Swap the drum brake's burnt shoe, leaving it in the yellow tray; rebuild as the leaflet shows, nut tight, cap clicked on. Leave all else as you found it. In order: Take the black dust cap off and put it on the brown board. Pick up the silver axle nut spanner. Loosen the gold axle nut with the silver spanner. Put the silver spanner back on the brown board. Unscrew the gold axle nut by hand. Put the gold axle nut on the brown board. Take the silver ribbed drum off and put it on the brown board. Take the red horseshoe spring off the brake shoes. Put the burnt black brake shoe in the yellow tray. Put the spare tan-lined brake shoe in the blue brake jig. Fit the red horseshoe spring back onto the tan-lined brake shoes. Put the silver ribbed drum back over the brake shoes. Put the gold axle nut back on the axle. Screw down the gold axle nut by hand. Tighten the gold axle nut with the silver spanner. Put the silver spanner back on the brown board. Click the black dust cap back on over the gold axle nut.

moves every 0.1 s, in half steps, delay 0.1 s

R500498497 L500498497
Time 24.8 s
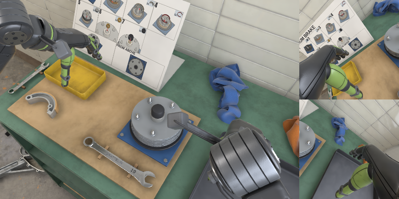C554 R543618301500600500557500582096t515488623i521606624m504606625r487607622l472604602e566603223 L459614357500600500443500418096t515512623i521394624m504394625r487393622l472396602e391617327

hold
Li501500500r500511501l500502501
Li502500500m501500500r500542494l502524507
Li502500500m502500500r502563467l506554496
Lr503551448l507561468
Ll505539455
Ll501511465
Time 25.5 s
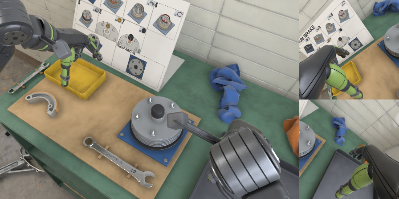C554 R543618301500600500557500583096t515488623i521606624m504606625r487607622l472604602e566603223 L459614357500600500443500418096t515512623i523394624m506394625r489457591l477450598e391617327

Ll500499484
Lr500500495l500499494
R516502495500498500500 Ll501500497
R540510490500496500500
R554514488502494501500
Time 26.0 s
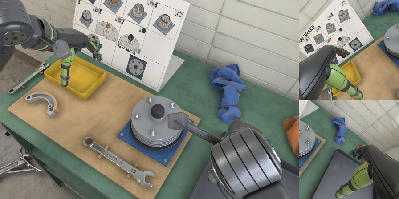C554 R544618301500600500556500583096t515488623i521606624m504606625r487607622l472604602e567604222 L459614357500600500443500418096t515512623i523394624m506394625r490460567l479461561e391617327

R558514489502494501500
R542510491
R516502495 Lt500499500i501502500m500501500
L523500490t500495502i500505502m500503501r500499499l500500499e510492503
L562504477500498500500t500481504i500512503m500510501r500499498l500500498e531472508
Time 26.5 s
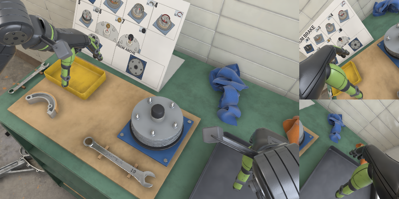C554 R555622299499600500553500585096t515488623i521606624m504606625r487607622l472604602e570606214 L459614357500600500443500418096t515512623i523395624m506394625r490460566l479461560e391617327

L587508467t500493501i500506501m500504500r500499500l500500499e550470510
L591512465t500497499m500504499r500500501l500500501e554472508
L587512467501498498500t500502498i500499498m500503499l500500501e556478505
L582510467501496498500t500498499i500503499m500505499e569488501
L585508466t500494500i500509500m500510500e577494497
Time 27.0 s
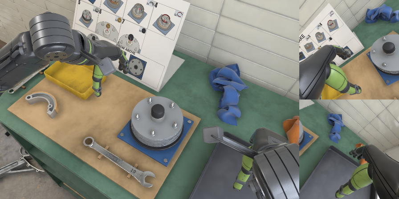C554 R555622299500600500553500585096t515488623i521606624m504606625r487607622l472604602e570607214 L481617350499600500445500417084t515502624i524403626m506402625r490460566l479461560e403610329

L590508470501498498500t500494500i500506500m500506500e580494493
L593506469501498498500t500494500i500505500m500506500
L591512468500498500500t500494500i500504500m500505500
L564510478t500494500i500505500m500505500
L527502490t500499500i500501500m501501500
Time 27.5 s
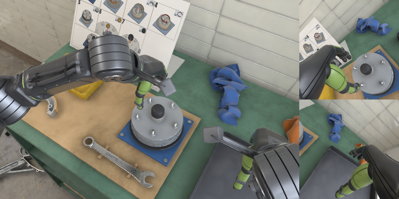C554 R556622299500600500553500585096t515488623i521606624m504606625r487607622l472604602e570606214 L506620341499600500447499415067t515494624i523412625m506412625r490460566l479461560e425608326

L501498498t500488500i500506500m500505500r500500498l500500499
Lt500498500i500501500m500501500r500500499l501500500
Lt501488500i500506500m500506500r500500498l500500499
Lt500504500i500499500m501500500r500500501l500500501
hold
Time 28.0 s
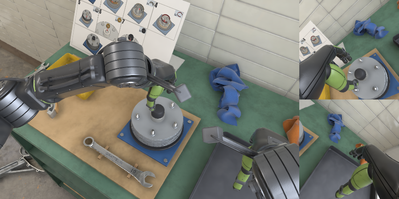C554 R555622299500600500553500585096t515488623i521606624m504606625r487607622l472604602e570606214 L509621340500600500447500415053t515485624i523418625m506417625r490460565l479461559e429608325

L496496499m500498500
hold
R497496498
hold
hold
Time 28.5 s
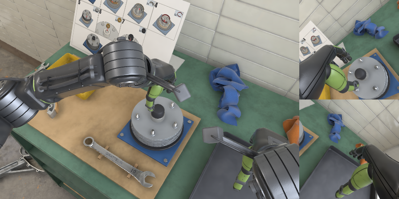C554 R555621299500600500553500585096t515488623i521606624m504606625r487607622l472604602e570606214 L509620340500600500447500415057t515489624i523417625m506417625r490460566l479461560e428608325

L497532498
L496562499
L496562499
R497498500 L496540499501498498500
L497524498
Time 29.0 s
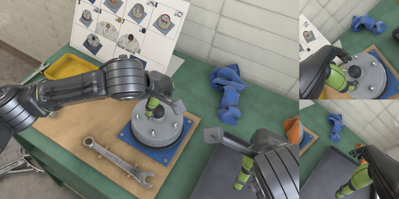C554 R555621299500600500553500585096t515488623i521606624m504606625r487607622l472604602e570606214 L509631340500600500447500415058t515489624i523417625m506417625r490460566l479461560e426614325

L498510496
hold
L498500499
Lt500494500i500505500m500505500
hold
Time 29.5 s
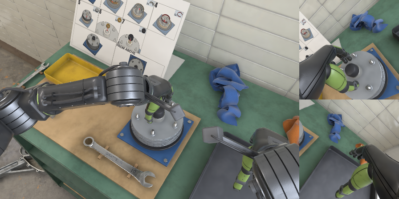C554 R555621299500600500553500585096t515488623i521606624m504606625r487607622l472604602e570606214 L509634340500600500448500415057t515489624i523417625m506417625r490460566l479461560e425617325

Li500505500m500505500
Lt500496500i500505500m500505500
Lt500496500i500505500m500505500
Li500505500m500505500
Lt500496500i500505500m500505500
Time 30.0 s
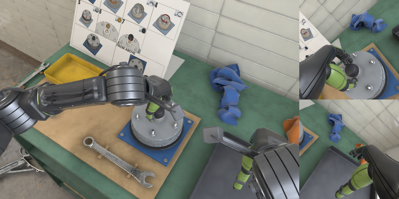C554 R555621299500600500553500585096t515488623i521606624m504606625r487607622l472604602e570606214 L509634340500600500448500415041t515481624i523425626m506425625r490460566l479461560e425617325

Lt500496500i500505500m500505500
Lt500496500i500505500m500505500
Lt500496500i500506500m500505500
Lt500496500i500501500m500499500
L498498499t500494499i500504499m500503499l500500499
Lt501481495i499510497m500509497r500500497l500500498
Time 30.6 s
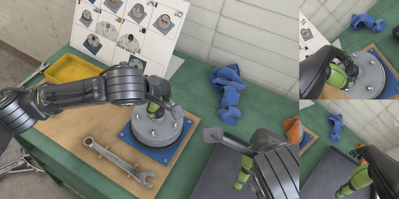C554 R555621299500600500553500585096t515488623i521606624m504606625r487607622l472604602e570606214 L509634340500600500448500415031t515477625i524431626m506430625r490460566l479461560e425617325

Lt503470489i498517495m499515494l501500497
Lt504468488i498518495m499516494r500500497
L498496499t504470489r500500497l501499497
Lt503477493i498514496m500512496
Lr500500497l500500498
Lr500500497l500500498
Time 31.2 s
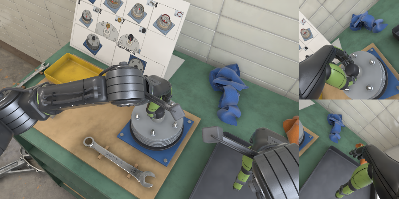C554 R555621299500600500553500585096t515488623i521606624m504606625r487607622l472604602e570606214 L509634340500600500447500415028t515475624i524432626m506432625r491460562l479460556e425617325

Ll500500498
Lr500499497l500499498
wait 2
Lt504476493r499499499l500499499
hold
L498496499
Lr500499499l500499499
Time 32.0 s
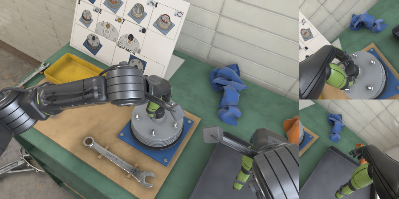C554 R555621299500600500553500585096t515488623i521606624m504606625r487607622l472604602e570606214 L509634340500600500447500415028t515475624i524432626m506433625r490458557l478459552e425617325

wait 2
L498488499
L498482499
L501476498t503474492i498514496r500499500
L500480497t502475492m499510496
L497472500
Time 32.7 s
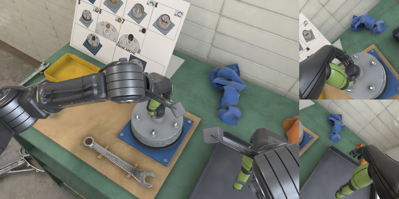C554 R555621299500600500553500585096t515488623i521606624m504606625r487607622l472604602e570606214 L509631340500600500447501415028t516476624i524432625m506433625r490457556l478458551e426615325

L496468502e503474502
L497478500e502484501
Le503496500
hold
hold
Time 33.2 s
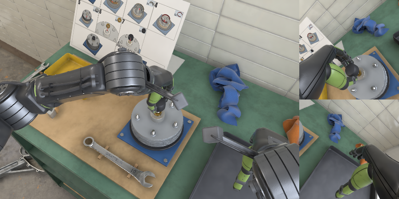C554 R555621299500600500553500585096t515488623i521606624m504606625r487607622l472604602e570606214 L509626340500600500447500415028t516475624i524432625m506433625r490457556l478458551e427612326

hold
hold
L497498500
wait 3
L455500497
L414500495
L397498498t501474492i498515496m500511496
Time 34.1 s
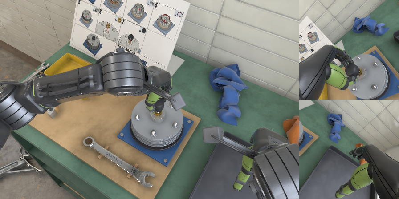C554 R556622299499600500553500585096t515488623i521606624m504606625r487607622l472604602e570606214 L505626340500600501448501415028t516475624i524432625m506433625r490457556l478458551e424612326

L396498502t501471490i498516495m500512495
L397502501t502468488i497518494m500514494
L404508498t503466487i497519494m500515494
L420528497e410514490
L437550498
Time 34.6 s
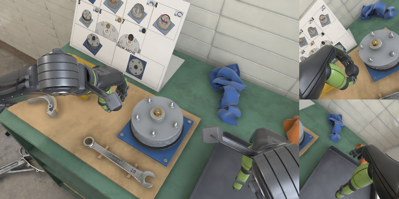C554 R555621299500600500553500585096t515488623i521606624m504606625r487607622l472604602e570606214 L478627341501600501448501415027t515475624i523432625m506433625r490457556l478458551e399617328

L460574497t503470489i498517495m500513495
L482588497499500502500t502476492i498514496m500510496
L497590498
L503580500
L501556498
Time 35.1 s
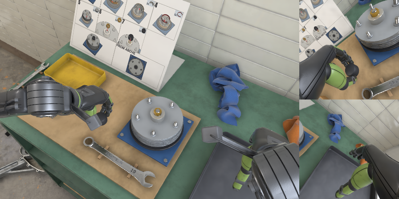C554 R555621299500600500553500585096t515488623i521606624m504606625r487607622l472604602e570606214 L469648340500600500447500415028t515475624i524432626m506433625r490457556l478458551e384626323

L500530497
L501514496
L501508498t502482495i499511497m500508497
L501504498t500494499i500504499m500503499
Lt500501500i500499500m500499500
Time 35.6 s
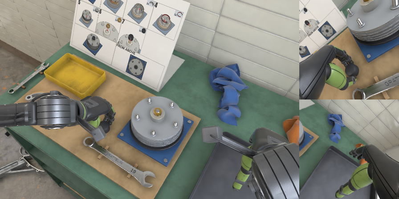C554 R555621299500600500553500585096t515488623i521606624m504606625r487607622l472604602e570606214 L469657340500600500447500415028t515475624i524432626m507433625r490457556l478458551e382630322

Lt500503500i499496500m500497500
Lt500504500i499495500m500495500
Lt500512500i500486500m500486500r500502503l501502502
Lt500510500i500490500m500488500r500501503l500501503
Lm500493500r500502507l501502505
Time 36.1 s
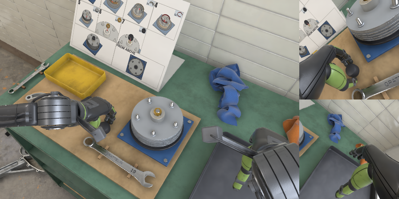C554 R555621299500600500553500585096t515488623i521606624m504606625r487607622l472604602e570606214 L469658340500600500448500415041t515482624i523425626m507426625r490457557l478458551e382630322

Lt500501500r500500504l500501503
Lr500501503l501502503
Lr500500502l501501503
hold
Lr500500502l500500502
Lr500500502
Ll500500501
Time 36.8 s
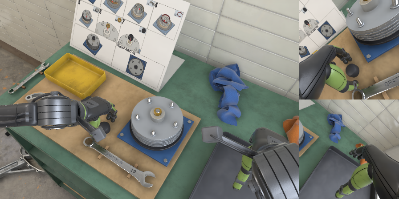C554 R555621299500600500553500585096t515488623i521606624m504606625r487607622l472604602e570606214 L469658340500600500448500415054t515488624i523419626m507419625r490459565l479461559e382630322

Lr500501501
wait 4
L501498498
hold
hold
hold
L502466494
L508438486t500497500i500504500m500503500
L520446460501500498500t501491499m500504499r500500499
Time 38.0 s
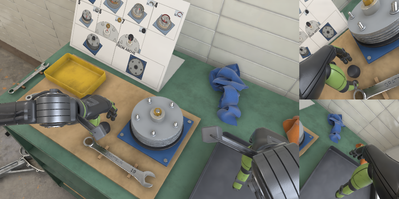C554 R555621299500600500553500585096t515488623i521606624m504606625r487607622l472604602e570606214 L470653340500600500448500415054t515488624i523419626m507419625r490460566l479461559e383629322

L533470432502500497500t500496500i500504500m500504500r499500500
L541482418504500498500t500496500i500504500m500504500e563500512
L544488418504500498500t500493499i500505499m500504499r500500499l500499499e572498511
L541496421504502498500t500497500i500505500m500504500r500500501l500499500e571488508
L536504432t500497500i500504500m500504500e558476509
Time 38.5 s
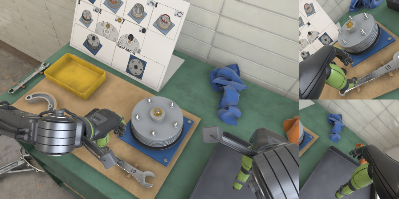C554 R555622299500600500553500585096t515488623i521606624m504606625r487607622l472604602e570606214 L480647321503600503448504415037t515478624i523426625m507426624r490460565l479461559e398628326

L521514456501500498500t500492499i500505500m500504500r500499500l501500500e534476505
L506524482t500499501i500501500m500502501l500501500e507492500
L499528494t501490498i500506499m500505499r500500498l500500499
L497526498t500504501i500499500m500500501r500500501l500500501
L497516498m500499500r500500501
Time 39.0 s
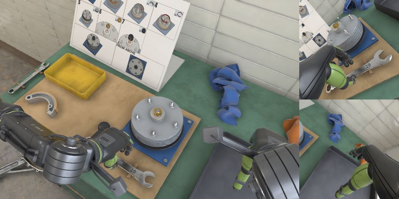C554 R555621299500600500553500585096t515488623i521606624m504606625r487607622l472604602e570606214 L484652313503600504447505415025t516472623i523432625m507431625r490460565l478461559e405625327

Lr500500501
hold
hold
L498504499
L497512498
L496514499
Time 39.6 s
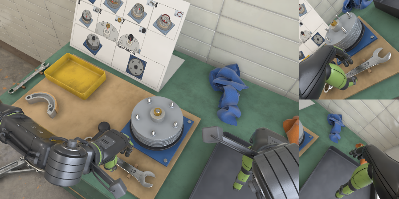C554 R555621299500600500553500585096t515488623i521606624m504606625r487607622l472604602e570606214 L484654313503600504447505415033t515477625i523430625m507429625r490460566l479461560e404626326

L496512499
L498508499
L500504497
L500502497
hold
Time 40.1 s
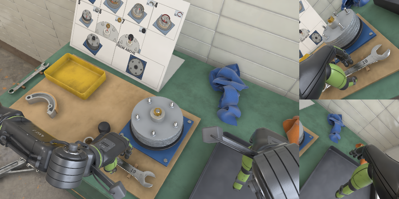C554 R555621299500600500553500585096t515488623i521606624m504606625r487607622l472604602e570606214 L483658313503600504447505415033t515477625i523430625m507429625r490460566l479461560e403628326

hold
Lt500493500i500505500m500505500
hold
Lm500505500
Lt500495500i500505500m500505500
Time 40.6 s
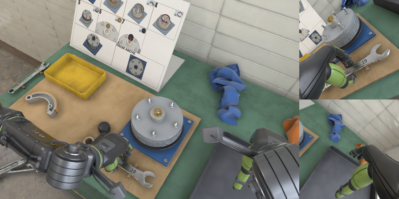C554 R555621299500600500553500585096t515488623i521606624m504606625r487607622l472604602e570606214 L483658313503600504447505415023t515472625i523434625m507433625r490460566l479461560e403628326

Lt500496500i500505500m500505500
Lt500495500i500505500m500505500
Lt500498499i500501500m500501500
Lt500493498i500502499m499502499r500500498l500500498
L498498499t501490497i500503499m499503498r500500497
Ll501500497
Li499505498m500505498r500500497
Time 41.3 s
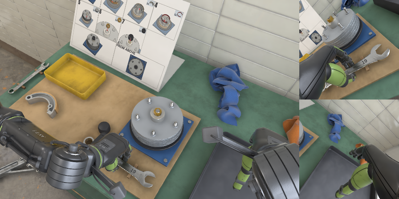C554 R555621299500600500553500585096t515488623i521606624m504606625r487607622l472604602e570606214 L483658313503600504447505415017t515469625i524437625m506437625r490460565l478461558e403628326

Lr500500497l501499497
hold
Lr500500497l500500498
Li500504499l500500498
Lr500499497l500500498
hold
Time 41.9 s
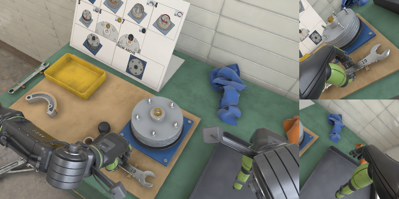C554 R555621299500600500553500585096t515488623i521606624m504606625r487607622l472604602e570606214 L483658313503600504447505415016t515468625i524437625m506437625r490460559l479460554e403628326

L500494500r500499498l500499498
L500492500
L498492499r500499498
L498492499
hold
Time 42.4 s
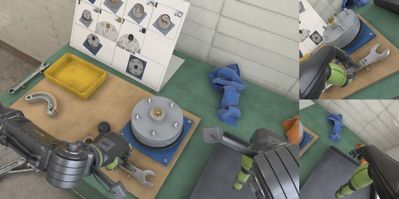C554 R555621299500600500553500585096t515488623i521606624m504606625r487607622l472604602e570606214 L484657313503600504447505415016t515468625i524437625m506437625r490458557l478459552e403628326

hold
hold
L498464499t501486495i499507498m500507497r499499500
L497432498t501481494i498509498m500509497e514452511
L497420498i498510497l500499500e508424516
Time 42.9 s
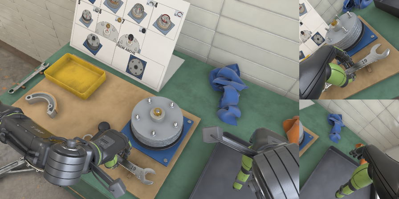C554 R555622299500600500553500585096t515488623i521606624m504606625r487607622l472604602e570606214 L483652313503600504447505415015t516468624i524437625m507437625r490458556l478459551e404627326

L498424499m499509496e502414514
L499426502e498414509
Re502500501 L499430512e492416504
L492452544502490501500e474442501
L483476577502482501500e468472496
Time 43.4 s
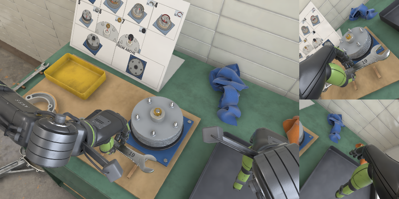C554 R555621299500600500553500585096t515488623i521606624m504606625r487607622l472604602e570606214 L483632315503600505448506415015t515468624i523438625m506438625r490457556l478458551e404604329

L476492592502480501500
L476494596502480501500
L476498596503478502500
L480502590504480501500
L493510560503486500500
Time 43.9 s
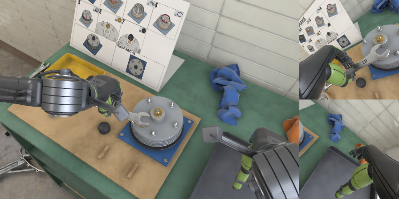C554 R555621299500600500553500585096t515488623i521606624m504606625r487607622l472604602e570607215 L477631341500600506466506406015t515468625i523438625m506438625r490457556l478458551e396602328

L506514525
L510508503
L504500498
hold
hold
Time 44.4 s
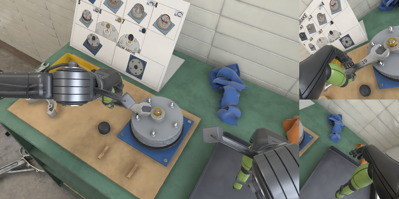C554 R555621299500600500553500585096t515488623i521606624m504606625r487607622l472604602e570607215 L478634347500600507470506405015t515468625i523438625m506438625r490457556l478458551e396604328

L501496498
L507498498
L511498496500500497500
L512498494
L512498497498500499500
L511500498
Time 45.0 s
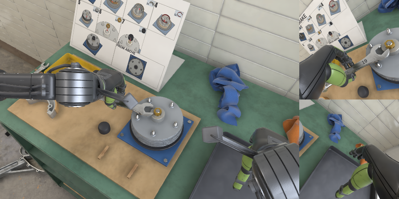C554 R555621299500600500553500585096t515488623i521606624m504606625r487607622l472604602e570607215 L480634347501600507470506405015t515468625i523438625m506438625r490457556l478458551e397604329

L508498499
L506498495t503481493m500508497
L506498492
L505498494
L508496496
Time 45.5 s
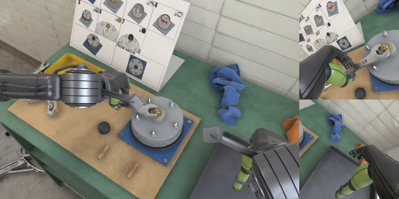C554 R555621299500600500553500585096t515488623i521606624m504606625r487607622l472604602e570607215 L483635346501600506470506405015t515468624i523438625m507438625r490457556l478458551e400604329

L510496500
L510496500
L508496499
L510496497e510492500
L508496499
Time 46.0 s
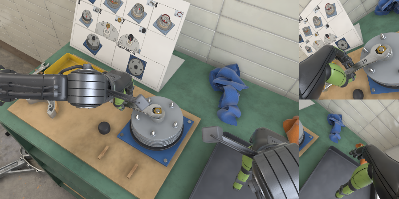C554 R555621299500600500553500585096t515488623i521606624m504606625r487607622l472604602e570607215 L486635346501600506470506405015t515468624i523438625m507438625r490457556l478458551e403604329

L508496499
hold
hold
hold
L504498495500500497500t504477492i499511496m499511495
L502500497t505468486i498516494m499515493
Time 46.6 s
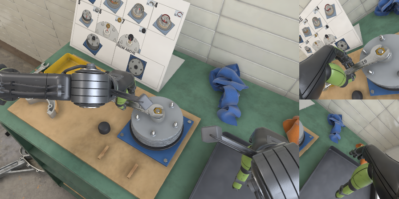C554 R555621299500600500553500585096t515488623i521606624m504606625r487607622l472604602e570606215 L487635346501600506470506405015t514468624i523438625m507438625r490457556l478458551e404603329

L502498494500500497500t506467485m499516492
L503496490501498498500i497516494
L501498486501494498500
L502498481500492500500
L501498478500488500500
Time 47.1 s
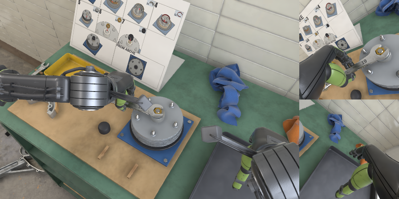C554 R555621299500600500553500585096t515488623i521606624m504606625r487607622l472604602e570606214 L486635345502600506473506404014t514467624i523438625m507438625r490457556l478458551e404604329

L501496476500484500500
L503496470500478500500
L503496465500472500500t506470487i498519493m499519492e537484497
L505498464500468500500e541470495
L506496465498466499500e542468494
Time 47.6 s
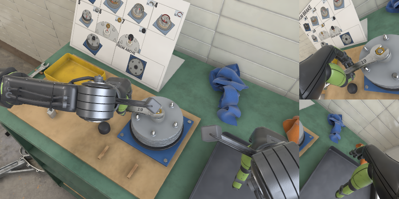C554 R555621299500600500553500585096t515488623i521606624m504606625r487607622l472604602e570606214 L486635341501600507492507401014t514465624i523437625m507436625r490457556l478458551e410602329

L508496466497464500500e546470492
L509496467499464502500e551466488
L513496470500466500500e545460486
L513494472500468500500t506468485i498517493m497517491e543452482
L511494478500470500500e539454481
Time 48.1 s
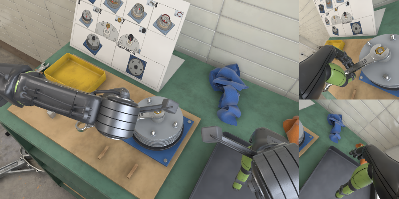C554 R555621299500600500553500585096t515488623i521606624m504606625r487607622l472604602e570606214 L487635333499600506525506403014t515467624i523438625m508438625r490457556l478458551e421593326

L510494480500472500500e534458481
L505494486501482498500e521478488
Le505494496
hold
hold
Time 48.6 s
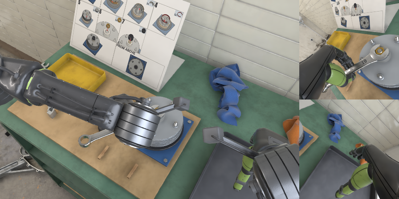C554 R555622299499600500553500585096t515488623i521606624m504606625r487607622l472604602e570607214 L489635329498600506543506410014t515467624i523439625m505439625r490457556l478458551e427585323

L492498494t506469486i498515494m501514493l500500499e496492499
L485498486t506472488i498513495m501513494e491486498
L479498482499500502500t504475490i498512496m501511495e488486499
L476496482t503477491e486484499
L476492479t503478492i499511496m499510496e486474495
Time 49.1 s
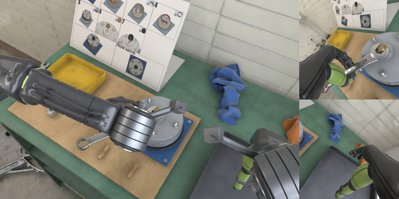C554 R556622299499600500553500585096t515488623i521606624m504606625r487607622l472604602e570607214 L486635327498600506543506410014t516467624i523438625m507439625r490457556l478458551e426582323

L480488477500502500500t503479492e487464490
L488488479500516500500t502479493m499509496e484464491
L496492485500528500500t502480493e480464490
L498496489499534502500e477466490
L498494489499536502500t502480493i498510497e474470491
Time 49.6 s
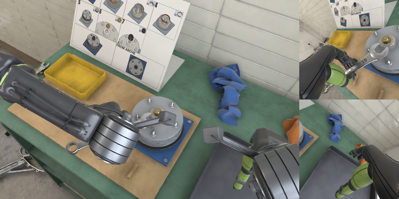C554 R555621299500600500553500585096t515488623i521606624m504606625r487607622l472604602e570606214 L483633322499600506533506406015t516468625i524438625m507439625r490457556l478458551e421574320

L500494487500536500500m499508496e474482495
L500498487500536500500e473496502
L500496487500534500500t501481494e471502506
L500496487500534500500e471504506
L500498487500536500500e471506506
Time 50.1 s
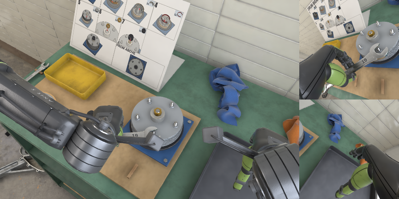C554 R555621299500600500553500585096t515488623i521606624m504606625r487607622l472604602e570607214 L483633319500600506499506400015t516468624i523438625m506439625r490457556l478458551e414570320

L500498487500536500500
L500500487500536500500e469520512
L500502490498536499500
L502502491498534499500
L502506491500532500500
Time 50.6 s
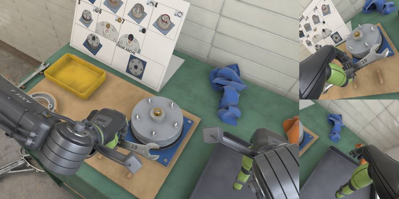C554 R555621299500600500553500585096t515488623i521606624m504606625r487607622l472604602e570606214 L483634316501600506465506406015t516468625i523438625m506439624r490457556l478458551e405573322

L501526488500526500500
L501550486500518500500
L500576487500510500500e515538514
L500588493e522542514
L500568497
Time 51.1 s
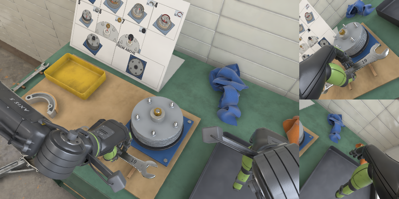C554 R555621299500600500553500585096t515488623i521606624m504606625r487607622l472604602e570606214 L484645313502600505446506416015t516468625i523438625m506439624r490457556l478458551e403581325

L498538499t501481493m500507497
L498518499
L497514498t501485495i499507498m500505498
L498506499t500495499i500502499m500502499
Lt500501500i500499500m500499500
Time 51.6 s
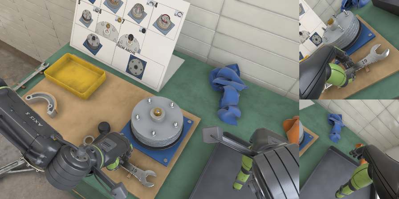C554 R555621299500600500553500585096t515488623i521606624m504606625r487607622l472604602e570606214 L484657313502600505446506416015t515468624i523438625m506438625r490457556l478458551e406587327

Lt500503500i500498500m500498500
hold
hold
Lt501506500i500494500m500494500r500500501l500500501
Lt500507500i500493500r500501502l501502503
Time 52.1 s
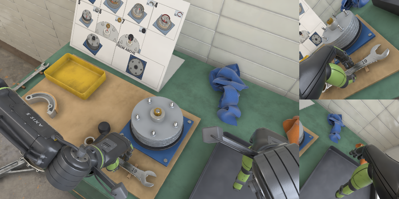C554 R555621299500600500553500585096t515488623i521606624m504606625r487607622l472604602e570606214 L484657313502600505446506416020t515471625i523436625m506436625r490457556l478458551e406587327

Lm500494500r500502506l501503504
Lr500501504l501501503
Lr501503504l500500502
Lr501502503l500500502
Lr500501503
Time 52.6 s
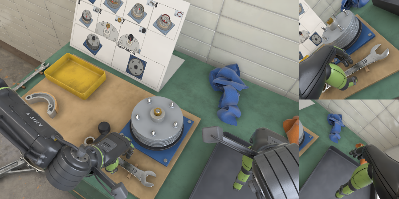C554 R555621299500600500553500585096t515488623i521606624m504606625r487607622l472604602e570606214 L484657313502600505446506416034t515478625i523429625m507429625r490459561l478460555e406587327

hold
Lr500500502l501500502
Lr500499502
hold
L497494500l500500502
L499466502
L500438500
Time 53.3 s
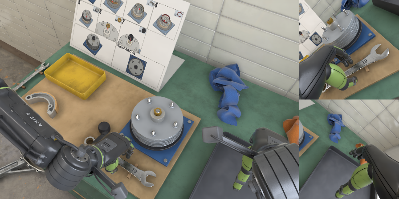C554 R555621299500600500553500585096t515488623i521606624m504606625r487607622l472604602e570606215 L484657313502600505446506416034t515478625i523429625m507429625r490460566l479460558e406587327

L500424500e485456486
L502424501e482456487
L505422504e486460485
L510426510t500506500i500494500m500494501
L527442530499500502500
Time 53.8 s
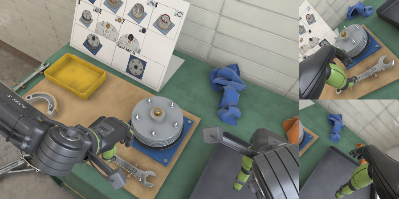C554 R555621299500600500553500585096t515488623i521606624m504606625r487607622l472604602e570607215 L485638314503600505446506416034t515478625i523429625m507429625r490460566l478460559e402577324

L546464552496498502500m500495500
L558482563494498501500t500508500i500492500m500492500
L562492564496500502500t500504500i500496500m500495500e546506502
L561492563496500502500t500511500i500489500m500489500e550504500
L554488555497498500500e547504497
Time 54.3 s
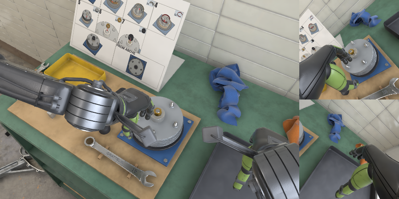C554 R555622299500600500553500585096t515488623i521606624m504606625r487607622l472604602e570607215 L498629327500600501447501415054t515487625i523419625m507419626r490460566l478460559e409575323

L533492532
L508498509
hold
hold
L498498499
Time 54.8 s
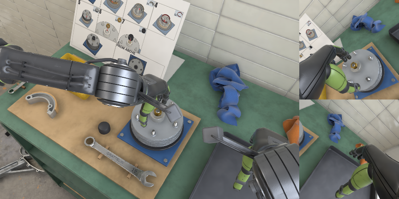C554 R555621299500600500553500585096t515488623i521606624m504606625r487607622l472604602e570606214 L505628335500600500447500415070t515496625i523411625m507411625r490460566l478460559e415576323

hold
Li500499500m500501500
Lt500504500i498495500m499513496
Lt500510500i495489500m498534481
Lt500514499i493486499m499540463
Lt500512498i494489498m501530460
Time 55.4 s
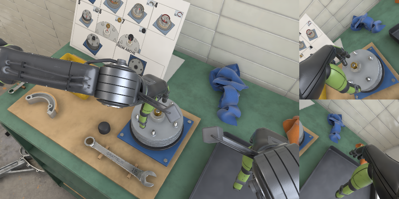C554 R555621299500600500553500585096t515488623i521606624m504606625r487607622l472604602e570606214 L505628335500600500447500415069t515503625i520402626m505436614r490460566l478460559e415576323

Lm501513472
hold
Lm500501494
Lm500500496
hold
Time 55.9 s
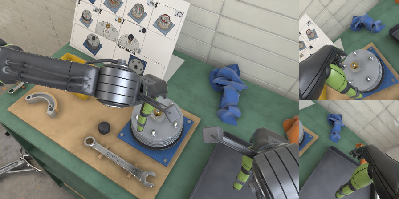C554 R555621299500600500553500585096t515488623i521606624m504606625r487607622l472604602e570606214 L505628335500600500447500415071t515512623i515394624m506457577r490460566l478460559e415576323

hold
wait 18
L500508500t500492502i500505502
L500518503t500484502i500512502
L499522502
L498520499t500495500i500511500
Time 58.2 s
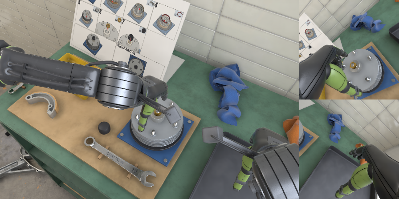C554 R555621299500600500553500585096t515488623i521606624m504606625r487607622l472604602e570606214 L506630335500600500447500415062t515505624i515400625m506457575r490460566l478460559e416577323

L498516496t500498500i500504500
L495512494t500499500i500504500
L484506491t500491500i500506501m500500498r500500499l500500499
L473500490t500498500i500501500m500500499r500501500l500501500
L471498488t500491500i500511500m500500498r500500499l501500499
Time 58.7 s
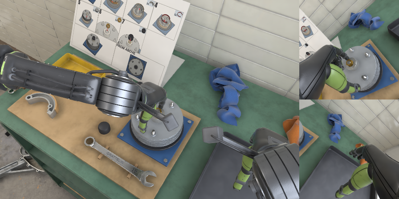C554 R555622299499600500553500585096t515488623i521606624m504606625r487607622l472604602e570606214 L505634334500600500447500415047t515495625i515410626m506457574r490460566l478460559e415579324

L479498484t501483499i501524499m500500497r500500497l501500497
L487498480t501478498i502528498
L497496478t500509500i501495500m500500502r500500501l500500502
L506498479m500500502r500500502l500500502
L512500481m500500503
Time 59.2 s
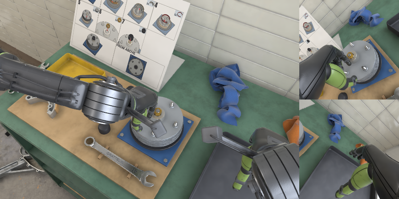C554 R555621299500600500553500585096t515488623i521606624m504606625r487607622l472604602e570606214 L500634331500600500448500415020t516478624i516428625m506457572r490460564l479461557e411579324

L517498488r500500501l500500501
L522496494i501494499e524494495
L523498500i501493499e522494494
L518500509i500492499
L511500516i500490499
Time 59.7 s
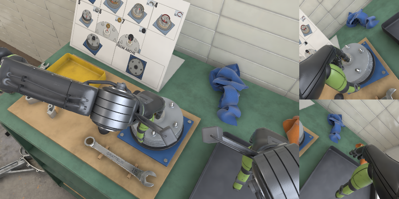C554 R555621299500600500553500585096t515488623i521606624m504606625r487607622l472604602e570607215 L505634328500600500448500415044t515496625i515417625m506457574r490460566l479461560e416578323

L500498523500500500500i499491499
L490498523i499492499
L483498522i498495500
L476498515
L472498507i498502501
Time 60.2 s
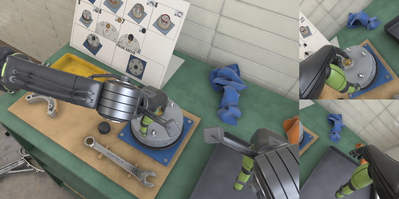C554 R556622299499600500553500585096t515488623i521606624m504606625r487607622l472604602e570607215 L506635332500600500447500415050t515496625i516404625m506457574r490460566l479461560e416579323

L477496498i499504501
L483498490i500506501
L490498480i500507500
L495498476i501506500
L505498476i502506500
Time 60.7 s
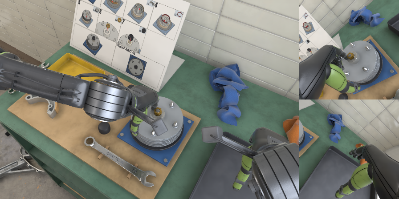C554 R555621299500600500553500585096t515488623i521606624m504606625r487607622l472604602e570607215 L500635332500600500448500415049t515496625i513406625m506457574r490460566l479461560e411579324

L511498478i503506501
L520498483
L524498491
L522500501i501498500
L516500509i501497500e514498498
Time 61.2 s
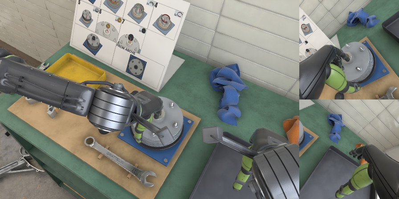C554 R555621299500600500553500585096t515488623i521606624m504606625r487607622l472604602e570607215 L504634327500600500447500415045t515496625i515415626m506457574r490460566l479461560e415578323

L510500517i501494500
L503500522i500492500
L494500521i499494499
L486498519
L478498516i498495499
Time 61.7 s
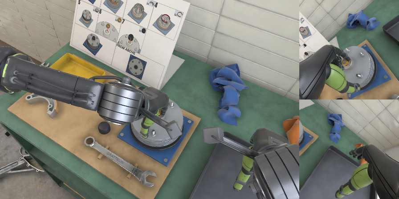C554 R556622299499600500553500585096t515488623i521606624m504606625r487607622l472604602e570607214 L507634331500600500447500415046t515496625i517413626m506457574r490460566l479461560e417579323

L474498511
L474498501i497502500
L477496490i497505501
L484496481i498507501
L492496477i499509501
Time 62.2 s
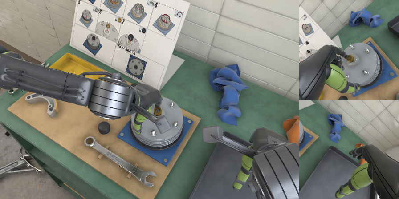C554 R555622299500600500553500585096t515488623i521606624m504606625r487607622l472604602e570606214 L502634333500600500447500415051t515496625i514403624m506457574r490460566l479461560e412579324

L502496477i501510501
L512496477i503510502
L520498480i504508501
L529498482
L534500485i505507501e524496495
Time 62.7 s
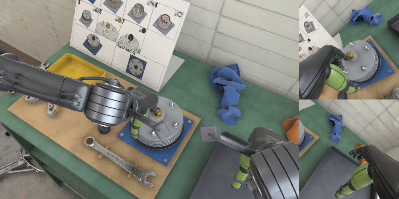C554 R554621299500600500553500585096t515488623i521606624m504606625r487607622l472604602e570606215 L500634331499600501450500413048t515496625i512409625m506457574r490460566l479461560e413578324

L538500489
L535500493i506503501
L532500497
L524502498i506499501
L515502496i507497501
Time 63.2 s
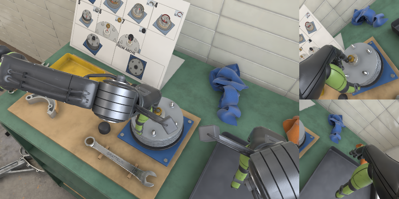C554 R554621299500600500553500585096t515488623i521606624m504606625r487607622l472604602e570607214 L503634334499600501452500412044t515496625i513417625m506457574r490460566l479461560e417578323

L494498495i507504501
L474496498i503504500
L472496494i500505500
L476496489i498508500
L482496481i496512501
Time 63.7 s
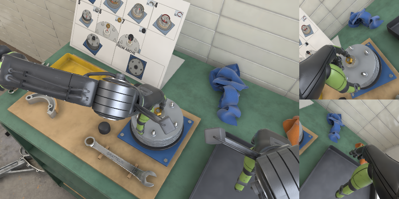C554 R556622299499600500553500585096t515488623i521606624m504606625r487607622l472604602e570606214 L503634333500600500447500415051t515496625i522403625m506457574r490460566l479461560e413579324

L489494474i496517502
L502494471i499520502
L512496471i501520502
L521500478i503511500
L523502492i500498500
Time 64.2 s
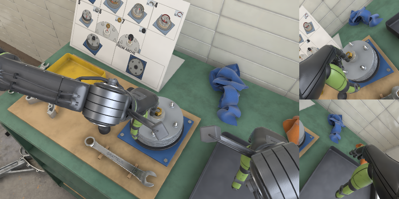C554 R555621299500600500553500585096t515488623i521606624m504606625r487607622l472604602e570606214 L501634329500600500448500415043t515496625i516419626m506457574r490460566l479461560e413578324

L520500503i499491500
L516496509i499490500
L508496513e507496498
L500496517i499495499
L493496520i498495499
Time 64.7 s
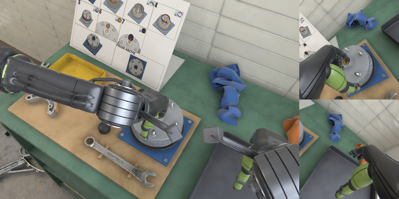C554 R555622299500600500553500585096t515488623i521606624m504606625r487607622l472604602e570606214 L507634329500600500447500415045t515496625i516414626m506457574r490460566l479461560e418578323

L486498519i498494499
L486498515i497494499
L491498506
Li498501500
Li499503500
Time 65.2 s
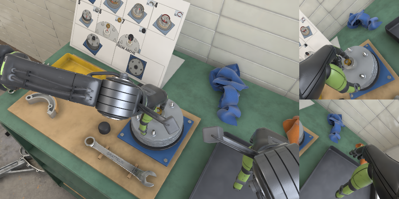C554 R555622299499600500553500585096t515488623i521606624m504606625r487607622l472604602e570606214 L506634333500600500447500415049t515496625i515406625m506457574r490460566l479461560e416578323

Li499505501
Li499506501
L493498500i499507501
L486498502i499507501
L479500502i499508501
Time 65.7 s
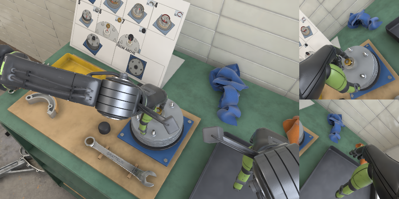C554 R555622299499600500553500585096t515488623i521606624m504606625r487607622l472604602e570606214 L505634333500600500447500415049t515496625i515406625m506457574r490460566l479461560e415578323

L475500496i500509501
L478500489i500510500
L486498482i501510500
L495496476i502509500
L505496476
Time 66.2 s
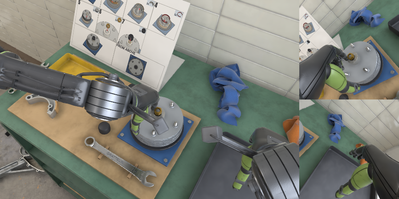C554 R555621299500600500553500585096t515488623i521606624m504606625r487607622l472604602e570606214 L500634332500600500448500415047t515496625i513412625m506457574r490460566l479461560e411578324

L511498478
L519498484i502499501
L522498491i502497501
L519498502i500494500
L514496511i500493500
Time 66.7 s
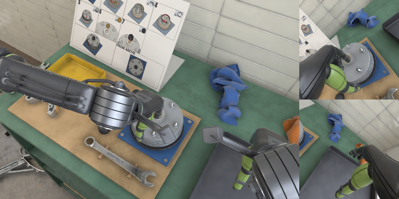C554 R555621299500600500553500585096t515488623i521606624m504606625r487607622l472604602e570606214 L504634328500600500447500415044t515496625i516418626m506457574r490460566l479461560e416578323

L508496516i499490500
L502498521i499489499
L493498522i498490499
L484500521e486498502
L478500513i498496499
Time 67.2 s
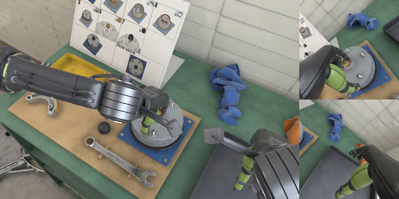C554 R556622299499600500553500585096t515488623i521606624m504606625r487607622l472604602e570607214 L507634332500600500447500415048t515496625i516409626m506457574r490460566l479461560e417579323

L475498506i498500499
L477496498i500503500
L480496490i500505501
L488498483i501506501
L494500481i501506501
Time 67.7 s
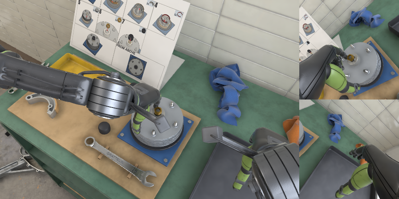C554 R555621299500600500553500585096t515488623i521606624m504606625r487607622l472604602e570606214 L501634333500600500447500415049t515496625i514406625m506457574r490460566l479461560e412578324

L502500477
L511498476i502507501
L520498480i503507501
L525498486i505504501
L525500496i504497500
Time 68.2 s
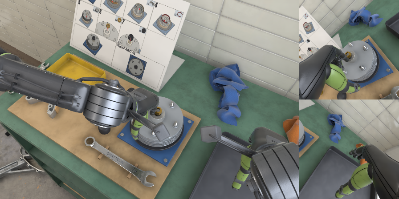C554 R555621299500600500553500585096t515488623i521606624m504606625r487607622l472604602e570606215 L501634329500600500448500414044t515496625i513416625m506457574r490460566l479461560e413578324

L521500506i503495500
L512498514i501493500
L502496517i500494500
L493496520
L484496521i499494499
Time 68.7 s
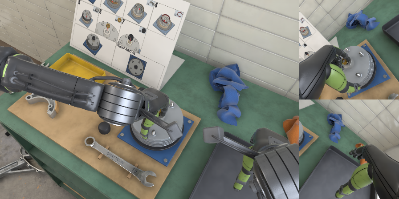C554 R556622299499600500553500585096t515488623i521606624m504606625r487607622l472604602e570606214 L507634330500600500447500415045t515496625i518414626m506457574r490460566l479461560e417579323

L478498516e482498501
L474500508e480496500
L475500496i497503500
L478498489i497505500
L485498484i496508501
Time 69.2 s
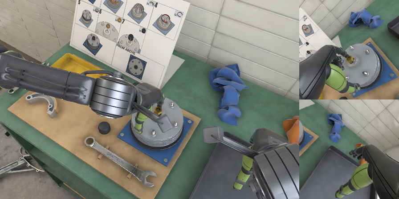C554 R555622299499600500553500585096t515488623i521606624m504606625r487607622l472604602e570607214 L502634333500600500447500415051t515496625i518403624m506457574r490460566l479461560e413579324

L494498478i498510501
L504498475i499511501
L512498474i502510501
L521498478i503508501
L527500488
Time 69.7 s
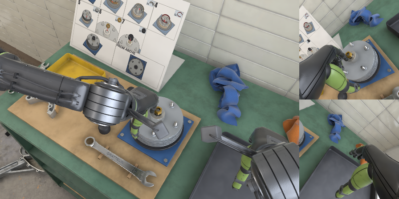C554 R555621299500600500553500585096t515488623i521606624m504606625r487607622l472604602e570607215 L501634329500600500448500414045t515496625i512414625m506457574r490460566l479461560e413578323

L523500500i502497501
L517498508i501495500
L506496515i500493500
L498496519i500493499
L490498520
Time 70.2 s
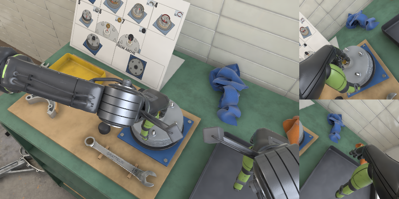C554 R555622299499600500553500585096t515488623i521606624m504606625r487607622l472604602e570607214 L507634329500600500447500415046t515496625i516414626m506457574r490460566l479461560e418578323

L484498521i499495499
L478498516i497495500
L474498508i497499500e479494502
L474498498i497503500
L478498489i498506500
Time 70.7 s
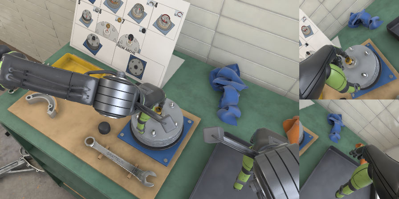C554 R555622299499600500553500585096t515488623i521606624m504606625r487607622l472604602e570606215 L504634334500600500447500415050t515496625i516404625m506457574r490460566l479461560e414579324

L486498482i499506501
L496496479i500506501
L504498478i501507501
L511498478i503507501
L518498483
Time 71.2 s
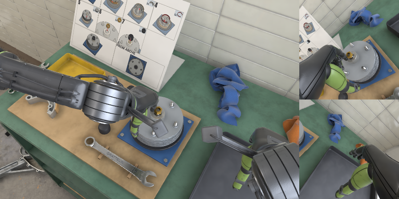C554 R555621299500600500553500585096t515488623i521606624m504606625r487607622l472604602e570606215 L500634330500600500448500415047t515496625i512411625m506457574r490460566l479461560e412578324

L523498492i503498500
L522498501i502496500
L517498508i501495500
L508498513i500494500
L501498516i499496499
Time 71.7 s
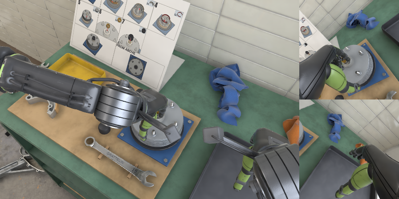C554 R556622299499600500553500585096t515488623i521606624m504606625r487607622l472604602e570606214 L506634329500600500447500415045t515496625i516414626m506457574r490460566l479461560e417578323

L491498518i499497499
L484498518i498498499
L478498513
L474498505i498503500
L475496496i499505501
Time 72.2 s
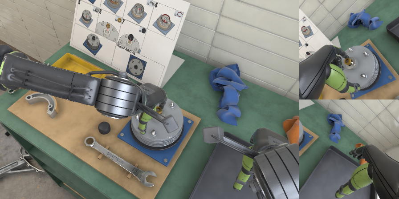C554 R555622299499600500553500585096t515488623i521606624m504606625r487607622l472604602e570606214 L504634333500600500447500415049t515496625i515406624m506457574r490460566l479461560e415579324

L481494488i500506501e487492498
L490496483e495490496
L498498479i501504501
L506498479
L512498481
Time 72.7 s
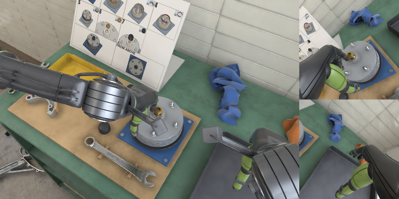C554 R555621299500600500553500585096t515488623i521606624m504606625r487607622l472604602e570606215 L500633331500600500448500415046t515496625i513412625m506457574r490460566l479461560e411578324

L518498486i503498500
L520498493i502496500
L519498502i501495499
L514496511i500494499
L507498518i499494499
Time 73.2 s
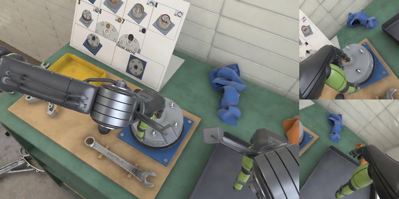C554 R555622299500600500553500585096t515488623i521606624m504606625r487607622l472604602e570607214 L505633328500600500447500415045t515496625i517415626m506457574r490460566l479461560e416577323

L500500520i499494500
L492498521
L486498519i498498500
L488498509i498501500
Li498503500
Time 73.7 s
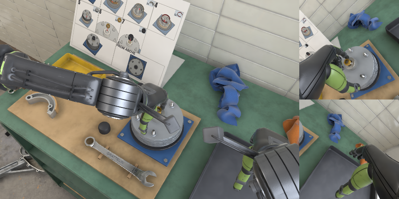C554 R555622299499600500553500585096t515488623i521606624m504606625r487607622l472604602e570607214 L505633333500600500447500415049t515496625i516406625m506457574r490460566l479461560e416579323

Li499504500
Li500505500
hold
Li501505500
Li501506500
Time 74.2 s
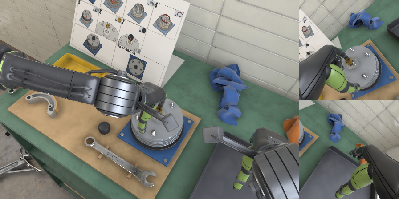C554 R555622299500600500553500585096t515488623i521606624m504606625r487607622l472604602e570606214 L505633334500600500447500415049t515496625i514407625m506457574r490460566l479461560e415579324

L498496499
L502496507i500507501
L508496513500498500500t500496500i500505501
L510496517500486500500t500500499i500504501
L511498518500474500500t500495500i500506500m500500498r500500499l500500499
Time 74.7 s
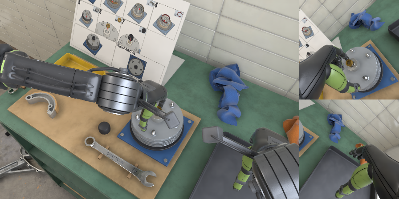C554 R555621299500600500553500585096t515488623i521606624m504606625r487607622l472604602e570606214 L506633335500600500448500415045t515495625i515413625m506457574r490460566l479461560e416579323

L510500520500468500500t500491500i501511500m500500497r500500497l500500497e536492489
L508502519501470498500i500508500m501500500r500499500l501500500
L504498511501482498500t500490500i500510500m500500502r500500501l500500501
Lt500491500i500505500l500500502
Lt500496500i500502500
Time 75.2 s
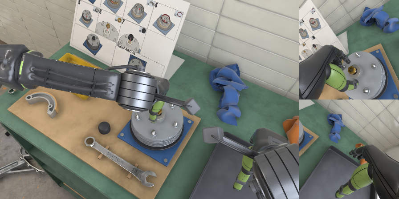C554 R555622299499600500553500585096t515488623i521606624m504606625r487607622l472604602e570607215 L509633340500600500469500405029t515485625i515424626m506457574r490460565l479461559e424578321

Lt500498499i500506499m500500499r500500499l500500499
Lt500497500i500506500m500499500r499500500l501500500
Lt500496500
Lt500496500i500504500m500500501r500500501l500500501
Lt500495500i500505500
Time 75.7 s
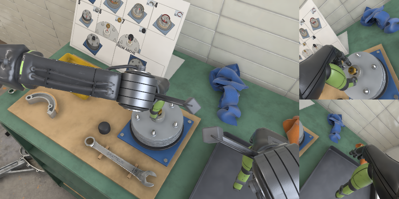C554 R555621299500600500553500585096t515488623i521606624m504606625r487607622l472604602e570607215 L509633340500600500469500405019t515478624i515432626m506456574r490460566l479461559e424578321

Lt500496500i500505500
Lt500496500i500505500
Lt500496500i500506500
Lt499495500i500506500
Lt500495500i500501500
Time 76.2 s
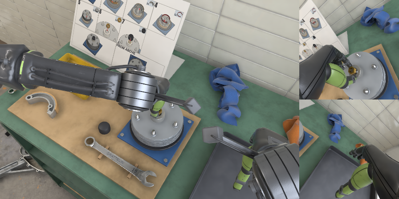C554 R555621299500600500553500585096t515488623i521606624m504606625r487607622l472604602e570607215 L509633340500600500469500405010t515472624i515438626m506457575r490460566l478461560e424578321

Lt500499500i501502499
Lt500496499i501508498m500500499r500500499l500500499
Lt501492497i502513496m500500497r500500497l501500497
Lt501489496i502515495
Lt501489497m500500497r500500497
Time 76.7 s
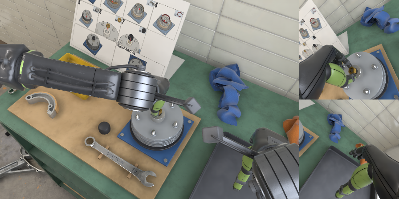C554 R555622299500600500553500585096t515488623i521606624m504606625r487607622l472604602e570607215 L509633340500600500469500405006t515469624i516440626m506457573r490460564l479461558e424578321

Lm500500497r500500497l501500497
Lm500500497r500500497
Lm500500497r500500497
Lm500500497r500500497l500500498
hold
L500498497500496500500m500500497r500499497l500500498
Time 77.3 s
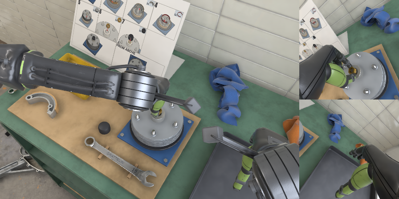C554 R555622299500600500553500585096t515488623i521606624m504606625r487607622l472604602e570607214 L509633340500600500469500405006t515469624i516440626m506456568r490460560l479461554e424578321

L500498497500484500500
L498498496500470500500i502513496m500500497l500499499
L498496496500464500500
L499496494500462500500m500499498r499499499l500499499
L498496496500462500500
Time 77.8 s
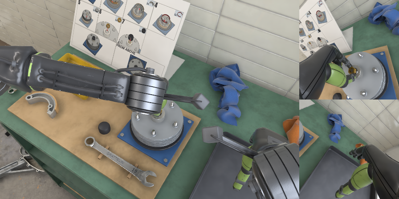C554 R555622299500600500553500585096t515488623i521606624m504606625r487607622l472604602e570607214 L509633340500600500488500401006t515469624i515440626m506456564r490459557l479460552e428577320

L498496496500462500500
L500498497499462502500m500500499r500498499l500499499e539496481
L500496497499466502500
L500488497502478501500
R498498499 L501484498
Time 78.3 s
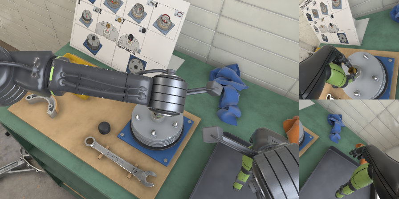C554 R555621299500600500553500585096t515488623i521606624m504606625r487607622l472604602e570606214 L509633340500600500523500403006t515469624i515440626m506455563r490457556l478459551e438577316

L498478499500498500500
L496478499
L496486499
hold
hold
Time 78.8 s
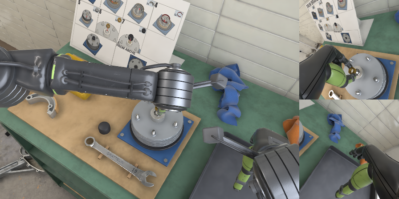C554 R555621299500600500553500585096t515488623i521606624m504606625r487607622l472604602e570606214 L509629340500600500527500404006t515469624i516440626m506455563r490457556l478458551e439575315

hold
hold
L496498499
L494498501
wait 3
L465498507500516500500
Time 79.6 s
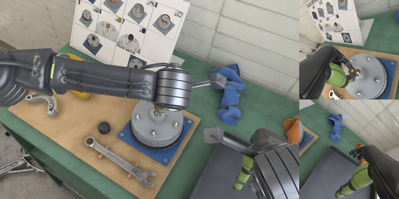C554 R555621299500600500553500585096t515488623i521606624m504606625r487607622l472604602e570606214 L508629340499600500527500404006t515469624i516440626m506455563r490457556l478458551e438575315

L430498513500530500500
L415496514500536497500t502489497
L417498511500538497500
L418498509500538500500e388502516
L420496510499536502500e390506508
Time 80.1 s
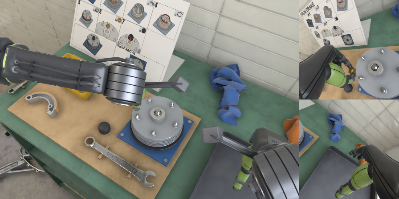C554 R555621299500600500553500585096t515488623i521606624m504606625r487607622l472604602e570606215 L492629343500600500501500400006t516469624i516440626m506455563r490457556l478458551e415575322

L417496511500536500500e388518504
L418498509500536500500e388524496
L418498509500536500500e390528488
L419502512500536500500e394534481
L430514510499534502500
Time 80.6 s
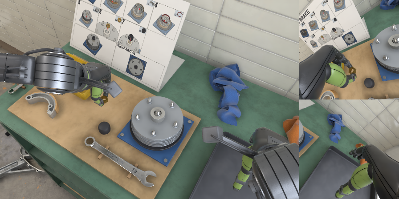C554 R555622299499600500553500585096t515488623i521606624m504606625r487607622l472604602e570607214 L470629346500600500467500406006t516469624i516440626m506455563r490457556l478458551e384580322

L442532507499530502500
L462564504500518500500
L479588502500506500500
L491602498
L498598496e502528507
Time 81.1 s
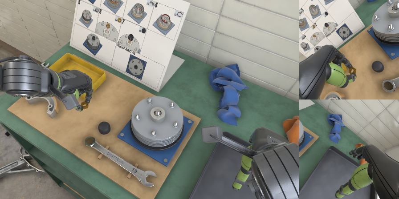C554 R555621299500600500553500585096t515488623i521606624m504606625r487607622l472604602e570607215 L457642348500600500447500415006t516469624i516440626m506455562r490457556l478458551e367591318

L501568496
L501532496
L500512497
L501506498t501492498i502510497
L501504498t500497499i500503499
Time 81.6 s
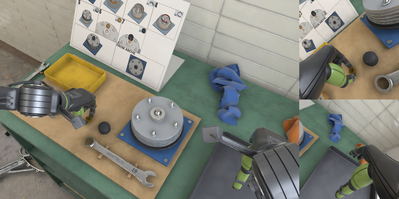C554 R555621299500600500553500585096t515488623i521606624m504606625r487607622l472604602e570607215 L457658348500600500447500415007t516469624i516441626m506455562r490457556l478458551e368596319

Lt500501500i500498500
Lt500502500i499496500
Lt500504500i499494500
L500504497t500509500i499486500m500501505r500502504l500501504
Lt500510500i499486500m500501504r500501504l500501503
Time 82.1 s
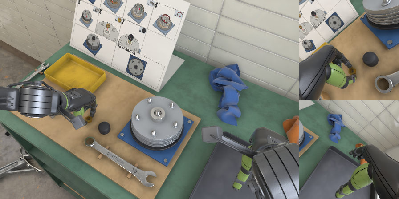C554 R555621299500600500553500585096t515488623i521606624m504606625r487607622l472604602e570607215 L457658348500600500447500415009t515472624i515439625m506455562r490457556l478458551e368596320

Lt500511500i500486500m500501508r500502507l501502506
Lt500509500i500491500l500500503
Lt500507500i500494500m500500506r500500504l500500503
Lt500499500i500499500m500500504r500500504l501501503
Lt500492500i500505500m500500501r500500501l501501502
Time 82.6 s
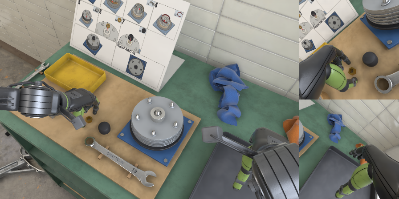C554 R555621299500600500553500585096t515488623i521606624m504606625r487607622l472604602e570607215 L457659348500600500447500415024t515481624i515426625m507457572r490459563l478460557e368596320

Lt501487499i501510499m500500497r500500497l501500498
Lt501486498i501511499r500500497
Lm500500497r500500497
Lt500490498i500505499m500500497r500500497l500499498
Lt499508502i499493502m500501503r500500502l500501503
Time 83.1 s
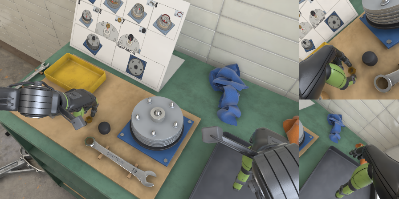C554 R555621299500600500553500585096t515488623i521606624m504606625r487607622l472604602e570607215 L457659348500600500447500415009t516470623i516436624m507457570r490459562l479460556e368596320

Lt499511502i499491502r500499504
L498494496t499512502i498490502
L496466495t499510502i498491502m500499502r500500502l500500502
L499430494t500504501i499494501
L500410493t500498500i500501500r500501501
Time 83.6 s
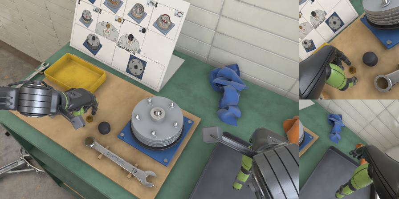C554 R555622299500600500553500585096t515488623i521606624m504606625r487607622l472604602e570607215 L457656348500600500447500415022t515480625i514427626m507458573r490459565l479461559e368595319

L508408493t501497499i501502499e505464496
L528418493e526458505
L553428492t500503500i500498500
L578450489
L596470484t500506500i500495500
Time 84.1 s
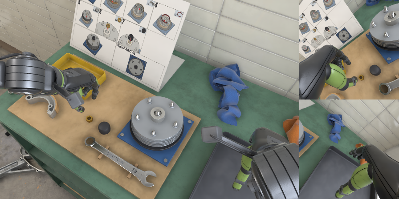C554 R555621299500600500553500585096t515488623i521606624m504606625r487607622l472604602e570607215 L463634346500600500447500415022t515479624i515427625m507457574r490460566l478461560e373586320

L600484482e598468518
L599488484t500504500i500496500e598474513
L598492483t500504500i500496500e597482507
L599494481t500505500i500495500e599486501
L599492481t500505500i500495500e598490496
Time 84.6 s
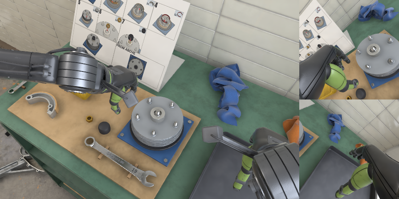C554 R555621299500600500553500585096t515488623i521606624m504606625r487607622l472604602e570606215 L490629342499600500447499415032t515485625i515421626m507457574r490460566l478461560e400578324

L592490484e592494491
L556494489
hold
hold
hold
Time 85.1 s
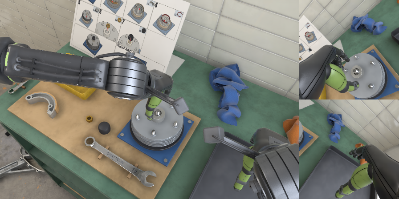C554 R556622299499600500553500585096t515488623i521606624m504606625r487607622l472604602e570606214 L509628339499600500447499415039t515490625i515416626m507457574r490460566l478461560e418576322

hold
hold
L500498500
hold
hold
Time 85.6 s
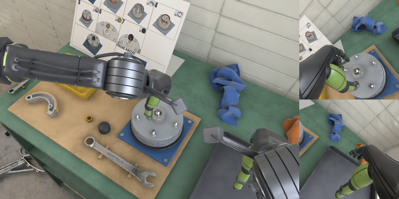C554 R555621299500600500553500585096t515488623i521606624m504606625r487607622l472604602e570606214 L508628339500600500447500415039t515490625i515416626m507457574r490460566l478461560e418576322

hold
Lt500501500i500499500m499500501
Lt500506501i502493501m499499512
Lt500513500i505485500m498486535
Lt500518499i506483499m499463547
Lt501516498i506487498m501442537
Li505492498m502457517
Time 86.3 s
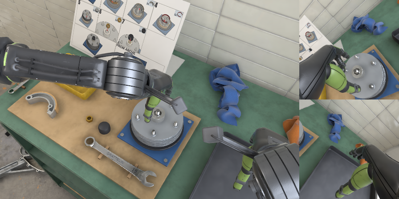C554 R555621299500600500553500585096t515488623i521606624m504606625r487607622l472604602e570606214 L508628339500600500447500415064t515503625i519402626m505444609r490460566l478461560e418576322

Lm502472502
Lm500488499
Lm500493499
L500506500t500490501i500510501m500504499
L500518503t500491502m500510500
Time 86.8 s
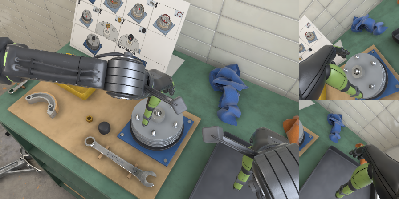C554 R555621299500600500553500585096t515488623i521606624m504606625r487607622l472604602e570606214 L508628339500600500447500415096t515512623i524394624m506394625r490460566l478461560e418576322

L499530504t500485501i500515501m500512500
L500532503t500488500i500513500m500513500
L500530503i500511500m500512500
L502528501i500505500m500505500
L502520501t499496500i500502500m500505500
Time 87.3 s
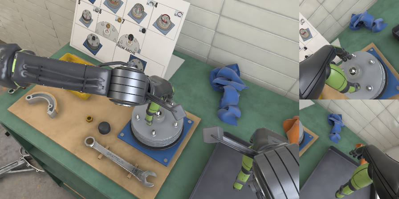C554 R555621299500600500553500585096t515488623i521606624m504606625r487607622l472604602e570606214 L509636340499600500447500415066t516494625i524414625m506412625r490460566l478461560e419580324

L500510500t500492500i499504500r500500499l500500499
L498502499t500497500i500501500r499500500l501500500
Lt501490499i500506500m500505499r500500499l501500499
Lt500502500i500499500m500501500r500500501l500500501
Lt500496500i500505500m500505500
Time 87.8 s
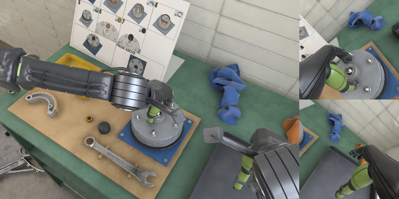C554 R555621299500600500553500585096t515488623i521606624m504606625r487607622l472604602e570606214 L509639341500600500447500415054t515487624i524418625m506417625r490460566l479461559e419582324

Lt499497500i500505500m500504501
Li500505500
Lt500496500i500505500m500505500
Lt500501500i500505500m500505500
Li500505500m500505500
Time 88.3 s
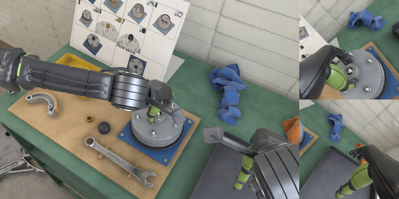C554 R555621299500600500553500585096t515488623i521606624m504606625r487607622l472604602e570606214 L509639341500600500447500415044t515483624i524425625m506423625r490460566l478461560e419582324

Li500505500m500505500
Li500505500m500505500
Li500505500m500505500
Li500505500m500505500
Li500499500m500505500
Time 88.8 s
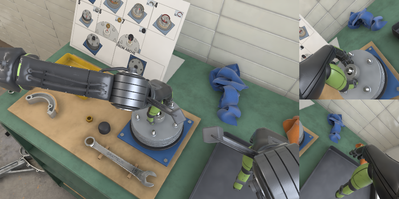C554 R555621299500600500553500585096t515488623i521606624m504606625r487607622l472604602e570606214 L509639341500600500447500415037t515484624i524432625m506432625r490460566l478461560e419582324

Lt500493500i499503499m500503499l501500499
Lt501480496i499509497m500508496r500500497l501500498
Lt502469492i498515495m499513494l501500497
Lt502476494i499513496m499512495r500500497
Lt503476494i498514496m500513495r500500497l501500497
L498496499r500500497
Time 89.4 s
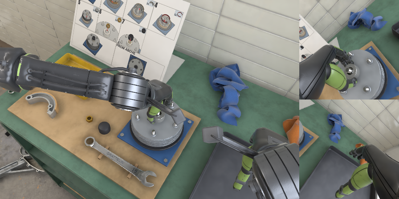C554 R555621299500600500553500585096t515488623i521606624m504606625r487607622l472604602e570606214 L509639341500600500447500415032t514481624i524434625m506434625r490460563l479461557e419582324

Lr500500497l501500498
Lr500500497l500500498
L498494499
Lr500499497l500500498
Lt503474493i498514496m499513495l500499498
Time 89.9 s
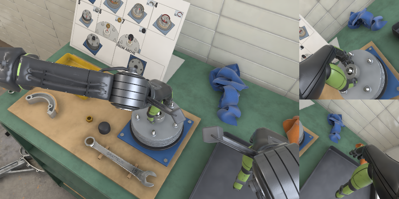C554 R555622299500600500553500585096t515488623i521606624m504606625r487607622l472604602e570606214 L509639341499600500447500415032t515481624i524434625m507434625r490460559l479461554e419582324

L500494500t503471492i498516495m499515494
Lt504467490i497517494m499516493r499499499
L498490499t504466489i497518494m499516493l500499499
L498484499r499499499
L498476499r500499499l500499499
L497472498e499484494
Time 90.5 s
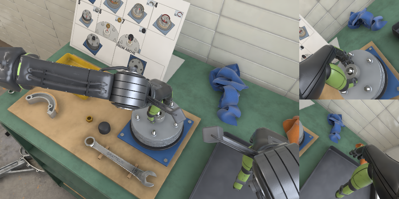C554 R555622299500600500553500585096t515488623i521606624m504606625r487607622l472604602e570606214 L509638341499600500447499415032t515481624i524434625m507434625r490459557l478459551e419582324

L497464498
L500450497
L501440498
L500440497
L498440499
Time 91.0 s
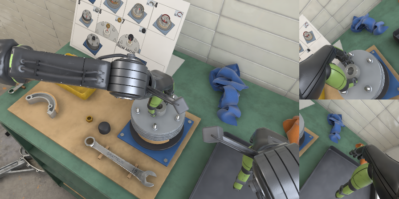C554 R555621299500600500553500585096t515488623i521606624m504606625r487607622l472604602e570606214 L510629341500600500447500415031t515481624i524434625m507434625r490458556l478459551e419577322

L498440499
L498452499
L497474498e502488494
Le500494497
hold
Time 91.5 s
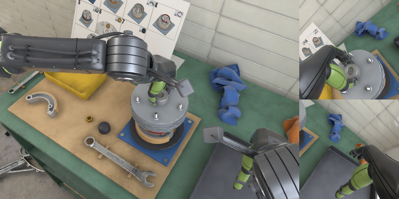C554 R555622299500600500553500585096t515488623i521606624m504606625r487607622l472604602e570606214 L510618341499600500447500415031t515480624i524434625m507434625r490458556l478459551e419573321

hold
L467492531
L437492561
L421494573e432518514
L421496566e434514508
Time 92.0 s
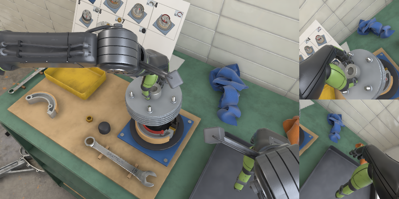C554 R556622299499600500553500585096t515488623i521606624m504606625r487607622l472604602e570606214 L504618347499600500447500415031t516480624i524434625m507434625r490458556l478459551e413575322

L422494564e438514506
L423496563e442516504
L429512559e445524504
L436534549e450530503
L461560529e471534506
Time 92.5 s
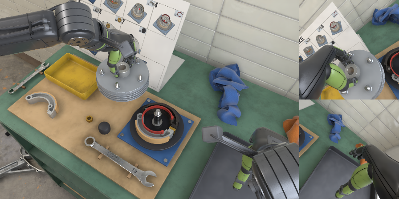C554 R555621299500600500553500585096t515488623i521606624m504606625r487607622l472604602e570606214 L483620366500600500447500415031t516480624i524434625m507434625r490458556l478459551e395580324

L488580509500500500500e487538508
L504586495e498534509
L505578494e502528507
L502550494e502518504
L499522494t502466489m499516494r500499499
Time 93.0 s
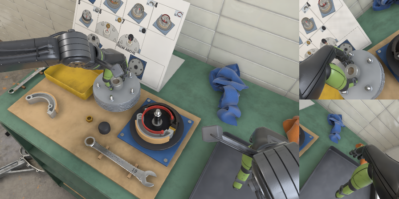C554 R555622299500600500553500585096t515488623i521606624m504606625r487607622l472604602e570606214 L478642370500600500447500415031t516480624i524434625m507434625r490458556l478459551e391589326

L500504497
L500508497t501474493i498514496m499512496r500499500
L498502499t501491499i499505499m500504499r500500501
L498496499t501501500i500499500m500499500r500501500
Lt501503500i500497500m501497500r500501500
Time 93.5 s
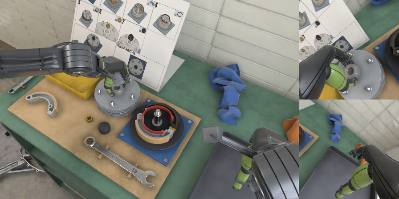C554 R555621299500600500553500585096t515488623i521606624m504606625r487607622l472604602e570606214 L478647370500600500447500415032t515481624i524433626m506434626r490457556l478459551e391591327

Lt500504499i500495499m500495499
Lt500512499i500482499m500482499r500500503l500500503
L500500497t499510500i500485500m500485500r500501504l500501503
Lt499504500i500490500r500501507l501502506
Lt500498500i500499500l500501503
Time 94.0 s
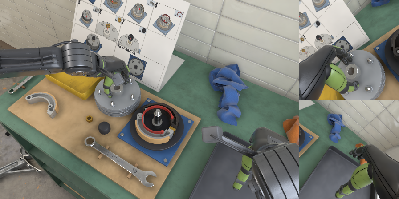C554 R555621299500600500553500585096t515488623i521606624m504606625r487607622l472604602e570606214 L478647370500600500447500415059t515492624i524418625m506419625r490458559l478459553e391591327

Lt500497500r500501504l500500503
Lr500500502l500500502
L498498499r500500502
L497498498
Ll500500501
L498496499r500500501
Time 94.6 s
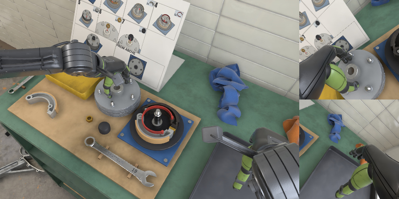C554 R555621299500600500553500585096t515488623i521606624m504606625r487607622l472604602e570606214 L478647370500600500447500415059t515490624i524417625m506417626r490459565l478461558e391591327

hold
Ll501500501
hold
hold
L500498497
L501498496
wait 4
Ri501500500r500492501l500499501
Ri502500500m501500500r500462496l502480507
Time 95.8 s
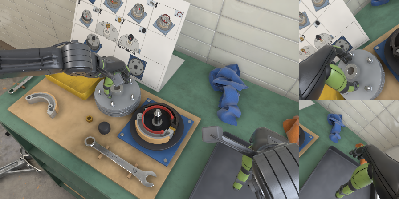C554 R555621299500600500553500585096t515488623i521606624m504606625r487607622l472604602e570606214 L478647370500600500447500415059t515490624i524417625m506417626r490459566l479461560e391591327

Ri502500500m502500500r502437471l505448498
Rr502447450l507438471
Rr502474451l505459452
Rr501495473l502486462
Rl500500482
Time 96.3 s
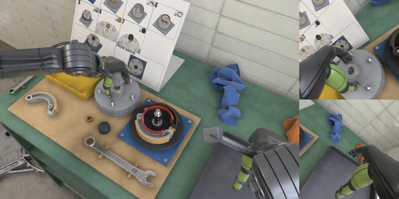C554 R555621299500600500553500585096t515488623i523606624m506606625r489540576l479539578e570606214 L478647370500600500447500415059t515490624i524417625m506417626r490459566l479461560e391591327

hold
R483500512r500500498l501500498 L496480499
R455504537l501501499 L490448503
R436508552 L472434511t500496500i500502500m500502499
R431508556 L445444524t501485499i499507500m500507499r500500498l500500498
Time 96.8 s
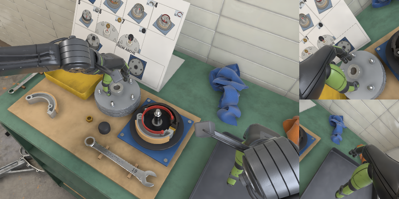C554 R551622303499600500553500585096t515488623i523606624m506606625r490540566l479539560e568606219 L477642370500600500447500415058t515490624i524417625m507417626r490459566l479461560e390590326

R429508555 L426458532t500495500i500505500m500505500r499500500l500501500e451492486
R427510555501498498500 L419464535t500496500i500505500m500505500e449498485
R428512556 L437474528t499502500i500501500m500500501r500500501l500500501e464500488
R431514556 L472486511t500489499i500505500m500505499r500500499l500499499
R434514555 Lt500499500i500502500m500503500r501500500l500499500
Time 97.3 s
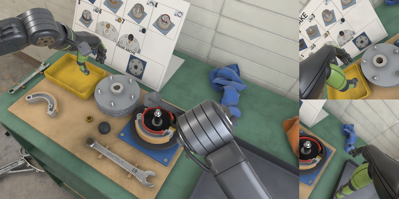C554 R531625319500600500552500585096t515488623i523606624m506606625r490540566l479539560e557605237 L459631378500600500447500415044t515482624i524423625m506423625r490460566l479461559e378588322

R433514557 Lt501490498i500506499m500507498r500500499l500500499
R431510556e435498557 Lt500504501i500499500m500500501r500500501l500501501
R430508557e429496555 Li500499501
R445506544e442496541 Li500498501
R474500518e471502518 L500498497m500499500
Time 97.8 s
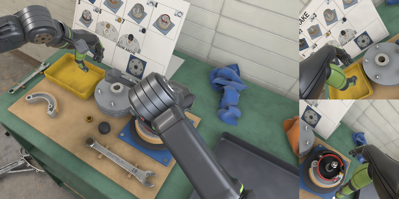C554 R512629336500600500552500585096t515488623i523606624m506606625r490540566l479539560e540604253 L459631379500600500447500415037t515478624i524426625m506427625r490460566l478461559e378588322

Re495502504
hold
hold
R504534501
R506562505
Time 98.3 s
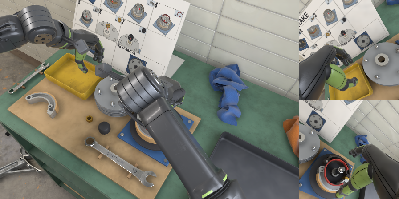C554 R509630338500600500552500585096t515488623i523606624m506606625r490540566l479539560e537604255 L459631378500600500447500415040t515480625i524426626m506426625r490460566l478461560e378587322

R506562505
R503544502
R503526500
R501512498
hold
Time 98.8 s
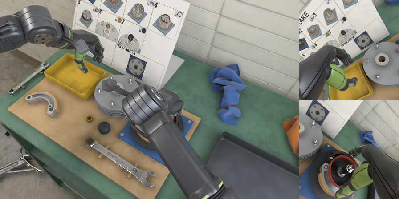C554 R510643340500600500552500585096t515488623i523606624m506606625r490540566l479539560e538610254 L459631379500600500447500415040t515480625i524426626m506426625r490460566l478461560e378587322

hold
Rt500505501i500493501m500495500
Ri500492501
Ri501493501m500495500
Rt500507500i501495500m500495500
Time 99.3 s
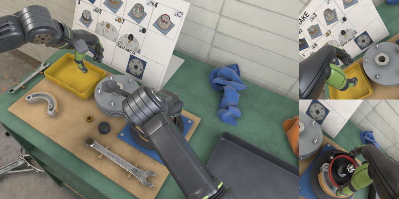C554 R510644340500600500552500585093t515492624i523598625m506602625r490540566l479539560e538611254 L459631379500600500447500415040t515480625i524426626m506426625r490460566l478461560e378587322

Ri500495500m500495500
Rt500506500i500496500m500495500
R501498498t500500501i500501500m500495500
Rm501495500
R501496498m501495500
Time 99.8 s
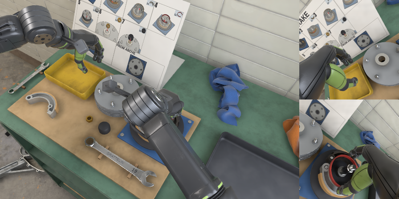C554 R510644340500600500552500585086t515495624i524596625m506595625r490540566l479539560e538611254 L459631379500600500447500415040t515480625i524426626m506426625r490460566l478461560e378587322

Rm500495500
Rt500506501i500497501m500498500
R501496498t500515502i499493501m500496500r500501498l500500498
Rt500523502i499489501m500492499r500500497
Rt500522502m500490500r500500497l501500497
Rm500490499r500500497
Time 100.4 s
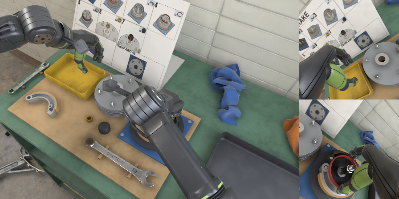C554 R511644340500600500552500585082t515496625i523594626m506592625r490540564l479539558e538611254 L459631379500600500447500415040t515480625i524426626m506426625r490460566l478461560e378587322

Rt501522501r500500497l501500498
R501496498r500500497l500500498
R501488498r500500497l500500498
R501480498
R500478497r500501497l500501498
R500478497
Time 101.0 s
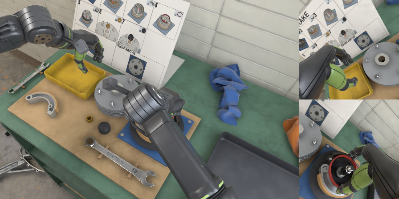C554 R511642340500600500552500585082t515496625i523594626m506591625r490540559l479540554e538610254 L459631379500600500447500415040t515480625i524426626m506426625r490460566l478461560e378587322

R500474497
R498472499t500521502i500490501r500501499l500501498
R498480499
R500490497
Rr499501499
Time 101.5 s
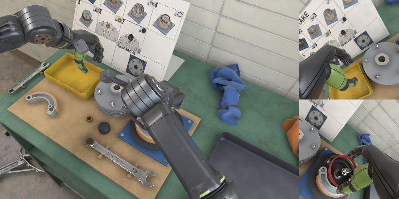C554 R510636341500600500552500585082t515496625i524594626m506592625r490541557l478541551e537606255 L459631379500600500447500415040t515480625i524426626m506426625r490460566l478461560e378587322

hold
hold
hold
R501498496
R502498494
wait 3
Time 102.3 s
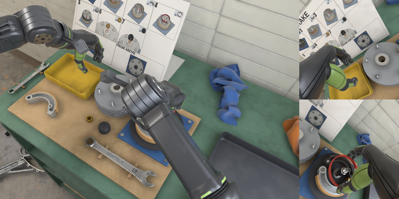C554 R511636340500600500552500585082t515496625i524594626m506592625r490542556l478541551e538606255 L459631379500600500447500415040t515480625i524426626m506426625r490460566l478461560e378587322

R506460492e496490502
R519428482e504474498 L506498495
R545442459e536480475 L538498479
R572472434 L572500464499500502500e552488514
R586484425 L591500458496500502500e568480516
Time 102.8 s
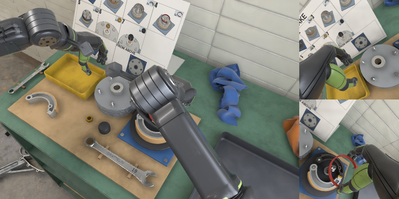C554 R517626334501600500552499585082t515497625i524594626m506592625r490542556l478541551e541603252 L464631376500600499447500415040t515480625i524426626m506426625r490460566l478461560e380588323

R583488425 L593502459496500502500e572484514
R577490427 L588510459496500502500e574492511
R571486431 L585508459e575492506
R574486428 L583506459499500502500
R577484423 L585502459498500503500
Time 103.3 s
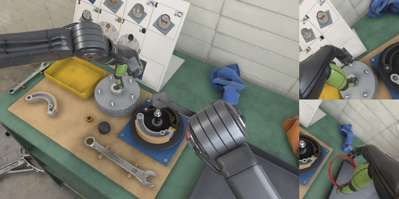C554 R539623315500600501552499585082t515497625i524594626m506592625r490542556l478541551e560604233 L489634365498600496447496415040t515480625i524426626m506426625r490460566l478461560e400584326

R580486420 L587498457496500502500
R575490426 L585498456
R543492455e517510458 L584498458497500500500e586494482
R512496484 L577502463
L546500479499500502500
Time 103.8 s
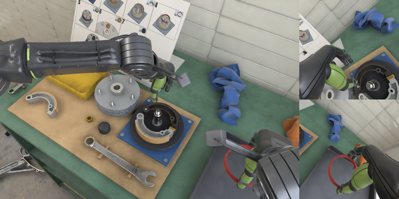C554 R556621298500600501552499585082t515497625i524594626m506592625r490542556l478541551e570606213 L513634353496600493447492415040t515480625i524426626m506426625r490460566l478461560e423583323

hold
hold
hold
hold
hold
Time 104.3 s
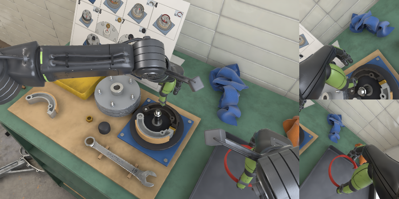C554 R556621298500600500552500585082t515497625i524594626m506592625r490542556l478541551e570606213 L516634352495600493448491415040t515480625i524426626m506426625r490460566l478461560e429583321

R499498502
R496498502
hold
hold
hold
L497534500
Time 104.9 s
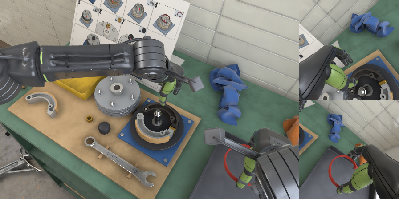C554 R556621298500600500552500585082t515497625i524594626m506592625r490542556l478541551e570606214 L516634352495600493448491415040t515480625i524426626m506426625r490460566l478461560e429583322

L496566502
L496566502
L497544500
L500526497
L500510500
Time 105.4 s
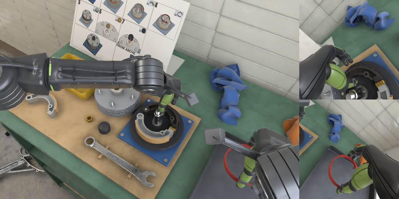C554 R556621298500600500552500585082t515497625i524594626m506592625r490542556l478541551e570606214 L516648352495600492448491415040t515480625i524426626m506426625r490460566l478461560e429589323

R498496499 L500502500
hold
Rt501520502m499490500r500501499
L498498499t500494500i500506500m500505500
hold
Lt500494500i500506500m500505500
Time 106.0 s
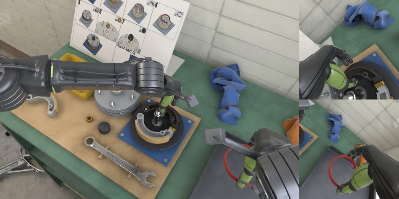C554 R556621298500600500552500585082t515496625i524594626m506592625r490543556l478541551e570606214 L517649353495600493448491415038t515480625i524427626m506427625r490460566l478461560e430590323

Lt500501500i500506500m500505500
Li500506500m500505500
Li500507500m500505500
Li500507500m500505500
Li500507500m500505500
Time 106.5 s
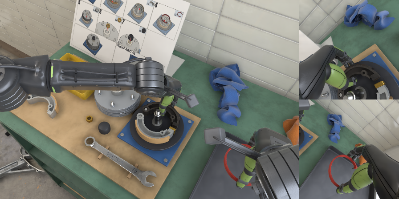C554 R556621298500600500552500585082t515496625i524594626m506592626r490543556l478541551e570606214 L517649353495600493448491415027t515478625i524437626m506435625r490460566l478461560e430590323

Li500503500m500505500
Li500501499m500506500
Lm500506500
Lm500503499
Lt501489498i499506499m499503498r500500499l501499499
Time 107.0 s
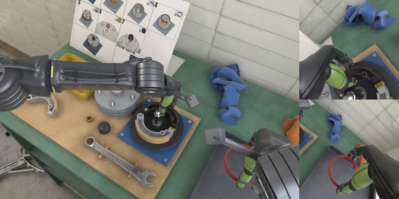C554 R556621298500600500552500585082t515496625i524594626m506592626r490543556l478541551e570606214 L517649353495600493448491415022t515479625i524442626m507442626r490460566l478461560e430590323

L497498498t501481496i498509498m499506496r500500497l501499497
Lt502475493i498512496m499509495
Lt502477494m500510495r500500497l501500497
Li498513495m500511495r500500497l500500498
Lr500500497l500500498
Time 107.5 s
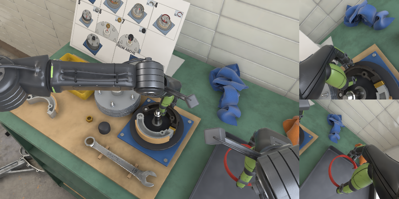C554 R556621298500600500552500585082t515496625i524594626m506592626r490543556l478541551e570606214 L517649352495600493448491415018t515476624i524443626m506443625r490460563l479460557e430590323

Lr500500497l500500498
hold
L498494499500500507500m498510496r500499497l500499498
L498490499498500513500
L500486497e524488491
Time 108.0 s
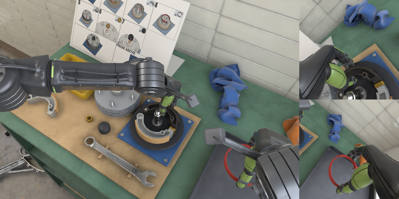C554 R556621298500600500552500585082t515496625i524594626m506592626r490543556l478541551e570606214 L517649352493599492448490415018t515476625i525444626m507443625r490460559l479460554e431590323

L500484497499500504500r500499498l500499498
L498484499
L498486499
L497486498m500510495r499499499
Rt500520501m500490499 L497484498
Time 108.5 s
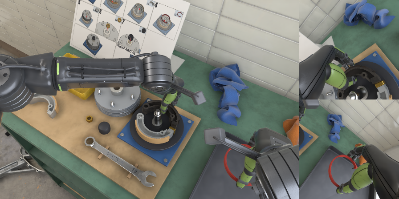C554 R556621298500600500552500585082t515496625i524594626m506592626r490543556l478541551e570606214 L517646352488599491448487415018t515476625i525444626m506443626r490458557l478459551e434588321

L497484498
L498484499
L498484499
L498486499
hold
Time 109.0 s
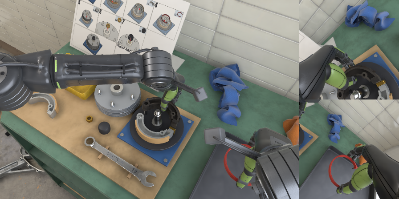C554 R556621298500600500552500585082t515496625i524594626m506592625r490543556l478541551e570606214 L517642352488599491449487415018t515476625i525444626m507443626r490458556l478459551e434586321

hold
hold
L496456499
L490420503
L466422515500500497500
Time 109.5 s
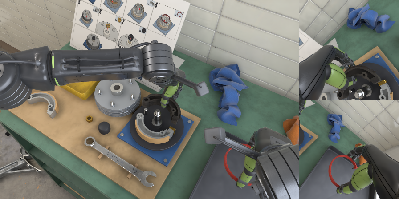C554 R556621298500600500552500585082t515496625i524594626m506592625r490543556l478541551e570606214 L517636352488599492448487415018t515476625i525444626m507443626r490458556l478459551e434585321

L440446527e446476509
L416474539500498497500e427488518
L405494547501498496500e414502521
L401500549501500496500e410510518
L403496547500500497500t503476493i496513495m499509495r500499500e414510511
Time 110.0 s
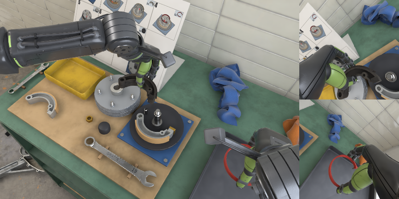C554 R556621298500600500552500585082t515496625i524594626m506592625r490543556l478541551e570606214 L498627362492599492449489415018t515476625i525444626m507443626r490458556l478459551e417580324

L404494546500500497500e418512506
L406494542501500496500e422514501
L406500542e427516498
L409508542500498497500e434520495
L412520544e439526495
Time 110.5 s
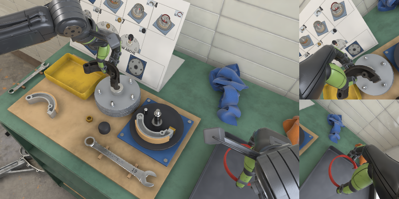C554 R556620298500600500552500585082t515496625i524594626m506592625r490543556l478541551e570606214 L472627375495600492449491415018t515476625i524444626m506443625r490457556l478459551e394584325

L412532544e443530493
L416538542e452524491
L415542541
L416544539
L420540537
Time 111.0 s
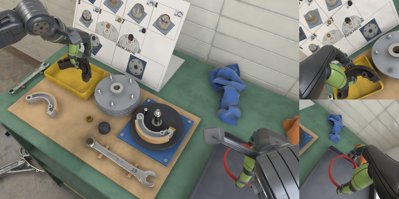C554 R556621298500600500552500585082t515496625i524594626m506592625r490543556l478541551e570606214 L448638388496600492449491414018t515476625i524444626m506443625r490457556l478459551e379591323

L450524523
L484504505
hold
hold
hold
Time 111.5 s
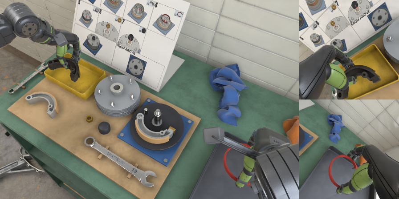C554 R556620298500600500552500585082t515496625i524594626m506592625r490543556l478541551e570606214 L439642392496600492449491414018t515476625i524444626m506443625r490457556l478459551e374595322

Rt499520501i499489501m501491499 Lm499508496
hold
L502496497
hold
hold
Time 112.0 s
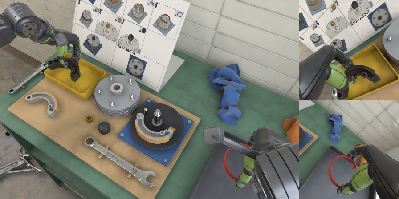C554 R556620299500600500552500585082t514496624i524594626m507592625r490543556l478541551e570606214 L439642392496600492449491414018t515476625i524443626m506443625r490457556l478459551e374595322

Lt502477493
hold
Rt502520502i499490501 L502514494
L504546491500502500500
L503558492500504500500
L502544494
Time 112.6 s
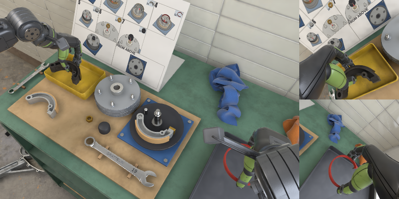C554 R556620298500600500552500585082t514496625i524594626m507592625r490543556l478541551e570606214 L440647391496600492449491415018t515476624i524443626m506443625r490457556l478459551e373596322

L502526497
L502514497
L502506497t501489497i499508497m500504498e503494500
Lt501500500i500501500m500501500e503492500
Lt500502500i500498500m500498500
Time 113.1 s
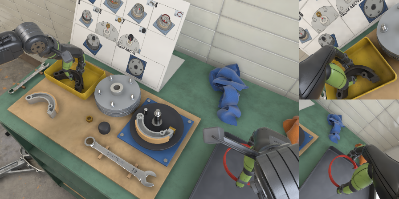C554 R556621299500600500552500585082t515496625i524594626m507592625r490543556l478541551e570606214 L440656391496600492448491415018t514476624i524443626m506443625r490457556l478459551e373599322

Lt500503500i500495500m500496500
Lt500508499i501484499m500486499r500501502l500501501
Li499485500m500486500r500500504l501503503
Lt500502500i499490500m500490500r500501504l501502505
Lt500495500r500503504l501501503
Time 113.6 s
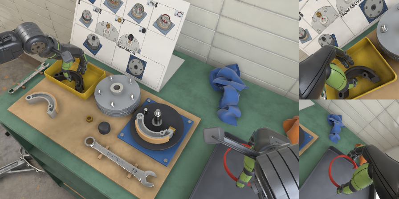C554 R556620298500600500552500585082t515496625i524594626m507592625r490543556l478541551e570606214 L440655391496600492448491415039t515484624i524430626m506431625r490458558l478460552e374598322

Rt502520502m499490500 Lr500503504l500500502
L498498499r500501504l500499503
Lr500499503
Lr500500502l500500503
Lr500500502
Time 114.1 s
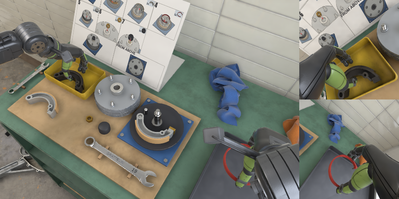C554 R556620298500600500552500585082t516496625i524594626m506591626r490543556l478541551e570606214 L440656391495600492448491415037t515479624i523427626m506427625r490460564l478460558e374598322

hold
Lm501500500l501500501
L500480497
L498448496
L489436482
L471450458
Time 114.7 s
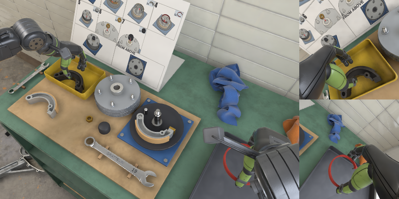C554 R556621299500600500552500585082t516496625i524594626m506591626r490543556l478541551e570606214 L440651391496600492448491415037t515479624i523427626m507427625r490460566l479461560e373597322

L455468439t500501500i501499499m499499500
Rt499520501m500491499 L448482426
L447490421500500500500m500498500
L448490419i500499500m500499500
L461490439
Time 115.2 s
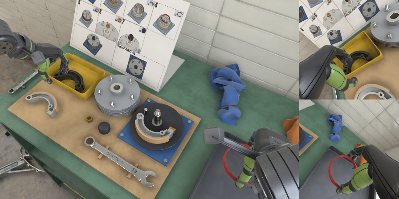C554 R556620298500600500552500585082t515496625i524594626m506592626r490543556l478541551e570606214 L428643375496600493448492415039t515480624i524427625m506426625r490460566l479461560e356598312

L483496470
hold
hold
hold
L498530496
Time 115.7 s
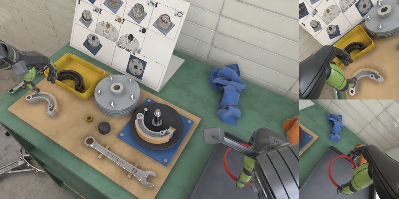C554 R556621299500600500552500585082t515496625i524594626m506592626r490543556l478541551e570606214 L423642367496600493448491415039t515480624i524426625m506426625r490460566l479461560e350601307

L498562493
L498564496
L500546497
L501528498
L501512498
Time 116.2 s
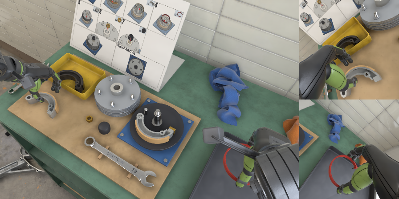C554 R556620299500600500552500585082t515496625i524594626m506592626r490543556l478541551e570606214 L423655367496600492448491415039t515480624i524426625m506426625r490460566l479461560e349603306

L501502498
Lm500498500
L501500498
Lt500496500i500504500m500504500
hold
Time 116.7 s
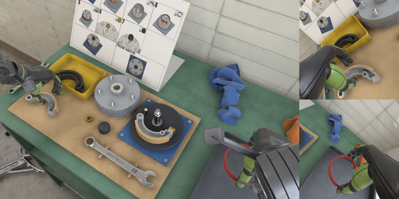C554 R556620298500600500552500585082t515496625i524594626m506592626r490543556l478541551e570606214 L423657367496600493448492415038t515480624i524426625m506427625r490460566l479461560e349603306

Li500504500m500504500
Lt500497500i500504500m500505500
Lt500501500i500504500
Lt500502500i500504500m500504500
Li500504500m500505500
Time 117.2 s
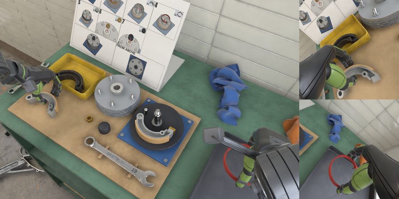C554 R556620298500600500552500585082t515496625i524594626m506592626r490543556l478541551e570606214 L423657367496600492448491415028t515477624i524433625m506434625r490460566l479461560e349603306

Li500504500
Li500504500m500505500
Li500504500m500505500
Li500504500m500505500
Li500504500m500499500
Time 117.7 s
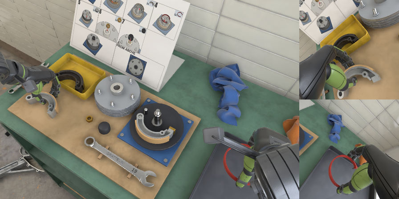C554 R556620298500600500552500585082t515496625i524594626m506592626r490543556l478541551e570606214 L423657367496600492448491415024t515479624i524439625m506441625r490460566l479461560e349603306

Li500504500
Li500504500
Lt500498500i499500500m500501500
Lt501490499i499503499m500505499r500500498l500500499
Lt501486498i499504498m500507498r500500497l500500497
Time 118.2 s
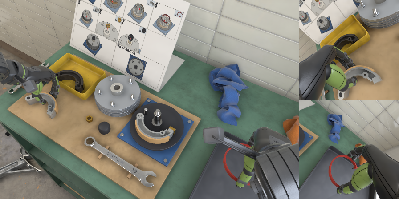C554 R556620298500600500552500585082t515496625i524594626m506592626r490543556l478541551e570606214 L423657367496600492448491415023t515479624i524442625m506440625r490460566l479461560e349603306

Lt501490498m500504498l501500497
Lt501489498i499506498m500504498r500500497
Lt501487497m499505497r500500497l501499497
Lt501486497i498507497m499506497
Lt501484496i498509497m499508497r500500497l500500498
L501496498r500500497l500500498e503492500
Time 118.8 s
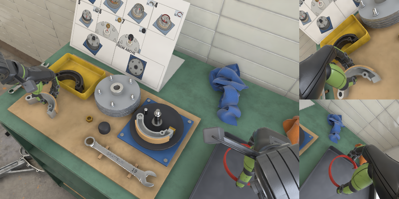C554 R556620298500600500552500585082t515496625i524594626m506592626r490543556l478541551e570606214 L423657367496600492448491415019t515476624i524442625m506442625r490460561l479460555e349603306

L501486498t501483496l500500498
L500476497r500499497l500499498
L500470497i499509497l500499498
L501470498t502482496
L501480498t502480495i498510496m500509496r500499499l500499499
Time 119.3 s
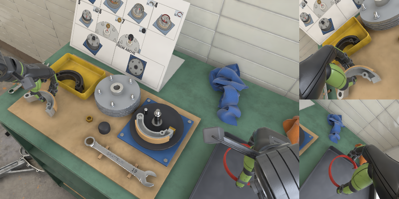C554 R556621299500600500552500585082t515496625i524594626m506592626r490543556l478541551e570606214 L423653367496600492448491415018t514476624i524443625m505443625r490459557l479459552e349602306

Lt502478494i498511496m500510495
Lt502479494r499499499
Lr499499499
L505492496i497510496r499498499
L531464495500498500500
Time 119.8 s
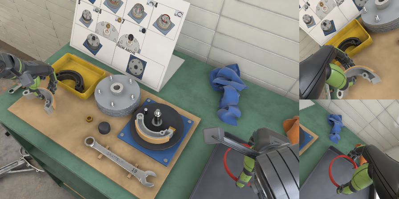C554 R556621299500600500552500585082t515496625i524594626m506592626r490543556l478541551e570606214 L423651367496600492448491415018t514476624i525443625m506443625r490458556l478458551e349602306

L558434493500494500500
L571422488502492501500
L575424486501492498500
L580428487501494498500e559456534
L584440485500494500500e569452534
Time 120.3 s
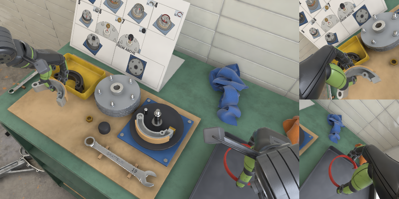C554 R556621298500600500552500585082t515496625i524594626m506592626r490543556l478541551e570606214 L438636365497600493452492413018t514476624i523443625m506443625r489457556l478458551e359596314

L593458482
L602476481
L604486480
L603490482
L601494485e594476518
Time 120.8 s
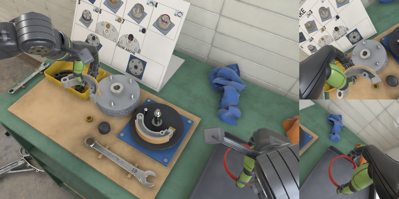C554 R556621299500600500552500585082t515496625i524594626m506592626r490543556l478541551e570606214 L464627361497600492454492411018t514476624i523443625m506443625r489457556l478458551e380586322

L602498486e593482512
L604496485e597488507
L603494482e600488500
L602492484e602492494
L600498487e601498488
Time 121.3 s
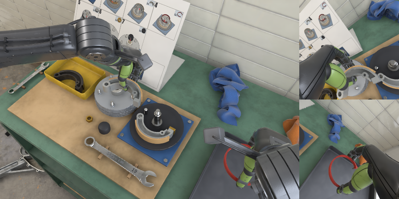C554 R556621298500600500552500585082t515496625i524594626m506592626r490543556l478541551e570606214 L493626357497600492454491411018t514476624i523443625m506443625r489457556l478458551e407581325

L598506486
L586516485
L554540488
Rt501520502i500489501m499490499 L523560492
L501556498
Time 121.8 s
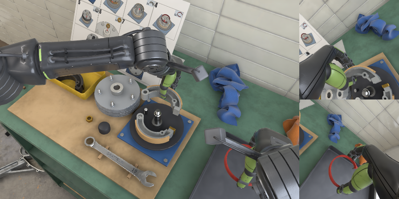C554 R556621298500600500552500585082t515496625i524594626m506592626r490543556l478541551e570606214 L517631353496600492454491411018t514476624i523443625m506443625r489457556l478458551e430584321

L494538498
L496516499
L497504498
hold
hold
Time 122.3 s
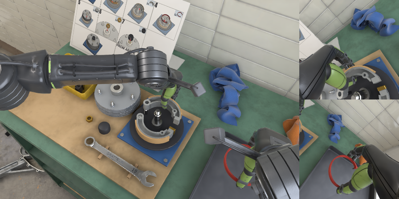C554 R556621298500600500552500585082t515496625i524594626m505591625r490543556l478541551e570606214 L517641353497600493454492411018t514476624i523443625m506443625r489457556l478458551e431588323

L497496500
hold
L496498499501500498500
L494502498501500496500e493496502
L494506498501502496500
L497506500
L499508502
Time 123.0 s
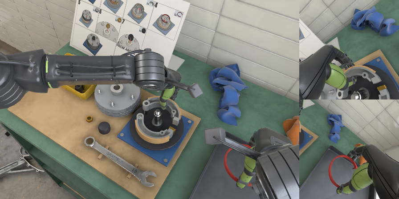C554 R556620298500600500552500585082t515496625i524594626m505591625r490543556l478541551e570606214 L517642353499600493454494412018t514476624i523443625m506443625r489457556l478458551e429588323

L500508500
L498506499
hold
hold
hold
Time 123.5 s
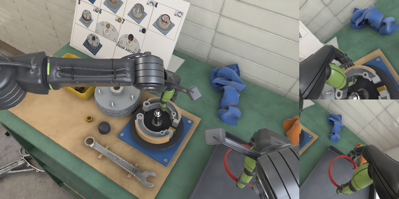C554 R556621298500600500552500585082t515496625i524594626m505591625r490543556l478541551e570606214 L517644354499600493453494412018t514476624i523443625m506443625r489457556l478458551e429589323

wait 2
L496498499
hold
L496498499
L497498500t500479494i499510496m499509496
Rm501491499
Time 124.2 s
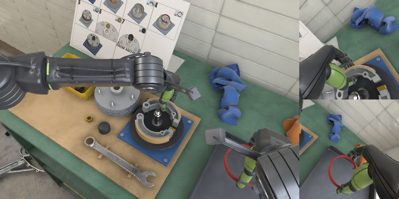C554 R556621298500600500552500585082t515496625i524594626m505591625r490543556l478541551e570606214 L516644353499600493454493412018t515476624i523443625m506443625r489457556l478458551e429589323

hold
L497500498499504494500
L496504495499508492500
L496508495499506494500
L497510498500504497500
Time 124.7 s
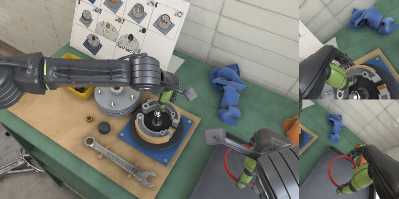C554 R556621298500600500552500585082t515496625i524594626m506591625r490543556l478541551e570606214 L516645353502600493451494413018t515476624i524443625m505443625r489457556l478458551e426590324

L498512499
L498510499500502500500
L498506496500506503500
L500504493501510506500
L499500494
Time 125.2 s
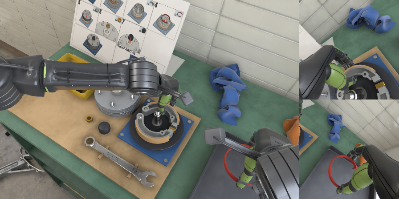C554 R556621298500600500552500585082t515496625i524594626m506591625r490543556l478541551e570606214 L516648353502600493448495415018t515476624i524443625m505443625r489457556l478458551e426592325

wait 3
Lt499489497i499505498m500505498
Lt499500500i500501500m500501500
Lt500502500i500498500m500498500
Lt500504500i500496500m500496500
L497500498t500508500i501485500m500485500r500501502l500501501
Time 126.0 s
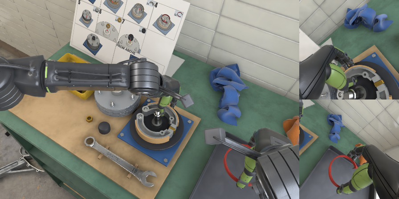C554 R556621298500600500552500585082t515496625i524594626m506591625r490543556l478541551e570606214 L517648352500600493446494416022t515478624i525441625m505441625r489457556l478458551e426592325

Li500485500m500486500r501504504l501503503
L498498499t500501500i499490500m501490500r500501505l500501504
Lt501497500r500501503l500501503
Lt501496500r500499505l500499504
Ll501501504
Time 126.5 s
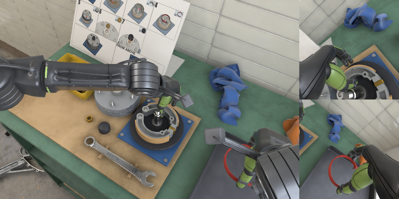C554 R556621298500600500552500585082t515496625i524594626m506591625r490543556l478541551e570606214 L516649352500600493446494416039t515481624i524427625m506427625r490459561l478460555e426592325

Ll501501504
Lt500499500r500500502
L498484499
L498460499r500501501
L497442498r500501501
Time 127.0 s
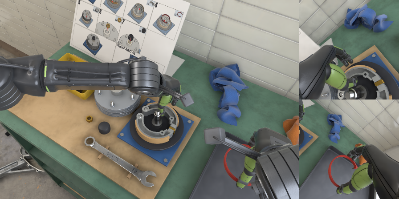C554 R556621298500600500552500585082t515496625i524594626m506591625r490543556l478541551e570606214 L516646352500600493446494416037t515479624i524427625m506427625r490459565l479461559e426592325

L495440496e498470493
R480500513 L475450506t500502500i500499500m500498500
R451502539 L446464522502500501500
R430504560499500502500 L423476537503500500500t500503500i500497500m500497500
R427502568 L412488541503500500500
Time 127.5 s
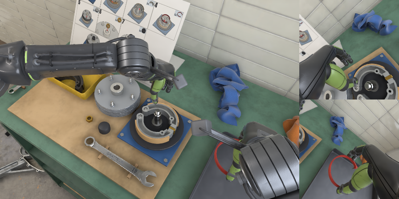C554 R550621304500600500552500585082t515496625i524594626m506591625r490543556l478541551e568606219 L509634355499600494446495416040t515481624i524426625m506425625r490460566l479461559e421585325

R430500567t502520502i498490501 L409492542503500500500t500503500i500496500m500497500e422500507
R431502563502500501500 L412492541503498500500e422500501
R429504559 L413492537504498501500t500504500i500497500m500497500e426506499
R429508559 L412492531i500498500e428508496
R429508562502498501500 L412492531503500500500t500504500i500497500m500497500e430508493
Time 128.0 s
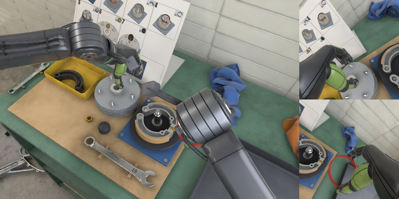C554 R530623322499600500552501585082t516496625i523594626m506591625r490543556l478541551e556603238 L484632367500600497446498416048t515485624i524421625m506421625r490460566l479461559e399586326

R429506562 L415492537503498500500
R431510559 L417492538504498501500t500504500i500496500m500496500
R436518552503500502500 L415492537
R454536535t499520502i500489501 L434494525t500502500m500498500
R480556517e483536512 L470496510502500501500
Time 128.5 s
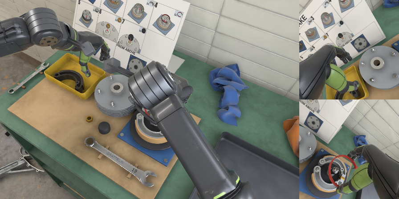C554 R511627339497600500551501586082t516496625i523594626m506591625r490543556l478541551e540601253 L461631378500600500447500415058t515490624i524417625m506417625r490460566l479461559e380589323

R498558503e499540502 Le500502500
R505542496e504526498
R501520496e501514498 Le498496499
R498506496
hold
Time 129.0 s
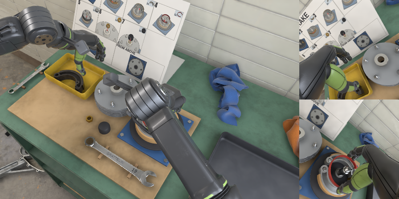C554 R510639340497600501551501586082t515496625i524594626m506591625r490543556l478541551e538609254 L459630378500600500447500415058t515490624i524417625m506417625r490460566l479461559e378590323

hold
hold
hold
hold
R504496495 L504494495
hold
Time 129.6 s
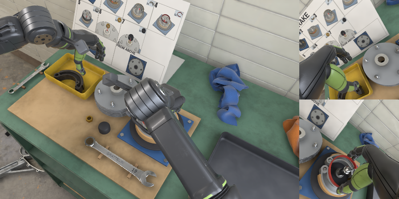C554 R510639340497600501551501586082t515496625i524594626m506591625r490543556l478541551e538609254 L459631378500600500447500415058t515490624i524417625m506417625r490460566l479461559e378590323

hold
hold
R500502497
R501506498500498503500
R502508497
R502506494
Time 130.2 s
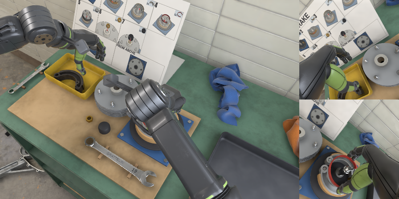C554 R510640340496600501551501586082t515496625i524594626m506591625r490543556l478541551e539610254 L459630378500600500447500415058t515490624i524417625m506417625r490460566l479461559e378589323

R499508494
R498508496
R500504497
hold
hold
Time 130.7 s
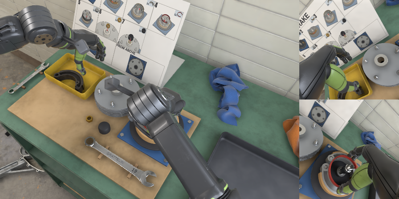C554 R510642340496600501551501586082t515496625i524594626m506591625r490543556l478541551e539611253 L460630378500600500447500415058t515490624i524417625m506417625r490460566l479461559e378589323

R500502497
R501504498
R501506498501502498500
R501504498t501515502i500493501m499493500
R498502499t500505501i500498500m500498500
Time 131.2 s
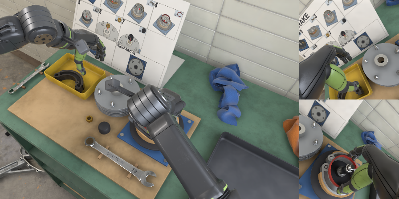C554 R510643340496600501551501586082t515496625i524594626m506591625r490543556l478541551e539612253 L460630378500600500447500415058t515490624i524417625m506417625r490460566l479461559e378589323

Rt500499500i500501500m500501500
R500500497t500497500i500503500m501503500
Rt500496499i500505500m500505500
Rt500495499i500507500m500516500r500499504l500499504
Ri500508499m500518500r500499503l500499503
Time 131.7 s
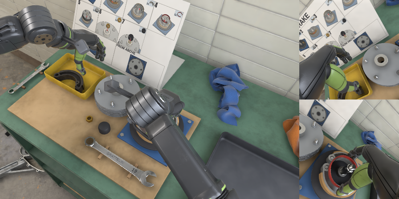C554 R510644340497600501551501586088t515492624i524597626m506594625r490543556l478541551e539612254 L459630378500600500447500415058t515490624i524417625m506417625r490460566l479461559e378589323

Rm500517499r500498507l501498506
Rm500505499r500499504l500500503
Rm500497500l500500503
Ri500502499m500494500r500500502l500500502 L501496496
Rr500499503
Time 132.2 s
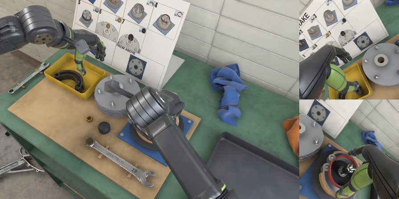C554 R510644340497600501551501586096t515488623i524603625m506611625r490541562l478540557e539612254 L460630378500600500447500415058t515490624i524417625m506417625r490460566l479461559e378589323

Rm500498500r500500502
Rr500500502l501500501
hold
hold
hold
Rl500499501
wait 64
R502472497
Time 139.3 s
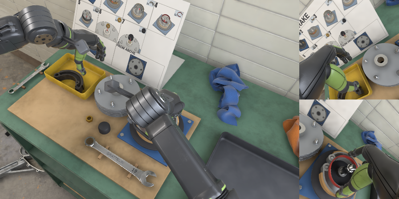C554 R510644340497600501551501586096t515488623i524602626m506606625r490540566l479539560e539612254 L460630378500600500447500415058t515490624i524417625m506417625r490460566l479461559e378589323

R502446497
R501436498
R506440495 L506498495
R525448476498500499500 L536508485
R546456455e536492475 L569518471
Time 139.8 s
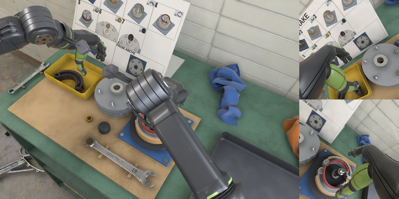C554 R511631339497600501551501586096t515488623i524602626m506606625r490540566l479539560e539605254 L461631378500600500447500415058t515490624i524417625m506417625r490460566l479461559e379589323

R563470439 L581520461e556494515
R569480431 L575518459e552492511
R570482430500500497500 L545508473
R566484432 L512502491
R566482435498502499500 L498498499
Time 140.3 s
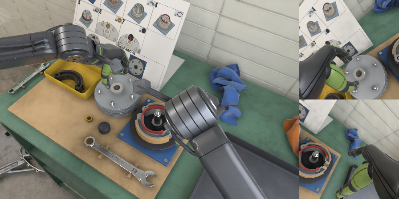C554 R529624322498600501552500586096t515488623i524602626m506606625r490540566l479539560e553604242 L478635370500600500447500415058t515490624i524417625m506417625r490460566l479461559e391588326

R569484434498502499500
R570488433
R570488430498500499500
R570488430
R563490435e529510434
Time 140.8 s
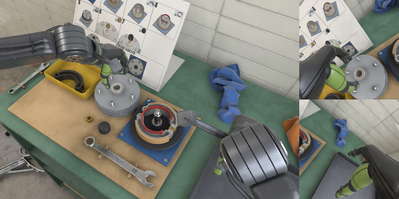C554 R548621304500600500552500585096t515488623i524602626m506606625r490540566l479539560e566605223 L478635370500600500447500415058t515490624i524417625m506417625r490460566l479461559e391588326

R537494460
R512498487498500499500
hold
hold
hold
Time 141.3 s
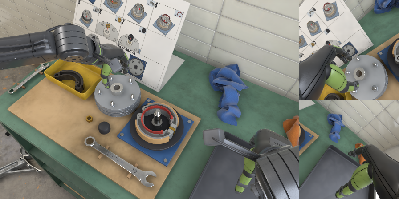C554 R555620297500600500552500585096t515488623i524602626m506606625r490540566l479539560e570606213 L478635370500600500447500415058t515490624i524417625m506417625r490460566l479461559e391588326

hold
R498498499
L497498498
hold
R497498498 L498498499
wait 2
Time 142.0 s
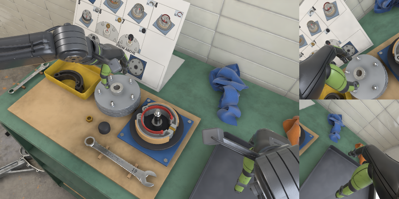C554 R555620297500600500552500585096t515488623i524602626m506606625r490540566l479539560e570606214 L477635370500600500447500415058t515490624i524417625m506417625r490460566l479461559e390589326

hold
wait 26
L502528491
L502556487
L500554490
L499536494
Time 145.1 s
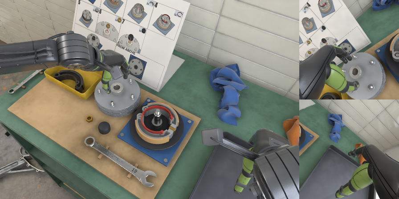C554 R555620297500600500552500585096t515488623i524602626m506606625r490540566l479539560e570606214 L478642369500600500447500415058t515490624i524417625m506417625r490460566l479461559e390591326

L500520497
L500508497
hold
hold
L498498499t500494500i500505500m500505500
hold
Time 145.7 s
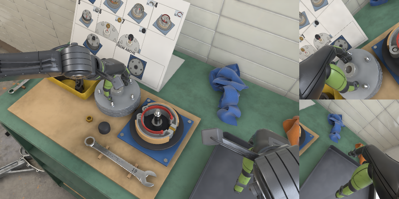C554 R555620297500600500552500585096t515488623i524602626m506606625r490540566l479539560e570606214 L478648368500600500447500415058t515490624i524417625m506417625r490460566l479461559e390594327

Li500505500m500505500
Lt500496500i500505500m500505500
Lt500496500i500505500m500505500
L498496499i500505500m500505500
Lt500496500i500505500m500505500
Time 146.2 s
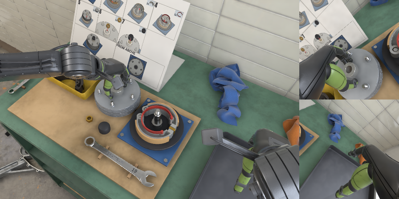C554 R555620297500600500552500585096t515488623i524602626m506606625r490540566l479539560e570606214 L478648368500600500447500415043t515483624i524424625m506425625r490460566l479461559e390594327

Lt500496500i500505500m500505500
Lt500496500i500501500m500500499
Lt500496500m500499500
Lt500499500i499502500m500502500
Lt501488497i499509498m500509498r500500499l500499499
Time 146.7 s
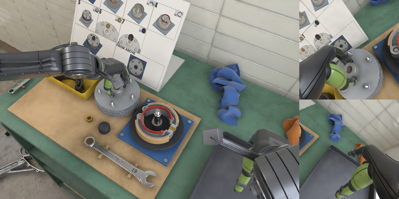C554 R555620297500600500552500585096t515488623i524602626m506606625r490540566l479539560e570606214 L478648368500600500447500415036t515478625i524427626m506426625r490460566l479461559e390594327

L500496497t502476493i498516496m499516495r500500497l501500497
Lt503468489i498520495m499519493
Lt503469489i498519495r500500497l501500497
Lt503468488r500500497l501500497
R500498497
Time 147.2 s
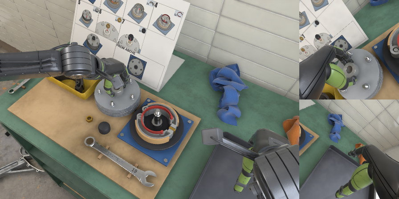C554 R555620298500600500552500585096t515488623i524602626m506606625r490540566l479539560e570606214 L478648368500600500447500415032t515476624i524429626m506429625r490460563l479461556e390594327

Li497519494r500500497l500500498
hold
Lm500518493r500499497l500499498
L498492496
L498484496e501488498
L500474497t504469488r499499498l500499499
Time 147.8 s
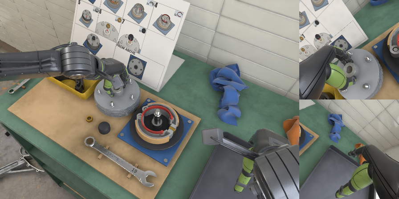C554 R555620298500600500552500585096t515488623i524602626m506606625r490540566l479539560e570606214 L477648368500600500447500415032t514476624i524429625m506429625r490459558l479460552e390594327

L503466500
L503466500
L501470498r500499499l500499499
hold
hold
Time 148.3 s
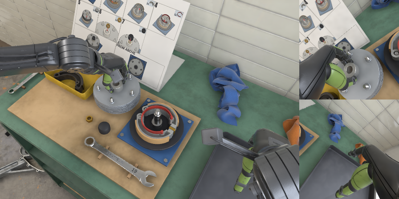C554 R555620298500600500552500585096t515488623i524602626m506606625r490540566l479539560e570606214 L478642368500600500447500415032t515476624i524430625m506430625r490458556l478459551e390591326

hold
hold
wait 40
L500458497
L501424498
L501406498
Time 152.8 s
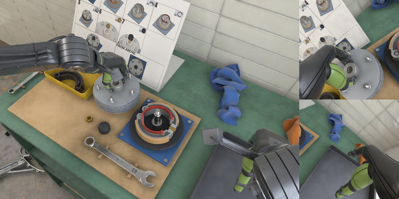C554 R555620298500600500552500585096t515488623i524602626m506606625r490540566l479539560e570606214 L477640368500600500447500415032t515476624i524430625m506430625r490458556l478458551e390590326

L502410494e510464493
L515418484e520462493
L532430471e532466494
L553456452e547474497
L570478440e557478497
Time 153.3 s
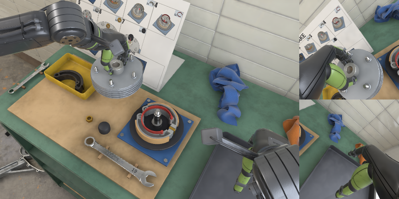C554 R555620298500600500552500585096t515488623i524602626m506606625r490540566l479539560e570606214 L481619366500600500447500415032t515476624i524430625m506430625r490458556l478458551e394581324

L576492432e564482498
L574494431e566484495
L571494431e566484492
L567496437e566486489
L554506451e554494491
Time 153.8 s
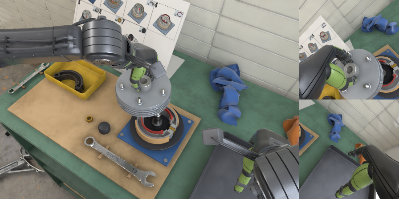C554 R555620297500600500552500585096t515488623i524602626m506606625r490540566l479539560e570606214 L501617348500600500447500415032t515476624i524430625m506430625r490458556l478458551e411576323

L537522463e541506495
L517534480e520516503
L502536494e504516505
L496522499e499510504
Le499504502
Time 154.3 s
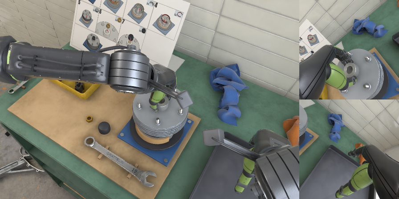C554 R555620297500600500552500585096t515488623i524602626m506606625r490540566l479539560e570606214 L510625340500600500447500415032t515476624i524430625m506430625r490458556l478458551e419578322

hold
hold
hold
hold
L497492500
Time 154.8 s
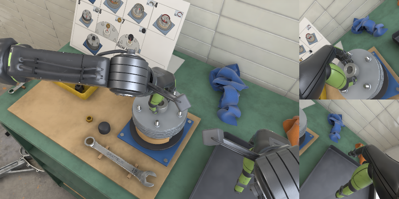C554 R555620297500600500552500585096t515488623i524602626m506606625r490540566l479539560e570606214 L510627340500600500447500415032t515476624i524430625m506430625r490458556l478458551e419578323

L496492502
hold
L497492498
Lt502467488i498518495m500516494r500499500
hold
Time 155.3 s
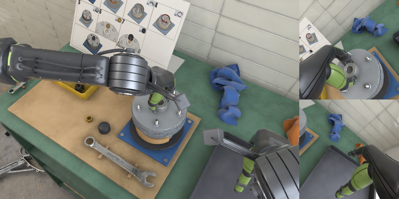C554 R555620297500600500552500585096t515488623i524602626m506606625r490540566l479539560e570606214 L510627340500600500447500415032t515476624i524430625m506430625r490458556l478458551e419578323

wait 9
Lt504468489
hold
hold
hold
hold
hold
Lt505467488
hold
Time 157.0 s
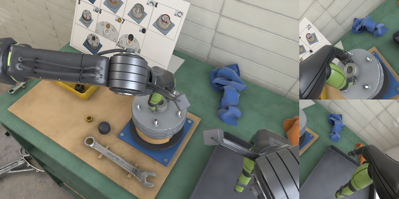C554 R555620297500600500552500585096t515488623i524602626m506606625r490540566l479539560e570606214 L510627340500600500447500415032t514476624i524430625m506430626r490457556l478458551e419578323

hold
hold
hold
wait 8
L495500496
L494508495
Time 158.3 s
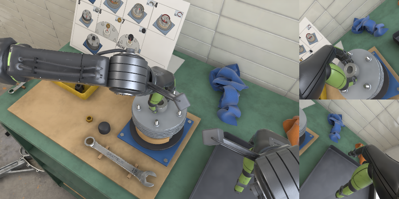C554 R555620297500600500552500585096t515488623i524602626m506606625r490540566l479539560e570606214 L510627340500600500447500415032t515477624i524430625m506430625r490457556l478458551e419578323

L494512495500500503500
L497512498
L500506497500500500500
Lt503467488i497520494m499517493
hold
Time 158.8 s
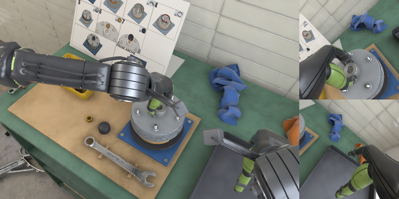C554 R555620298500600500552500585096t515488623i524602626m506606625r490540566l479539560e570606214 L509631340499600500447499415029t516475624i524430625m506431625r490457556l478458551e419580323

hold
hold
hold
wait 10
L497496498t503465487i498520494m500516494
L497500498
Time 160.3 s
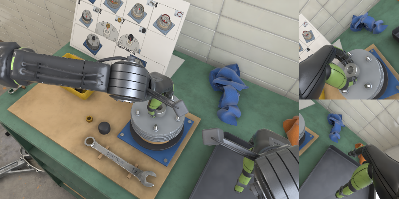C554 R555620297500600500552500585096t515488623i524602626m506606625r490540566l479539560e570606214 L509631340499600500447499415031t515477624i524430626m505431625r490457556l478458551e419580323

L497504498
L498504496
L498504496
L498504496
L497504498
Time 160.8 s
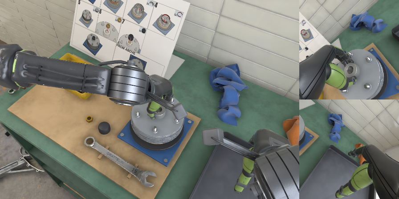C554 R555620298500600500552500585096t515488623i524602626m506606625r490540566l479539560e570606214 L509634340499600500447500415031t514476624i524430626m505431626r490457556l478458551e419581324

L497504498
L497502498e503500500
L498502496e504496498
L498502496
L497504498
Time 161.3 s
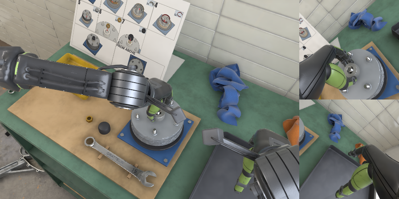C554 R555620297500600500552500585096t515488623i524602626m506606625r490540566l479539560e570606214 L509637340499600500447500415031t514476624i524430626m505431626r490457556l478458551e419582324

L497504498
L497504498
hold
L498502496
hold
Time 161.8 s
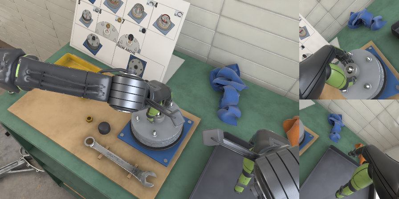C554 R555620297500600500552500585096t515488623i524602626m506606625r490540566l479539560e570606214 L509638340499600501447500415031t514476624i524430626m505431626r490457556l478458551e419583324

hold
hold
hold
hold
hold
hold
hold
hold
hold
hold
hold
hold
hold
hold
hold
Lt505465487i497521494
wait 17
Lt506465487i496522493
hold
hold
hold
hold
hold
L498492499500500500500
hold
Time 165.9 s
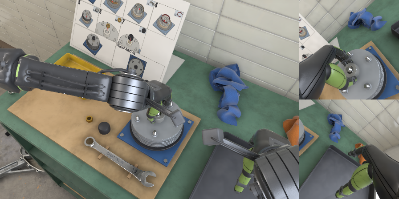C554 R555620297500600500552500585096t515488623i524602626m506606625r490540566l479539560e570606214 L509638340499600501447500415031t515476624i523430626m505431626r490457556l478458551e419583324

hold
hold
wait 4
Lt503464486i498521493m501516494
L498498499t501479494i499512497m501509497
Lt500498500i500501500m500501500
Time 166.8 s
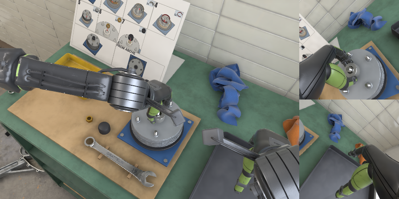C554 R555620297500600500552500585096t515488623i524602626m506606625r490540566l479539560e570606214 L509638340499600500447500415031t516477624i523430626m506431626r490457556l478458551e419583324

Lt500502500i500498500m499498500
Lt500504500i499496500m499496500
L497498498t500508499i499492499m500491499r500501502l500501501
Lt500514499i500486499m500485499r500503503l500502503
Lt500510500i501491500m501490500r500503504l500502506
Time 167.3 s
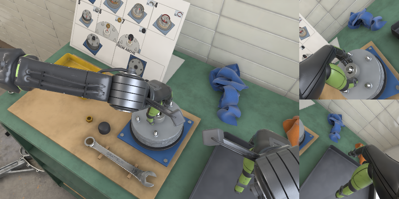C554 R555620297500600500552500585096t515488623i524602626m506606625r490540566l479539560e570606214 L509638340499600501447500415045t516484624i522423626m505424625r490458557l478459551e419583324

Lt499504500i501496500r500501506
Lm501500500r500500505
Lr500501503l501500502
L498498499r500500502
Lr500500502l500500502
L498500499l500500502
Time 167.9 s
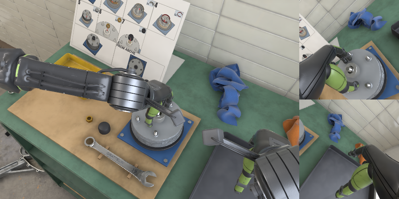C554 R555620297500600500552500585096t515488623i524602626m506606625r490540566l479539560e570606214 L509638340499600500447500415059t515490624i524416625m506417625r490460564l479461558e419583324

L497504498
L494490498r500500501
L488456499
L468442503
L433464510
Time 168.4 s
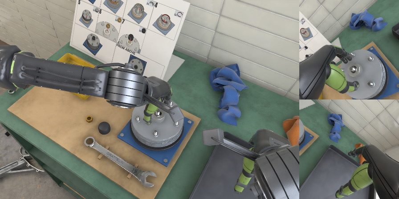C554 R555620297500600500552500585096t515488623i524602626m506606625r490540566l479539560e570606214 L507633340499600501447500415059t515490624i524416625m506416625r490460566l479461559e418582324

L408490514e414498505
L399502515e404504501
L398506514t500499500i500501500m500501500
L403514510499500502500
L407524511t500494500i500505500m500505500
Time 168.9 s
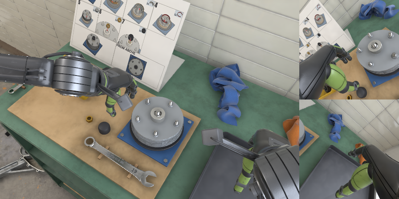C554 R555620297500600500552500585096t515488623i524602626m506606625r490540566l479539560e570606214 L482632344500600501447500415058t515490624i524417625m506417625r490460566l479461560e394582325

L409540515i500505500m500505500
L412552514t500497500m500505500
L418560509498500499500t500492499i500504499m500504499r500500499l500500499e424538475
L439548505t500498500i500503500m500503500r499500500l501500500
L473522500t500496500i500505500m500505500r499500500
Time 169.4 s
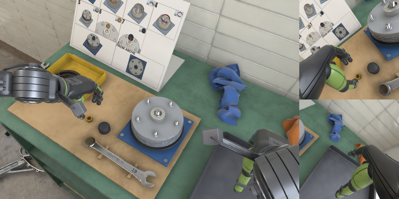C554 R555620298500600500552500585096t515488623i524602626m506606625r490540566l479539560e570606214 L458645347500600500447500415044t515482624i523423625m506424625r490460566l478461559e370592320

L494504498t500497501r500500501l500500501
Li500504500m500504500
Lt500499500i500501500m500501500
Lt501487497i500507499m500507498r500500498l501500498
Lt500499500i501500500m500501500r500500499l501500500
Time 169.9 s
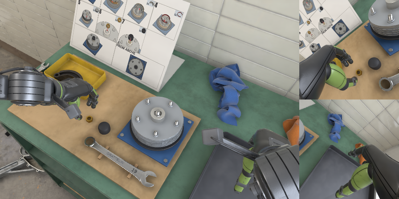C554 R555620297500600500552500585096t515488623i524602626m506606625r490540566l479539560e570606214 L457647347500600500447500415035t515478624i523428625m506428625r490460567l478461560e367594318

Lt500491498i500504499m500504499r500500498l500500499
Lt499505501i500498500m500497501r500500501l500500501
Li500499501
Li500498501
hold
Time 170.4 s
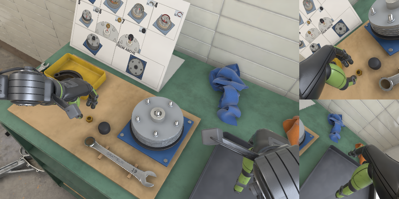C554 R555620297500600500552500585096t515488623i524602626m506606625r490540566l479539560e570606214 L457646347500600500447500415031t515476624i524429625m506430625r490460566l479461560e367594318

Lt500505501i499495501m500504498
Lt500515502i497483502m499516487
Lt500525501i494473500m499526469
Lt501529498i494475498m500522460
Lt500522497i494482496m501510469
Lm501502481
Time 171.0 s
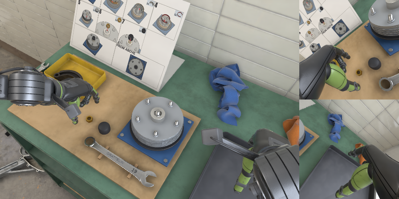C554 R555620297500600500552500585096t515488623i524602626m506606625r490540566l479539560e570606214 L457646347500600500447500415056t515500626i518403626m505455595r490460566l479461560e367594319

Lt500505499m500500491
Lm500500495
hold
hold
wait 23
L500510500t500490502i500511502
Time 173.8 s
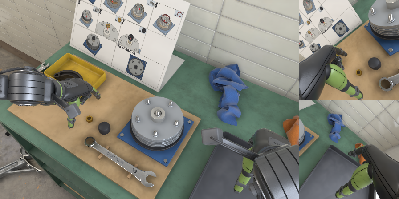C554 R555620297500600500552500585096t515488623i524602626m506606625r490540566l479539560e570606214 L457646347500600500447500415072t515512623i515395624m506457574r490460566l479461560e367594319

L499522502t500496501i500509502
L499530502t500491502i500514502m500500498r500499498l500500498
L502528501t500491500i500510500m500500499r500499500l501500500
L502526501t500489500i500511500m500500501
L500524500t500492499i500509499m500500501r500500501l500500501
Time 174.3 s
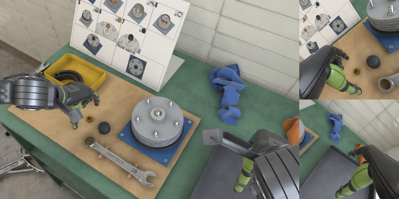C554 R555620298500600500552500585096t515488623i524602626m506606625r490540566l479539560e570606214 L457653348500600500447500415054t515502625i515410626m506457573r490459565l479461559e367596319

L500522497t500490500i500511500
L500518497t500489500i500512500
L501512498t500489500i500511500
L500508500t500490500i500505500
Lt500491500i500504500
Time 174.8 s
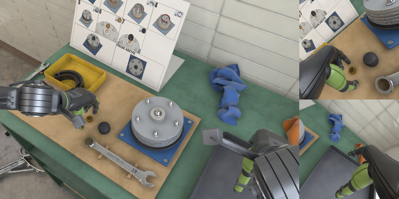C554 R555620297500600500552500585096t515488623i524602626m506606625r490540566l479539560e570606214 L457658348500600500447500415030t515486625i515426625m506457574r490459566l478461560e368598320

Lt500500499i500505500
Lt501496499i501511498m500500498r500500498l500500498
L495504496t501491498i502516497m500500497r500500497l501500497
Lm500500497r500500497
Lt500492499i501509498m500500497r500500497l501499497
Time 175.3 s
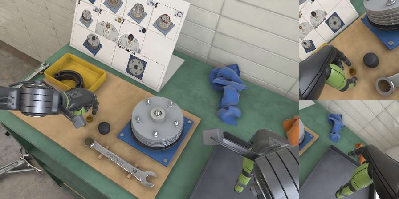C554 R555620297500600500552500585096t515488623i524602626m506606625r490540566l479539560e570606214 L457659349500600500447500415017t515478624i516435624m506457572r490459565l479461558e368598320

L497502500t500492499i500505499m500500497r500500497
Lt500493499m500500497r500500497l500500498
Lt500492499i500504500m500500497r500500497l500500498
L499500502t500491498i501505499m500500497l500500498
Lt500490498m500500497r500499497l500499498
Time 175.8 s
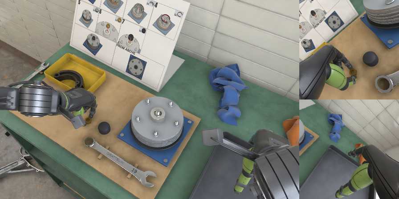C554 R555620297500600500552500585096t515488623i524602626m506606625r490540566l479539560e570606214 L457659348500600500447500415009t516475624i516443623m506457568r490460560l479460554e368598319

Lt500490498i501507498m500500497l500499498
Lm500499498l500499498
L501494498m500499498r499499498
L501488498t500490498m500499499l500499499
L498484499i501508498m500499499r500499499
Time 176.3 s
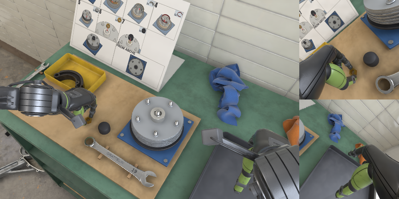C554 R555620297500600500552500585096t515488623i524602626m506606625r490540566l479539560e570606214 L457658348500600500447500415008t515473624i516443624m506456564r490459557l478459551e368598320

L497484498
Li502510497r500499500
hold
hold
Lt501490498i501511496
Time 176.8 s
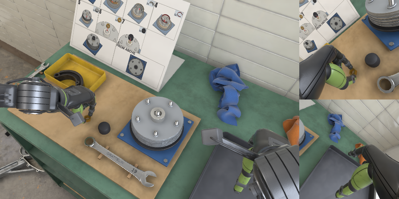C554 R555620297500600500552500585096t515488623i524602626m506606625r490540566l479539560e570606214 L456656348500600500447500415008t515472624i517443625m506455563r490457556l478458551e367597319

hold
L502498497
hold
hold
hold
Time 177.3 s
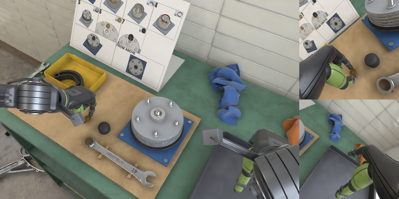C554 R555620297500600500552500585096t515488623i524602626m506606625r490540566l479539560e570606214 L457656348500600500447500415008t515473624i516443625m506455563r490457556l478458551e368597319

hold
hold
hold
hold
hold
hold
hold
hold
hold
hold
hold
hold
hold
hold
hold
hold
hold
hold
hold
hold
hold
hold
hold
hold
hold
hold
hold
hold
Lt502490498
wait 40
Lt500490498i502512496
hold
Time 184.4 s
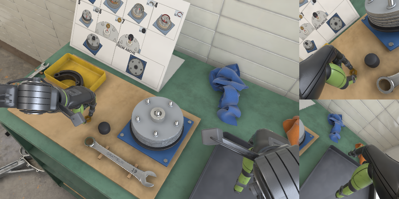C554 R555620297500600500552500585096t515488623i524602626m506606625r490540566l479539560e570606214 L457656348500600500447500415008t516473624i516444625m506455563r490457556l478458551e368597319

hold
hold
hold
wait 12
Lt502489498i502510496
hold
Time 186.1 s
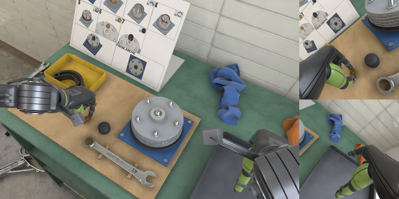C554 R555620297500600500552500585096t515488623i524602626m506606625r490540566l479539560e570606214 L457656348500600500447500415009t515474624i516445625m506455563r490457556l478458551e368597319

hold
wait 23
Lt502489497
hold
hold
hold
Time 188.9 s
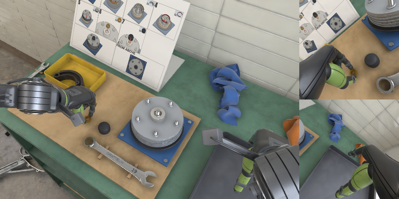C554 R555620297500600500552500585096t515488623i524602626m506606625r490540566l479539560e570606214 L457656348500600500447500415009t516473624i517444625m506455563r490457556l478458551e368597319

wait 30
L498500499
L498504499
L498504499
L501502498t501492498i501508497
L501500498t500497499i500503499
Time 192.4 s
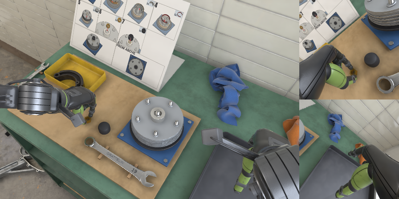C554 R555620297500600500552500585096t515488623i524602626m506606625r490540566l479539560e570606214 L457657348500600500447500415009t516473624i517444625m506455563r490457556l478458551e367598319

Lt500501500i500499500
L500498497t500503500i500497500
Lt500505500i500495500e500494500
Lt500509500i499484500m500502503r500501502l501502502
Lt500504500i499487501m500501503r500502506l500501503
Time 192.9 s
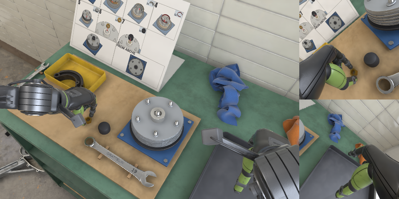C554 R555620297500600500552500585096t515488623i524602626m506606625r490540566l479539560e570606214 L457658348500600500447500415014t516477624i517441625m506455563r490457556l478458551e368597319

Lt499500500m500501508r500501504l501502506
Lm500500508r500501503l500501503
Lt500498500r500500502l501502503
Lt500499500m500500504l500501503
Lr500500502
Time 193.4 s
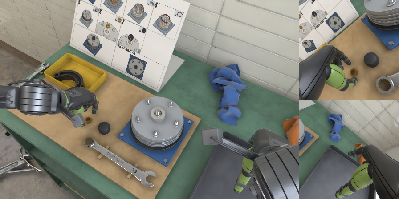C554 R555620297500600500552500585096t515488623i524602626m506606625r490540566l479539560e570606214 L457658348500600500447500415022t515479624i516428626m506457572r490459562l478461556e368597319

Li499499500r500500502
L500498500r500500502l500500501
L498498499t500499500i499500500r500500502
L498498496i500501500
L496500492i500502500
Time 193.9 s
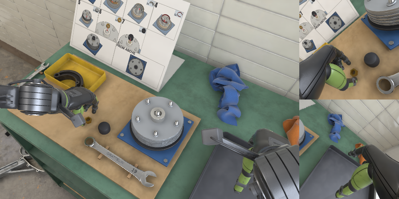C554 R555620297500600500552500585096t515488623i524602626m506606625r490540566l479539560e570606214 L457658349500600500447500415022t515479624i515428626m506457574r490459565l478461559e368597319

L497500490t500499500
L498500493
L498500496
hold
L500498497
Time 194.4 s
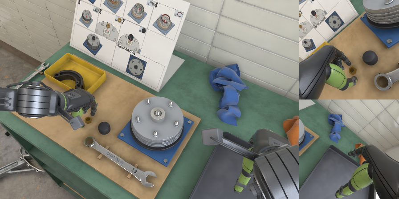C554 R555620297500600500552500585096t515488623i524602626m506606625r490540566l479539560e570606214 L456658347500600500447500415020t515478624i515429626m506457574r490459565l478461559e367598319

Lt500495500i500507500
hold
Lt500495500i501507500
Lt500496500i501507500
Lt500496500i501507500
Lt500496500i501507500
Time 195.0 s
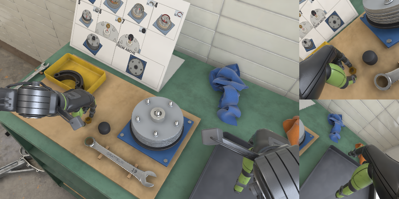C554 R555620297500600500552500585096t515488623i524602626m506606625r490540566l479539560e570606214 L456658347500600500447500415010t515472624i516437626m507457574r490459565l478461559e367598319

Lt500499500i500504499
Lt500495498i501507497m500500499
Lt500490497i501511496m500500497r500500497l501499498
Lt501487496i502512496l501499497
Lm500500497r500500497
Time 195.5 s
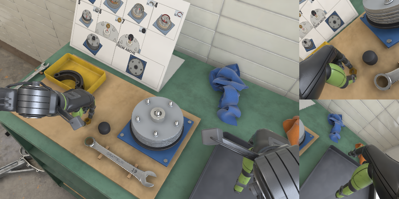C554 R555620297500600500552500585096t515488623i524602626m506606625r490540566l479539560e570606214 L456658347500600500447500415007t515471624i516441625m507457573r490459565l478461559e367598319

Lm500500497r500500497l501499498
Lm500500497l501499498
Lm500500497r500500497l500500498
Lm500500497l500500498
Lm500500497r500499497l500500498
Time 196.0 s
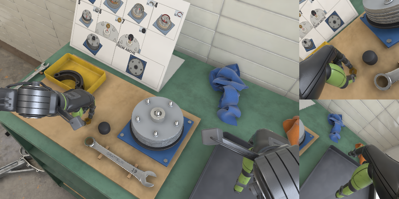C554 R555620297500600500552500585096t515488623i524602626m506606625r490540566l479539560e570606214 L456658347500600500447500415006t515470624i516441626m507456568r490459560l479460555e367598319

hold
Lm500500497r500499498l500499498
hold
Lm500499498r499499498
L501496498
L500490497
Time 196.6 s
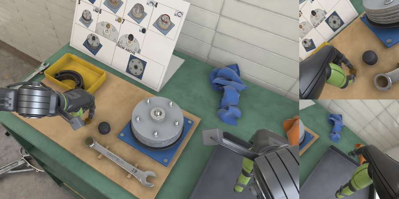C554 R555620297500600500552500585096t515488623i524602626m506606625r490540566l479539560e570606214 L456658347500600500447500415007t515470624i516441626m507456564r490458557l478459552e367598319

L500484497
L498482499
L498482499
hold
hold
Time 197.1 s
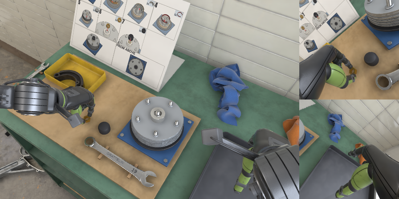C554 R555620297500600500552500585096t515488623i524602626m506606625r490540566l479539560e570606214 L456655347500600500447500415007t515470624i516441626m507455563r490458556l478459551e367597319

hold
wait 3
Lt502488497r500499500l500499499
hold
hold
hold
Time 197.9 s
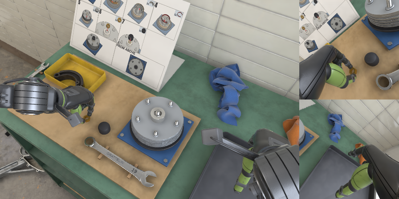C554 R555620297500600500552500585096t515488623i524602626m506606625r490540566l479539560e570606214 L456655347500600500447500415007t515470624i516441626m507455563r490457556l478458551e366597319

hold
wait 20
L521460496500492500500
L543424492500482500500e551458518
L556408492502478501500e567446520
L559408491502476501500e577446517
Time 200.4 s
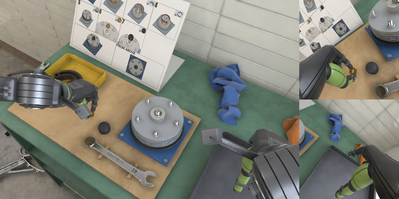C554 R555620298500600500552500585096t515488623i524602626m506606625r490540566l479539560e570606214 L462645347500600500455500411007t516470624i516441626m507455563r490457556l478458551e372592321

L567418490500478500500e584448515
L576438489500482500500e592454511
L584462491500490500500e597466507
L592482491
L596492489
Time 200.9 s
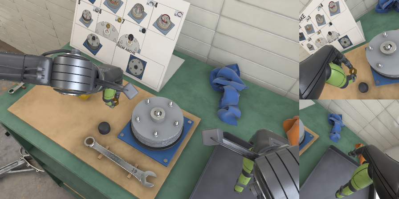C554 R555620297500600500552500585096t515488623i524602626m506606625r490540566l479539560e570606214 L483628344500600499469499405007t516470624i516441626m507455563r490457556l478458551e395580324

L594496488
L593496489
L586498492e586496485
L555506493
L518514496
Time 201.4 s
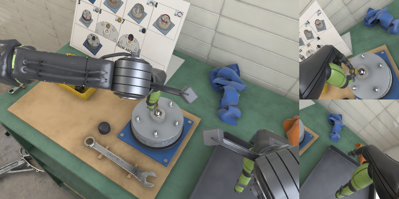C554 R555620297500600500552500585096t515488623i524602626m506606625r490540566l479539560e570606214 L508628342499600499469499405007t516470624i516441626m507455563r490457556l478458551e421578322

L498512499
L496504499501500498500
hold
hold
hold
Lt503488497i501511496
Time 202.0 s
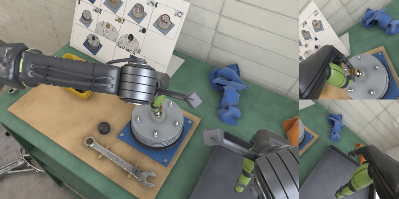C554 R555620297500600500552500585096t515488623i524602626m506606625r490540566l479539560e570606214 L509630342500600500469500405007t516470624i516441626m507455563r490457556l478458551e423579322

L496496499
hold
hold
hold
L497498500t500488497
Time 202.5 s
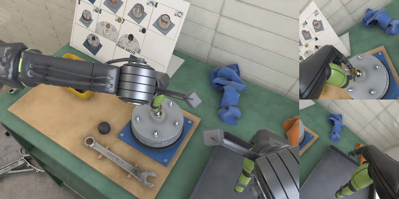C554 R555620297500600500552500585096t515488623i524602626m506606625r490540566l479539560e570606214 L508630342500600500469500405007t518470624i516441626m507455563r490457556l478458551e423579322

hold
hold
hold
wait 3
Lt499488496
hold
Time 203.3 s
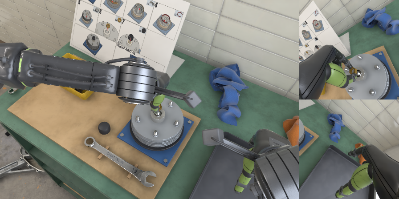C554 R555620297500600500552500585096t515488623i524602626m506606625r490540566l479539560e570606214 L508630342500600500469500405007t517470624i516441626m507455563r490457556l478458551e423579322

hold
hold
hold
hold
hold
hold
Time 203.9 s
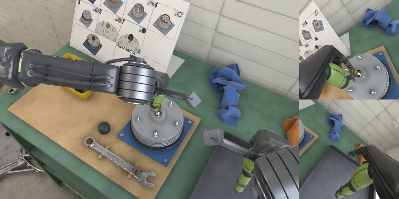C554 R555620297500600500552500585096t515488623i524602626m506606625r490540566l479539560e570606214 L508630342500600500469500405007t515470624i516441626m507455563r490457556l478458551e423579322

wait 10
L498500496
L500502493
L500504493
L501504496
L500506497
L500504497
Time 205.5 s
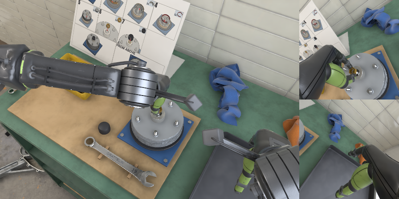C554 R555620297500600500552500585096t515488623i524602626m506606625r490540566l479539560e570606214 L509631341500600500469500405007t515470624i516441626m507455563r490457556l478458551e424579322

L498502499
L498500499
hold
hold
hold
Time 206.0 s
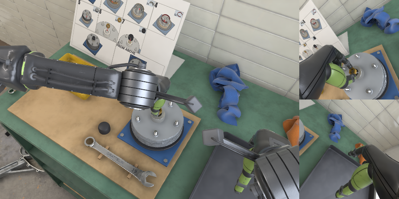C554 R555620297500600500552500585096t515488623i524602626m506606625r490540566l479539560e570606214 L509632341500600500469500405007t515470624i516441625m507455563r490457556l478458551e424580322

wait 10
Lt502488497
hold
hold
hold
hold
hold
hold
hold
hold
L498498499500512500500
L498498499500526500500
L498498499500532500500
L500498497500534500500
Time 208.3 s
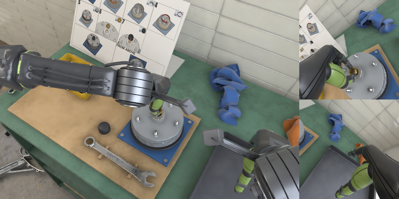C554 R555620297500600500552500585096t515488623i524602626m506606625r490540566l479539560e570606214 L509632341500600500457500409007t516470624i516441625m507455563r490457556l478458551e422581323

L501498498500534500500
L501498498501532498500
L500498497500520497500
L500498497498508499500
L501498498500502500500
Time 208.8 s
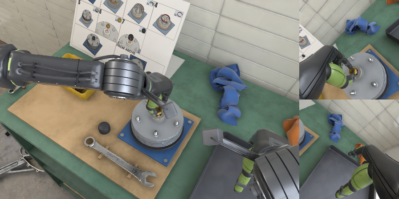C554 R555620297500600500552500585096t515488623i524602626m506606625r490540566l479539560e570606214 L509632340500600500436500423007t515470624i516441625m507455563r490457556l478458551e416584325

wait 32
Lt501491498i501507498
Lt500497500i500502500
Lt500501500i500499500
Lt500503500i499497500
L498498499t501505499i500494499m500500501
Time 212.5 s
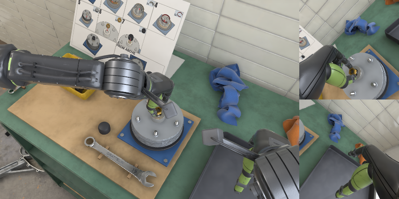C554 R555620297500600500552500585096t515488623i524602626m506606625r490540566l479539560e570606214 L510632340500600500436500423009t515472624i516440626m507455563r490457556l478458551e416584325

Lt501518499i500479499m500501505r500500503l500501501
Lt500514500i499482500m500501504r500502506l501502505
Lt500508500i500488500m500501508r500504505l501503505
Li500497500r500502505l501502506
Lm499500505r500499503l500500503
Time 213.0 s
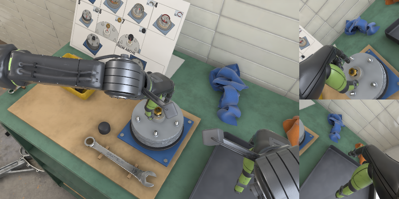C554 R555620297500600500552500585096t515488623i524602626m506606625r490540566l479539560e570606214 L510632340500600500436500423033t515487624i515421625m507457570r490460562l478461555e416584325

L497498498t500502500i500497500m499500503r500499503l500500503
L491500496r500500502
L486500492t500504500i500496500m500500501e490494500
L484500491i500497500r500501501l501500501
L486498489t500505500i500495500
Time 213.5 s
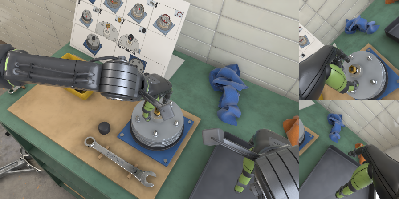C554 R555620297500600500552500585096t515488623i524602626m506606625r490540566l479539560e570606214 L508633339500600500436500423037t515489624i515417625m506457574r490459565l478461559e415583325

L484500491
L484500491t500505500i500495500
L484500491
L487498488
L496500479
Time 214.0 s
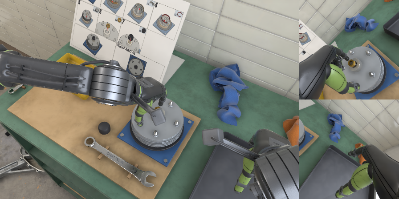C554 R555620297500600500552500585096t515488623i524602626m506606625r490540566l479539560e570606214 L504633337500600500436500423046t515495624i515411625m506457574r490460566l479461560e411583325

L506500472
L509500472
L505498476i500503500
L498498476i501506501
L490498477i501507501
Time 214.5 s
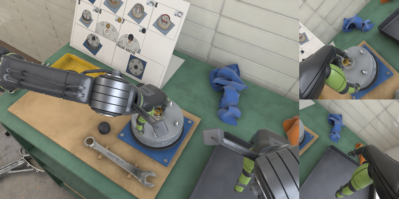C554 R555620297500600500552500585096t515488623i524602626m506606625r490540566l479539560e570606214 L505634331500600500436501423049t515496624i515405625m506457574r490460566l479461560e412582325

L482498484i500509501
L478500493i499509501
L476500505
L475498514e480496500
L480498520
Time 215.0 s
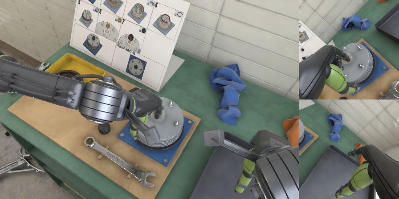C554 R555620297500600500552500585096t515488623i524602626m506606625r490540566l479539560e570606213 L501634329500600500435500424044t515496624i516416626m506457574r490460566l479461560e410582325

L490498523i498497499
L500502523i499495499
L508500519i499493499
L516500512i500489500
L520500503i500489500
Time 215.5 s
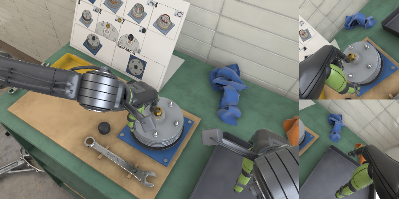C554 R555620297500600500552500585096t515488623i524602626m506606625r490540566l479539560e570606214 L500634334500600500436500423044t515496624i514417625m506457574r490460566l479461560e407583326

L520500493i501491499
L518498486i502496499
L512498481
L503498480i502501501
L496498479i501503501
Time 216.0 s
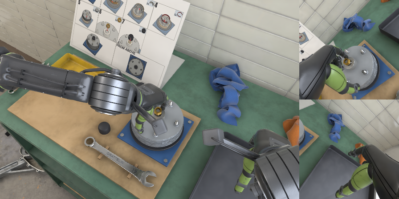C554 R555620297500600500552500585096t515488623i524602626m506606625r490540566l479539560e570606214 L505634332500600500436500423050t515496624i514404624m506457574r490460566l479461560e412583325

L489498482i501507502
L481498488i500508501
L476498495i499510501
L475496504i498512501
L474498511i496509500
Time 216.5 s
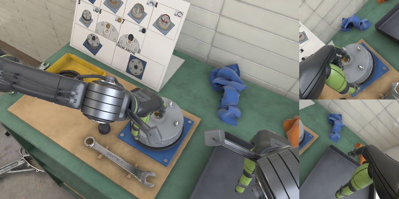C554 R555620297500600500552500585096t515488623i524602626m506606625r490540566l479539560e570606213 L502634328500600500435501424048t515496624i519409626m506457574r490460566l479461560e410582325

L479500522i496504500
L489502524i497499500
L502502521i498498500e504496498
L510498517i499495500e508498499
L516496509i500492500e516500499
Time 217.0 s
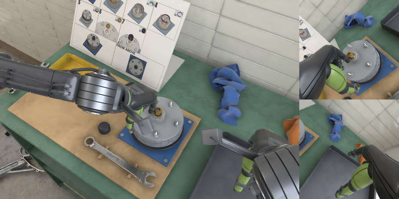C554 R555620298500600500552500585096t515488623i524602626m506606625r490540566l479539560e570606214 L499634334500600500436500423044t515496624i514417626m506457574r490460566l479461560e407583326

L517496500i501494500
L519496492i502494499
L519498484
L517498478i503499500
L510500477i503503501
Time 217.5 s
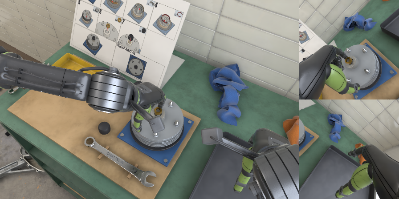C554 R555620298500600500552500585096t515488623i524602626m506606625r490540566l479539560e570606214 L504634334500600500436500423050t515496624i513406624m506457574r490460566l479461560e411582325

L500500477i503505501
L491500478i502507501
L482498487i501508501
L478498493i499509501
L478498503
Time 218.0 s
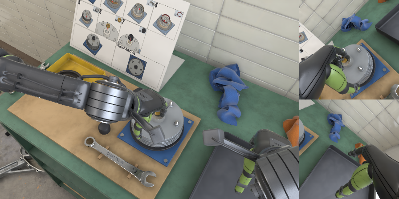C554 R555620297500600500552500585096t515488623i524602626m506606625r490540566l479539560e570606214 L503634329500600500435500424048t515496624i518408625m506457574r490460566l479461560e412582325

L478498513i498505500
L480498520
L488500523i497497500
L498500523i497494500
L507502520i497491500
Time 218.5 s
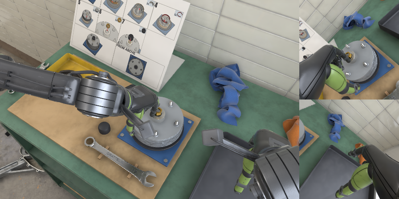C554 R555620297500600500552500585096t515488623i524602626m506606625r490540566l479539560e570606214 L499634332500600500435500424042t515496624i516420626m506457574r490460566l479461560e407583326

L516500515i498489499
L521500506i499487499
L522500494i501488499
L521500486i502492499e524490495
L516498479i503497500e518490496
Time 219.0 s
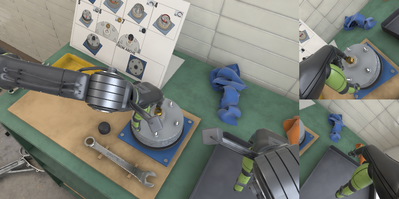C554 R555620298500600499552500585096t515488623i524602626m506606625r490540566l479539560e570606214 L503635334500600500436500423049t515496624i512406625m506457574r490460566l479461560e410584326

L507494478i502501500
L496496479i501504501
L486496485i501506501
L482496491i500506501
L478498496i499508501
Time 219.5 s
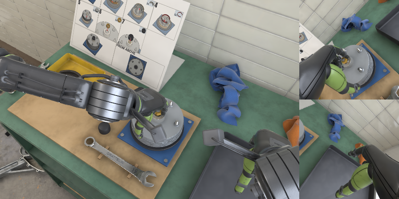C554 R555620297500600500552500585096t515488623i524602626m506606625r490540566l479539560e570606214 L504634329500600500435501424050t515496624i517404625m506457574r490460566l479461560e412582325

L475496504i498509501
L473498512i498508500
L478498523
L485500526i497499499
L499500522i497495500
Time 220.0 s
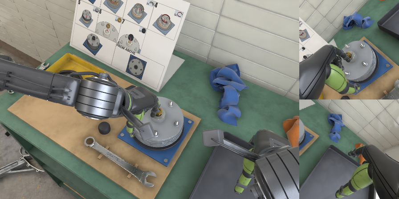C554 R555620297500600500552500585096t515488623i524602626m506606625r490540566l479539560e570606214 L499634331500600500435501424043t515496624i516418625m506457574r490460566l479461560e407582326

L508500516i497495500
L514498508i498493500
L518498503i500493500
L514498498i501494500
Li502495500
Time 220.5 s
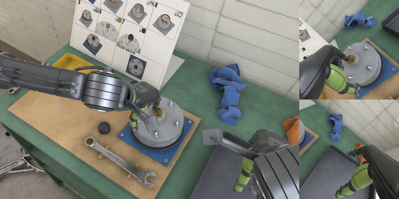C554 R555620298500600500552500585096t515488623i524602626m506606625r490540566l479539560e570606214 L502635335500600500436500423047t515496624i512412625m506457574r490460566l479461560e409583326

hold
Li503499500
Li503501500
Li503502500
hold
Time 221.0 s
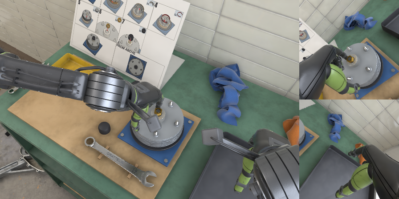C554 R555620297500600500552500585096t515488623i524602626m506606625r490540566l479539560e570606214 L502635335500600500436500423049t515496624i514407625m506457574r490460566l479461560e409583326

Li502503500
Li502504500
hold
Li502505501
hold
Li502505501
Li502506501
hold
Li502506501
Li502506501
Li502507501
hold
hold
Li501507500
hold
Li501507500
Li501507500
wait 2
L504498491i502507501
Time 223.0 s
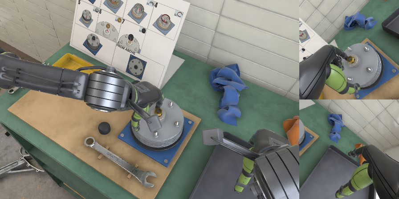C554 R555620297500600500552500585096t515488623i524602626m506606625r490540566l479539560e570606214 L502635335500600500436500423047t515496624i515410625m506457574r490460566l479461560e409583326

L508498489
L512500487
L514500485
L509500484
L505500484i502509500
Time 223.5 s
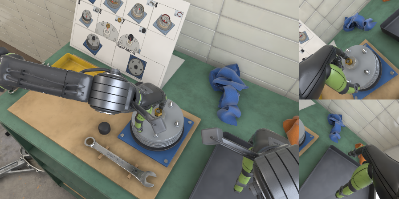C554 R555620298500600500552500585096t515488623i524602626m506606625r490540566l479539560e570606214 L505635334500600501437501423048t515496624i515409625m506457574r490460566l479461560e412583325

L503500482
L499500484i501510500
L494498485
L491498486499500502500i500509501e500492497
L491498488i499508501
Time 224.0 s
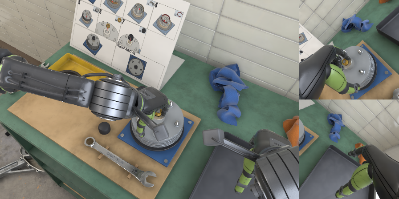C554 R555620297500600500552500585096t515488623i524602626m506606625r490540566l479539560e570606213 L505635330500600501436501423046t515496624i517412625m506457574r490460566l479461560e413583325

L489500492
L485500496i498502500
L486502499i498499500
L484502501i497499499
L482502504i497498499
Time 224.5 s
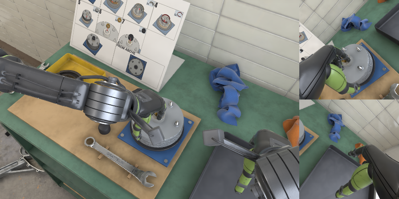C554 R555620297500600500552500585096t515488623i524602626m506606625r490540566l479539560e570606214 L503634328500600500435501424044t515496624i517416626m506457574r490460566l479461560e411582325

L483502510i497497499
L484500511i497495500
L487500510i497493500
L490500513i498492499
L493500512i499492499
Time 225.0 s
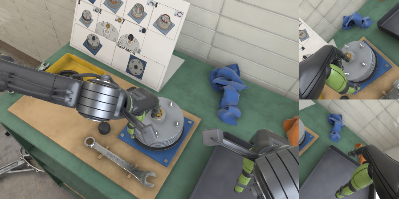C554 R555620297500600500552500585096t515488623i524602626m506606625r490540566l479539560e570606214 L500634330500600500436500423044t515496624i514416626m506457574r490460566l479461560e408582325

L495500514i499491499
L498500513i500490499
L503500512i500489499
L507498510i501491499
L507498508i502493500
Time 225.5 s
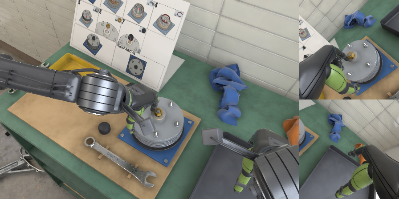C554 R555620298500600500552500585096t515488623i524602626m506606625r490540566l479539560e570606214 L499635333500600500436500423048t515496624i513409625m506457574r490460566l479461560e407583326

L509498504i502498500
L509498502i501504501
L510496500i501506501
L510498500i500506501
L510498497i501505500
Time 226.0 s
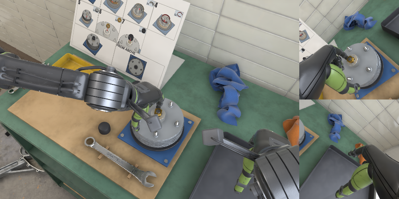C554 R555620297500600500552500585096t515488623i524602626m506606625r490540566l479539560e570606214 L502635335500600500436500423048t515496624i515408625m506457574r490460566l479461560e410583326

L510498493
L511498488i502503500
L510498487
L505498486i502504501
L502498487i501505501
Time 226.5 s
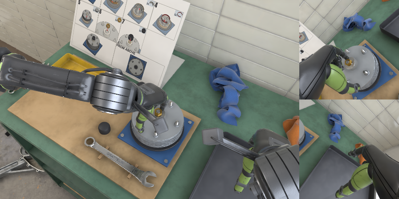C554 R555620298500600500552500585096t515488623i524602626m506606625r490540566l479539560e570606214 L505635334500600500436500423048t515496624i515409625m506457574r490460566l479461560e412583325

L501498486
L498500486i501507501
L495500486
L492500487i501508501e498496499
L490500487i500509501e496494499
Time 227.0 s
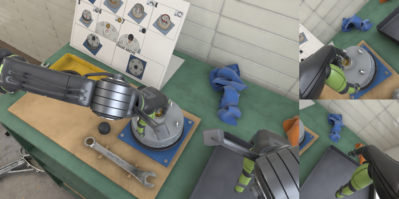C554 R555620297500600500552500585096t515488623i524602626m506606625r490540566l479539560e570606214 L506635331500600500436500423048t515496624i516408625m506457574r490460566l479461560e413583325

L486500492e493496500
L484502495i499508500
L482502497
L480502500i498505499
L481502506
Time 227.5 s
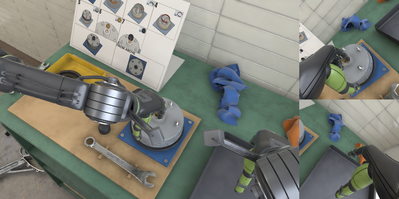C554 R555620297500600500552500585096t515488623i524602626m506606625r490540566l479539560e570606214 L503635328501600500435501424045t515496624i517414626m506457574r490460566l479461560e411582325

L483502510i497501500
L483500510i497498500
L486500509i497495500
L492500511i498494500
L494500511i499493500
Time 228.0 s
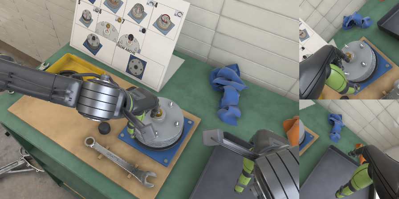C554 R555620297500600500552500585096t515488623i524602626m506606625r490540566l479539560e570606214 L500635330500600500436500423044t515496624i514417625m506457574r490460566l479461560e408582325

L496500509i500492500
L499500512i500491499
L503500512i501491499
L504502511i501490499
L507500508
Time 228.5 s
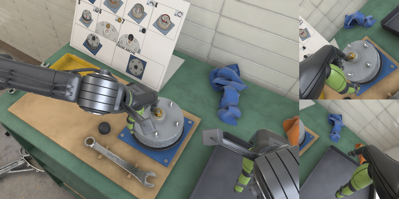C554 R555620297500600500552500585096t515488623i524602626m506606625r490540566l479539560e570606214 L500635333500600500436500423046t515496624i513412625m506457574r490460566l479461560e407583326

L509500504i502494500
L510500500i502498500
L510498500i501501500
L507498500i501503500
Li500503501
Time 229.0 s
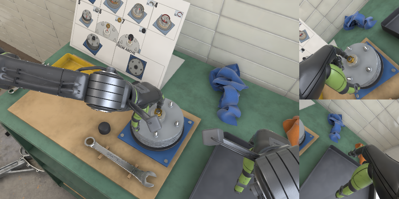C554 R555620297500600500552500585096t515488623i524602626m506606625r490540566l479539560e570606214 L502635335500600500436500423049t515496624i515406625m506457574r490460566l479461560e410583326

L500498497i500504501
L500498497i500504501
Li500505500
Li500505500
Li501506500
hold
Li501507501
hold
Li501508501
Li501508501
Li501509501
hold
Li501509500
Li501510500
hold
Li501511500
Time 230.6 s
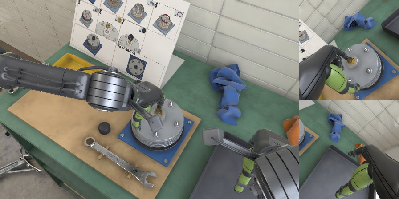C554 R555620297500600500552500585096t515488623i524602626m506606625r490540566l479539560e570606214 L503635335500600500436500423048t515496624i515409625m506457574r490460566l479461560e410583326

hold
Li501511501
hold
Li501512501
hold
hold
hold
Li502513500
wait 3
Li501513500
hold
hold
Li502514500
hold
L497492498
L498480503
L486484485501498498500
L466506452502494497500i501507500e478492499
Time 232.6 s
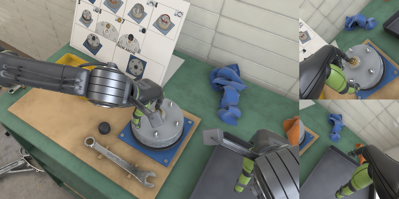C554 R555620297500600500552500585096t515488623i524602626m506606625r490540566l479539560e570606214 L503633336500600500437500423043t515496624i516419625m506457574r490460566l479461560e410583325

L447528431501490498500i501504500e473496500
L440538420501490498500i502504500e473500500
L438540426504488498500i499492500
L437542431504488498500i499490500
L453532450501490498500i499492500
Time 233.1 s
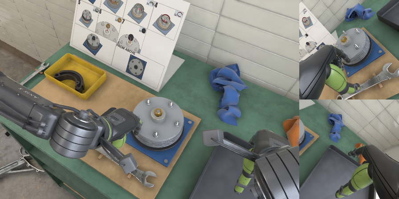C554 R555620297500600500552500585096t515488623i524602626m506606625r490540566l479539560e570606214 L488642318503600504444505417044t515496624i516417626m506457574r490460566l479461560e403582325

L478514479i499496500
hold
L498498499
hold
hold
hold
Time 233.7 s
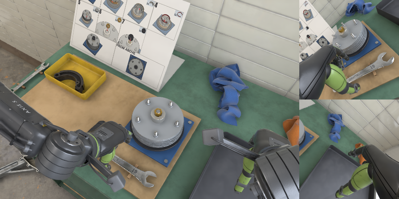C554 R555620297500600500552500585096t515488623i524602626m506606625r490540566l479539560e570606214 L484645313503600504447505415047t515496624i515411626m506457574r490460566l479461560e402584326

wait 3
Li501499500m500500501
Lt500504501i502495501m500499512
Lt500510501i505489500m499485535
Lt500514499i506489499m499463546
Lt500512498i507489498m501443536
Lm501453516
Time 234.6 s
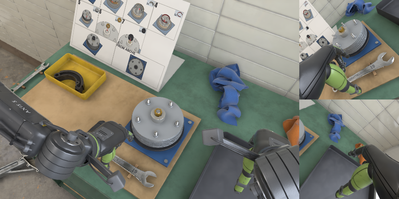C554 R555620297500600500552500585096t515488623i524602626m506606625r490540566l479539560e570606214 L484645313503600504447505415068t515505625i519401626m505444609r490460566l479461560e402584326

Lm501472502
Lm500489499
hold
hold
hold
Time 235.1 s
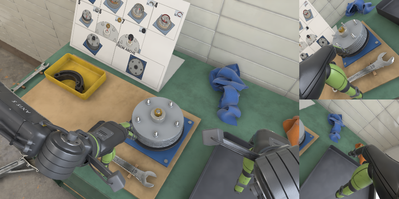C554 R555620297500600500552500585096t515488623i524602626m506606625r490540566l479539560e570606214 L484645313503600504447505415096t515512623i524394624m506394625r490460566l479461560e402584326

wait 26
L501506498t500490501i500508501m500509500
L503512500t500484501i500512501m500513500
L501516498t500484501i500514500m500513500
L500516497t500487500i500512500m500513500
L501518496t500486500i500512500m500512500
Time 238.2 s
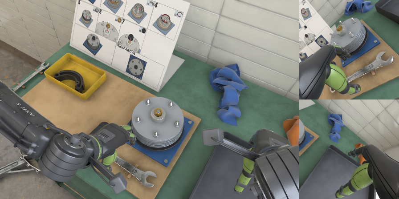C554 R555620297500600500552500585096t515488623i524602626m506606625r490540566l479539560e570606214 L484648313503600504447505415074t515497624i524408625m506407625r490460566l479461560e403585326

L500520497t500486500i500513500m500512500
L498524499t500488500i500512500m500512500
L498524499t500491500i500511500m500512500
L498514499t500497500i500502500m500502500e508502499
Lt501482496i499509498m500508498r500499498l500500498
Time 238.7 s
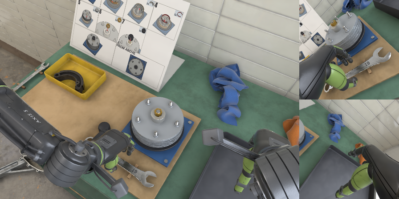C554 R555620297500600500552500585096t515488623i524602626m506606625r490540566l479539560e570606214 L484654313503600504447505415037t515479624i524427625m506426625r490460566l479461560e405589327

Lt500498500i500503500m500502500r500499500l499500500
Lt501484496i499511499m500511498r500500498l500500499
Lt500505501i500498501m500499501r500500501l500500501
Lt500507501
Li501495501
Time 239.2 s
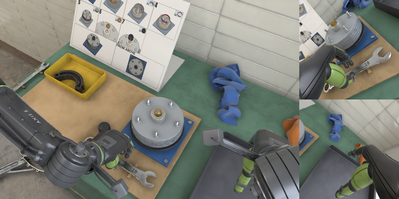C554 R555620297500600500552500585096t515488623i524602626m506606625r490540566l479539560e570606214 L484654313503600504447505415022t516469623i523433625m506432624r490460565l479461559e405588327

hold
hold
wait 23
L498504499
L497510500
L497512500
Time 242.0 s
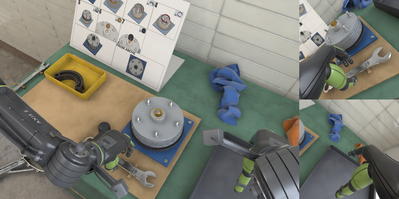C554 R555620297500600500552500585096t515488623i524602626m506606625r490540566l479539560e570606214 L484655313503600504447505415033t515477624i524429626m506429625r490459566l478461559e405589327

L498510499
L500508497
L500506497502500501500
hold
L498498499
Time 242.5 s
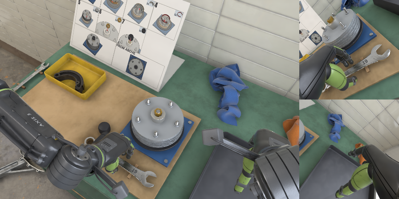C554 R555620297500600500552500585096t515488623i524602626m506606625r490540566l479539560e570606214 L484658313502600504447505415033t515477624i524429626m506429625r490459566l478461559e406591328

Lt500495500i500506499m500504500
Li500506499
Li500505500m500504500
Lt500497500i500503500m500504500
Lt500497500i500504500m500504500
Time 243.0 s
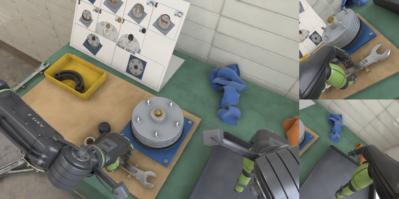C554 R555620297500600500552500585096t515488623i524602626m506606625r490540566l479539560e570606214 L484658313502600505447505415024t515473624i524435625m506433625r490459566l478461559e406591328

Li500504500m500504500
Lt500497500i500504500m500504500
Lt500501500i500499500m500504500
Lm500505500
Lt500497499i499502499m500501499
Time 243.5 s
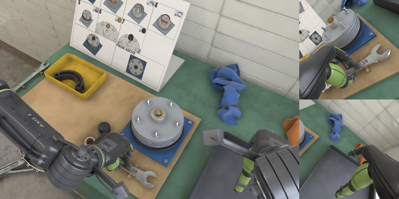C554 R555620297500600500552500585096t515488623i524602626m506606625r490540566l479539560e570606214 L484658313502600505447505415019t515471624i524438625m506438626r490459566l478461559e406590328

Lt500491498i499505499m500502498r500500498l501500498
L497498498t500489498i499506499r500500497
Lt500491498i499504499l501500497
Lm500503499r500500497
Lr500500497l501500497
hold
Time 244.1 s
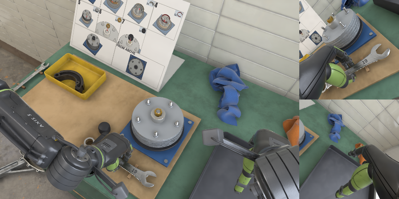C554 R555620297500600500552500585096t515488623i524602626m506606625r490540566l479539560e570606214 L484658313502600505447505415016t515470624i523439625m506438625r490460563l479461557e406591328

Li500505499r500500497l500500498
Ll500500498
hold
L498496499r500499498l500499498
L498492499
L500490497
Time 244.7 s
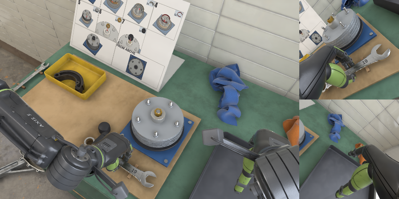C554 R555620297500600500552500585096t515488623i524602626m506606625r490540566l479539560e570606214 L484658313502600505447505415016t515470624i524439625m506438625r490459558l479460552e406590328

L500488497t501493498r500499499l500499499
hold
hold
Lt502492498r499499499l500499499
hold
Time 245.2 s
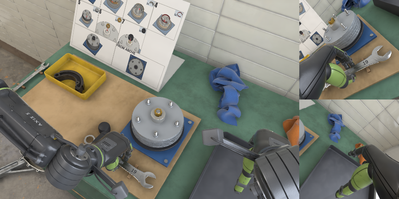C554 R555620297500600500552500585096t515488623i524602626m506606625r490540566l479539560e570606214 L484656313502600505447505415016t515470624i524439625m506438625r490458557l478459551e406590327

hold
hold
hold
hold
hold
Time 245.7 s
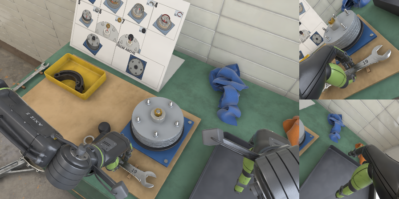C554 R555620297500600500552500585096t515488623i524602626m506606625r490540566l479539560e570606214 L484656313502600505447505415016t516470624i524439625m506438625r490458556l478458551e406590327

hold
hold
hold
hold
hold
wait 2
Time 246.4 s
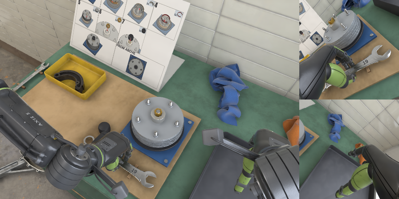C554 R555620297500600500552500585096t515488623i524602626m506606625r490540566l479539560e570606214 L484656313502600505447505415016t516470624i524439625m506438625r490458556l478458551e406590327

hold
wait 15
L498462499i499505498m500502499r500499500
L497428500t501487496i498508497m500504498l500500501
L497418498t502483495i498510497m500506498e484456488
L498422499t502482495i498510497e485456486
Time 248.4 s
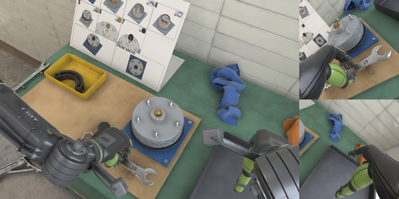C554 R555620297500600500552500585096t515488623i524602626m506606625r490540566l479539560e570606214 L484649313502600505447505415016t516470624i524439625m506439625r490457556l478458551e404586327

L498426506500496500500m500507498l501500500e487462488
L497430518500492500500i498511496e486470489
L489456542501480498500e485486494
L481484563501470498500e484500498
L475494574502464497500e484506501
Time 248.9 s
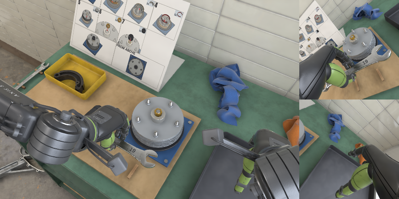C554 R555620297500600500552500585096t515488623i524602626m506606625r490540566l479539560e570606214 L483631318502600505454506411015t515469624i523439625m507439625r490457556l478458551e400577324

L477494575502462497500e489504502
L479496572504464498500
L482502564503466500500
L492510544503476500500
L502514524503490500500
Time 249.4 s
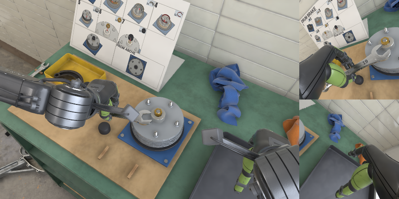C554 R555620297500600500552500585096t515488623i524602626m506606625r490540566l479539560e570606214 L477631338502600507486508401015t515469624i523440625m507439625r490457556l478458551e397579324

L504510508
L503502500500498500500
hold
hold
hold
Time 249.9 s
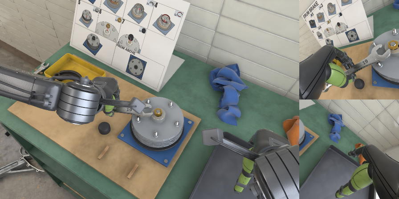C554 R555620297500600500552500585096t515488623i524602626m506606625r490540566l479539560e570606214 L478634341502600508492508401015t515469624i523440625m507439625r490457556l478458551e399580325

L498496499
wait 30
Li499510497m499507497
hold
L499496502500504500500
L499496504500508500500
L500496510500510500500
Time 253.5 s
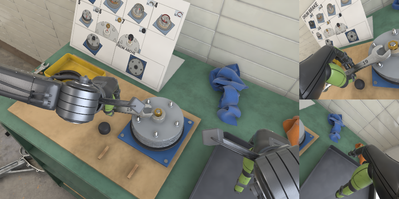C554 R555620297500600500552500585096t515488623i524602626m506606625r490540566l479539560e570606214 L478634342502600508490508401015t515469624i524440626m506439625r490457556l478458551e399580325

L502496511500510500500
L500496510500510500500
L501498508500510500500
L501498508502510501500
L501496508502510501500
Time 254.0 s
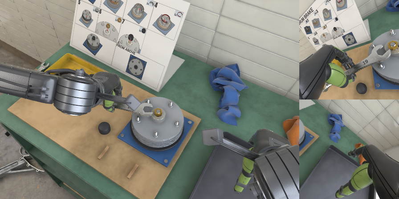C554 R555620297500600500552500585096t515488623i524602626m506606625r490540566l479539560e570606214 L479634345502600508480508402015t515469624i524440626m506439625r490457556l478458551e396582325

L501496508500510500500
L502498507500510500500
L501498508500510500500
L501498508500510500500
L500496507500510500500
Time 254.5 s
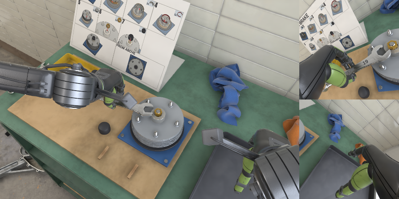C554 R555620297500600500552500585096t515488623i524602626m506606625r490540566l479539560e570606214 L479634348502600508471508405015t515469624i524440626m506439625r490457556l478458551e394583325

L500496507500510500500e491498498
L501498508500510500500e494498498
L503498510500510500500
L503498510500510500500
L503498510500510500500
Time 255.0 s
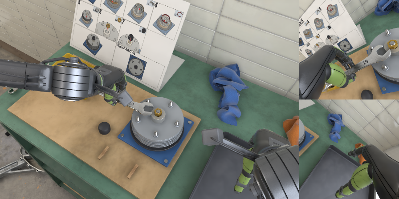C554 R555620297500600500552500585096t515488623i524602626m506606625r490540566l479539560e570606214 L480634350502600507462508408015t515469624i524440626m506439625r490457556l478458551e392583325

L502498507502510501500
L505498504502510501500
L508500503500510500500
L509500502500508500500
L508498499
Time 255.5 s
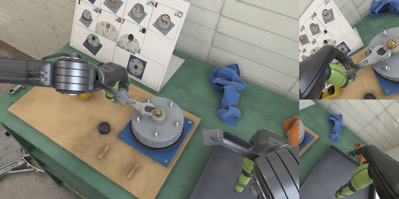C554 R555620297500600500552500585096t515488623i524602626m506606625r490540566l479539560e570606214 L482635352502600507453507412015t515469624i524440626m506439625r490457556l478458551e392585325

L508498496
L509498494
L506498495
L503498492
L503500492
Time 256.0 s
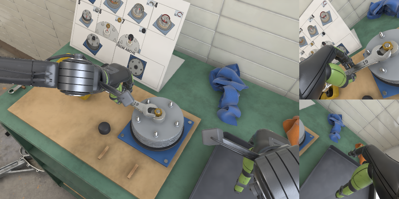C554 R555620297500600500552500585096t515488623i524602626m506606625r490540566l479539560e570606214 L484635352502600507452508412015t515469624i524440626m506439625r490457556l478458551e394585325

L506498495
L510496497
L512496497
L511496496
L510496497
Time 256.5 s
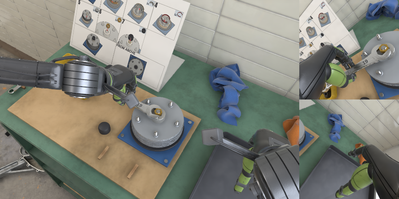C554 R555620297500600500552500585096t515488623i524602626m506606625r490540566l479539560e570606214 L487635351502600507452507412015t516469624i524440626m506439625r490457556l478458551e396585326

L507496498
L507496498
L505496496
hold
hold
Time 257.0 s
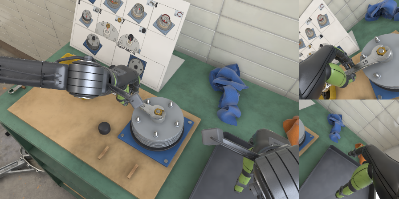C554 R555620297500600500552500585096t515488623i524602626m506606625r490540566l479539560e570606214 L489635351502600507452507412015t515469624i524440626m506439625r490457556l478458551e398584326

hold
hold
Lt504483495i499510496
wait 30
Lt503480493i497511496
L500496497500500497500t505470487i497516493m499512494
L500498497t505469487i497517493m499513494
L502498501498502499500t505468486i497519492m499514493
L504496505500506500500m500514494
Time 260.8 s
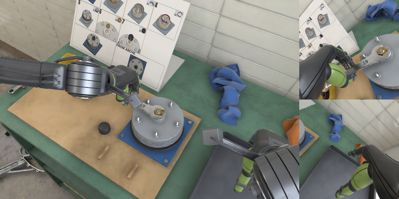C554 R555620297500600500552500585096t515488623i524602626m506606625r490540566l479539560e570606214 L489635351503600507452508412014t516469624i525440625m505439625r490457556l478458551e398585326

L504496505501508498500
L505498504501508498500
L504498505500506500500
L504496505500506500500
L505496504500506500500
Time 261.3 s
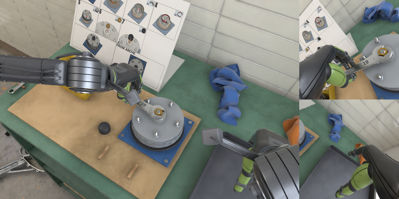C554 R555620297500600500552500585096t515488623i524602626m506606625r490540566l479539560e570606214 L490636353504600506447508416014t516469624i526441625m506439625r490457556l478458551e397586326

L503496502500504500500
L503498502500504500500e503496500
Le503496500
L502496501501504498500
L502498501t506467486m499515493
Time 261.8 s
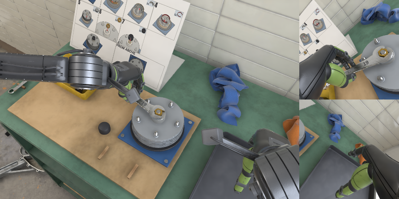C554 R555620297500600500552500585096t515488623i524602626m506606625r490540566l479539560e570606214 L491636354504600506444507418014t515469624i526441625m506439625r490457556l478458551e397585326

L503498502500504500500
hold
L503496500500502500500
L504498501501504498500
L504498501
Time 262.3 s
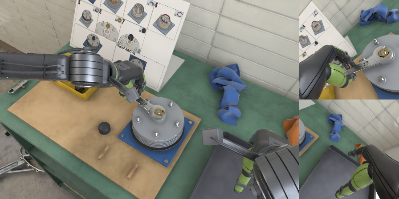C554 R555620297500600500552500585096t515488623i524602626m506606625r490540566l479539560e570606214 L491636355504600506441507420014t515469624i526441625m507439625r490457556l478458551e398586326

L503498500500504500500t508467486
L503496500500504500500
L503496500500504500500
L503496500500504500500
L504496501500504500500
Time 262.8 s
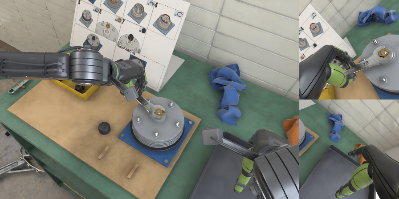C554 R555620298500600500552500585096t515488623i524602626m506606625r490540566l479539560e570606214 L492636356505600506438507422014t516469624i526441625m507439625r490457556l478458551e398587326

L504496501500506500500
L504496501501506498500
L503496500501504498500
L503498500500504500500
L503498500500506500500
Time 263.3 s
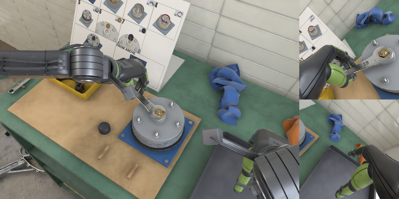C554 R555620298500600500552500585096t515488623i524602626m506606625r490540566l479539560e570606214 L493636356505600506434508425014t516469624i526441625m507439625r490457556l478458551e398587327

L504498501500506500500
L504496501500504500500
L506496499500504500500
L501496496
L496496489t509467485i494519492
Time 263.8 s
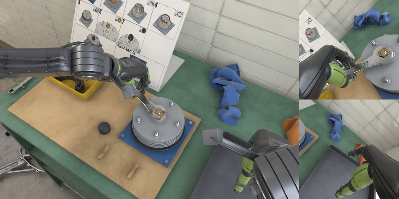C554 R555620298500600500552500585096t515488623i524602626m506606625r490540566l479539560e570606214 L494636357505600505430507429014t516469624i526441625m507439625r490457556l478458551e398588327

L492496487501498498500
L492496487
L497498490500498500500
hold
hold
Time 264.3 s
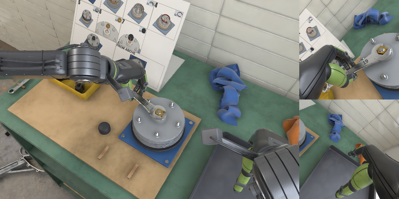C554 R555620298500600500552500585096t515488623i524602626m506606625r490540566l479539560e570606214 L492636356505600505431508428014t518470624i526441625m506440625r490457556l478458551e396588327

L501496496
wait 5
Lt505466485i494520491m499513494
hold
hold
L502496494
hold
hold
Li491520490m499512494
hold
hold
hold
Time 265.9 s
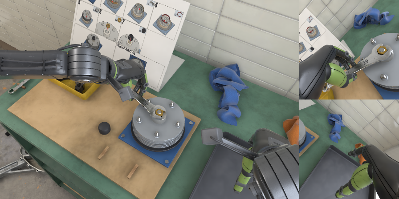C554 R555620298500600500552500585096t515488623i524602626m506606625r490540566l479539560e570606214 L493636356505600505431508428014t518470625i528442625m507441625r490457556l478458551e396588327

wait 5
Lt506466485i492521490
L498496496t506469487i492520491m499511495
L489496502t506472489i495518492m499509496
L480496510t506475491i499515495m500508497
L478498513t504477492i497515494m500507497e482498497
L476496512t503478492i497514494m500506497
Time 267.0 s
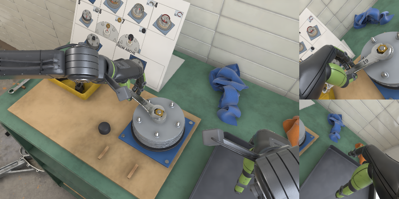C554 R555620297500600500552500585096t515488623i524602626m506606625r490540566l479539560e570606213 L491636356505600505431508428014t518470625i524441625m506440625r490457556l478458551e394588326

L474484508500498500500t504478493i498514495
L472478501500492500500t503479493i497513495
L472484487502478501500m499505498
L476492472502466501500t501480493
L478496466500464500500
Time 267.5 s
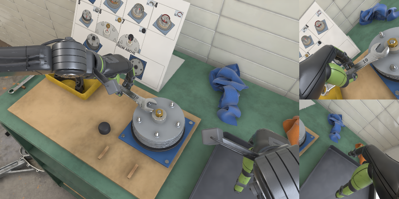C554 R555620298500600500552500585096t515488623i524602626m506606625r490540566l479539560e570606214 L484634357505600506437508423014t519470625i522440625m507441625r490457556l478458551e389587325

L479496464500464500500t501481494i499513495
L480496463500462503500t501481494e520478497
L484496461500462503500
L493496460500464503500
L495498459499464502500
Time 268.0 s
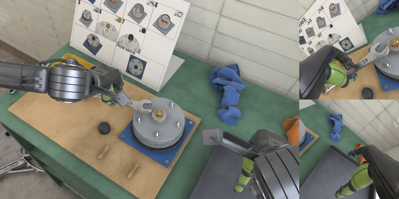C554 R555620297500600500552500585096t515488623i524602626m506606625r490540566l479539560e570606214 L478633348502600508468508406015t518470625i523440625m506440625r490457556l478458551e392583324

L498500459499462502500t500480493
L500500460500462500500
L504500461500464500500
L505500459499464502500t500481494e558486496
L507500458499464502500e561474488
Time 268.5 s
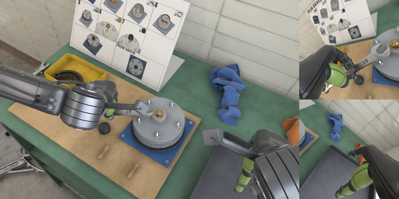C554 R555620297500600500552500585096t515488623i524602626m506606625r490540566l479539560e570606214 L478634337499600508502508400015t517470625i523440625m506440625r490457556l478458551e404579325

L506498462500468500500e553466482
L502498477500482500500e530478487
hold
hold
hold
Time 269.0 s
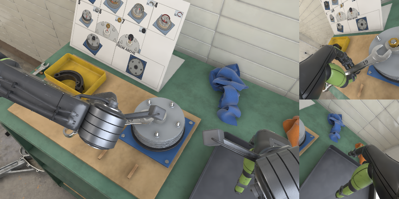C554 R555620297500600500552500585096t515488623i524602626m506606625r490540566l479539560e570606214 L479634330497600507524508403015t516470625i523440625m506440626r490457556l478458551e414574322

hold
L498496499
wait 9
Li499511496
hold
hold
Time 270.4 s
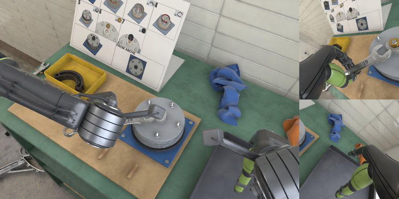C554 R555620297500600500552500585096t515488623i524602626m506606625r490540566l479539560e570606214 L479634330497600507524508403015t516470625i523440625m506440626r490457556l478458551e414574322

hold
hold
hold
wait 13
L500498497500498500500
L502496497499496502500
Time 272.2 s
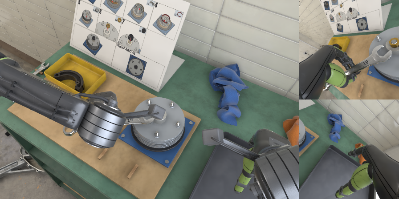C554 R555620297500600500552500585096t515488623i524602626m506606625r490540566l479539560e570606214 L479634330497600507524508403015t515470625i524441625m506439626r490457556l478458551e414574322

L508496496499494504500e522488491
L512496494499492504500e530482487
L510496493500490503500e527484488
L508496499e520486490
L506498502e512488491
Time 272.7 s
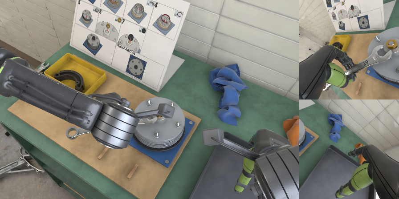C554 R555620297500600500552500585096t515488623i524602626m506606625r490540566l479539560e570606214 L481634329493600506530508405015t515470625i524441625m506439626r490457556l478458551e419571320

L506498505e509488492
L506498505e512488491
L507496500500500500500e510492493
L507498498e511498496
L507496498
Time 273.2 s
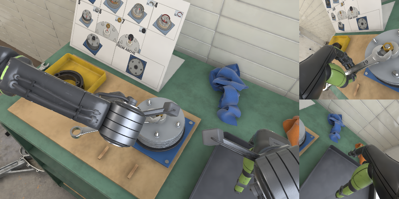C554 R555620297500600500552500585096t515488623i524602626m506606625r490540566l479539560e570606214 L484634330493600506531508405015t515470625i524440625m506439626r490457556l478458551e422568317

L506496502
L506498505
L506498505
L506496505
L508496503
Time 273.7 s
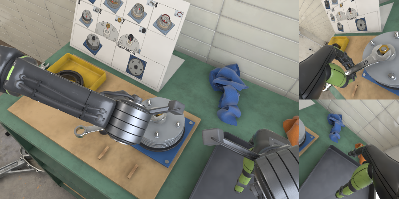C554 R555620297500600500552500585096t515488623i524602626m506606625r490540566l479539560e570606214 L486634331493600506531508405015t516470625i524440625m506439626r490457556l478458551e424568317

L508496503
L506496505
hold
hold
hold
hold
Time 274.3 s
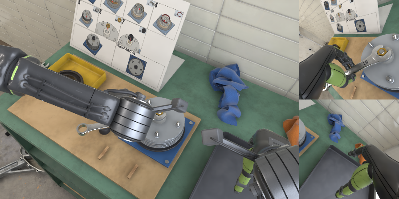C554 R555620297500600500552500585096t515488623i524602626m506606625r490540566l479539560e570606214 L487634332493600506531508405015t515470624i524440625m506439626r490457556l478458551e425569317

hold
Lt504481494m499507497
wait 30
Lt504480494m500508497
L501498498500500497500t505470488i497516494m500513494
L500500497502500494500t505467486i497518493m500514493
L500500500t505466485i497519492m499515492
L499498504m499515493
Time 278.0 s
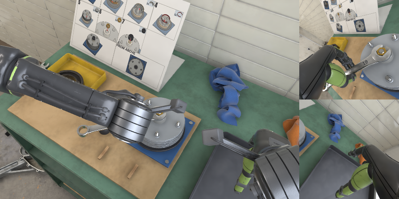C554 R555620297500600500552500585096t515488623i524602626m506606625r490540566l479539560e570606214 L487635332495600506531508405014t515469624i523441625m506440625r490457556l478458551e425569317

L498498506501502498500
L499498504
L499496504
L499496504
L499498504500502500500
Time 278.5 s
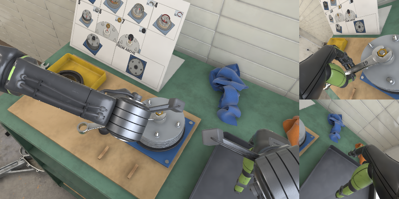C554 R555620297500600500552500585096t515488623i524602626m506606625r490540566l479539560e570606214 L487635333496600507530508405014t514469624i524441625m506439626r490457556l478458551e424569318

L499498504
L499498504
L499498504
L499498504501502498500t508466485m499516492
L501496506
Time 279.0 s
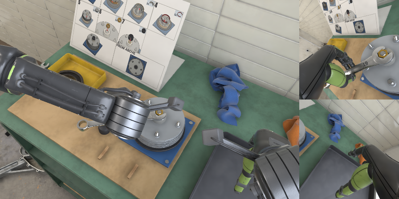C554 R555620297500600500552500585096t515488623i524602626m506606625r490540566l479539560e570606214 L487636335495600507529508404014t514469624i524441625m506439626r490457556l478458551e423570318

L498496506500504500500
L498496506500504500500
L499496504501504498500
L499496504501506498500
L499496504500506500500
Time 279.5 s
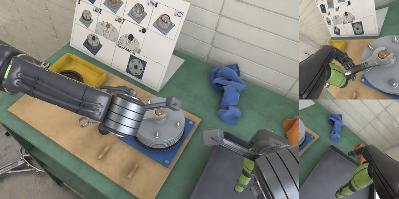C554 R555620297500600500552500585096t515488623i524602626m506606625r490540566l479539560e570606214 L487636336496600507524508403014t514469624i524442625m505439626r490457556l478458551e422570318

L499496504500504500500
L499496504501504498500
L499498504501506498500
hold
L500496503500504500500
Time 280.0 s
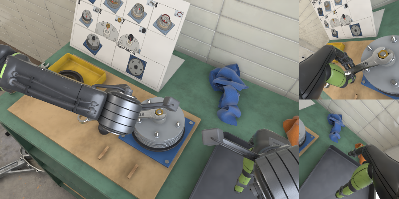C554 R555620297500600500552500585096t515488623i524602626m506606625r490540566l479539560e570606214 L487636337497600507519507402014t514469624i524442625m505439626r490457556l478458551e420570319

L499496504500506500500t510466485
L499496504501506498500
L499496504501504498500
L499494504500504500500
L500494500
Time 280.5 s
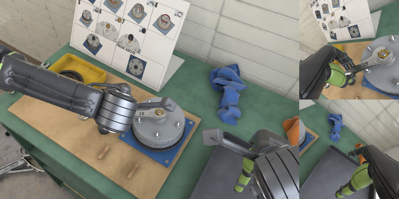C554 R555620297500600500552500585096t515488623i524602626m506606625r490540566l479539560e570606214 L487636338497600507514507401014t514469625i524442625m505439626r490457556l478458551e418571320

L501496496
L502496491501498498500
L502496487
L503496490500498500500
hold
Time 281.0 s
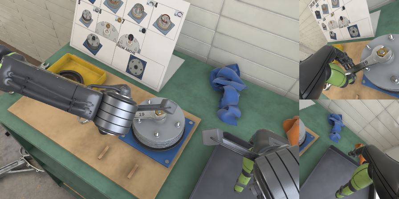C554 R555620297500600500552500585096t515488623i524602626m506606625r490540566l479539560e570606214 L487636337497600507514507401014t516470625i524441625m505440625r490457556l478458551e418570319

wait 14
Lt507466485
hold
hold
hold
hold
hold
hold
hold
L492496494t506468487i497517493m501514494
L484496491t506471489i497516494m501512494e487492498
L476496489t504473490i497515494m500511495e484490498
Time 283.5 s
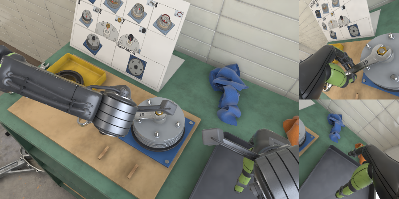C554 R555620297500600500552500585096t515488623i524602626m506606625r490540566l479539560e570606214 L486635336497600507514507401014t517470625i524441625m506440626r490457556l478458551e418570319

L473494490t503475491i497514494m499510495
L472486494500500503500t503477492i497514495m499509496
L473482500499502504500i497513495
L484486501t503478492i497512495m499508496
Lt502479493
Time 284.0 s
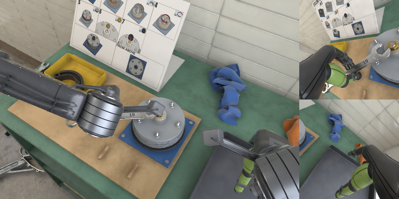C554 R555620297500600500552500585096t515488623i524602626m506606625r490540566l479539560e570606214 L479633335495600507513507401014t517470625i523441626m507441625r490457556l478458551e412568319

L498496499
Lm499507497
Lt501480494i499512496
hold
hold
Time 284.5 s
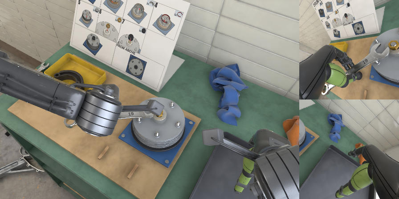C554 R555620297500600500552500585096t515488623i524602626m506606625r490540566l479539560e570606214 L479633335495600507513507401015t517470625i523441625m506441625r490457556l478458551e412568319

hold
hold
hold
Lt500479493m500506497
hold
hold
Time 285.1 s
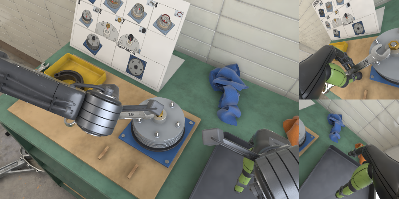C554 R555620297500600500552500585096t515488623i524602626m506606625r490540566l479539560e570606214 L479633335495600507513507401015t516470625i524441625m506440625r490457556l478458551e412568319

hold
hold
hold
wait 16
L498498496498502499500
L496500492497504498500
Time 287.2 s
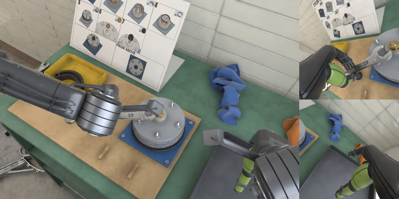C554 R555620297500600500552500585096t515488623i524602626m506606625r490540566l479539560e570606214 L479633335495600507513507401015t515470625i524441625m506440625r490457556l478458551e412568319

L497502490497502498500
L503504492t503480494
L508502496
L510500500
L509500502
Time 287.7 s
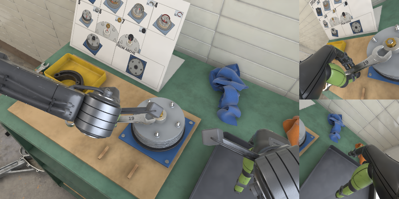C554 R555620297500600500552500585096t515488623i524602626m506606625r490540566l479539560e570606214 L480634333496600505512505401015t516470625i524441625m506440625r490457556l478458551e412568320

L508500503
L506498502
L506498499
L507496498
L508496499
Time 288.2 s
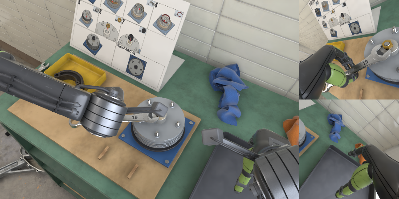C554 R555620297500600500552500585096t515488623i524602626m506606625r490540566l479539560e570606214 L482635334496600505512505401015t516470625i524441626m506440625r490457556l478458551e414569320

L510496503
L512496504
L498496496
hold
hold
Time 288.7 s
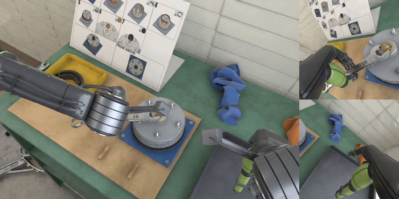C554 R555620298500600500552500585096t515488623i524602626m506606625r490540566l479539560e570606214 L483635334496600505512505401015t515470625i524441626m506440625r490457556l478458551e415569320

hold
hold
Lt503479493m500506498
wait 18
Lt504479493
hold
hold
L490496493
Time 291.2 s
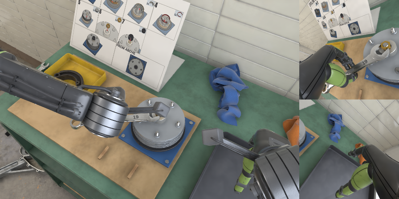C554 R555620297500600500552500585096t515488623i524602626m506606625r490540566l479539560e570606214 L483635334496600505512505401015t516470625i524440626m506440625r490457556l478458551e414569320

L482496491500502500500
L477492498500506500500
L480488507500512500500
L486490522500522500500
L493496532500528500500
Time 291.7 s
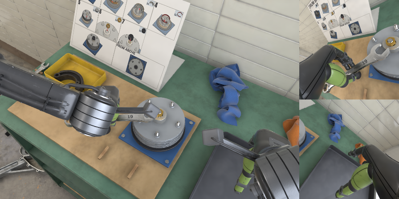C554 R555620297500600500552500585096t515488623i524602626m506606625r490540566l479539560e570606214 L479634335496600505505505400015t516470625i524440626m507440625r490457556l478458551e409569320

L498498523500520500500
L500498507
hold
hold
hold
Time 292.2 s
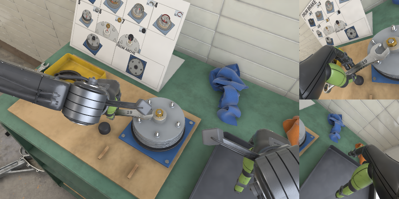C554 R555620297500600500552500585096t515488623i524602626m506606625r490540566l479539560e570606214 L479634339497600505493505400015t516470625i524440626m507440625r490457556l478458551e403571321

hold
hold
hold
L498496499
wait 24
L502498501502502504500
L505498504504502508500
L508496506506502509500
L509496504507504508500i498513495m499505498
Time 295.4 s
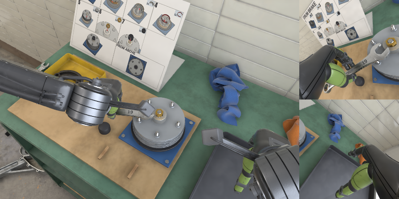C554 R555620297500600500552500585096t515488623i524602626m506606625r490540566l479539560e570606214 L479634340493600507492507401015t516470625i524440626m507440625r490457556l478458551e405571321

L509500502
L507502500
L507500500
L507498498
L506498495
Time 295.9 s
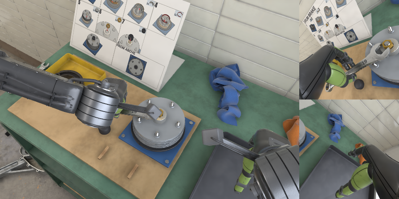C554 R555620297500600500552500585096t515488623i524602626m506606625r490540566l479539560e570606214 L482634341491599510490509401015t516470625i525441626m506440626r490457556l478458551e409571321

L505498494
L505498496
L508498499
L512496501
L513496502e515496496
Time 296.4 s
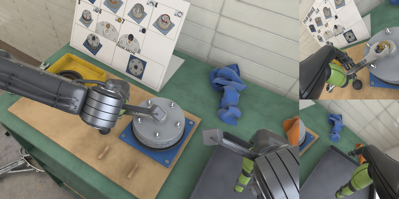C554 R555620297500600500552500585096t515488623i524602626m506606625r490540566l479539560e570606214 L484635340491599510490509401015t516470625i525440626m506440625r490457556l478458551e411571321

L512496501
L507496500
L507496500
L506496499
hold
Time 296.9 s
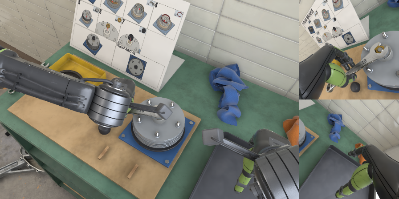C554 R555620297500600500552500585096t515488623i524602626m506606625r490540566l479539560e570606214 L487634341491599510490509401014t516469625i525440626m506441625r490457556l478458551e414570320

Lm500503500
hold
L500500500t499489496i499504499m500507497
Li499504499
Lt498505503i500499502m501503501r500503510l501503509
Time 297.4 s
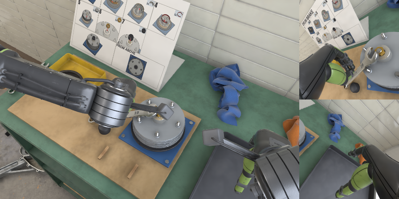C554 R555620297500600500552500585096t515488623i524602626m506606625r490540566l479539560e570606214 L487634341491599510490509401000t516456621i523447624m506447623r490457556l478458551e415570320

Li500501502
Lt499503503i500502501m500501502
Lt500499501i500503500l500500502
Lt500496501m500501500
Lt500496499i500503499m500503499
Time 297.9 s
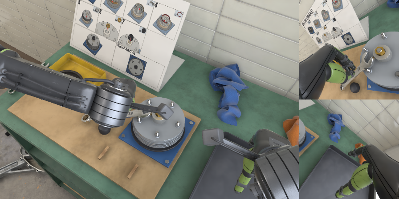C554 R555620297500600500552500585096t515488623i524602626m506606625r490540566l479539560e570606214 L487635341491599510490509401000t515460624i524449626m506449625r490460566l479461560e414570320

Lt501488496i499507498m500506497r500500497l500500498
Lt502483492i498509496m499509495l501500497
Lt502482492i497509496r500500497
Lt502484493r500500497l501499497
Lt502484493m499508496r500500497
Lr500500497l500500498
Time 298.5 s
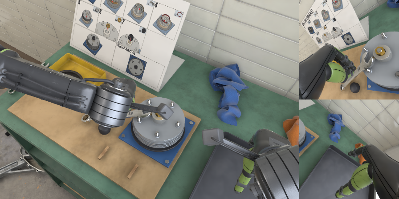C554 R555620297500600500552500585096t515488623i524602626m506606625r490540566l479539560e570606214 L487635341491599510490509401000t515456623i524450625m506451624r490460562l479461557e414570320

Lr500499497l500500498
Ll500500498
Lr500499497l500499498
Ll500499498
Lr500499498l500499498
hold
Lr500499499l500499499
Lr500499499
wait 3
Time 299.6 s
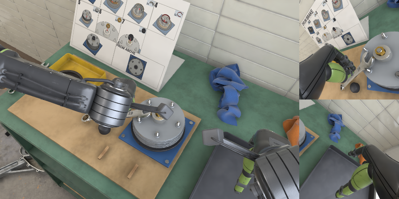C554 R555620297500600500552500585096t515488623i524602626m506606625r490540566l479539560e570606214 L487635341491599510490509401000t515456623i523450625m505451624r490457556l478458551e414570320

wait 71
L489490502497502490500t502485494i498508497m500507496
L479484504494502478500t501492496i499503498m500502498r500501502l501501502
L475488506493504470500t501505500i500492501m501492500r500502507l501501503
L478500506492506464500t500508501i501492500m501492501r500502506l501502507
L477508508492506464500t500516501i501485501m501485501l501502506
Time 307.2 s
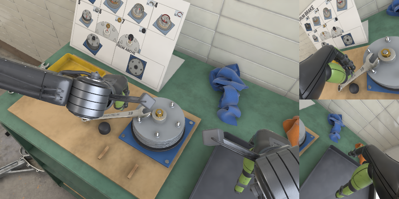C554 R555620297500600500552500585096t515488623i524602626m506606625r490540566l479539560e570606214 L484633342508599505489506401000t515458623i523447625m506447624r490459560l479459553e404572322

L477510510492504464500t500509501i500494500m500493501r500500502l500501504e419534502
L478510509492506464500t500513500i499488500m500488500r500500502l500500502
L481514506492506467500r500500502
L486522502494502478500t500507500i500493500r500500502l500500501
L490526500r500500502
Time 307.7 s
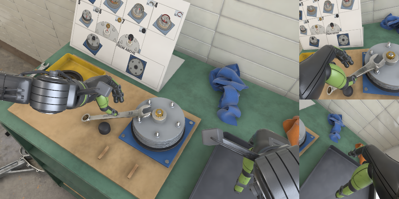C554 R555620297500600500552500585096t515488623i524602626m506606625r490540566l479539560e570606214 L480636344539592497486503401030t515475624i523431625m506431625r490460564l479461559e382583322

L494530498501500498500
L496530495
L498516496
hold
L498498499
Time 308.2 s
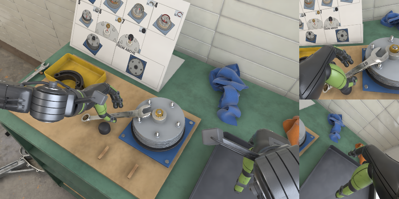C554 R555620297500600500552500585096t515488623i524602626m506606625r490540566l479539560e570606214 L479643344541591497486503401033t515477624i524430626m506430625r490460566l479461559e380588323

hold
L500498497
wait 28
L501504498497500500500
L501510498
L501512498497500500500
L501510498
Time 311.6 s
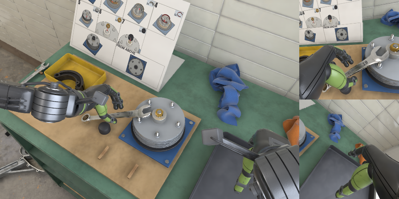C554 R555620297500600500552500585096t515488623i524602626m506606625r490540566l479539560e570606214 L479645344541591495486501401033t515477624i524430626m506430625r490460566l479461559e380588323

L501506498
L501502498
hold
hold
Lt500495500i500505500m500505500
hold
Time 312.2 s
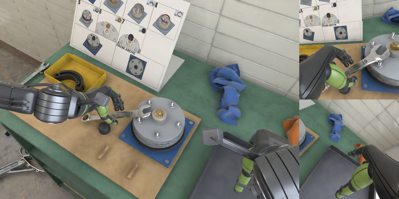C554 R555620297500600500552500585096t515488623i524602626m506606625r490540566l479539560e570606214 L480646344541591495486501401032t515477624i524430626m506430625r490460566l479461559e381589324

Li500506500
Lt500496500i500506500m500505500
Li500506500m500505500
Lt500497500i500506500m500505500
Lt500499500i500501499m500505500
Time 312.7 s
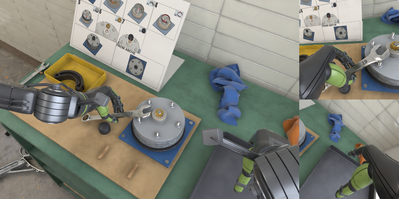C554 R555620297500600500552500585096t515488623i524602626m506606625r490540566l479539560e570606214 L480646344541591495486501401018t515471624i524438626m506438625r490460566l479461559e381589324

Lt500497499i499503499m500501499
Lt501492498i499504498m500502498r500500497l500500498
Lt501491498i499505499l501500497
Lt501491498m500503499r500500497
Lr500500497l501499497
hold
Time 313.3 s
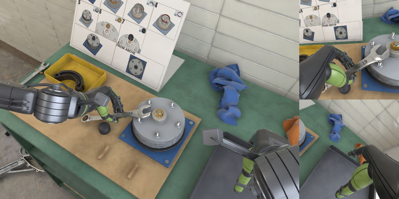C554 R555620297500600500552500585096t515488623i524602626m506606625r490540566l479539560e570606214 L480646344541591495486501401016t515470624i524439626m507439625r490460563l479461557e381589324

Lr500500497l500500498
Lr500500497l500500498
hold
Lr500499497l500499498
hold
L500498500
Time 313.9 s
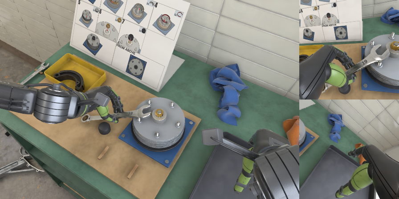C554 R555620297500600500552500585096t515488623i524602626m506606625r490540566l479539560e570606214 L480646344541591495486501401016t515470624i524439626m507439625r491459558l479460553e381589324

Lt500492498m499503499r499499499l500499499
hold
L500496497
L501492496r500498499
L502490497
L501490498
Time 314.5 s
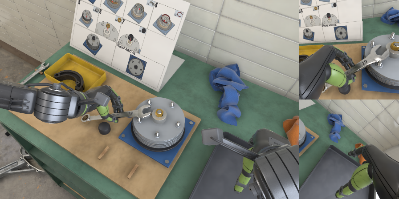C554 R555620297500600500552500585096t515488623i524602626m506606625r490540566l479539560e570606214 L480646344541591495486501401016t515470624i524439626m506439625r490458556l478458551e381589324

hold
L498494499
hold
hold
hold
hold
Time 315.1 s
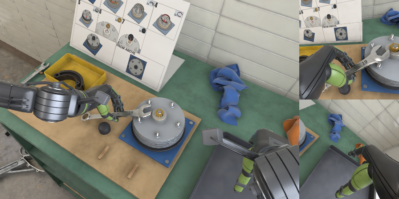C554 R555620297500600500552500585096t515488623i524602626m506606625r490540566l479539560e570606214 L480645344541591495486501401016t515470624i524439626m506439625r490457556l478458551e381589323

hold
L500496497
hold
hold
hold
hold
L500498497
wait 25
L500464500t502490497i499506498m500504498e499480494
L500434500t502484495i499509497m500507497r500500501e497468490
L500432497501500506500t503482494i499510496m500508496e502464491
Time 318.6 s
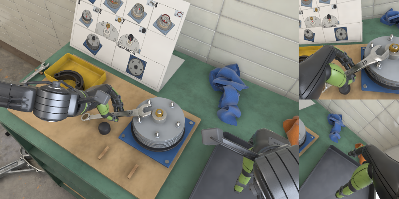C554 R555620298500600500552500585096t515488623i524602626m506606625r490540566l479539560e570606214 L480643344541591495486501401016t515470624i524439626m506439625r490457556l478458551e381587323

L498446496502498511500i498511497m500509497
L498464493506498519500i498510497r500500499
L498482489508498529500
L498492489508496533500
L500496487508496533500
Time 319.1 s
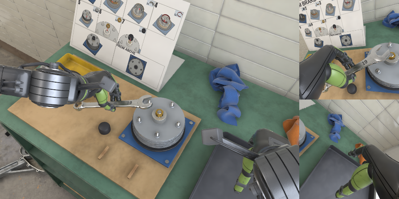C554 R555620297500600500552500585096t515488623i524602626m506606625r490540566l479539560e570606214 L479631343527596499487502401015t515469624i524440626m507439625r490457556l478458551e386578322

L500498487509498532500
L500502490507498530500
L503508492504498521500
L509514494503500510500
L505510496
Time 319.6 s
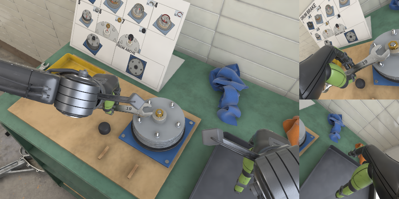C554 R555620297500600500552500585096t515488623i524602626m506606625r490540566l479539560e570606214 L479632341500600505488505401015t515469624i524440626m507439625r490457556l478458551e400572321

hold
hold
hold
hold
hold
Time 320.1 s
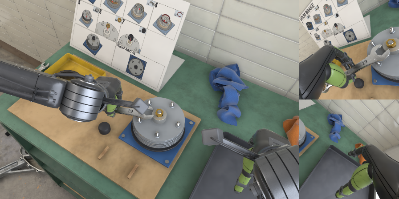C554 R555620297500600500552500585096t515488623i524602626m506606625r490540566l479539560e570606214 L479634341499600506488506401015t515469624i524440626m507439625r490457556l478458551e401572322

hold
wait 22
Lt501483495m499509496
L501498498
L503500500502498501500
L506500502503498502500e517492498
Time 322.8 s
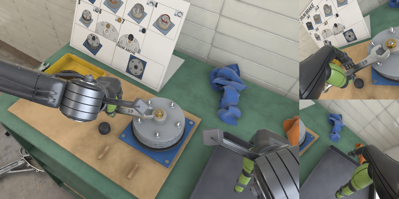C554 R555620297500600500552500585096t515488623i524602626m506606625r490540566l479539560e570606214 L480634341499600506488506401015t515470624i524440626m506440625r490457556l478458551e402572322

L509500502
L509500502
L507500500
L507496498
L506496495
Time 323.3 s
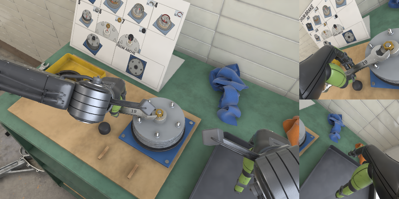C554 R555620297500600500552500585096t515488623i524602626m506606625r490540566l479539560e570606214 L482635341498600507489507401015t515470624i524440626m506440625r490457556l478458551e405571321

L505498494
L506498495
L508496499
L510496500
L510498500
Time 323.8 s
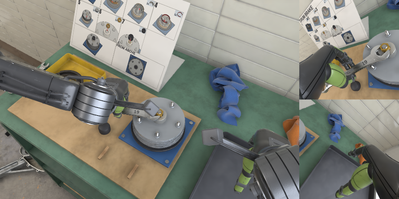C554 R555620297500600500552500585096t515488623i524602626m506606625r490540566l479539560e570605214 L484635341498600507489507401015t514470624i524440626m506440625r490457556l478458551e407571321

L510496500
L509496502
L507496500
L508496499
L506496499
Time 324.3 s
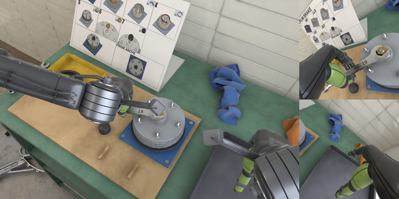C554 R555620297500600500552500585096t515488623i524602626m506606625r490540566l479539560e570605214 L487635341498600507489507401015t514470624i524440626m506440625r490457556l478458551e410572321

Lt503481494
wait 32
Lt504480494
L500498497501500498500t506471488i498514494m499514492
L500500497501500496500t506467486i497516493m499515491
L500500503499504494500t506466485i497517493m499516491
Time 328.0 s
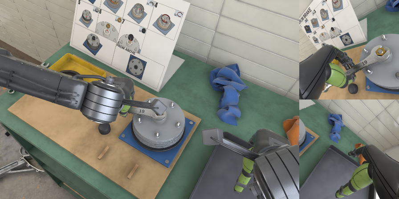C554 R555620297500600500552500585096t515488623i524602626m506606625r490540566l479539560e570605214 L487635341498600507489507401014t515470624i524440626m506440625r490457556l478458551e410572321

L500498507500510497500m499516492
L500498510501512498500
L500496510501510498500
L501496508500510500500
L501498508500510500500
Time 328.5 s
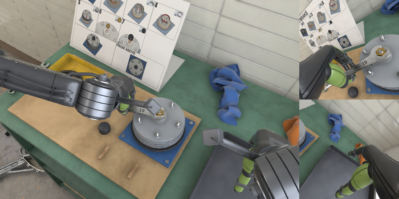C554 R555620297500600500552500585096t515488623i524602626m506606625r490540566l479539560e570606214 L488635343501600507481507402014t514469624i524441625m504440625r490457556l478458551e407573322

L501498508500510500500
L501496508501510498500
L501496508501508498500
L503498510500508500500
L503498510500510500500
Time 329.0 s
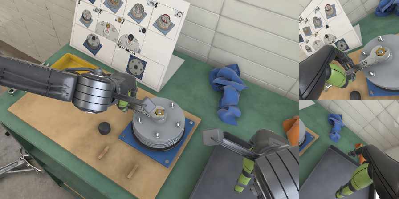C554 R555620297500600500552500585096t515488623i524602626m506606625r490540566l479539560e570606214 L488635346502600507472507404014t514470624i524441625m504440625r490457556l478458551e404575323

L503496510501510498500
L504496508501510498500e496500499
L504496508500510500500e498498499
L504496508501510498500
L506496509503510500500
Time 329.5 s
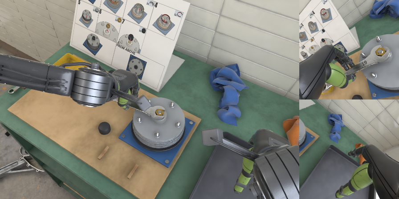C554 R555620297500600500552500585096t515488623i524602626m506606625r490540566l479539560e570606214 L489636348502600506462506408014t514470624i524441625m504441625r490457556l478458551e402576323

L506496509503510500500
L507496510501508498500
L507496510500508500500
L507496510500510500500
L507496510501510498500t506465485m501514493
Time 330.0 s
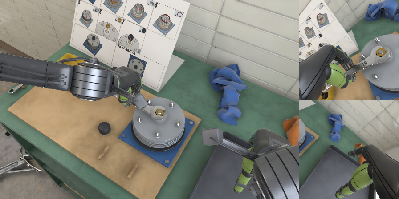C554 R555620297500600500552500585096t515488623i524602626m506606625r490540566l479539560e570606214 L490636350502600506454507412014t514471624i523442625m504441624r490457556l478458551e401577324

L507496510501510498500
L506496509501508498500
L505496506501506498500
L504496505501504498500
L504496505501504498500
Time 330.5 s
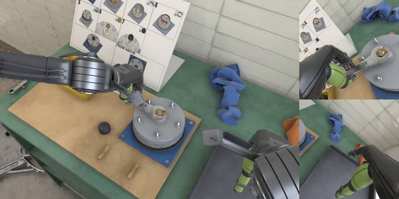C554 R555620297500600500552500585096t515488623i524602626m506606625r490540566l479539560e570606214 L491636352503600506446507416014t514471624i523442625m505442624r490457556l478458551e400578324

L505496506501504498500
L505496506501504498500
L505496506500504500500
L505496506500504500500
L505496506501504498500
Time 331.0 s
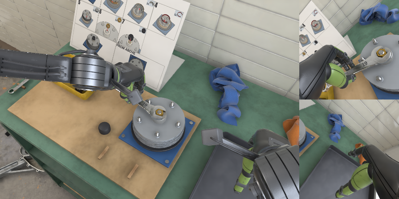C554 R555620297500600500552500585096t515488623i524602626m506606625r490540566l479539560e570606214 L492636353503600505443506418014t514471624i523443625m505442624r490457556l478458551e400579324

L506496505501504498500
L506496505501504498500
L505496506501504498500
L505496506501504498500i498513495m501513494
L501498498500500500500
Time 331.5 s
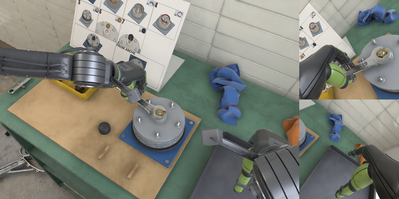C554 R555620297500600500552500585096t515488623i524602626m506606625r490540566l479539560e570606214 L493636354504600505439506421014t514472624i523443625m505442624r490457556l478458551e400580325

L500496497
L501496498
L501496498501500498500
hold
hold
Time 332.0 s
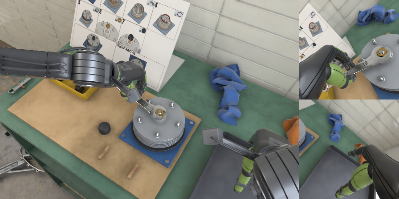C554 R555620297500600500552500585096t515488623i524602626m506606625r490540566l479539560e570606214 L492636354504600505439506421014t515471624i524443625m507442625r490457556l478458551e399580325

L496496492501498498500
L490496487
L491496488500498500500t506464484i496515494
hold
hold
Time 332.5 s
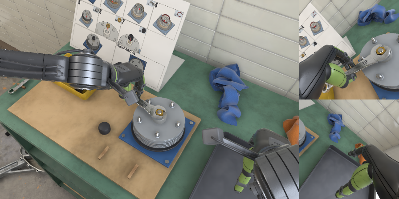C554 R555620298500600500552500585096t515488623i524602626m506606625r490540566l479539560e570606214 L491636353504600506440507420014t516470624i524441626m507441625r490457556l478458551e398580324

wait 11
Lt504465484i498517493m498515492
hold
hold
hold
hold
hold
hold
hold
hold
hold
hold
L490496500
L481498506t503470487i496514494m498513493
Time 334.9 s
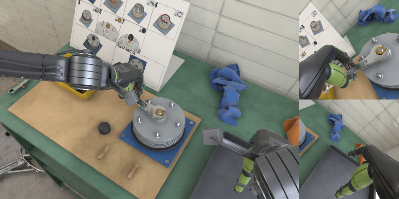C554 R555620297500600500552500585096t515488623i524602626m506606625r490540566l479539560e570606214 L491636353504600506440507420014t516470624i525441626m507441625r490457556l478458551e398580324

L474498508t502473489i497514495m498512494
L467498511t500475491i497514495m499511494
L464488508t500477492i498513496
L463482500t498479493i497514495m499511495
L473488455502496501500t500487496i497512496m499509497
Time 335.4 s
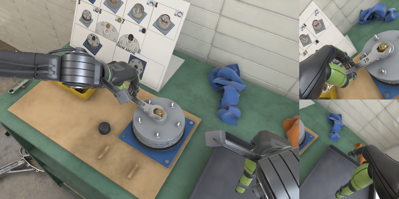C554 R556620297500600500552500585096t515488623i524602626m506606625r490540566l479539560e570606213 L487635354504600506440507421004t518461622i524442626m507442624r490457556l478458551e393580324

L492498410502494501500t501494498e503478492
L502498501500500500500t499508504i501501501m501498503r500503510l501503508e502502501
Lt499506504i501502501m500500503
Lt499504503i501503500m500501502
Lt500499501i500503500m500503501
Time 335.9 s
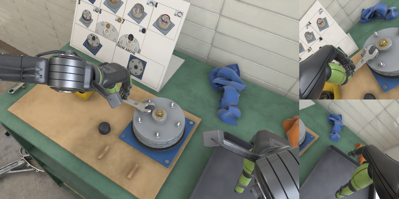C554 R555620297500600500552500585096t515488623i524602626m506606625r490540566l479539560e570605214 L484633350504600506441508420000t515459623i524447625m506447625r490460563l479461557e390580323

Lt500498500i500501500m500501500
Lt501492497i499504499m500504498r500500499l500499499
Lt501484494i497508497m499507496r500500497l500500498
Lt502482492i497510496m499509495l501500497
Lt502483493m499508496r500500497l501500497
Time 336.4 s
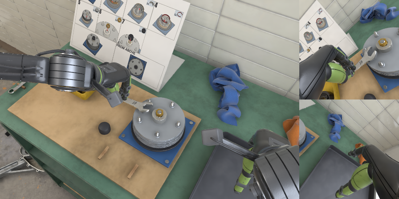C554 R555620297500600500552500585096t515488623i524602626m506606625r490540566l479539560e570605214 L484633350504600506441508420000t515458623i524450625m506450625r490460564l479461558e390580323

Lr500500497
Lt502485494r500500497l500500498
Li497508496r500500497l500500498
Lr500500497l500500498
Ll500499498
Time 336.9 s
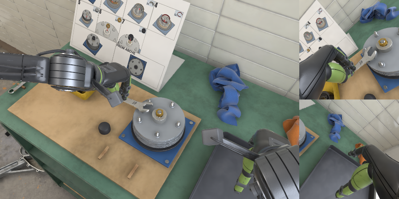C554 R555620297500600500552500585096t515488623i524602626m506606625r490540566l479539560e570605214 L484633350504600506441508420000t515456623i523450625m506451624r490460559l479461554e390580323

Lr500499498
Ll500499499
Ll500499499
Lr499499499l500499499
Ll500499499
Lr499499499l500499499
Lr500498499
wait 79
L500498510493502490500
L499500522484504481500t502490496i499505498m500503498r500501501l500500501
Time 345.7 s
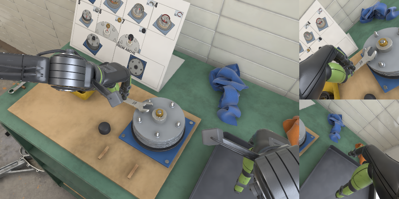C554 R555620297500600500552500585096t515488623i524602626m506606625r490540566l479539560e570605214 L484633350504600506441507420000t515456623i523450625m506451624r490457556l478458551e390580323

L497504528479504474500t501504499i501493500m501491500r500501502l500501503
L497508528479504472500t500506501m500492501r500503506l500501505
L496512525480506470500t500520502i502483501m500481501r500502506l501502505
L497516520482504471500t500519502i500484501r500501504
L498522513488502483500m500489500r500500502l500500502
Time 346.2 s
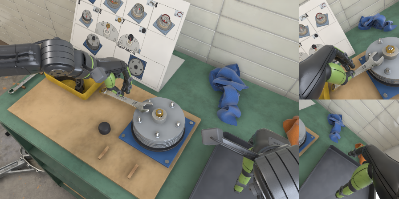C554 R555620297500600500552500585096t515488623i524602626m506606625r490540566l479539560e570606214 L484636357527596488439507421007t515463624i524441625m506441625r490460561l478460555e382589324

L500526507495500494500m500496500r500500502l500500502
L500528503500500497500r500500502e503508502
L500528500r500500502
L500514497r500500502l501500501
L500504497
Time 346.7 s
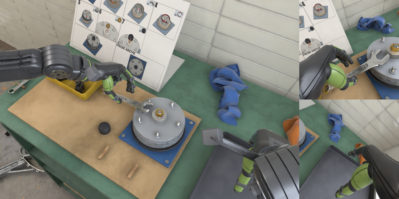C554 R555620297500600500552500585096t515488623i524602626m506606625r490540566l479539560e570606214 L485643359535592482439508421033t515477625i523429626m506430625r490460565l478460558e380594324

hold
Ll500501501
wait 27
L500504497497502500500
L500510497495504504500
L498512499495504504500
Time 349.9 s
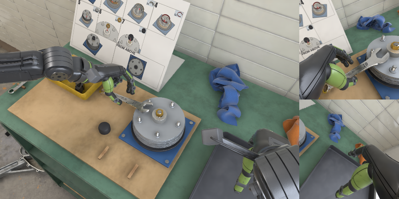C554 R555620297500600500552500585096t515488623i524602626m506606625r490540566l479539560e570606214 L485644359534592481438507422033t515478625i523429626m506429625r490460566l479461560e380594324

L498508499496502502500
L498504499
L500502497
hold
hold
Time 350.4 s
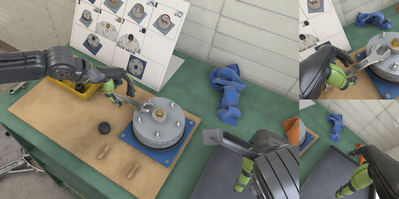C554 R555620297500600500552500585096t515488623i524602626m506606625r490540566l479539560e570606214 L484647359532592478437503423033t515478625i523429626m506429625r490460566l479461560e381595325

Lt500494500i500506500m500505500
hold
Li500507500m500505500
Lt500495500i500507500m500505500
Lt500496500i500507500m500505500
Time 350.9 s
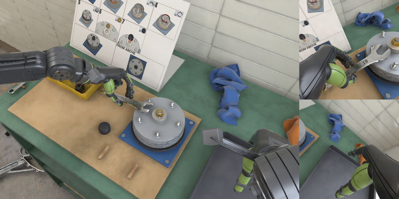C554 R555620297500600500552500585096t515488623i524602626m506606625r490540566l479539560e570606214 L484647359532592478437503423021t515472625i524436626m506435625r490460566l479461560e381595325

Lt500498500i500507500m500505500
Lt500501500i500502499m500505500
Lt500495498i500504498m500501499
Lt501489497i499505498m500501498r500500498l500499498
Lt501486497i499506499m500501499r500500497l501500497
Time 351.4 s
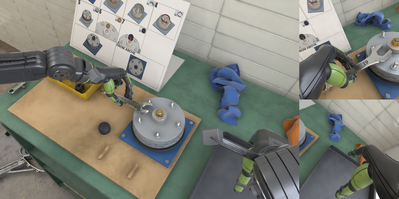C554 R555620297500600500552500585096t515488623i524602626m506606625r490540566l479539560e570606214 L484647359532592478437503423017t515472625i524440626m506439625r490460566l479461560e381595325

Lt501488498m500503499l501500497
Lt501490498i499507498r500500497l501499497
Lm500504498r500500497l501500497
Ll500500498
Lr500500497l500500498
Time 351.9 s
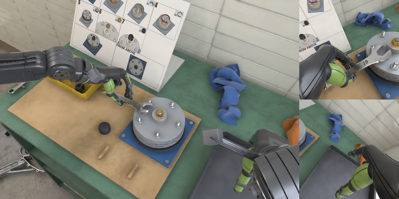C554 R555620297500600500552500585096t515488623i524602626m506606625r490540566l479539560e570606214 L484647359532592478437503423016t515470625i524440626m506439625r490460561l479461555e381595325

hold
Lr500499497l500499498
hold
L500494497
L498492499r499499499l500499499
L498488499
hold
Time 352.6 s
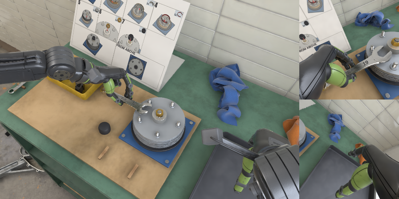C554 R555620298500600500552500585096t515488623i524602626m506606625r490540566l479539560e570606214 L484647359532592477437503423016t515470625i524440626m507439625r490459557l479459552e381595325

Lt502490497r500499499l500499499
hold
hold
hold
hold
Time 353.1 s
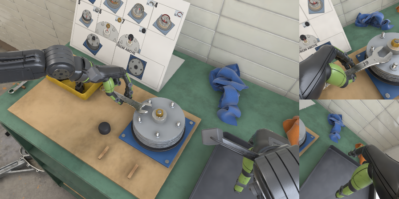C554 R555620297500600500552500585096t515488623i524602626m506606625r490540566l479539560e570606214 L484646359532592478437503423016t515470625i524440626m507439625r490458556l478458551e381595325

hold
hold
hold
Lt503490498r500499499
hold
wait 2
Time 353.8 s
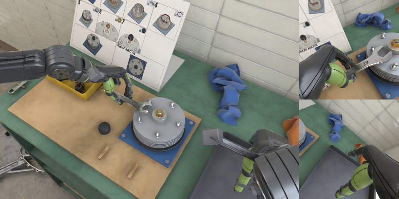C554 R555620297500600500552500585096t515488623i524602626m506606625r490540566l479539560e570606214 L484646359532592478437503423016t515470625i524440626m507439625r490457556l478458551e381595325

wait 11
L501494498
L500482500t503484495i498510497m499505499r500500501
L498470499t504479493i497512496m499507498
L498462499
L498462496t503479493i497513495m500508497
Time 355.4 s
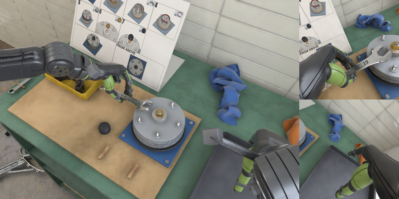C554 R555620298500600500552500585096t515488623i524602626m506606625r490540566l479539560e570606214 L484643359532592478437503423015t516470625i524440626m506439625r490457556l478458551e381594325

L500464497i498514495r500500499
L500466493
L501466478503498502500e501476496
L499470457507496508500
L501480428509492514500
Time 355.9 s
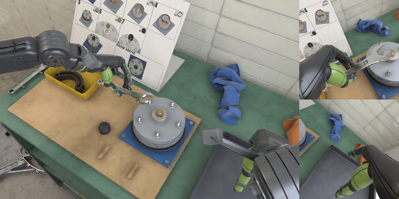C554 R555620298500600500552500585096t515488623i524602626m506606625r490540566l479539560e570606214 L484634357532592479437503422015t516470625i524440626m506439625r490457556l478458551e380590324

L502494407513490520500
L503498395516488522500
L501498391516488522500e542452497
L503498392516488522500e561446495
L505506396516488522500e579446494
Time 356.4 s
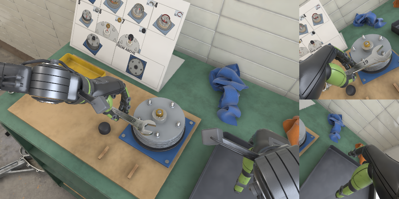C554 R555620297500600500552500585096t515488623i524602626m506606625r490540566l479539560e570605214 L484632333517598493445504417015t516470625i525440626m506439625r490457556l478458551e385580322

L503532415514490518500
L501560438509492514500
L498586466
L495594486e537544517
L495572496e523536512
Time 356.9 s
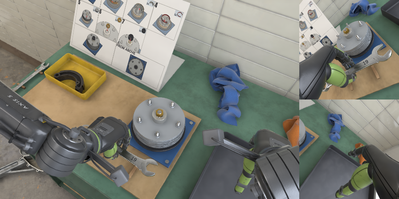C554 R555620297500600500552500585096t515488623i524602626m506606625r490540566l479539560e570606214 L484645314503600505451506413015t516470625i525440626m506439625r490457556l478458551e404575323

L500538497500500500500e515520506
L500520497e513514502
L500516497t502484495i498510496m500506497e508510503
Lt501495499i499503499m500502499
L498500499t500501500i500499500m500499500
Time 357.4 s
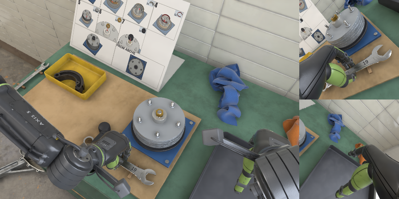C554 R555620297500600500552500585096t515488623i524602626m506606625r490540566l479539560e570605214 L484657314503600505451506413015t516470625i525440626m507439625r490457556l478458551e408581325

Lt500503500i500497500m500497500
Lt500503500i500497500m500496500
hold
Lt500505500i500492500m500495500r500501502l500501501
Lt500505500i500490500m500493500r500503503
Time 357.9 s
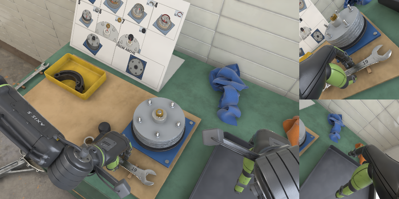C554 R555620297500600500552500585096t515488623i524602626m506606625r490540566l479539560e570606214 L484658314503600505451505413022t516473625i524437626m507435625r490457556l478458551e408581325

Li499493499r500502506l501502505
Lr500501504l501501503
Lt499500500l501501506
Lr500500502l500501504
Ll500501504
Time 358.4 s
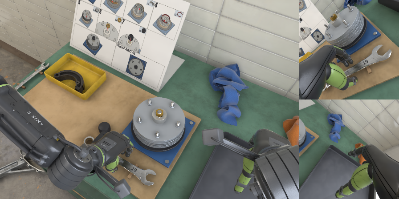C554 R555620297500600500552500585096t515488623i524602626m506606625r490540566l479539560e570606214 L484658314502600505451505413035t515478625i524429625m507428625r490460561l479460555e408582325

Lr500500502
Lr500500502
Lr500500502
Lr500500502
hold
hold
L497498500
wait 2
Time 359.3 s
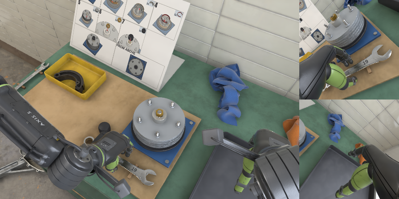C554 R555620297500600500552500585096t515488623i524602626m506606625r490540566l479539560e570606214 L484658314502600505451505413034t515478625i523428625m507428625r490460566l478461559e408582325

hold
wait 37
L499466502
L496436509t500504500i500497500m500496500
L482440534499502502500
L467462561496504502500t500505500i500495500m500496500e426492492
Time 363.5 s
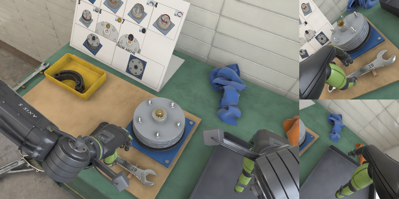C554 R555620297500600500552500585096t515488623i524602626m506606625r490540566l479539560e570606214 L483649316502600505451505413038t515479625i524427625m507426625r490460566l478461559e405578324

L458476576496504502500t500505500i500495500m500496500
L454482578496504502500t500505500i500495500m500496500
L451488579496504502500t500506500i500494500m500494500
L455492574i500496500
L472496544499502502500
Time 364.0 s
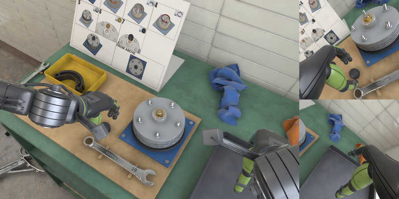C554 R555620297500600500552500585096t515488623i524602626m506606625r490540566l479539560e570606214 L471644337500600500448501415053t514487625i524419625m507419625r490460566l478461559e384580322

L490498513
hold
hold
hold
hold
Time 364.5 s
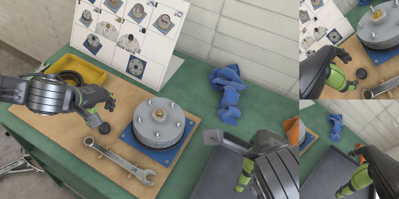C554 R555620297500600500552500585096t515488623i524602626m506606625r490540566l479539560e570606214 L469644341500600500447500415056t514489625i524418625m507418625r490460566l478461559e380582321

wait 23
L499530494e505504504
L499560492
L499558494
L500542497
L498524499
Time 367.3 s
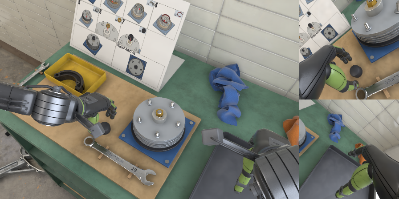C554 R555620297500600500552500585096t515488623i524602626m506606625r490540566l479539560e570606214 L469654340500600500447500415056t514489625i524418625m507418625r490460566l478461559e382585323

L498510499
hold
hold
Lt501494500i500505500m499505500
L501498498
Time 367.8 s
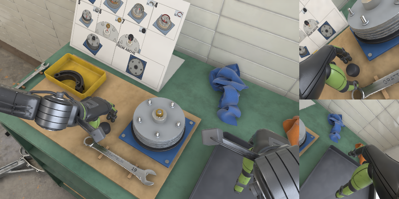C554 R555620297500600500552500585096t515488623i524602626m506606625r490540566l479539560e570606214 L469657340500600500447500415056t514488625i524418625m507418625r490460566l478461559e382587324

Li500505500m500505500
Lt500496500i500505500m500505500
Lt500496500i500505500m500505500
Lt500496500i500505500m500505500
Lt500495500i500505500m500505500
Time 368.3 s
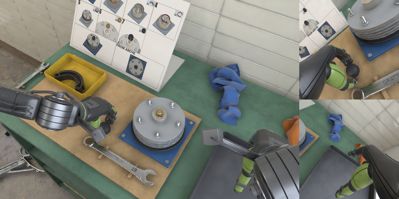C554 R555620297500600500552500585096t515488623i524602626m506606625r490540566l479539560e570606214 L469657340500600500447500415039t515481625i524427625m506426625r490460566l478461559e382587324

Lt500495500i500505500m500505500
Lt500495500i500505500m500505500
Lt500499500i500501500m500505500
Lt500497499m500501499
Lt501485496i499507498m500506497r500500499l500500499
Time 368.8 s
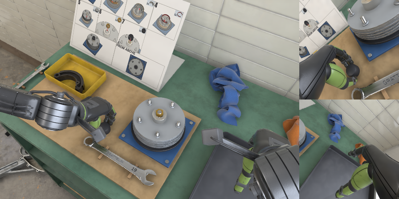C554 R555620297500600500552500585096t515488623i524602626m506606625r490540566l479539560e570606214 L469657340500600500447500415031t515478625i524431626m506432626r490460566l478461559e382587324

Lt502472491i499513496m500511495r500500497l501500497
Lt503465487i498518495m499516494
L500498497r500500497l501499497
Lr500500497l501499497
L502496497
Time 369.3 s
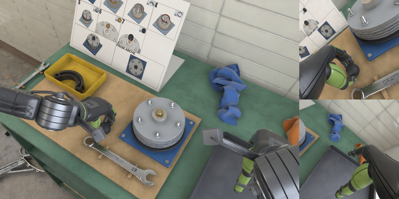C554 R555620297500600500552500585096t515488623i524602626m506606625r490540566l479539560e570606214 L469657340500600500447500415027t515474624i524431625m505433625r490460562l479460556e382587324

Lt503471490i498516495m500513495r500500497l500500498
Lt502477493i498513496m501510496r500500497l500500498
L500490500l500500498
L499480502r499499498l500499498
L497476500
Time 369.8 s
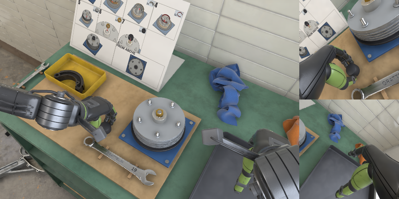C554 R555620297500600500552500585096t515488623i524602626m506606625r490540566l479539560e570606214 L470656340500600500447500415027t515475624i524432625m506433625r491460558l479460552e383587324

L498478499
L498486499r500499499l500499499
hold
hold
Lt503476493r500498499
hold
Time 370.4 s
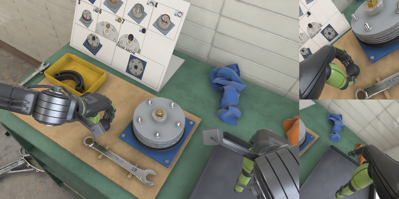C554 R555620297500600500552500585096t515488623i524602626m506606625r490540566l479539560e570606214 L470653340500600500447500415027t515475624i524432625m506433625r490459556l478458551e381585323

hold
hold
hold
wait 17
L509450502e508472493
L519404504e511452488
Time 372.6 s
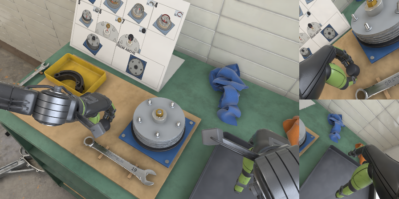C554 R555620297500600500552500585096t515488623i524602626m506606625r490540566l479539560e570606214 L470652340500600500447500415027t516475624i524432625m506433625r490457556l478458551e381585323

L527392500t503473491i498515496m499511496e518452489
L534402495e527456490
L553422492e554458495
L576446492m500511496e577464500
L594474495e595478503
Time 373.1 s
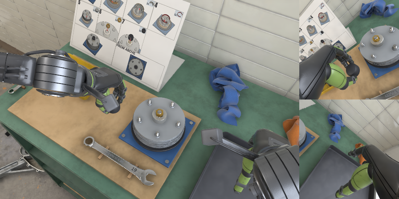C554 R555620297500600500552500585096t515488623i524602626m506606625r490540566l479539560e570606214 L481627340500600500447500415027t516474624i525431625m505434625r490457556l478458551e389573320

L602494496e603490502
L605500496t502475492i497515496m500510497e607496497
L597500497t503472490i497516495m500512496e598502493
L562508497t503469488i497518494m500513494
L526518499t503467488i497519494m500514494
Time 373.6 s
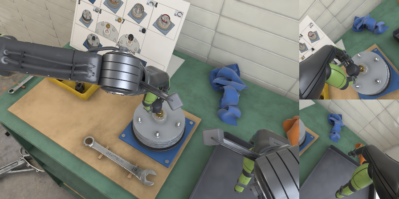C554 R555620297500600500552500585096t515488623i524602626m506606625r490540566l479539560e570605214 L508626339499600500447499415027t516474624i524431625m506433625r490457556l478458551e416569320

L503512502t503471490i497517495m500513495
L497504500t502477493i498514496m500509497
hold
hold
hold
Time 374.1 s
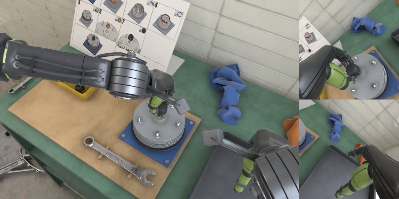C554 R555620297500600500552500585096t515488623i524602626m506606625r490540566l479539560e570605214 L510628339500600500447500415027t516475624i524431625m505434625r490457556l478458551e420571320

hold
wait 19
L497504500
L496510499
L496514499
L497512500
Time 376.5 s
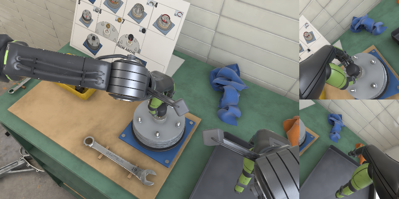C554 R555620297500600500552500585096t515488623i524602626m506606625r490540566l479539560e570605214 L509630339500600500447500415027t516475624i524431625m505434625r490457556l478458551e419572320

L500512500
L498514499
L498514499
L499510502
L497510500t501475492i497515495m501510496
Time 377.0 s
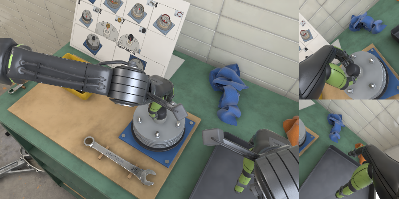C554 R555620297500600500552500585096t515488623i524602626m506606625r490540566l479539560e570605214 L510633339500600500447500415027t515475624i524432625m505434625r490457556l478458551e420573321

L497514500t502471490i497517495m501511496
L497518500t503468488i497518494m500512495
L497520500t503467487i498518494m500513495
hold
hold
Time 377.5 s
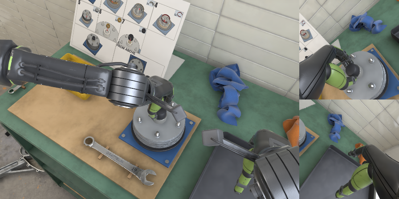C554 R555620297500600500552500585096t515488623i524602626m506606625r490540566l479539560e570606214 L510634340501600501447501415027t515475624i524433625m506434624r490457556l478458551e420574321

L497508500
L497500500
L499500502
L497500500
Le502494497
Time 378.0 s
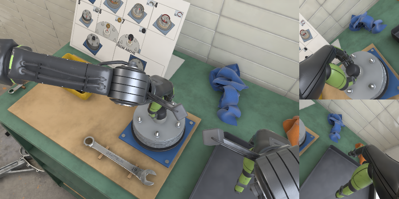C554 R555620297500600500552500585096t515488623i524602626m506606625r490540566l479539560e570606214 L510634340500600500447500415027t515475624i524433625m507434624r490457556l478458551e420574321

hold
Lt505466487
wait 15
Lt506466488i496518494
hold
hold
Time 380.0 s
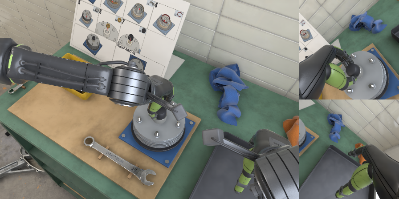C554 R555620297500600500552500585096t515488623i524602626m506606625r490540566l479539560e570606214 L510634340500600500447500415027t515475624i524433625m507434625r490457556l478458551e420573321

Lt503479494i499511497m499508498
Lt500496499i501502499m500501499
Lt499502500i501499500m500498500
Lt499504500i500497500m501496500
Lt499508499i500492500m500492500r500501501l500501501
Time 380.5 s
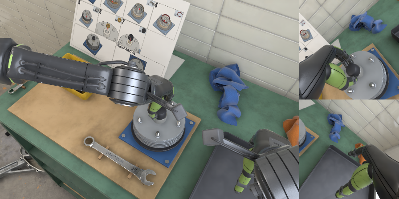C554 R555620297500600500552500585096t515488623i524602626m506606625r490540566l479539560e570606214 L510634340500600500447500415030t516477624i524431625m507433625r490457556l478458551e420573321

Lt499515499i500483500m500485500r500501502
Lt500510500i500489500m499488500r500502506l500502505
L498496499i500495500r500501504
Lt500500501
Lt500499500r500502503l501501503
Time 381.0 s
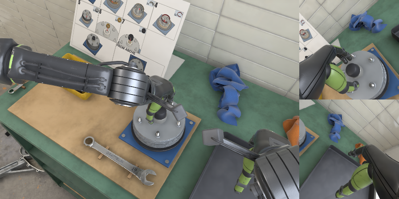C554 R555620297500600500552500585096t515488623i524602626m506606625r490540566l479539560e570606214 L509634340500600500447500415058t515490624i524417625m506418625r490459560l478460555e420573321

Lr500502504l501501503
Lt500499500
Lr500500502
Lr500499501l500499501
L497486498r500499501
L495456494
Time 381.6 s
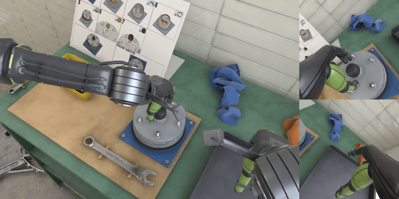C554 R555620297500600500552500585096t515488623i524602626m506606625r490540566l479539560e570606214 L510634340500600500447500415056t515489624i524418625m506418625r490461565l479461559e420573321

L482434491
L452438487r500500501
L425452484
L413466483e419482495
L412474481
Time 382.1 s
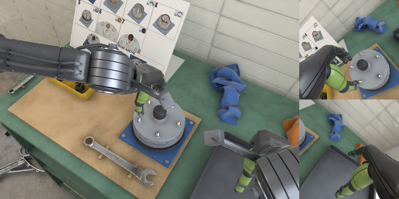C554 R555620297500600500552500585096t515488623i524602626m506606625r490540566l479539560e570606214 L500621337500600501447500415056t515489624i524418625m506418625r490460566l479461559e409568319

L408476479
L407474478
L408474476
L423478480
L457486488
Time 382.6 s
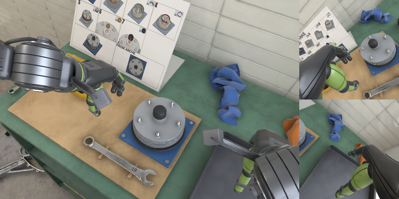C554 R555620297500600500552500585096t515488623i524602626m506606625r490540566l479539560e570606214 L476614332500600501447501415056t515489624i524418625m506418625r490460566l479461559e385568317

hold
hold
hold
hold
hold
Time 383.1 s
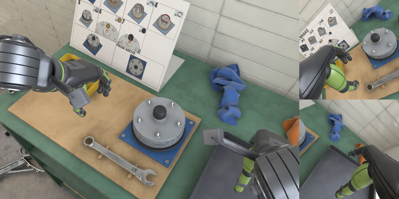C554 R555620298500600500552500585096t515488623i524602626m506606625r490540566l479539560e570606214 L470613331500600500447500415056t515489624i524418625m506418625r490460566l479461559e380569316

hold
hold
L500498497
hold
hold
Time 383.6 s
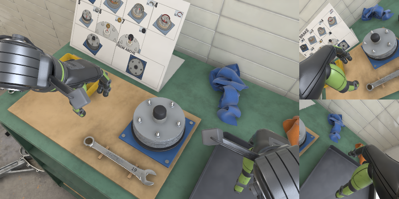C554 R555620297500600500552500585096t515488623i524602626m506606625r490540566l479539560e570606214 L470613331500600500447500415056t515489624i524418625m506418625r490460566l479461559e380569316

hold
hold
L498498499
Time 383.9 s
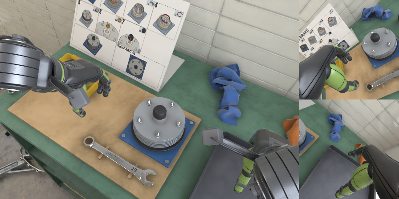C554 R555620297500600500552500585096t515488623i524602626m506606625r490540566l479539560e570606214 L470613330500600500447500415056t515489624i524418625m506418625r490460566l479461559e380569316

hold
hold
hold
hold
hold
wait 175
done
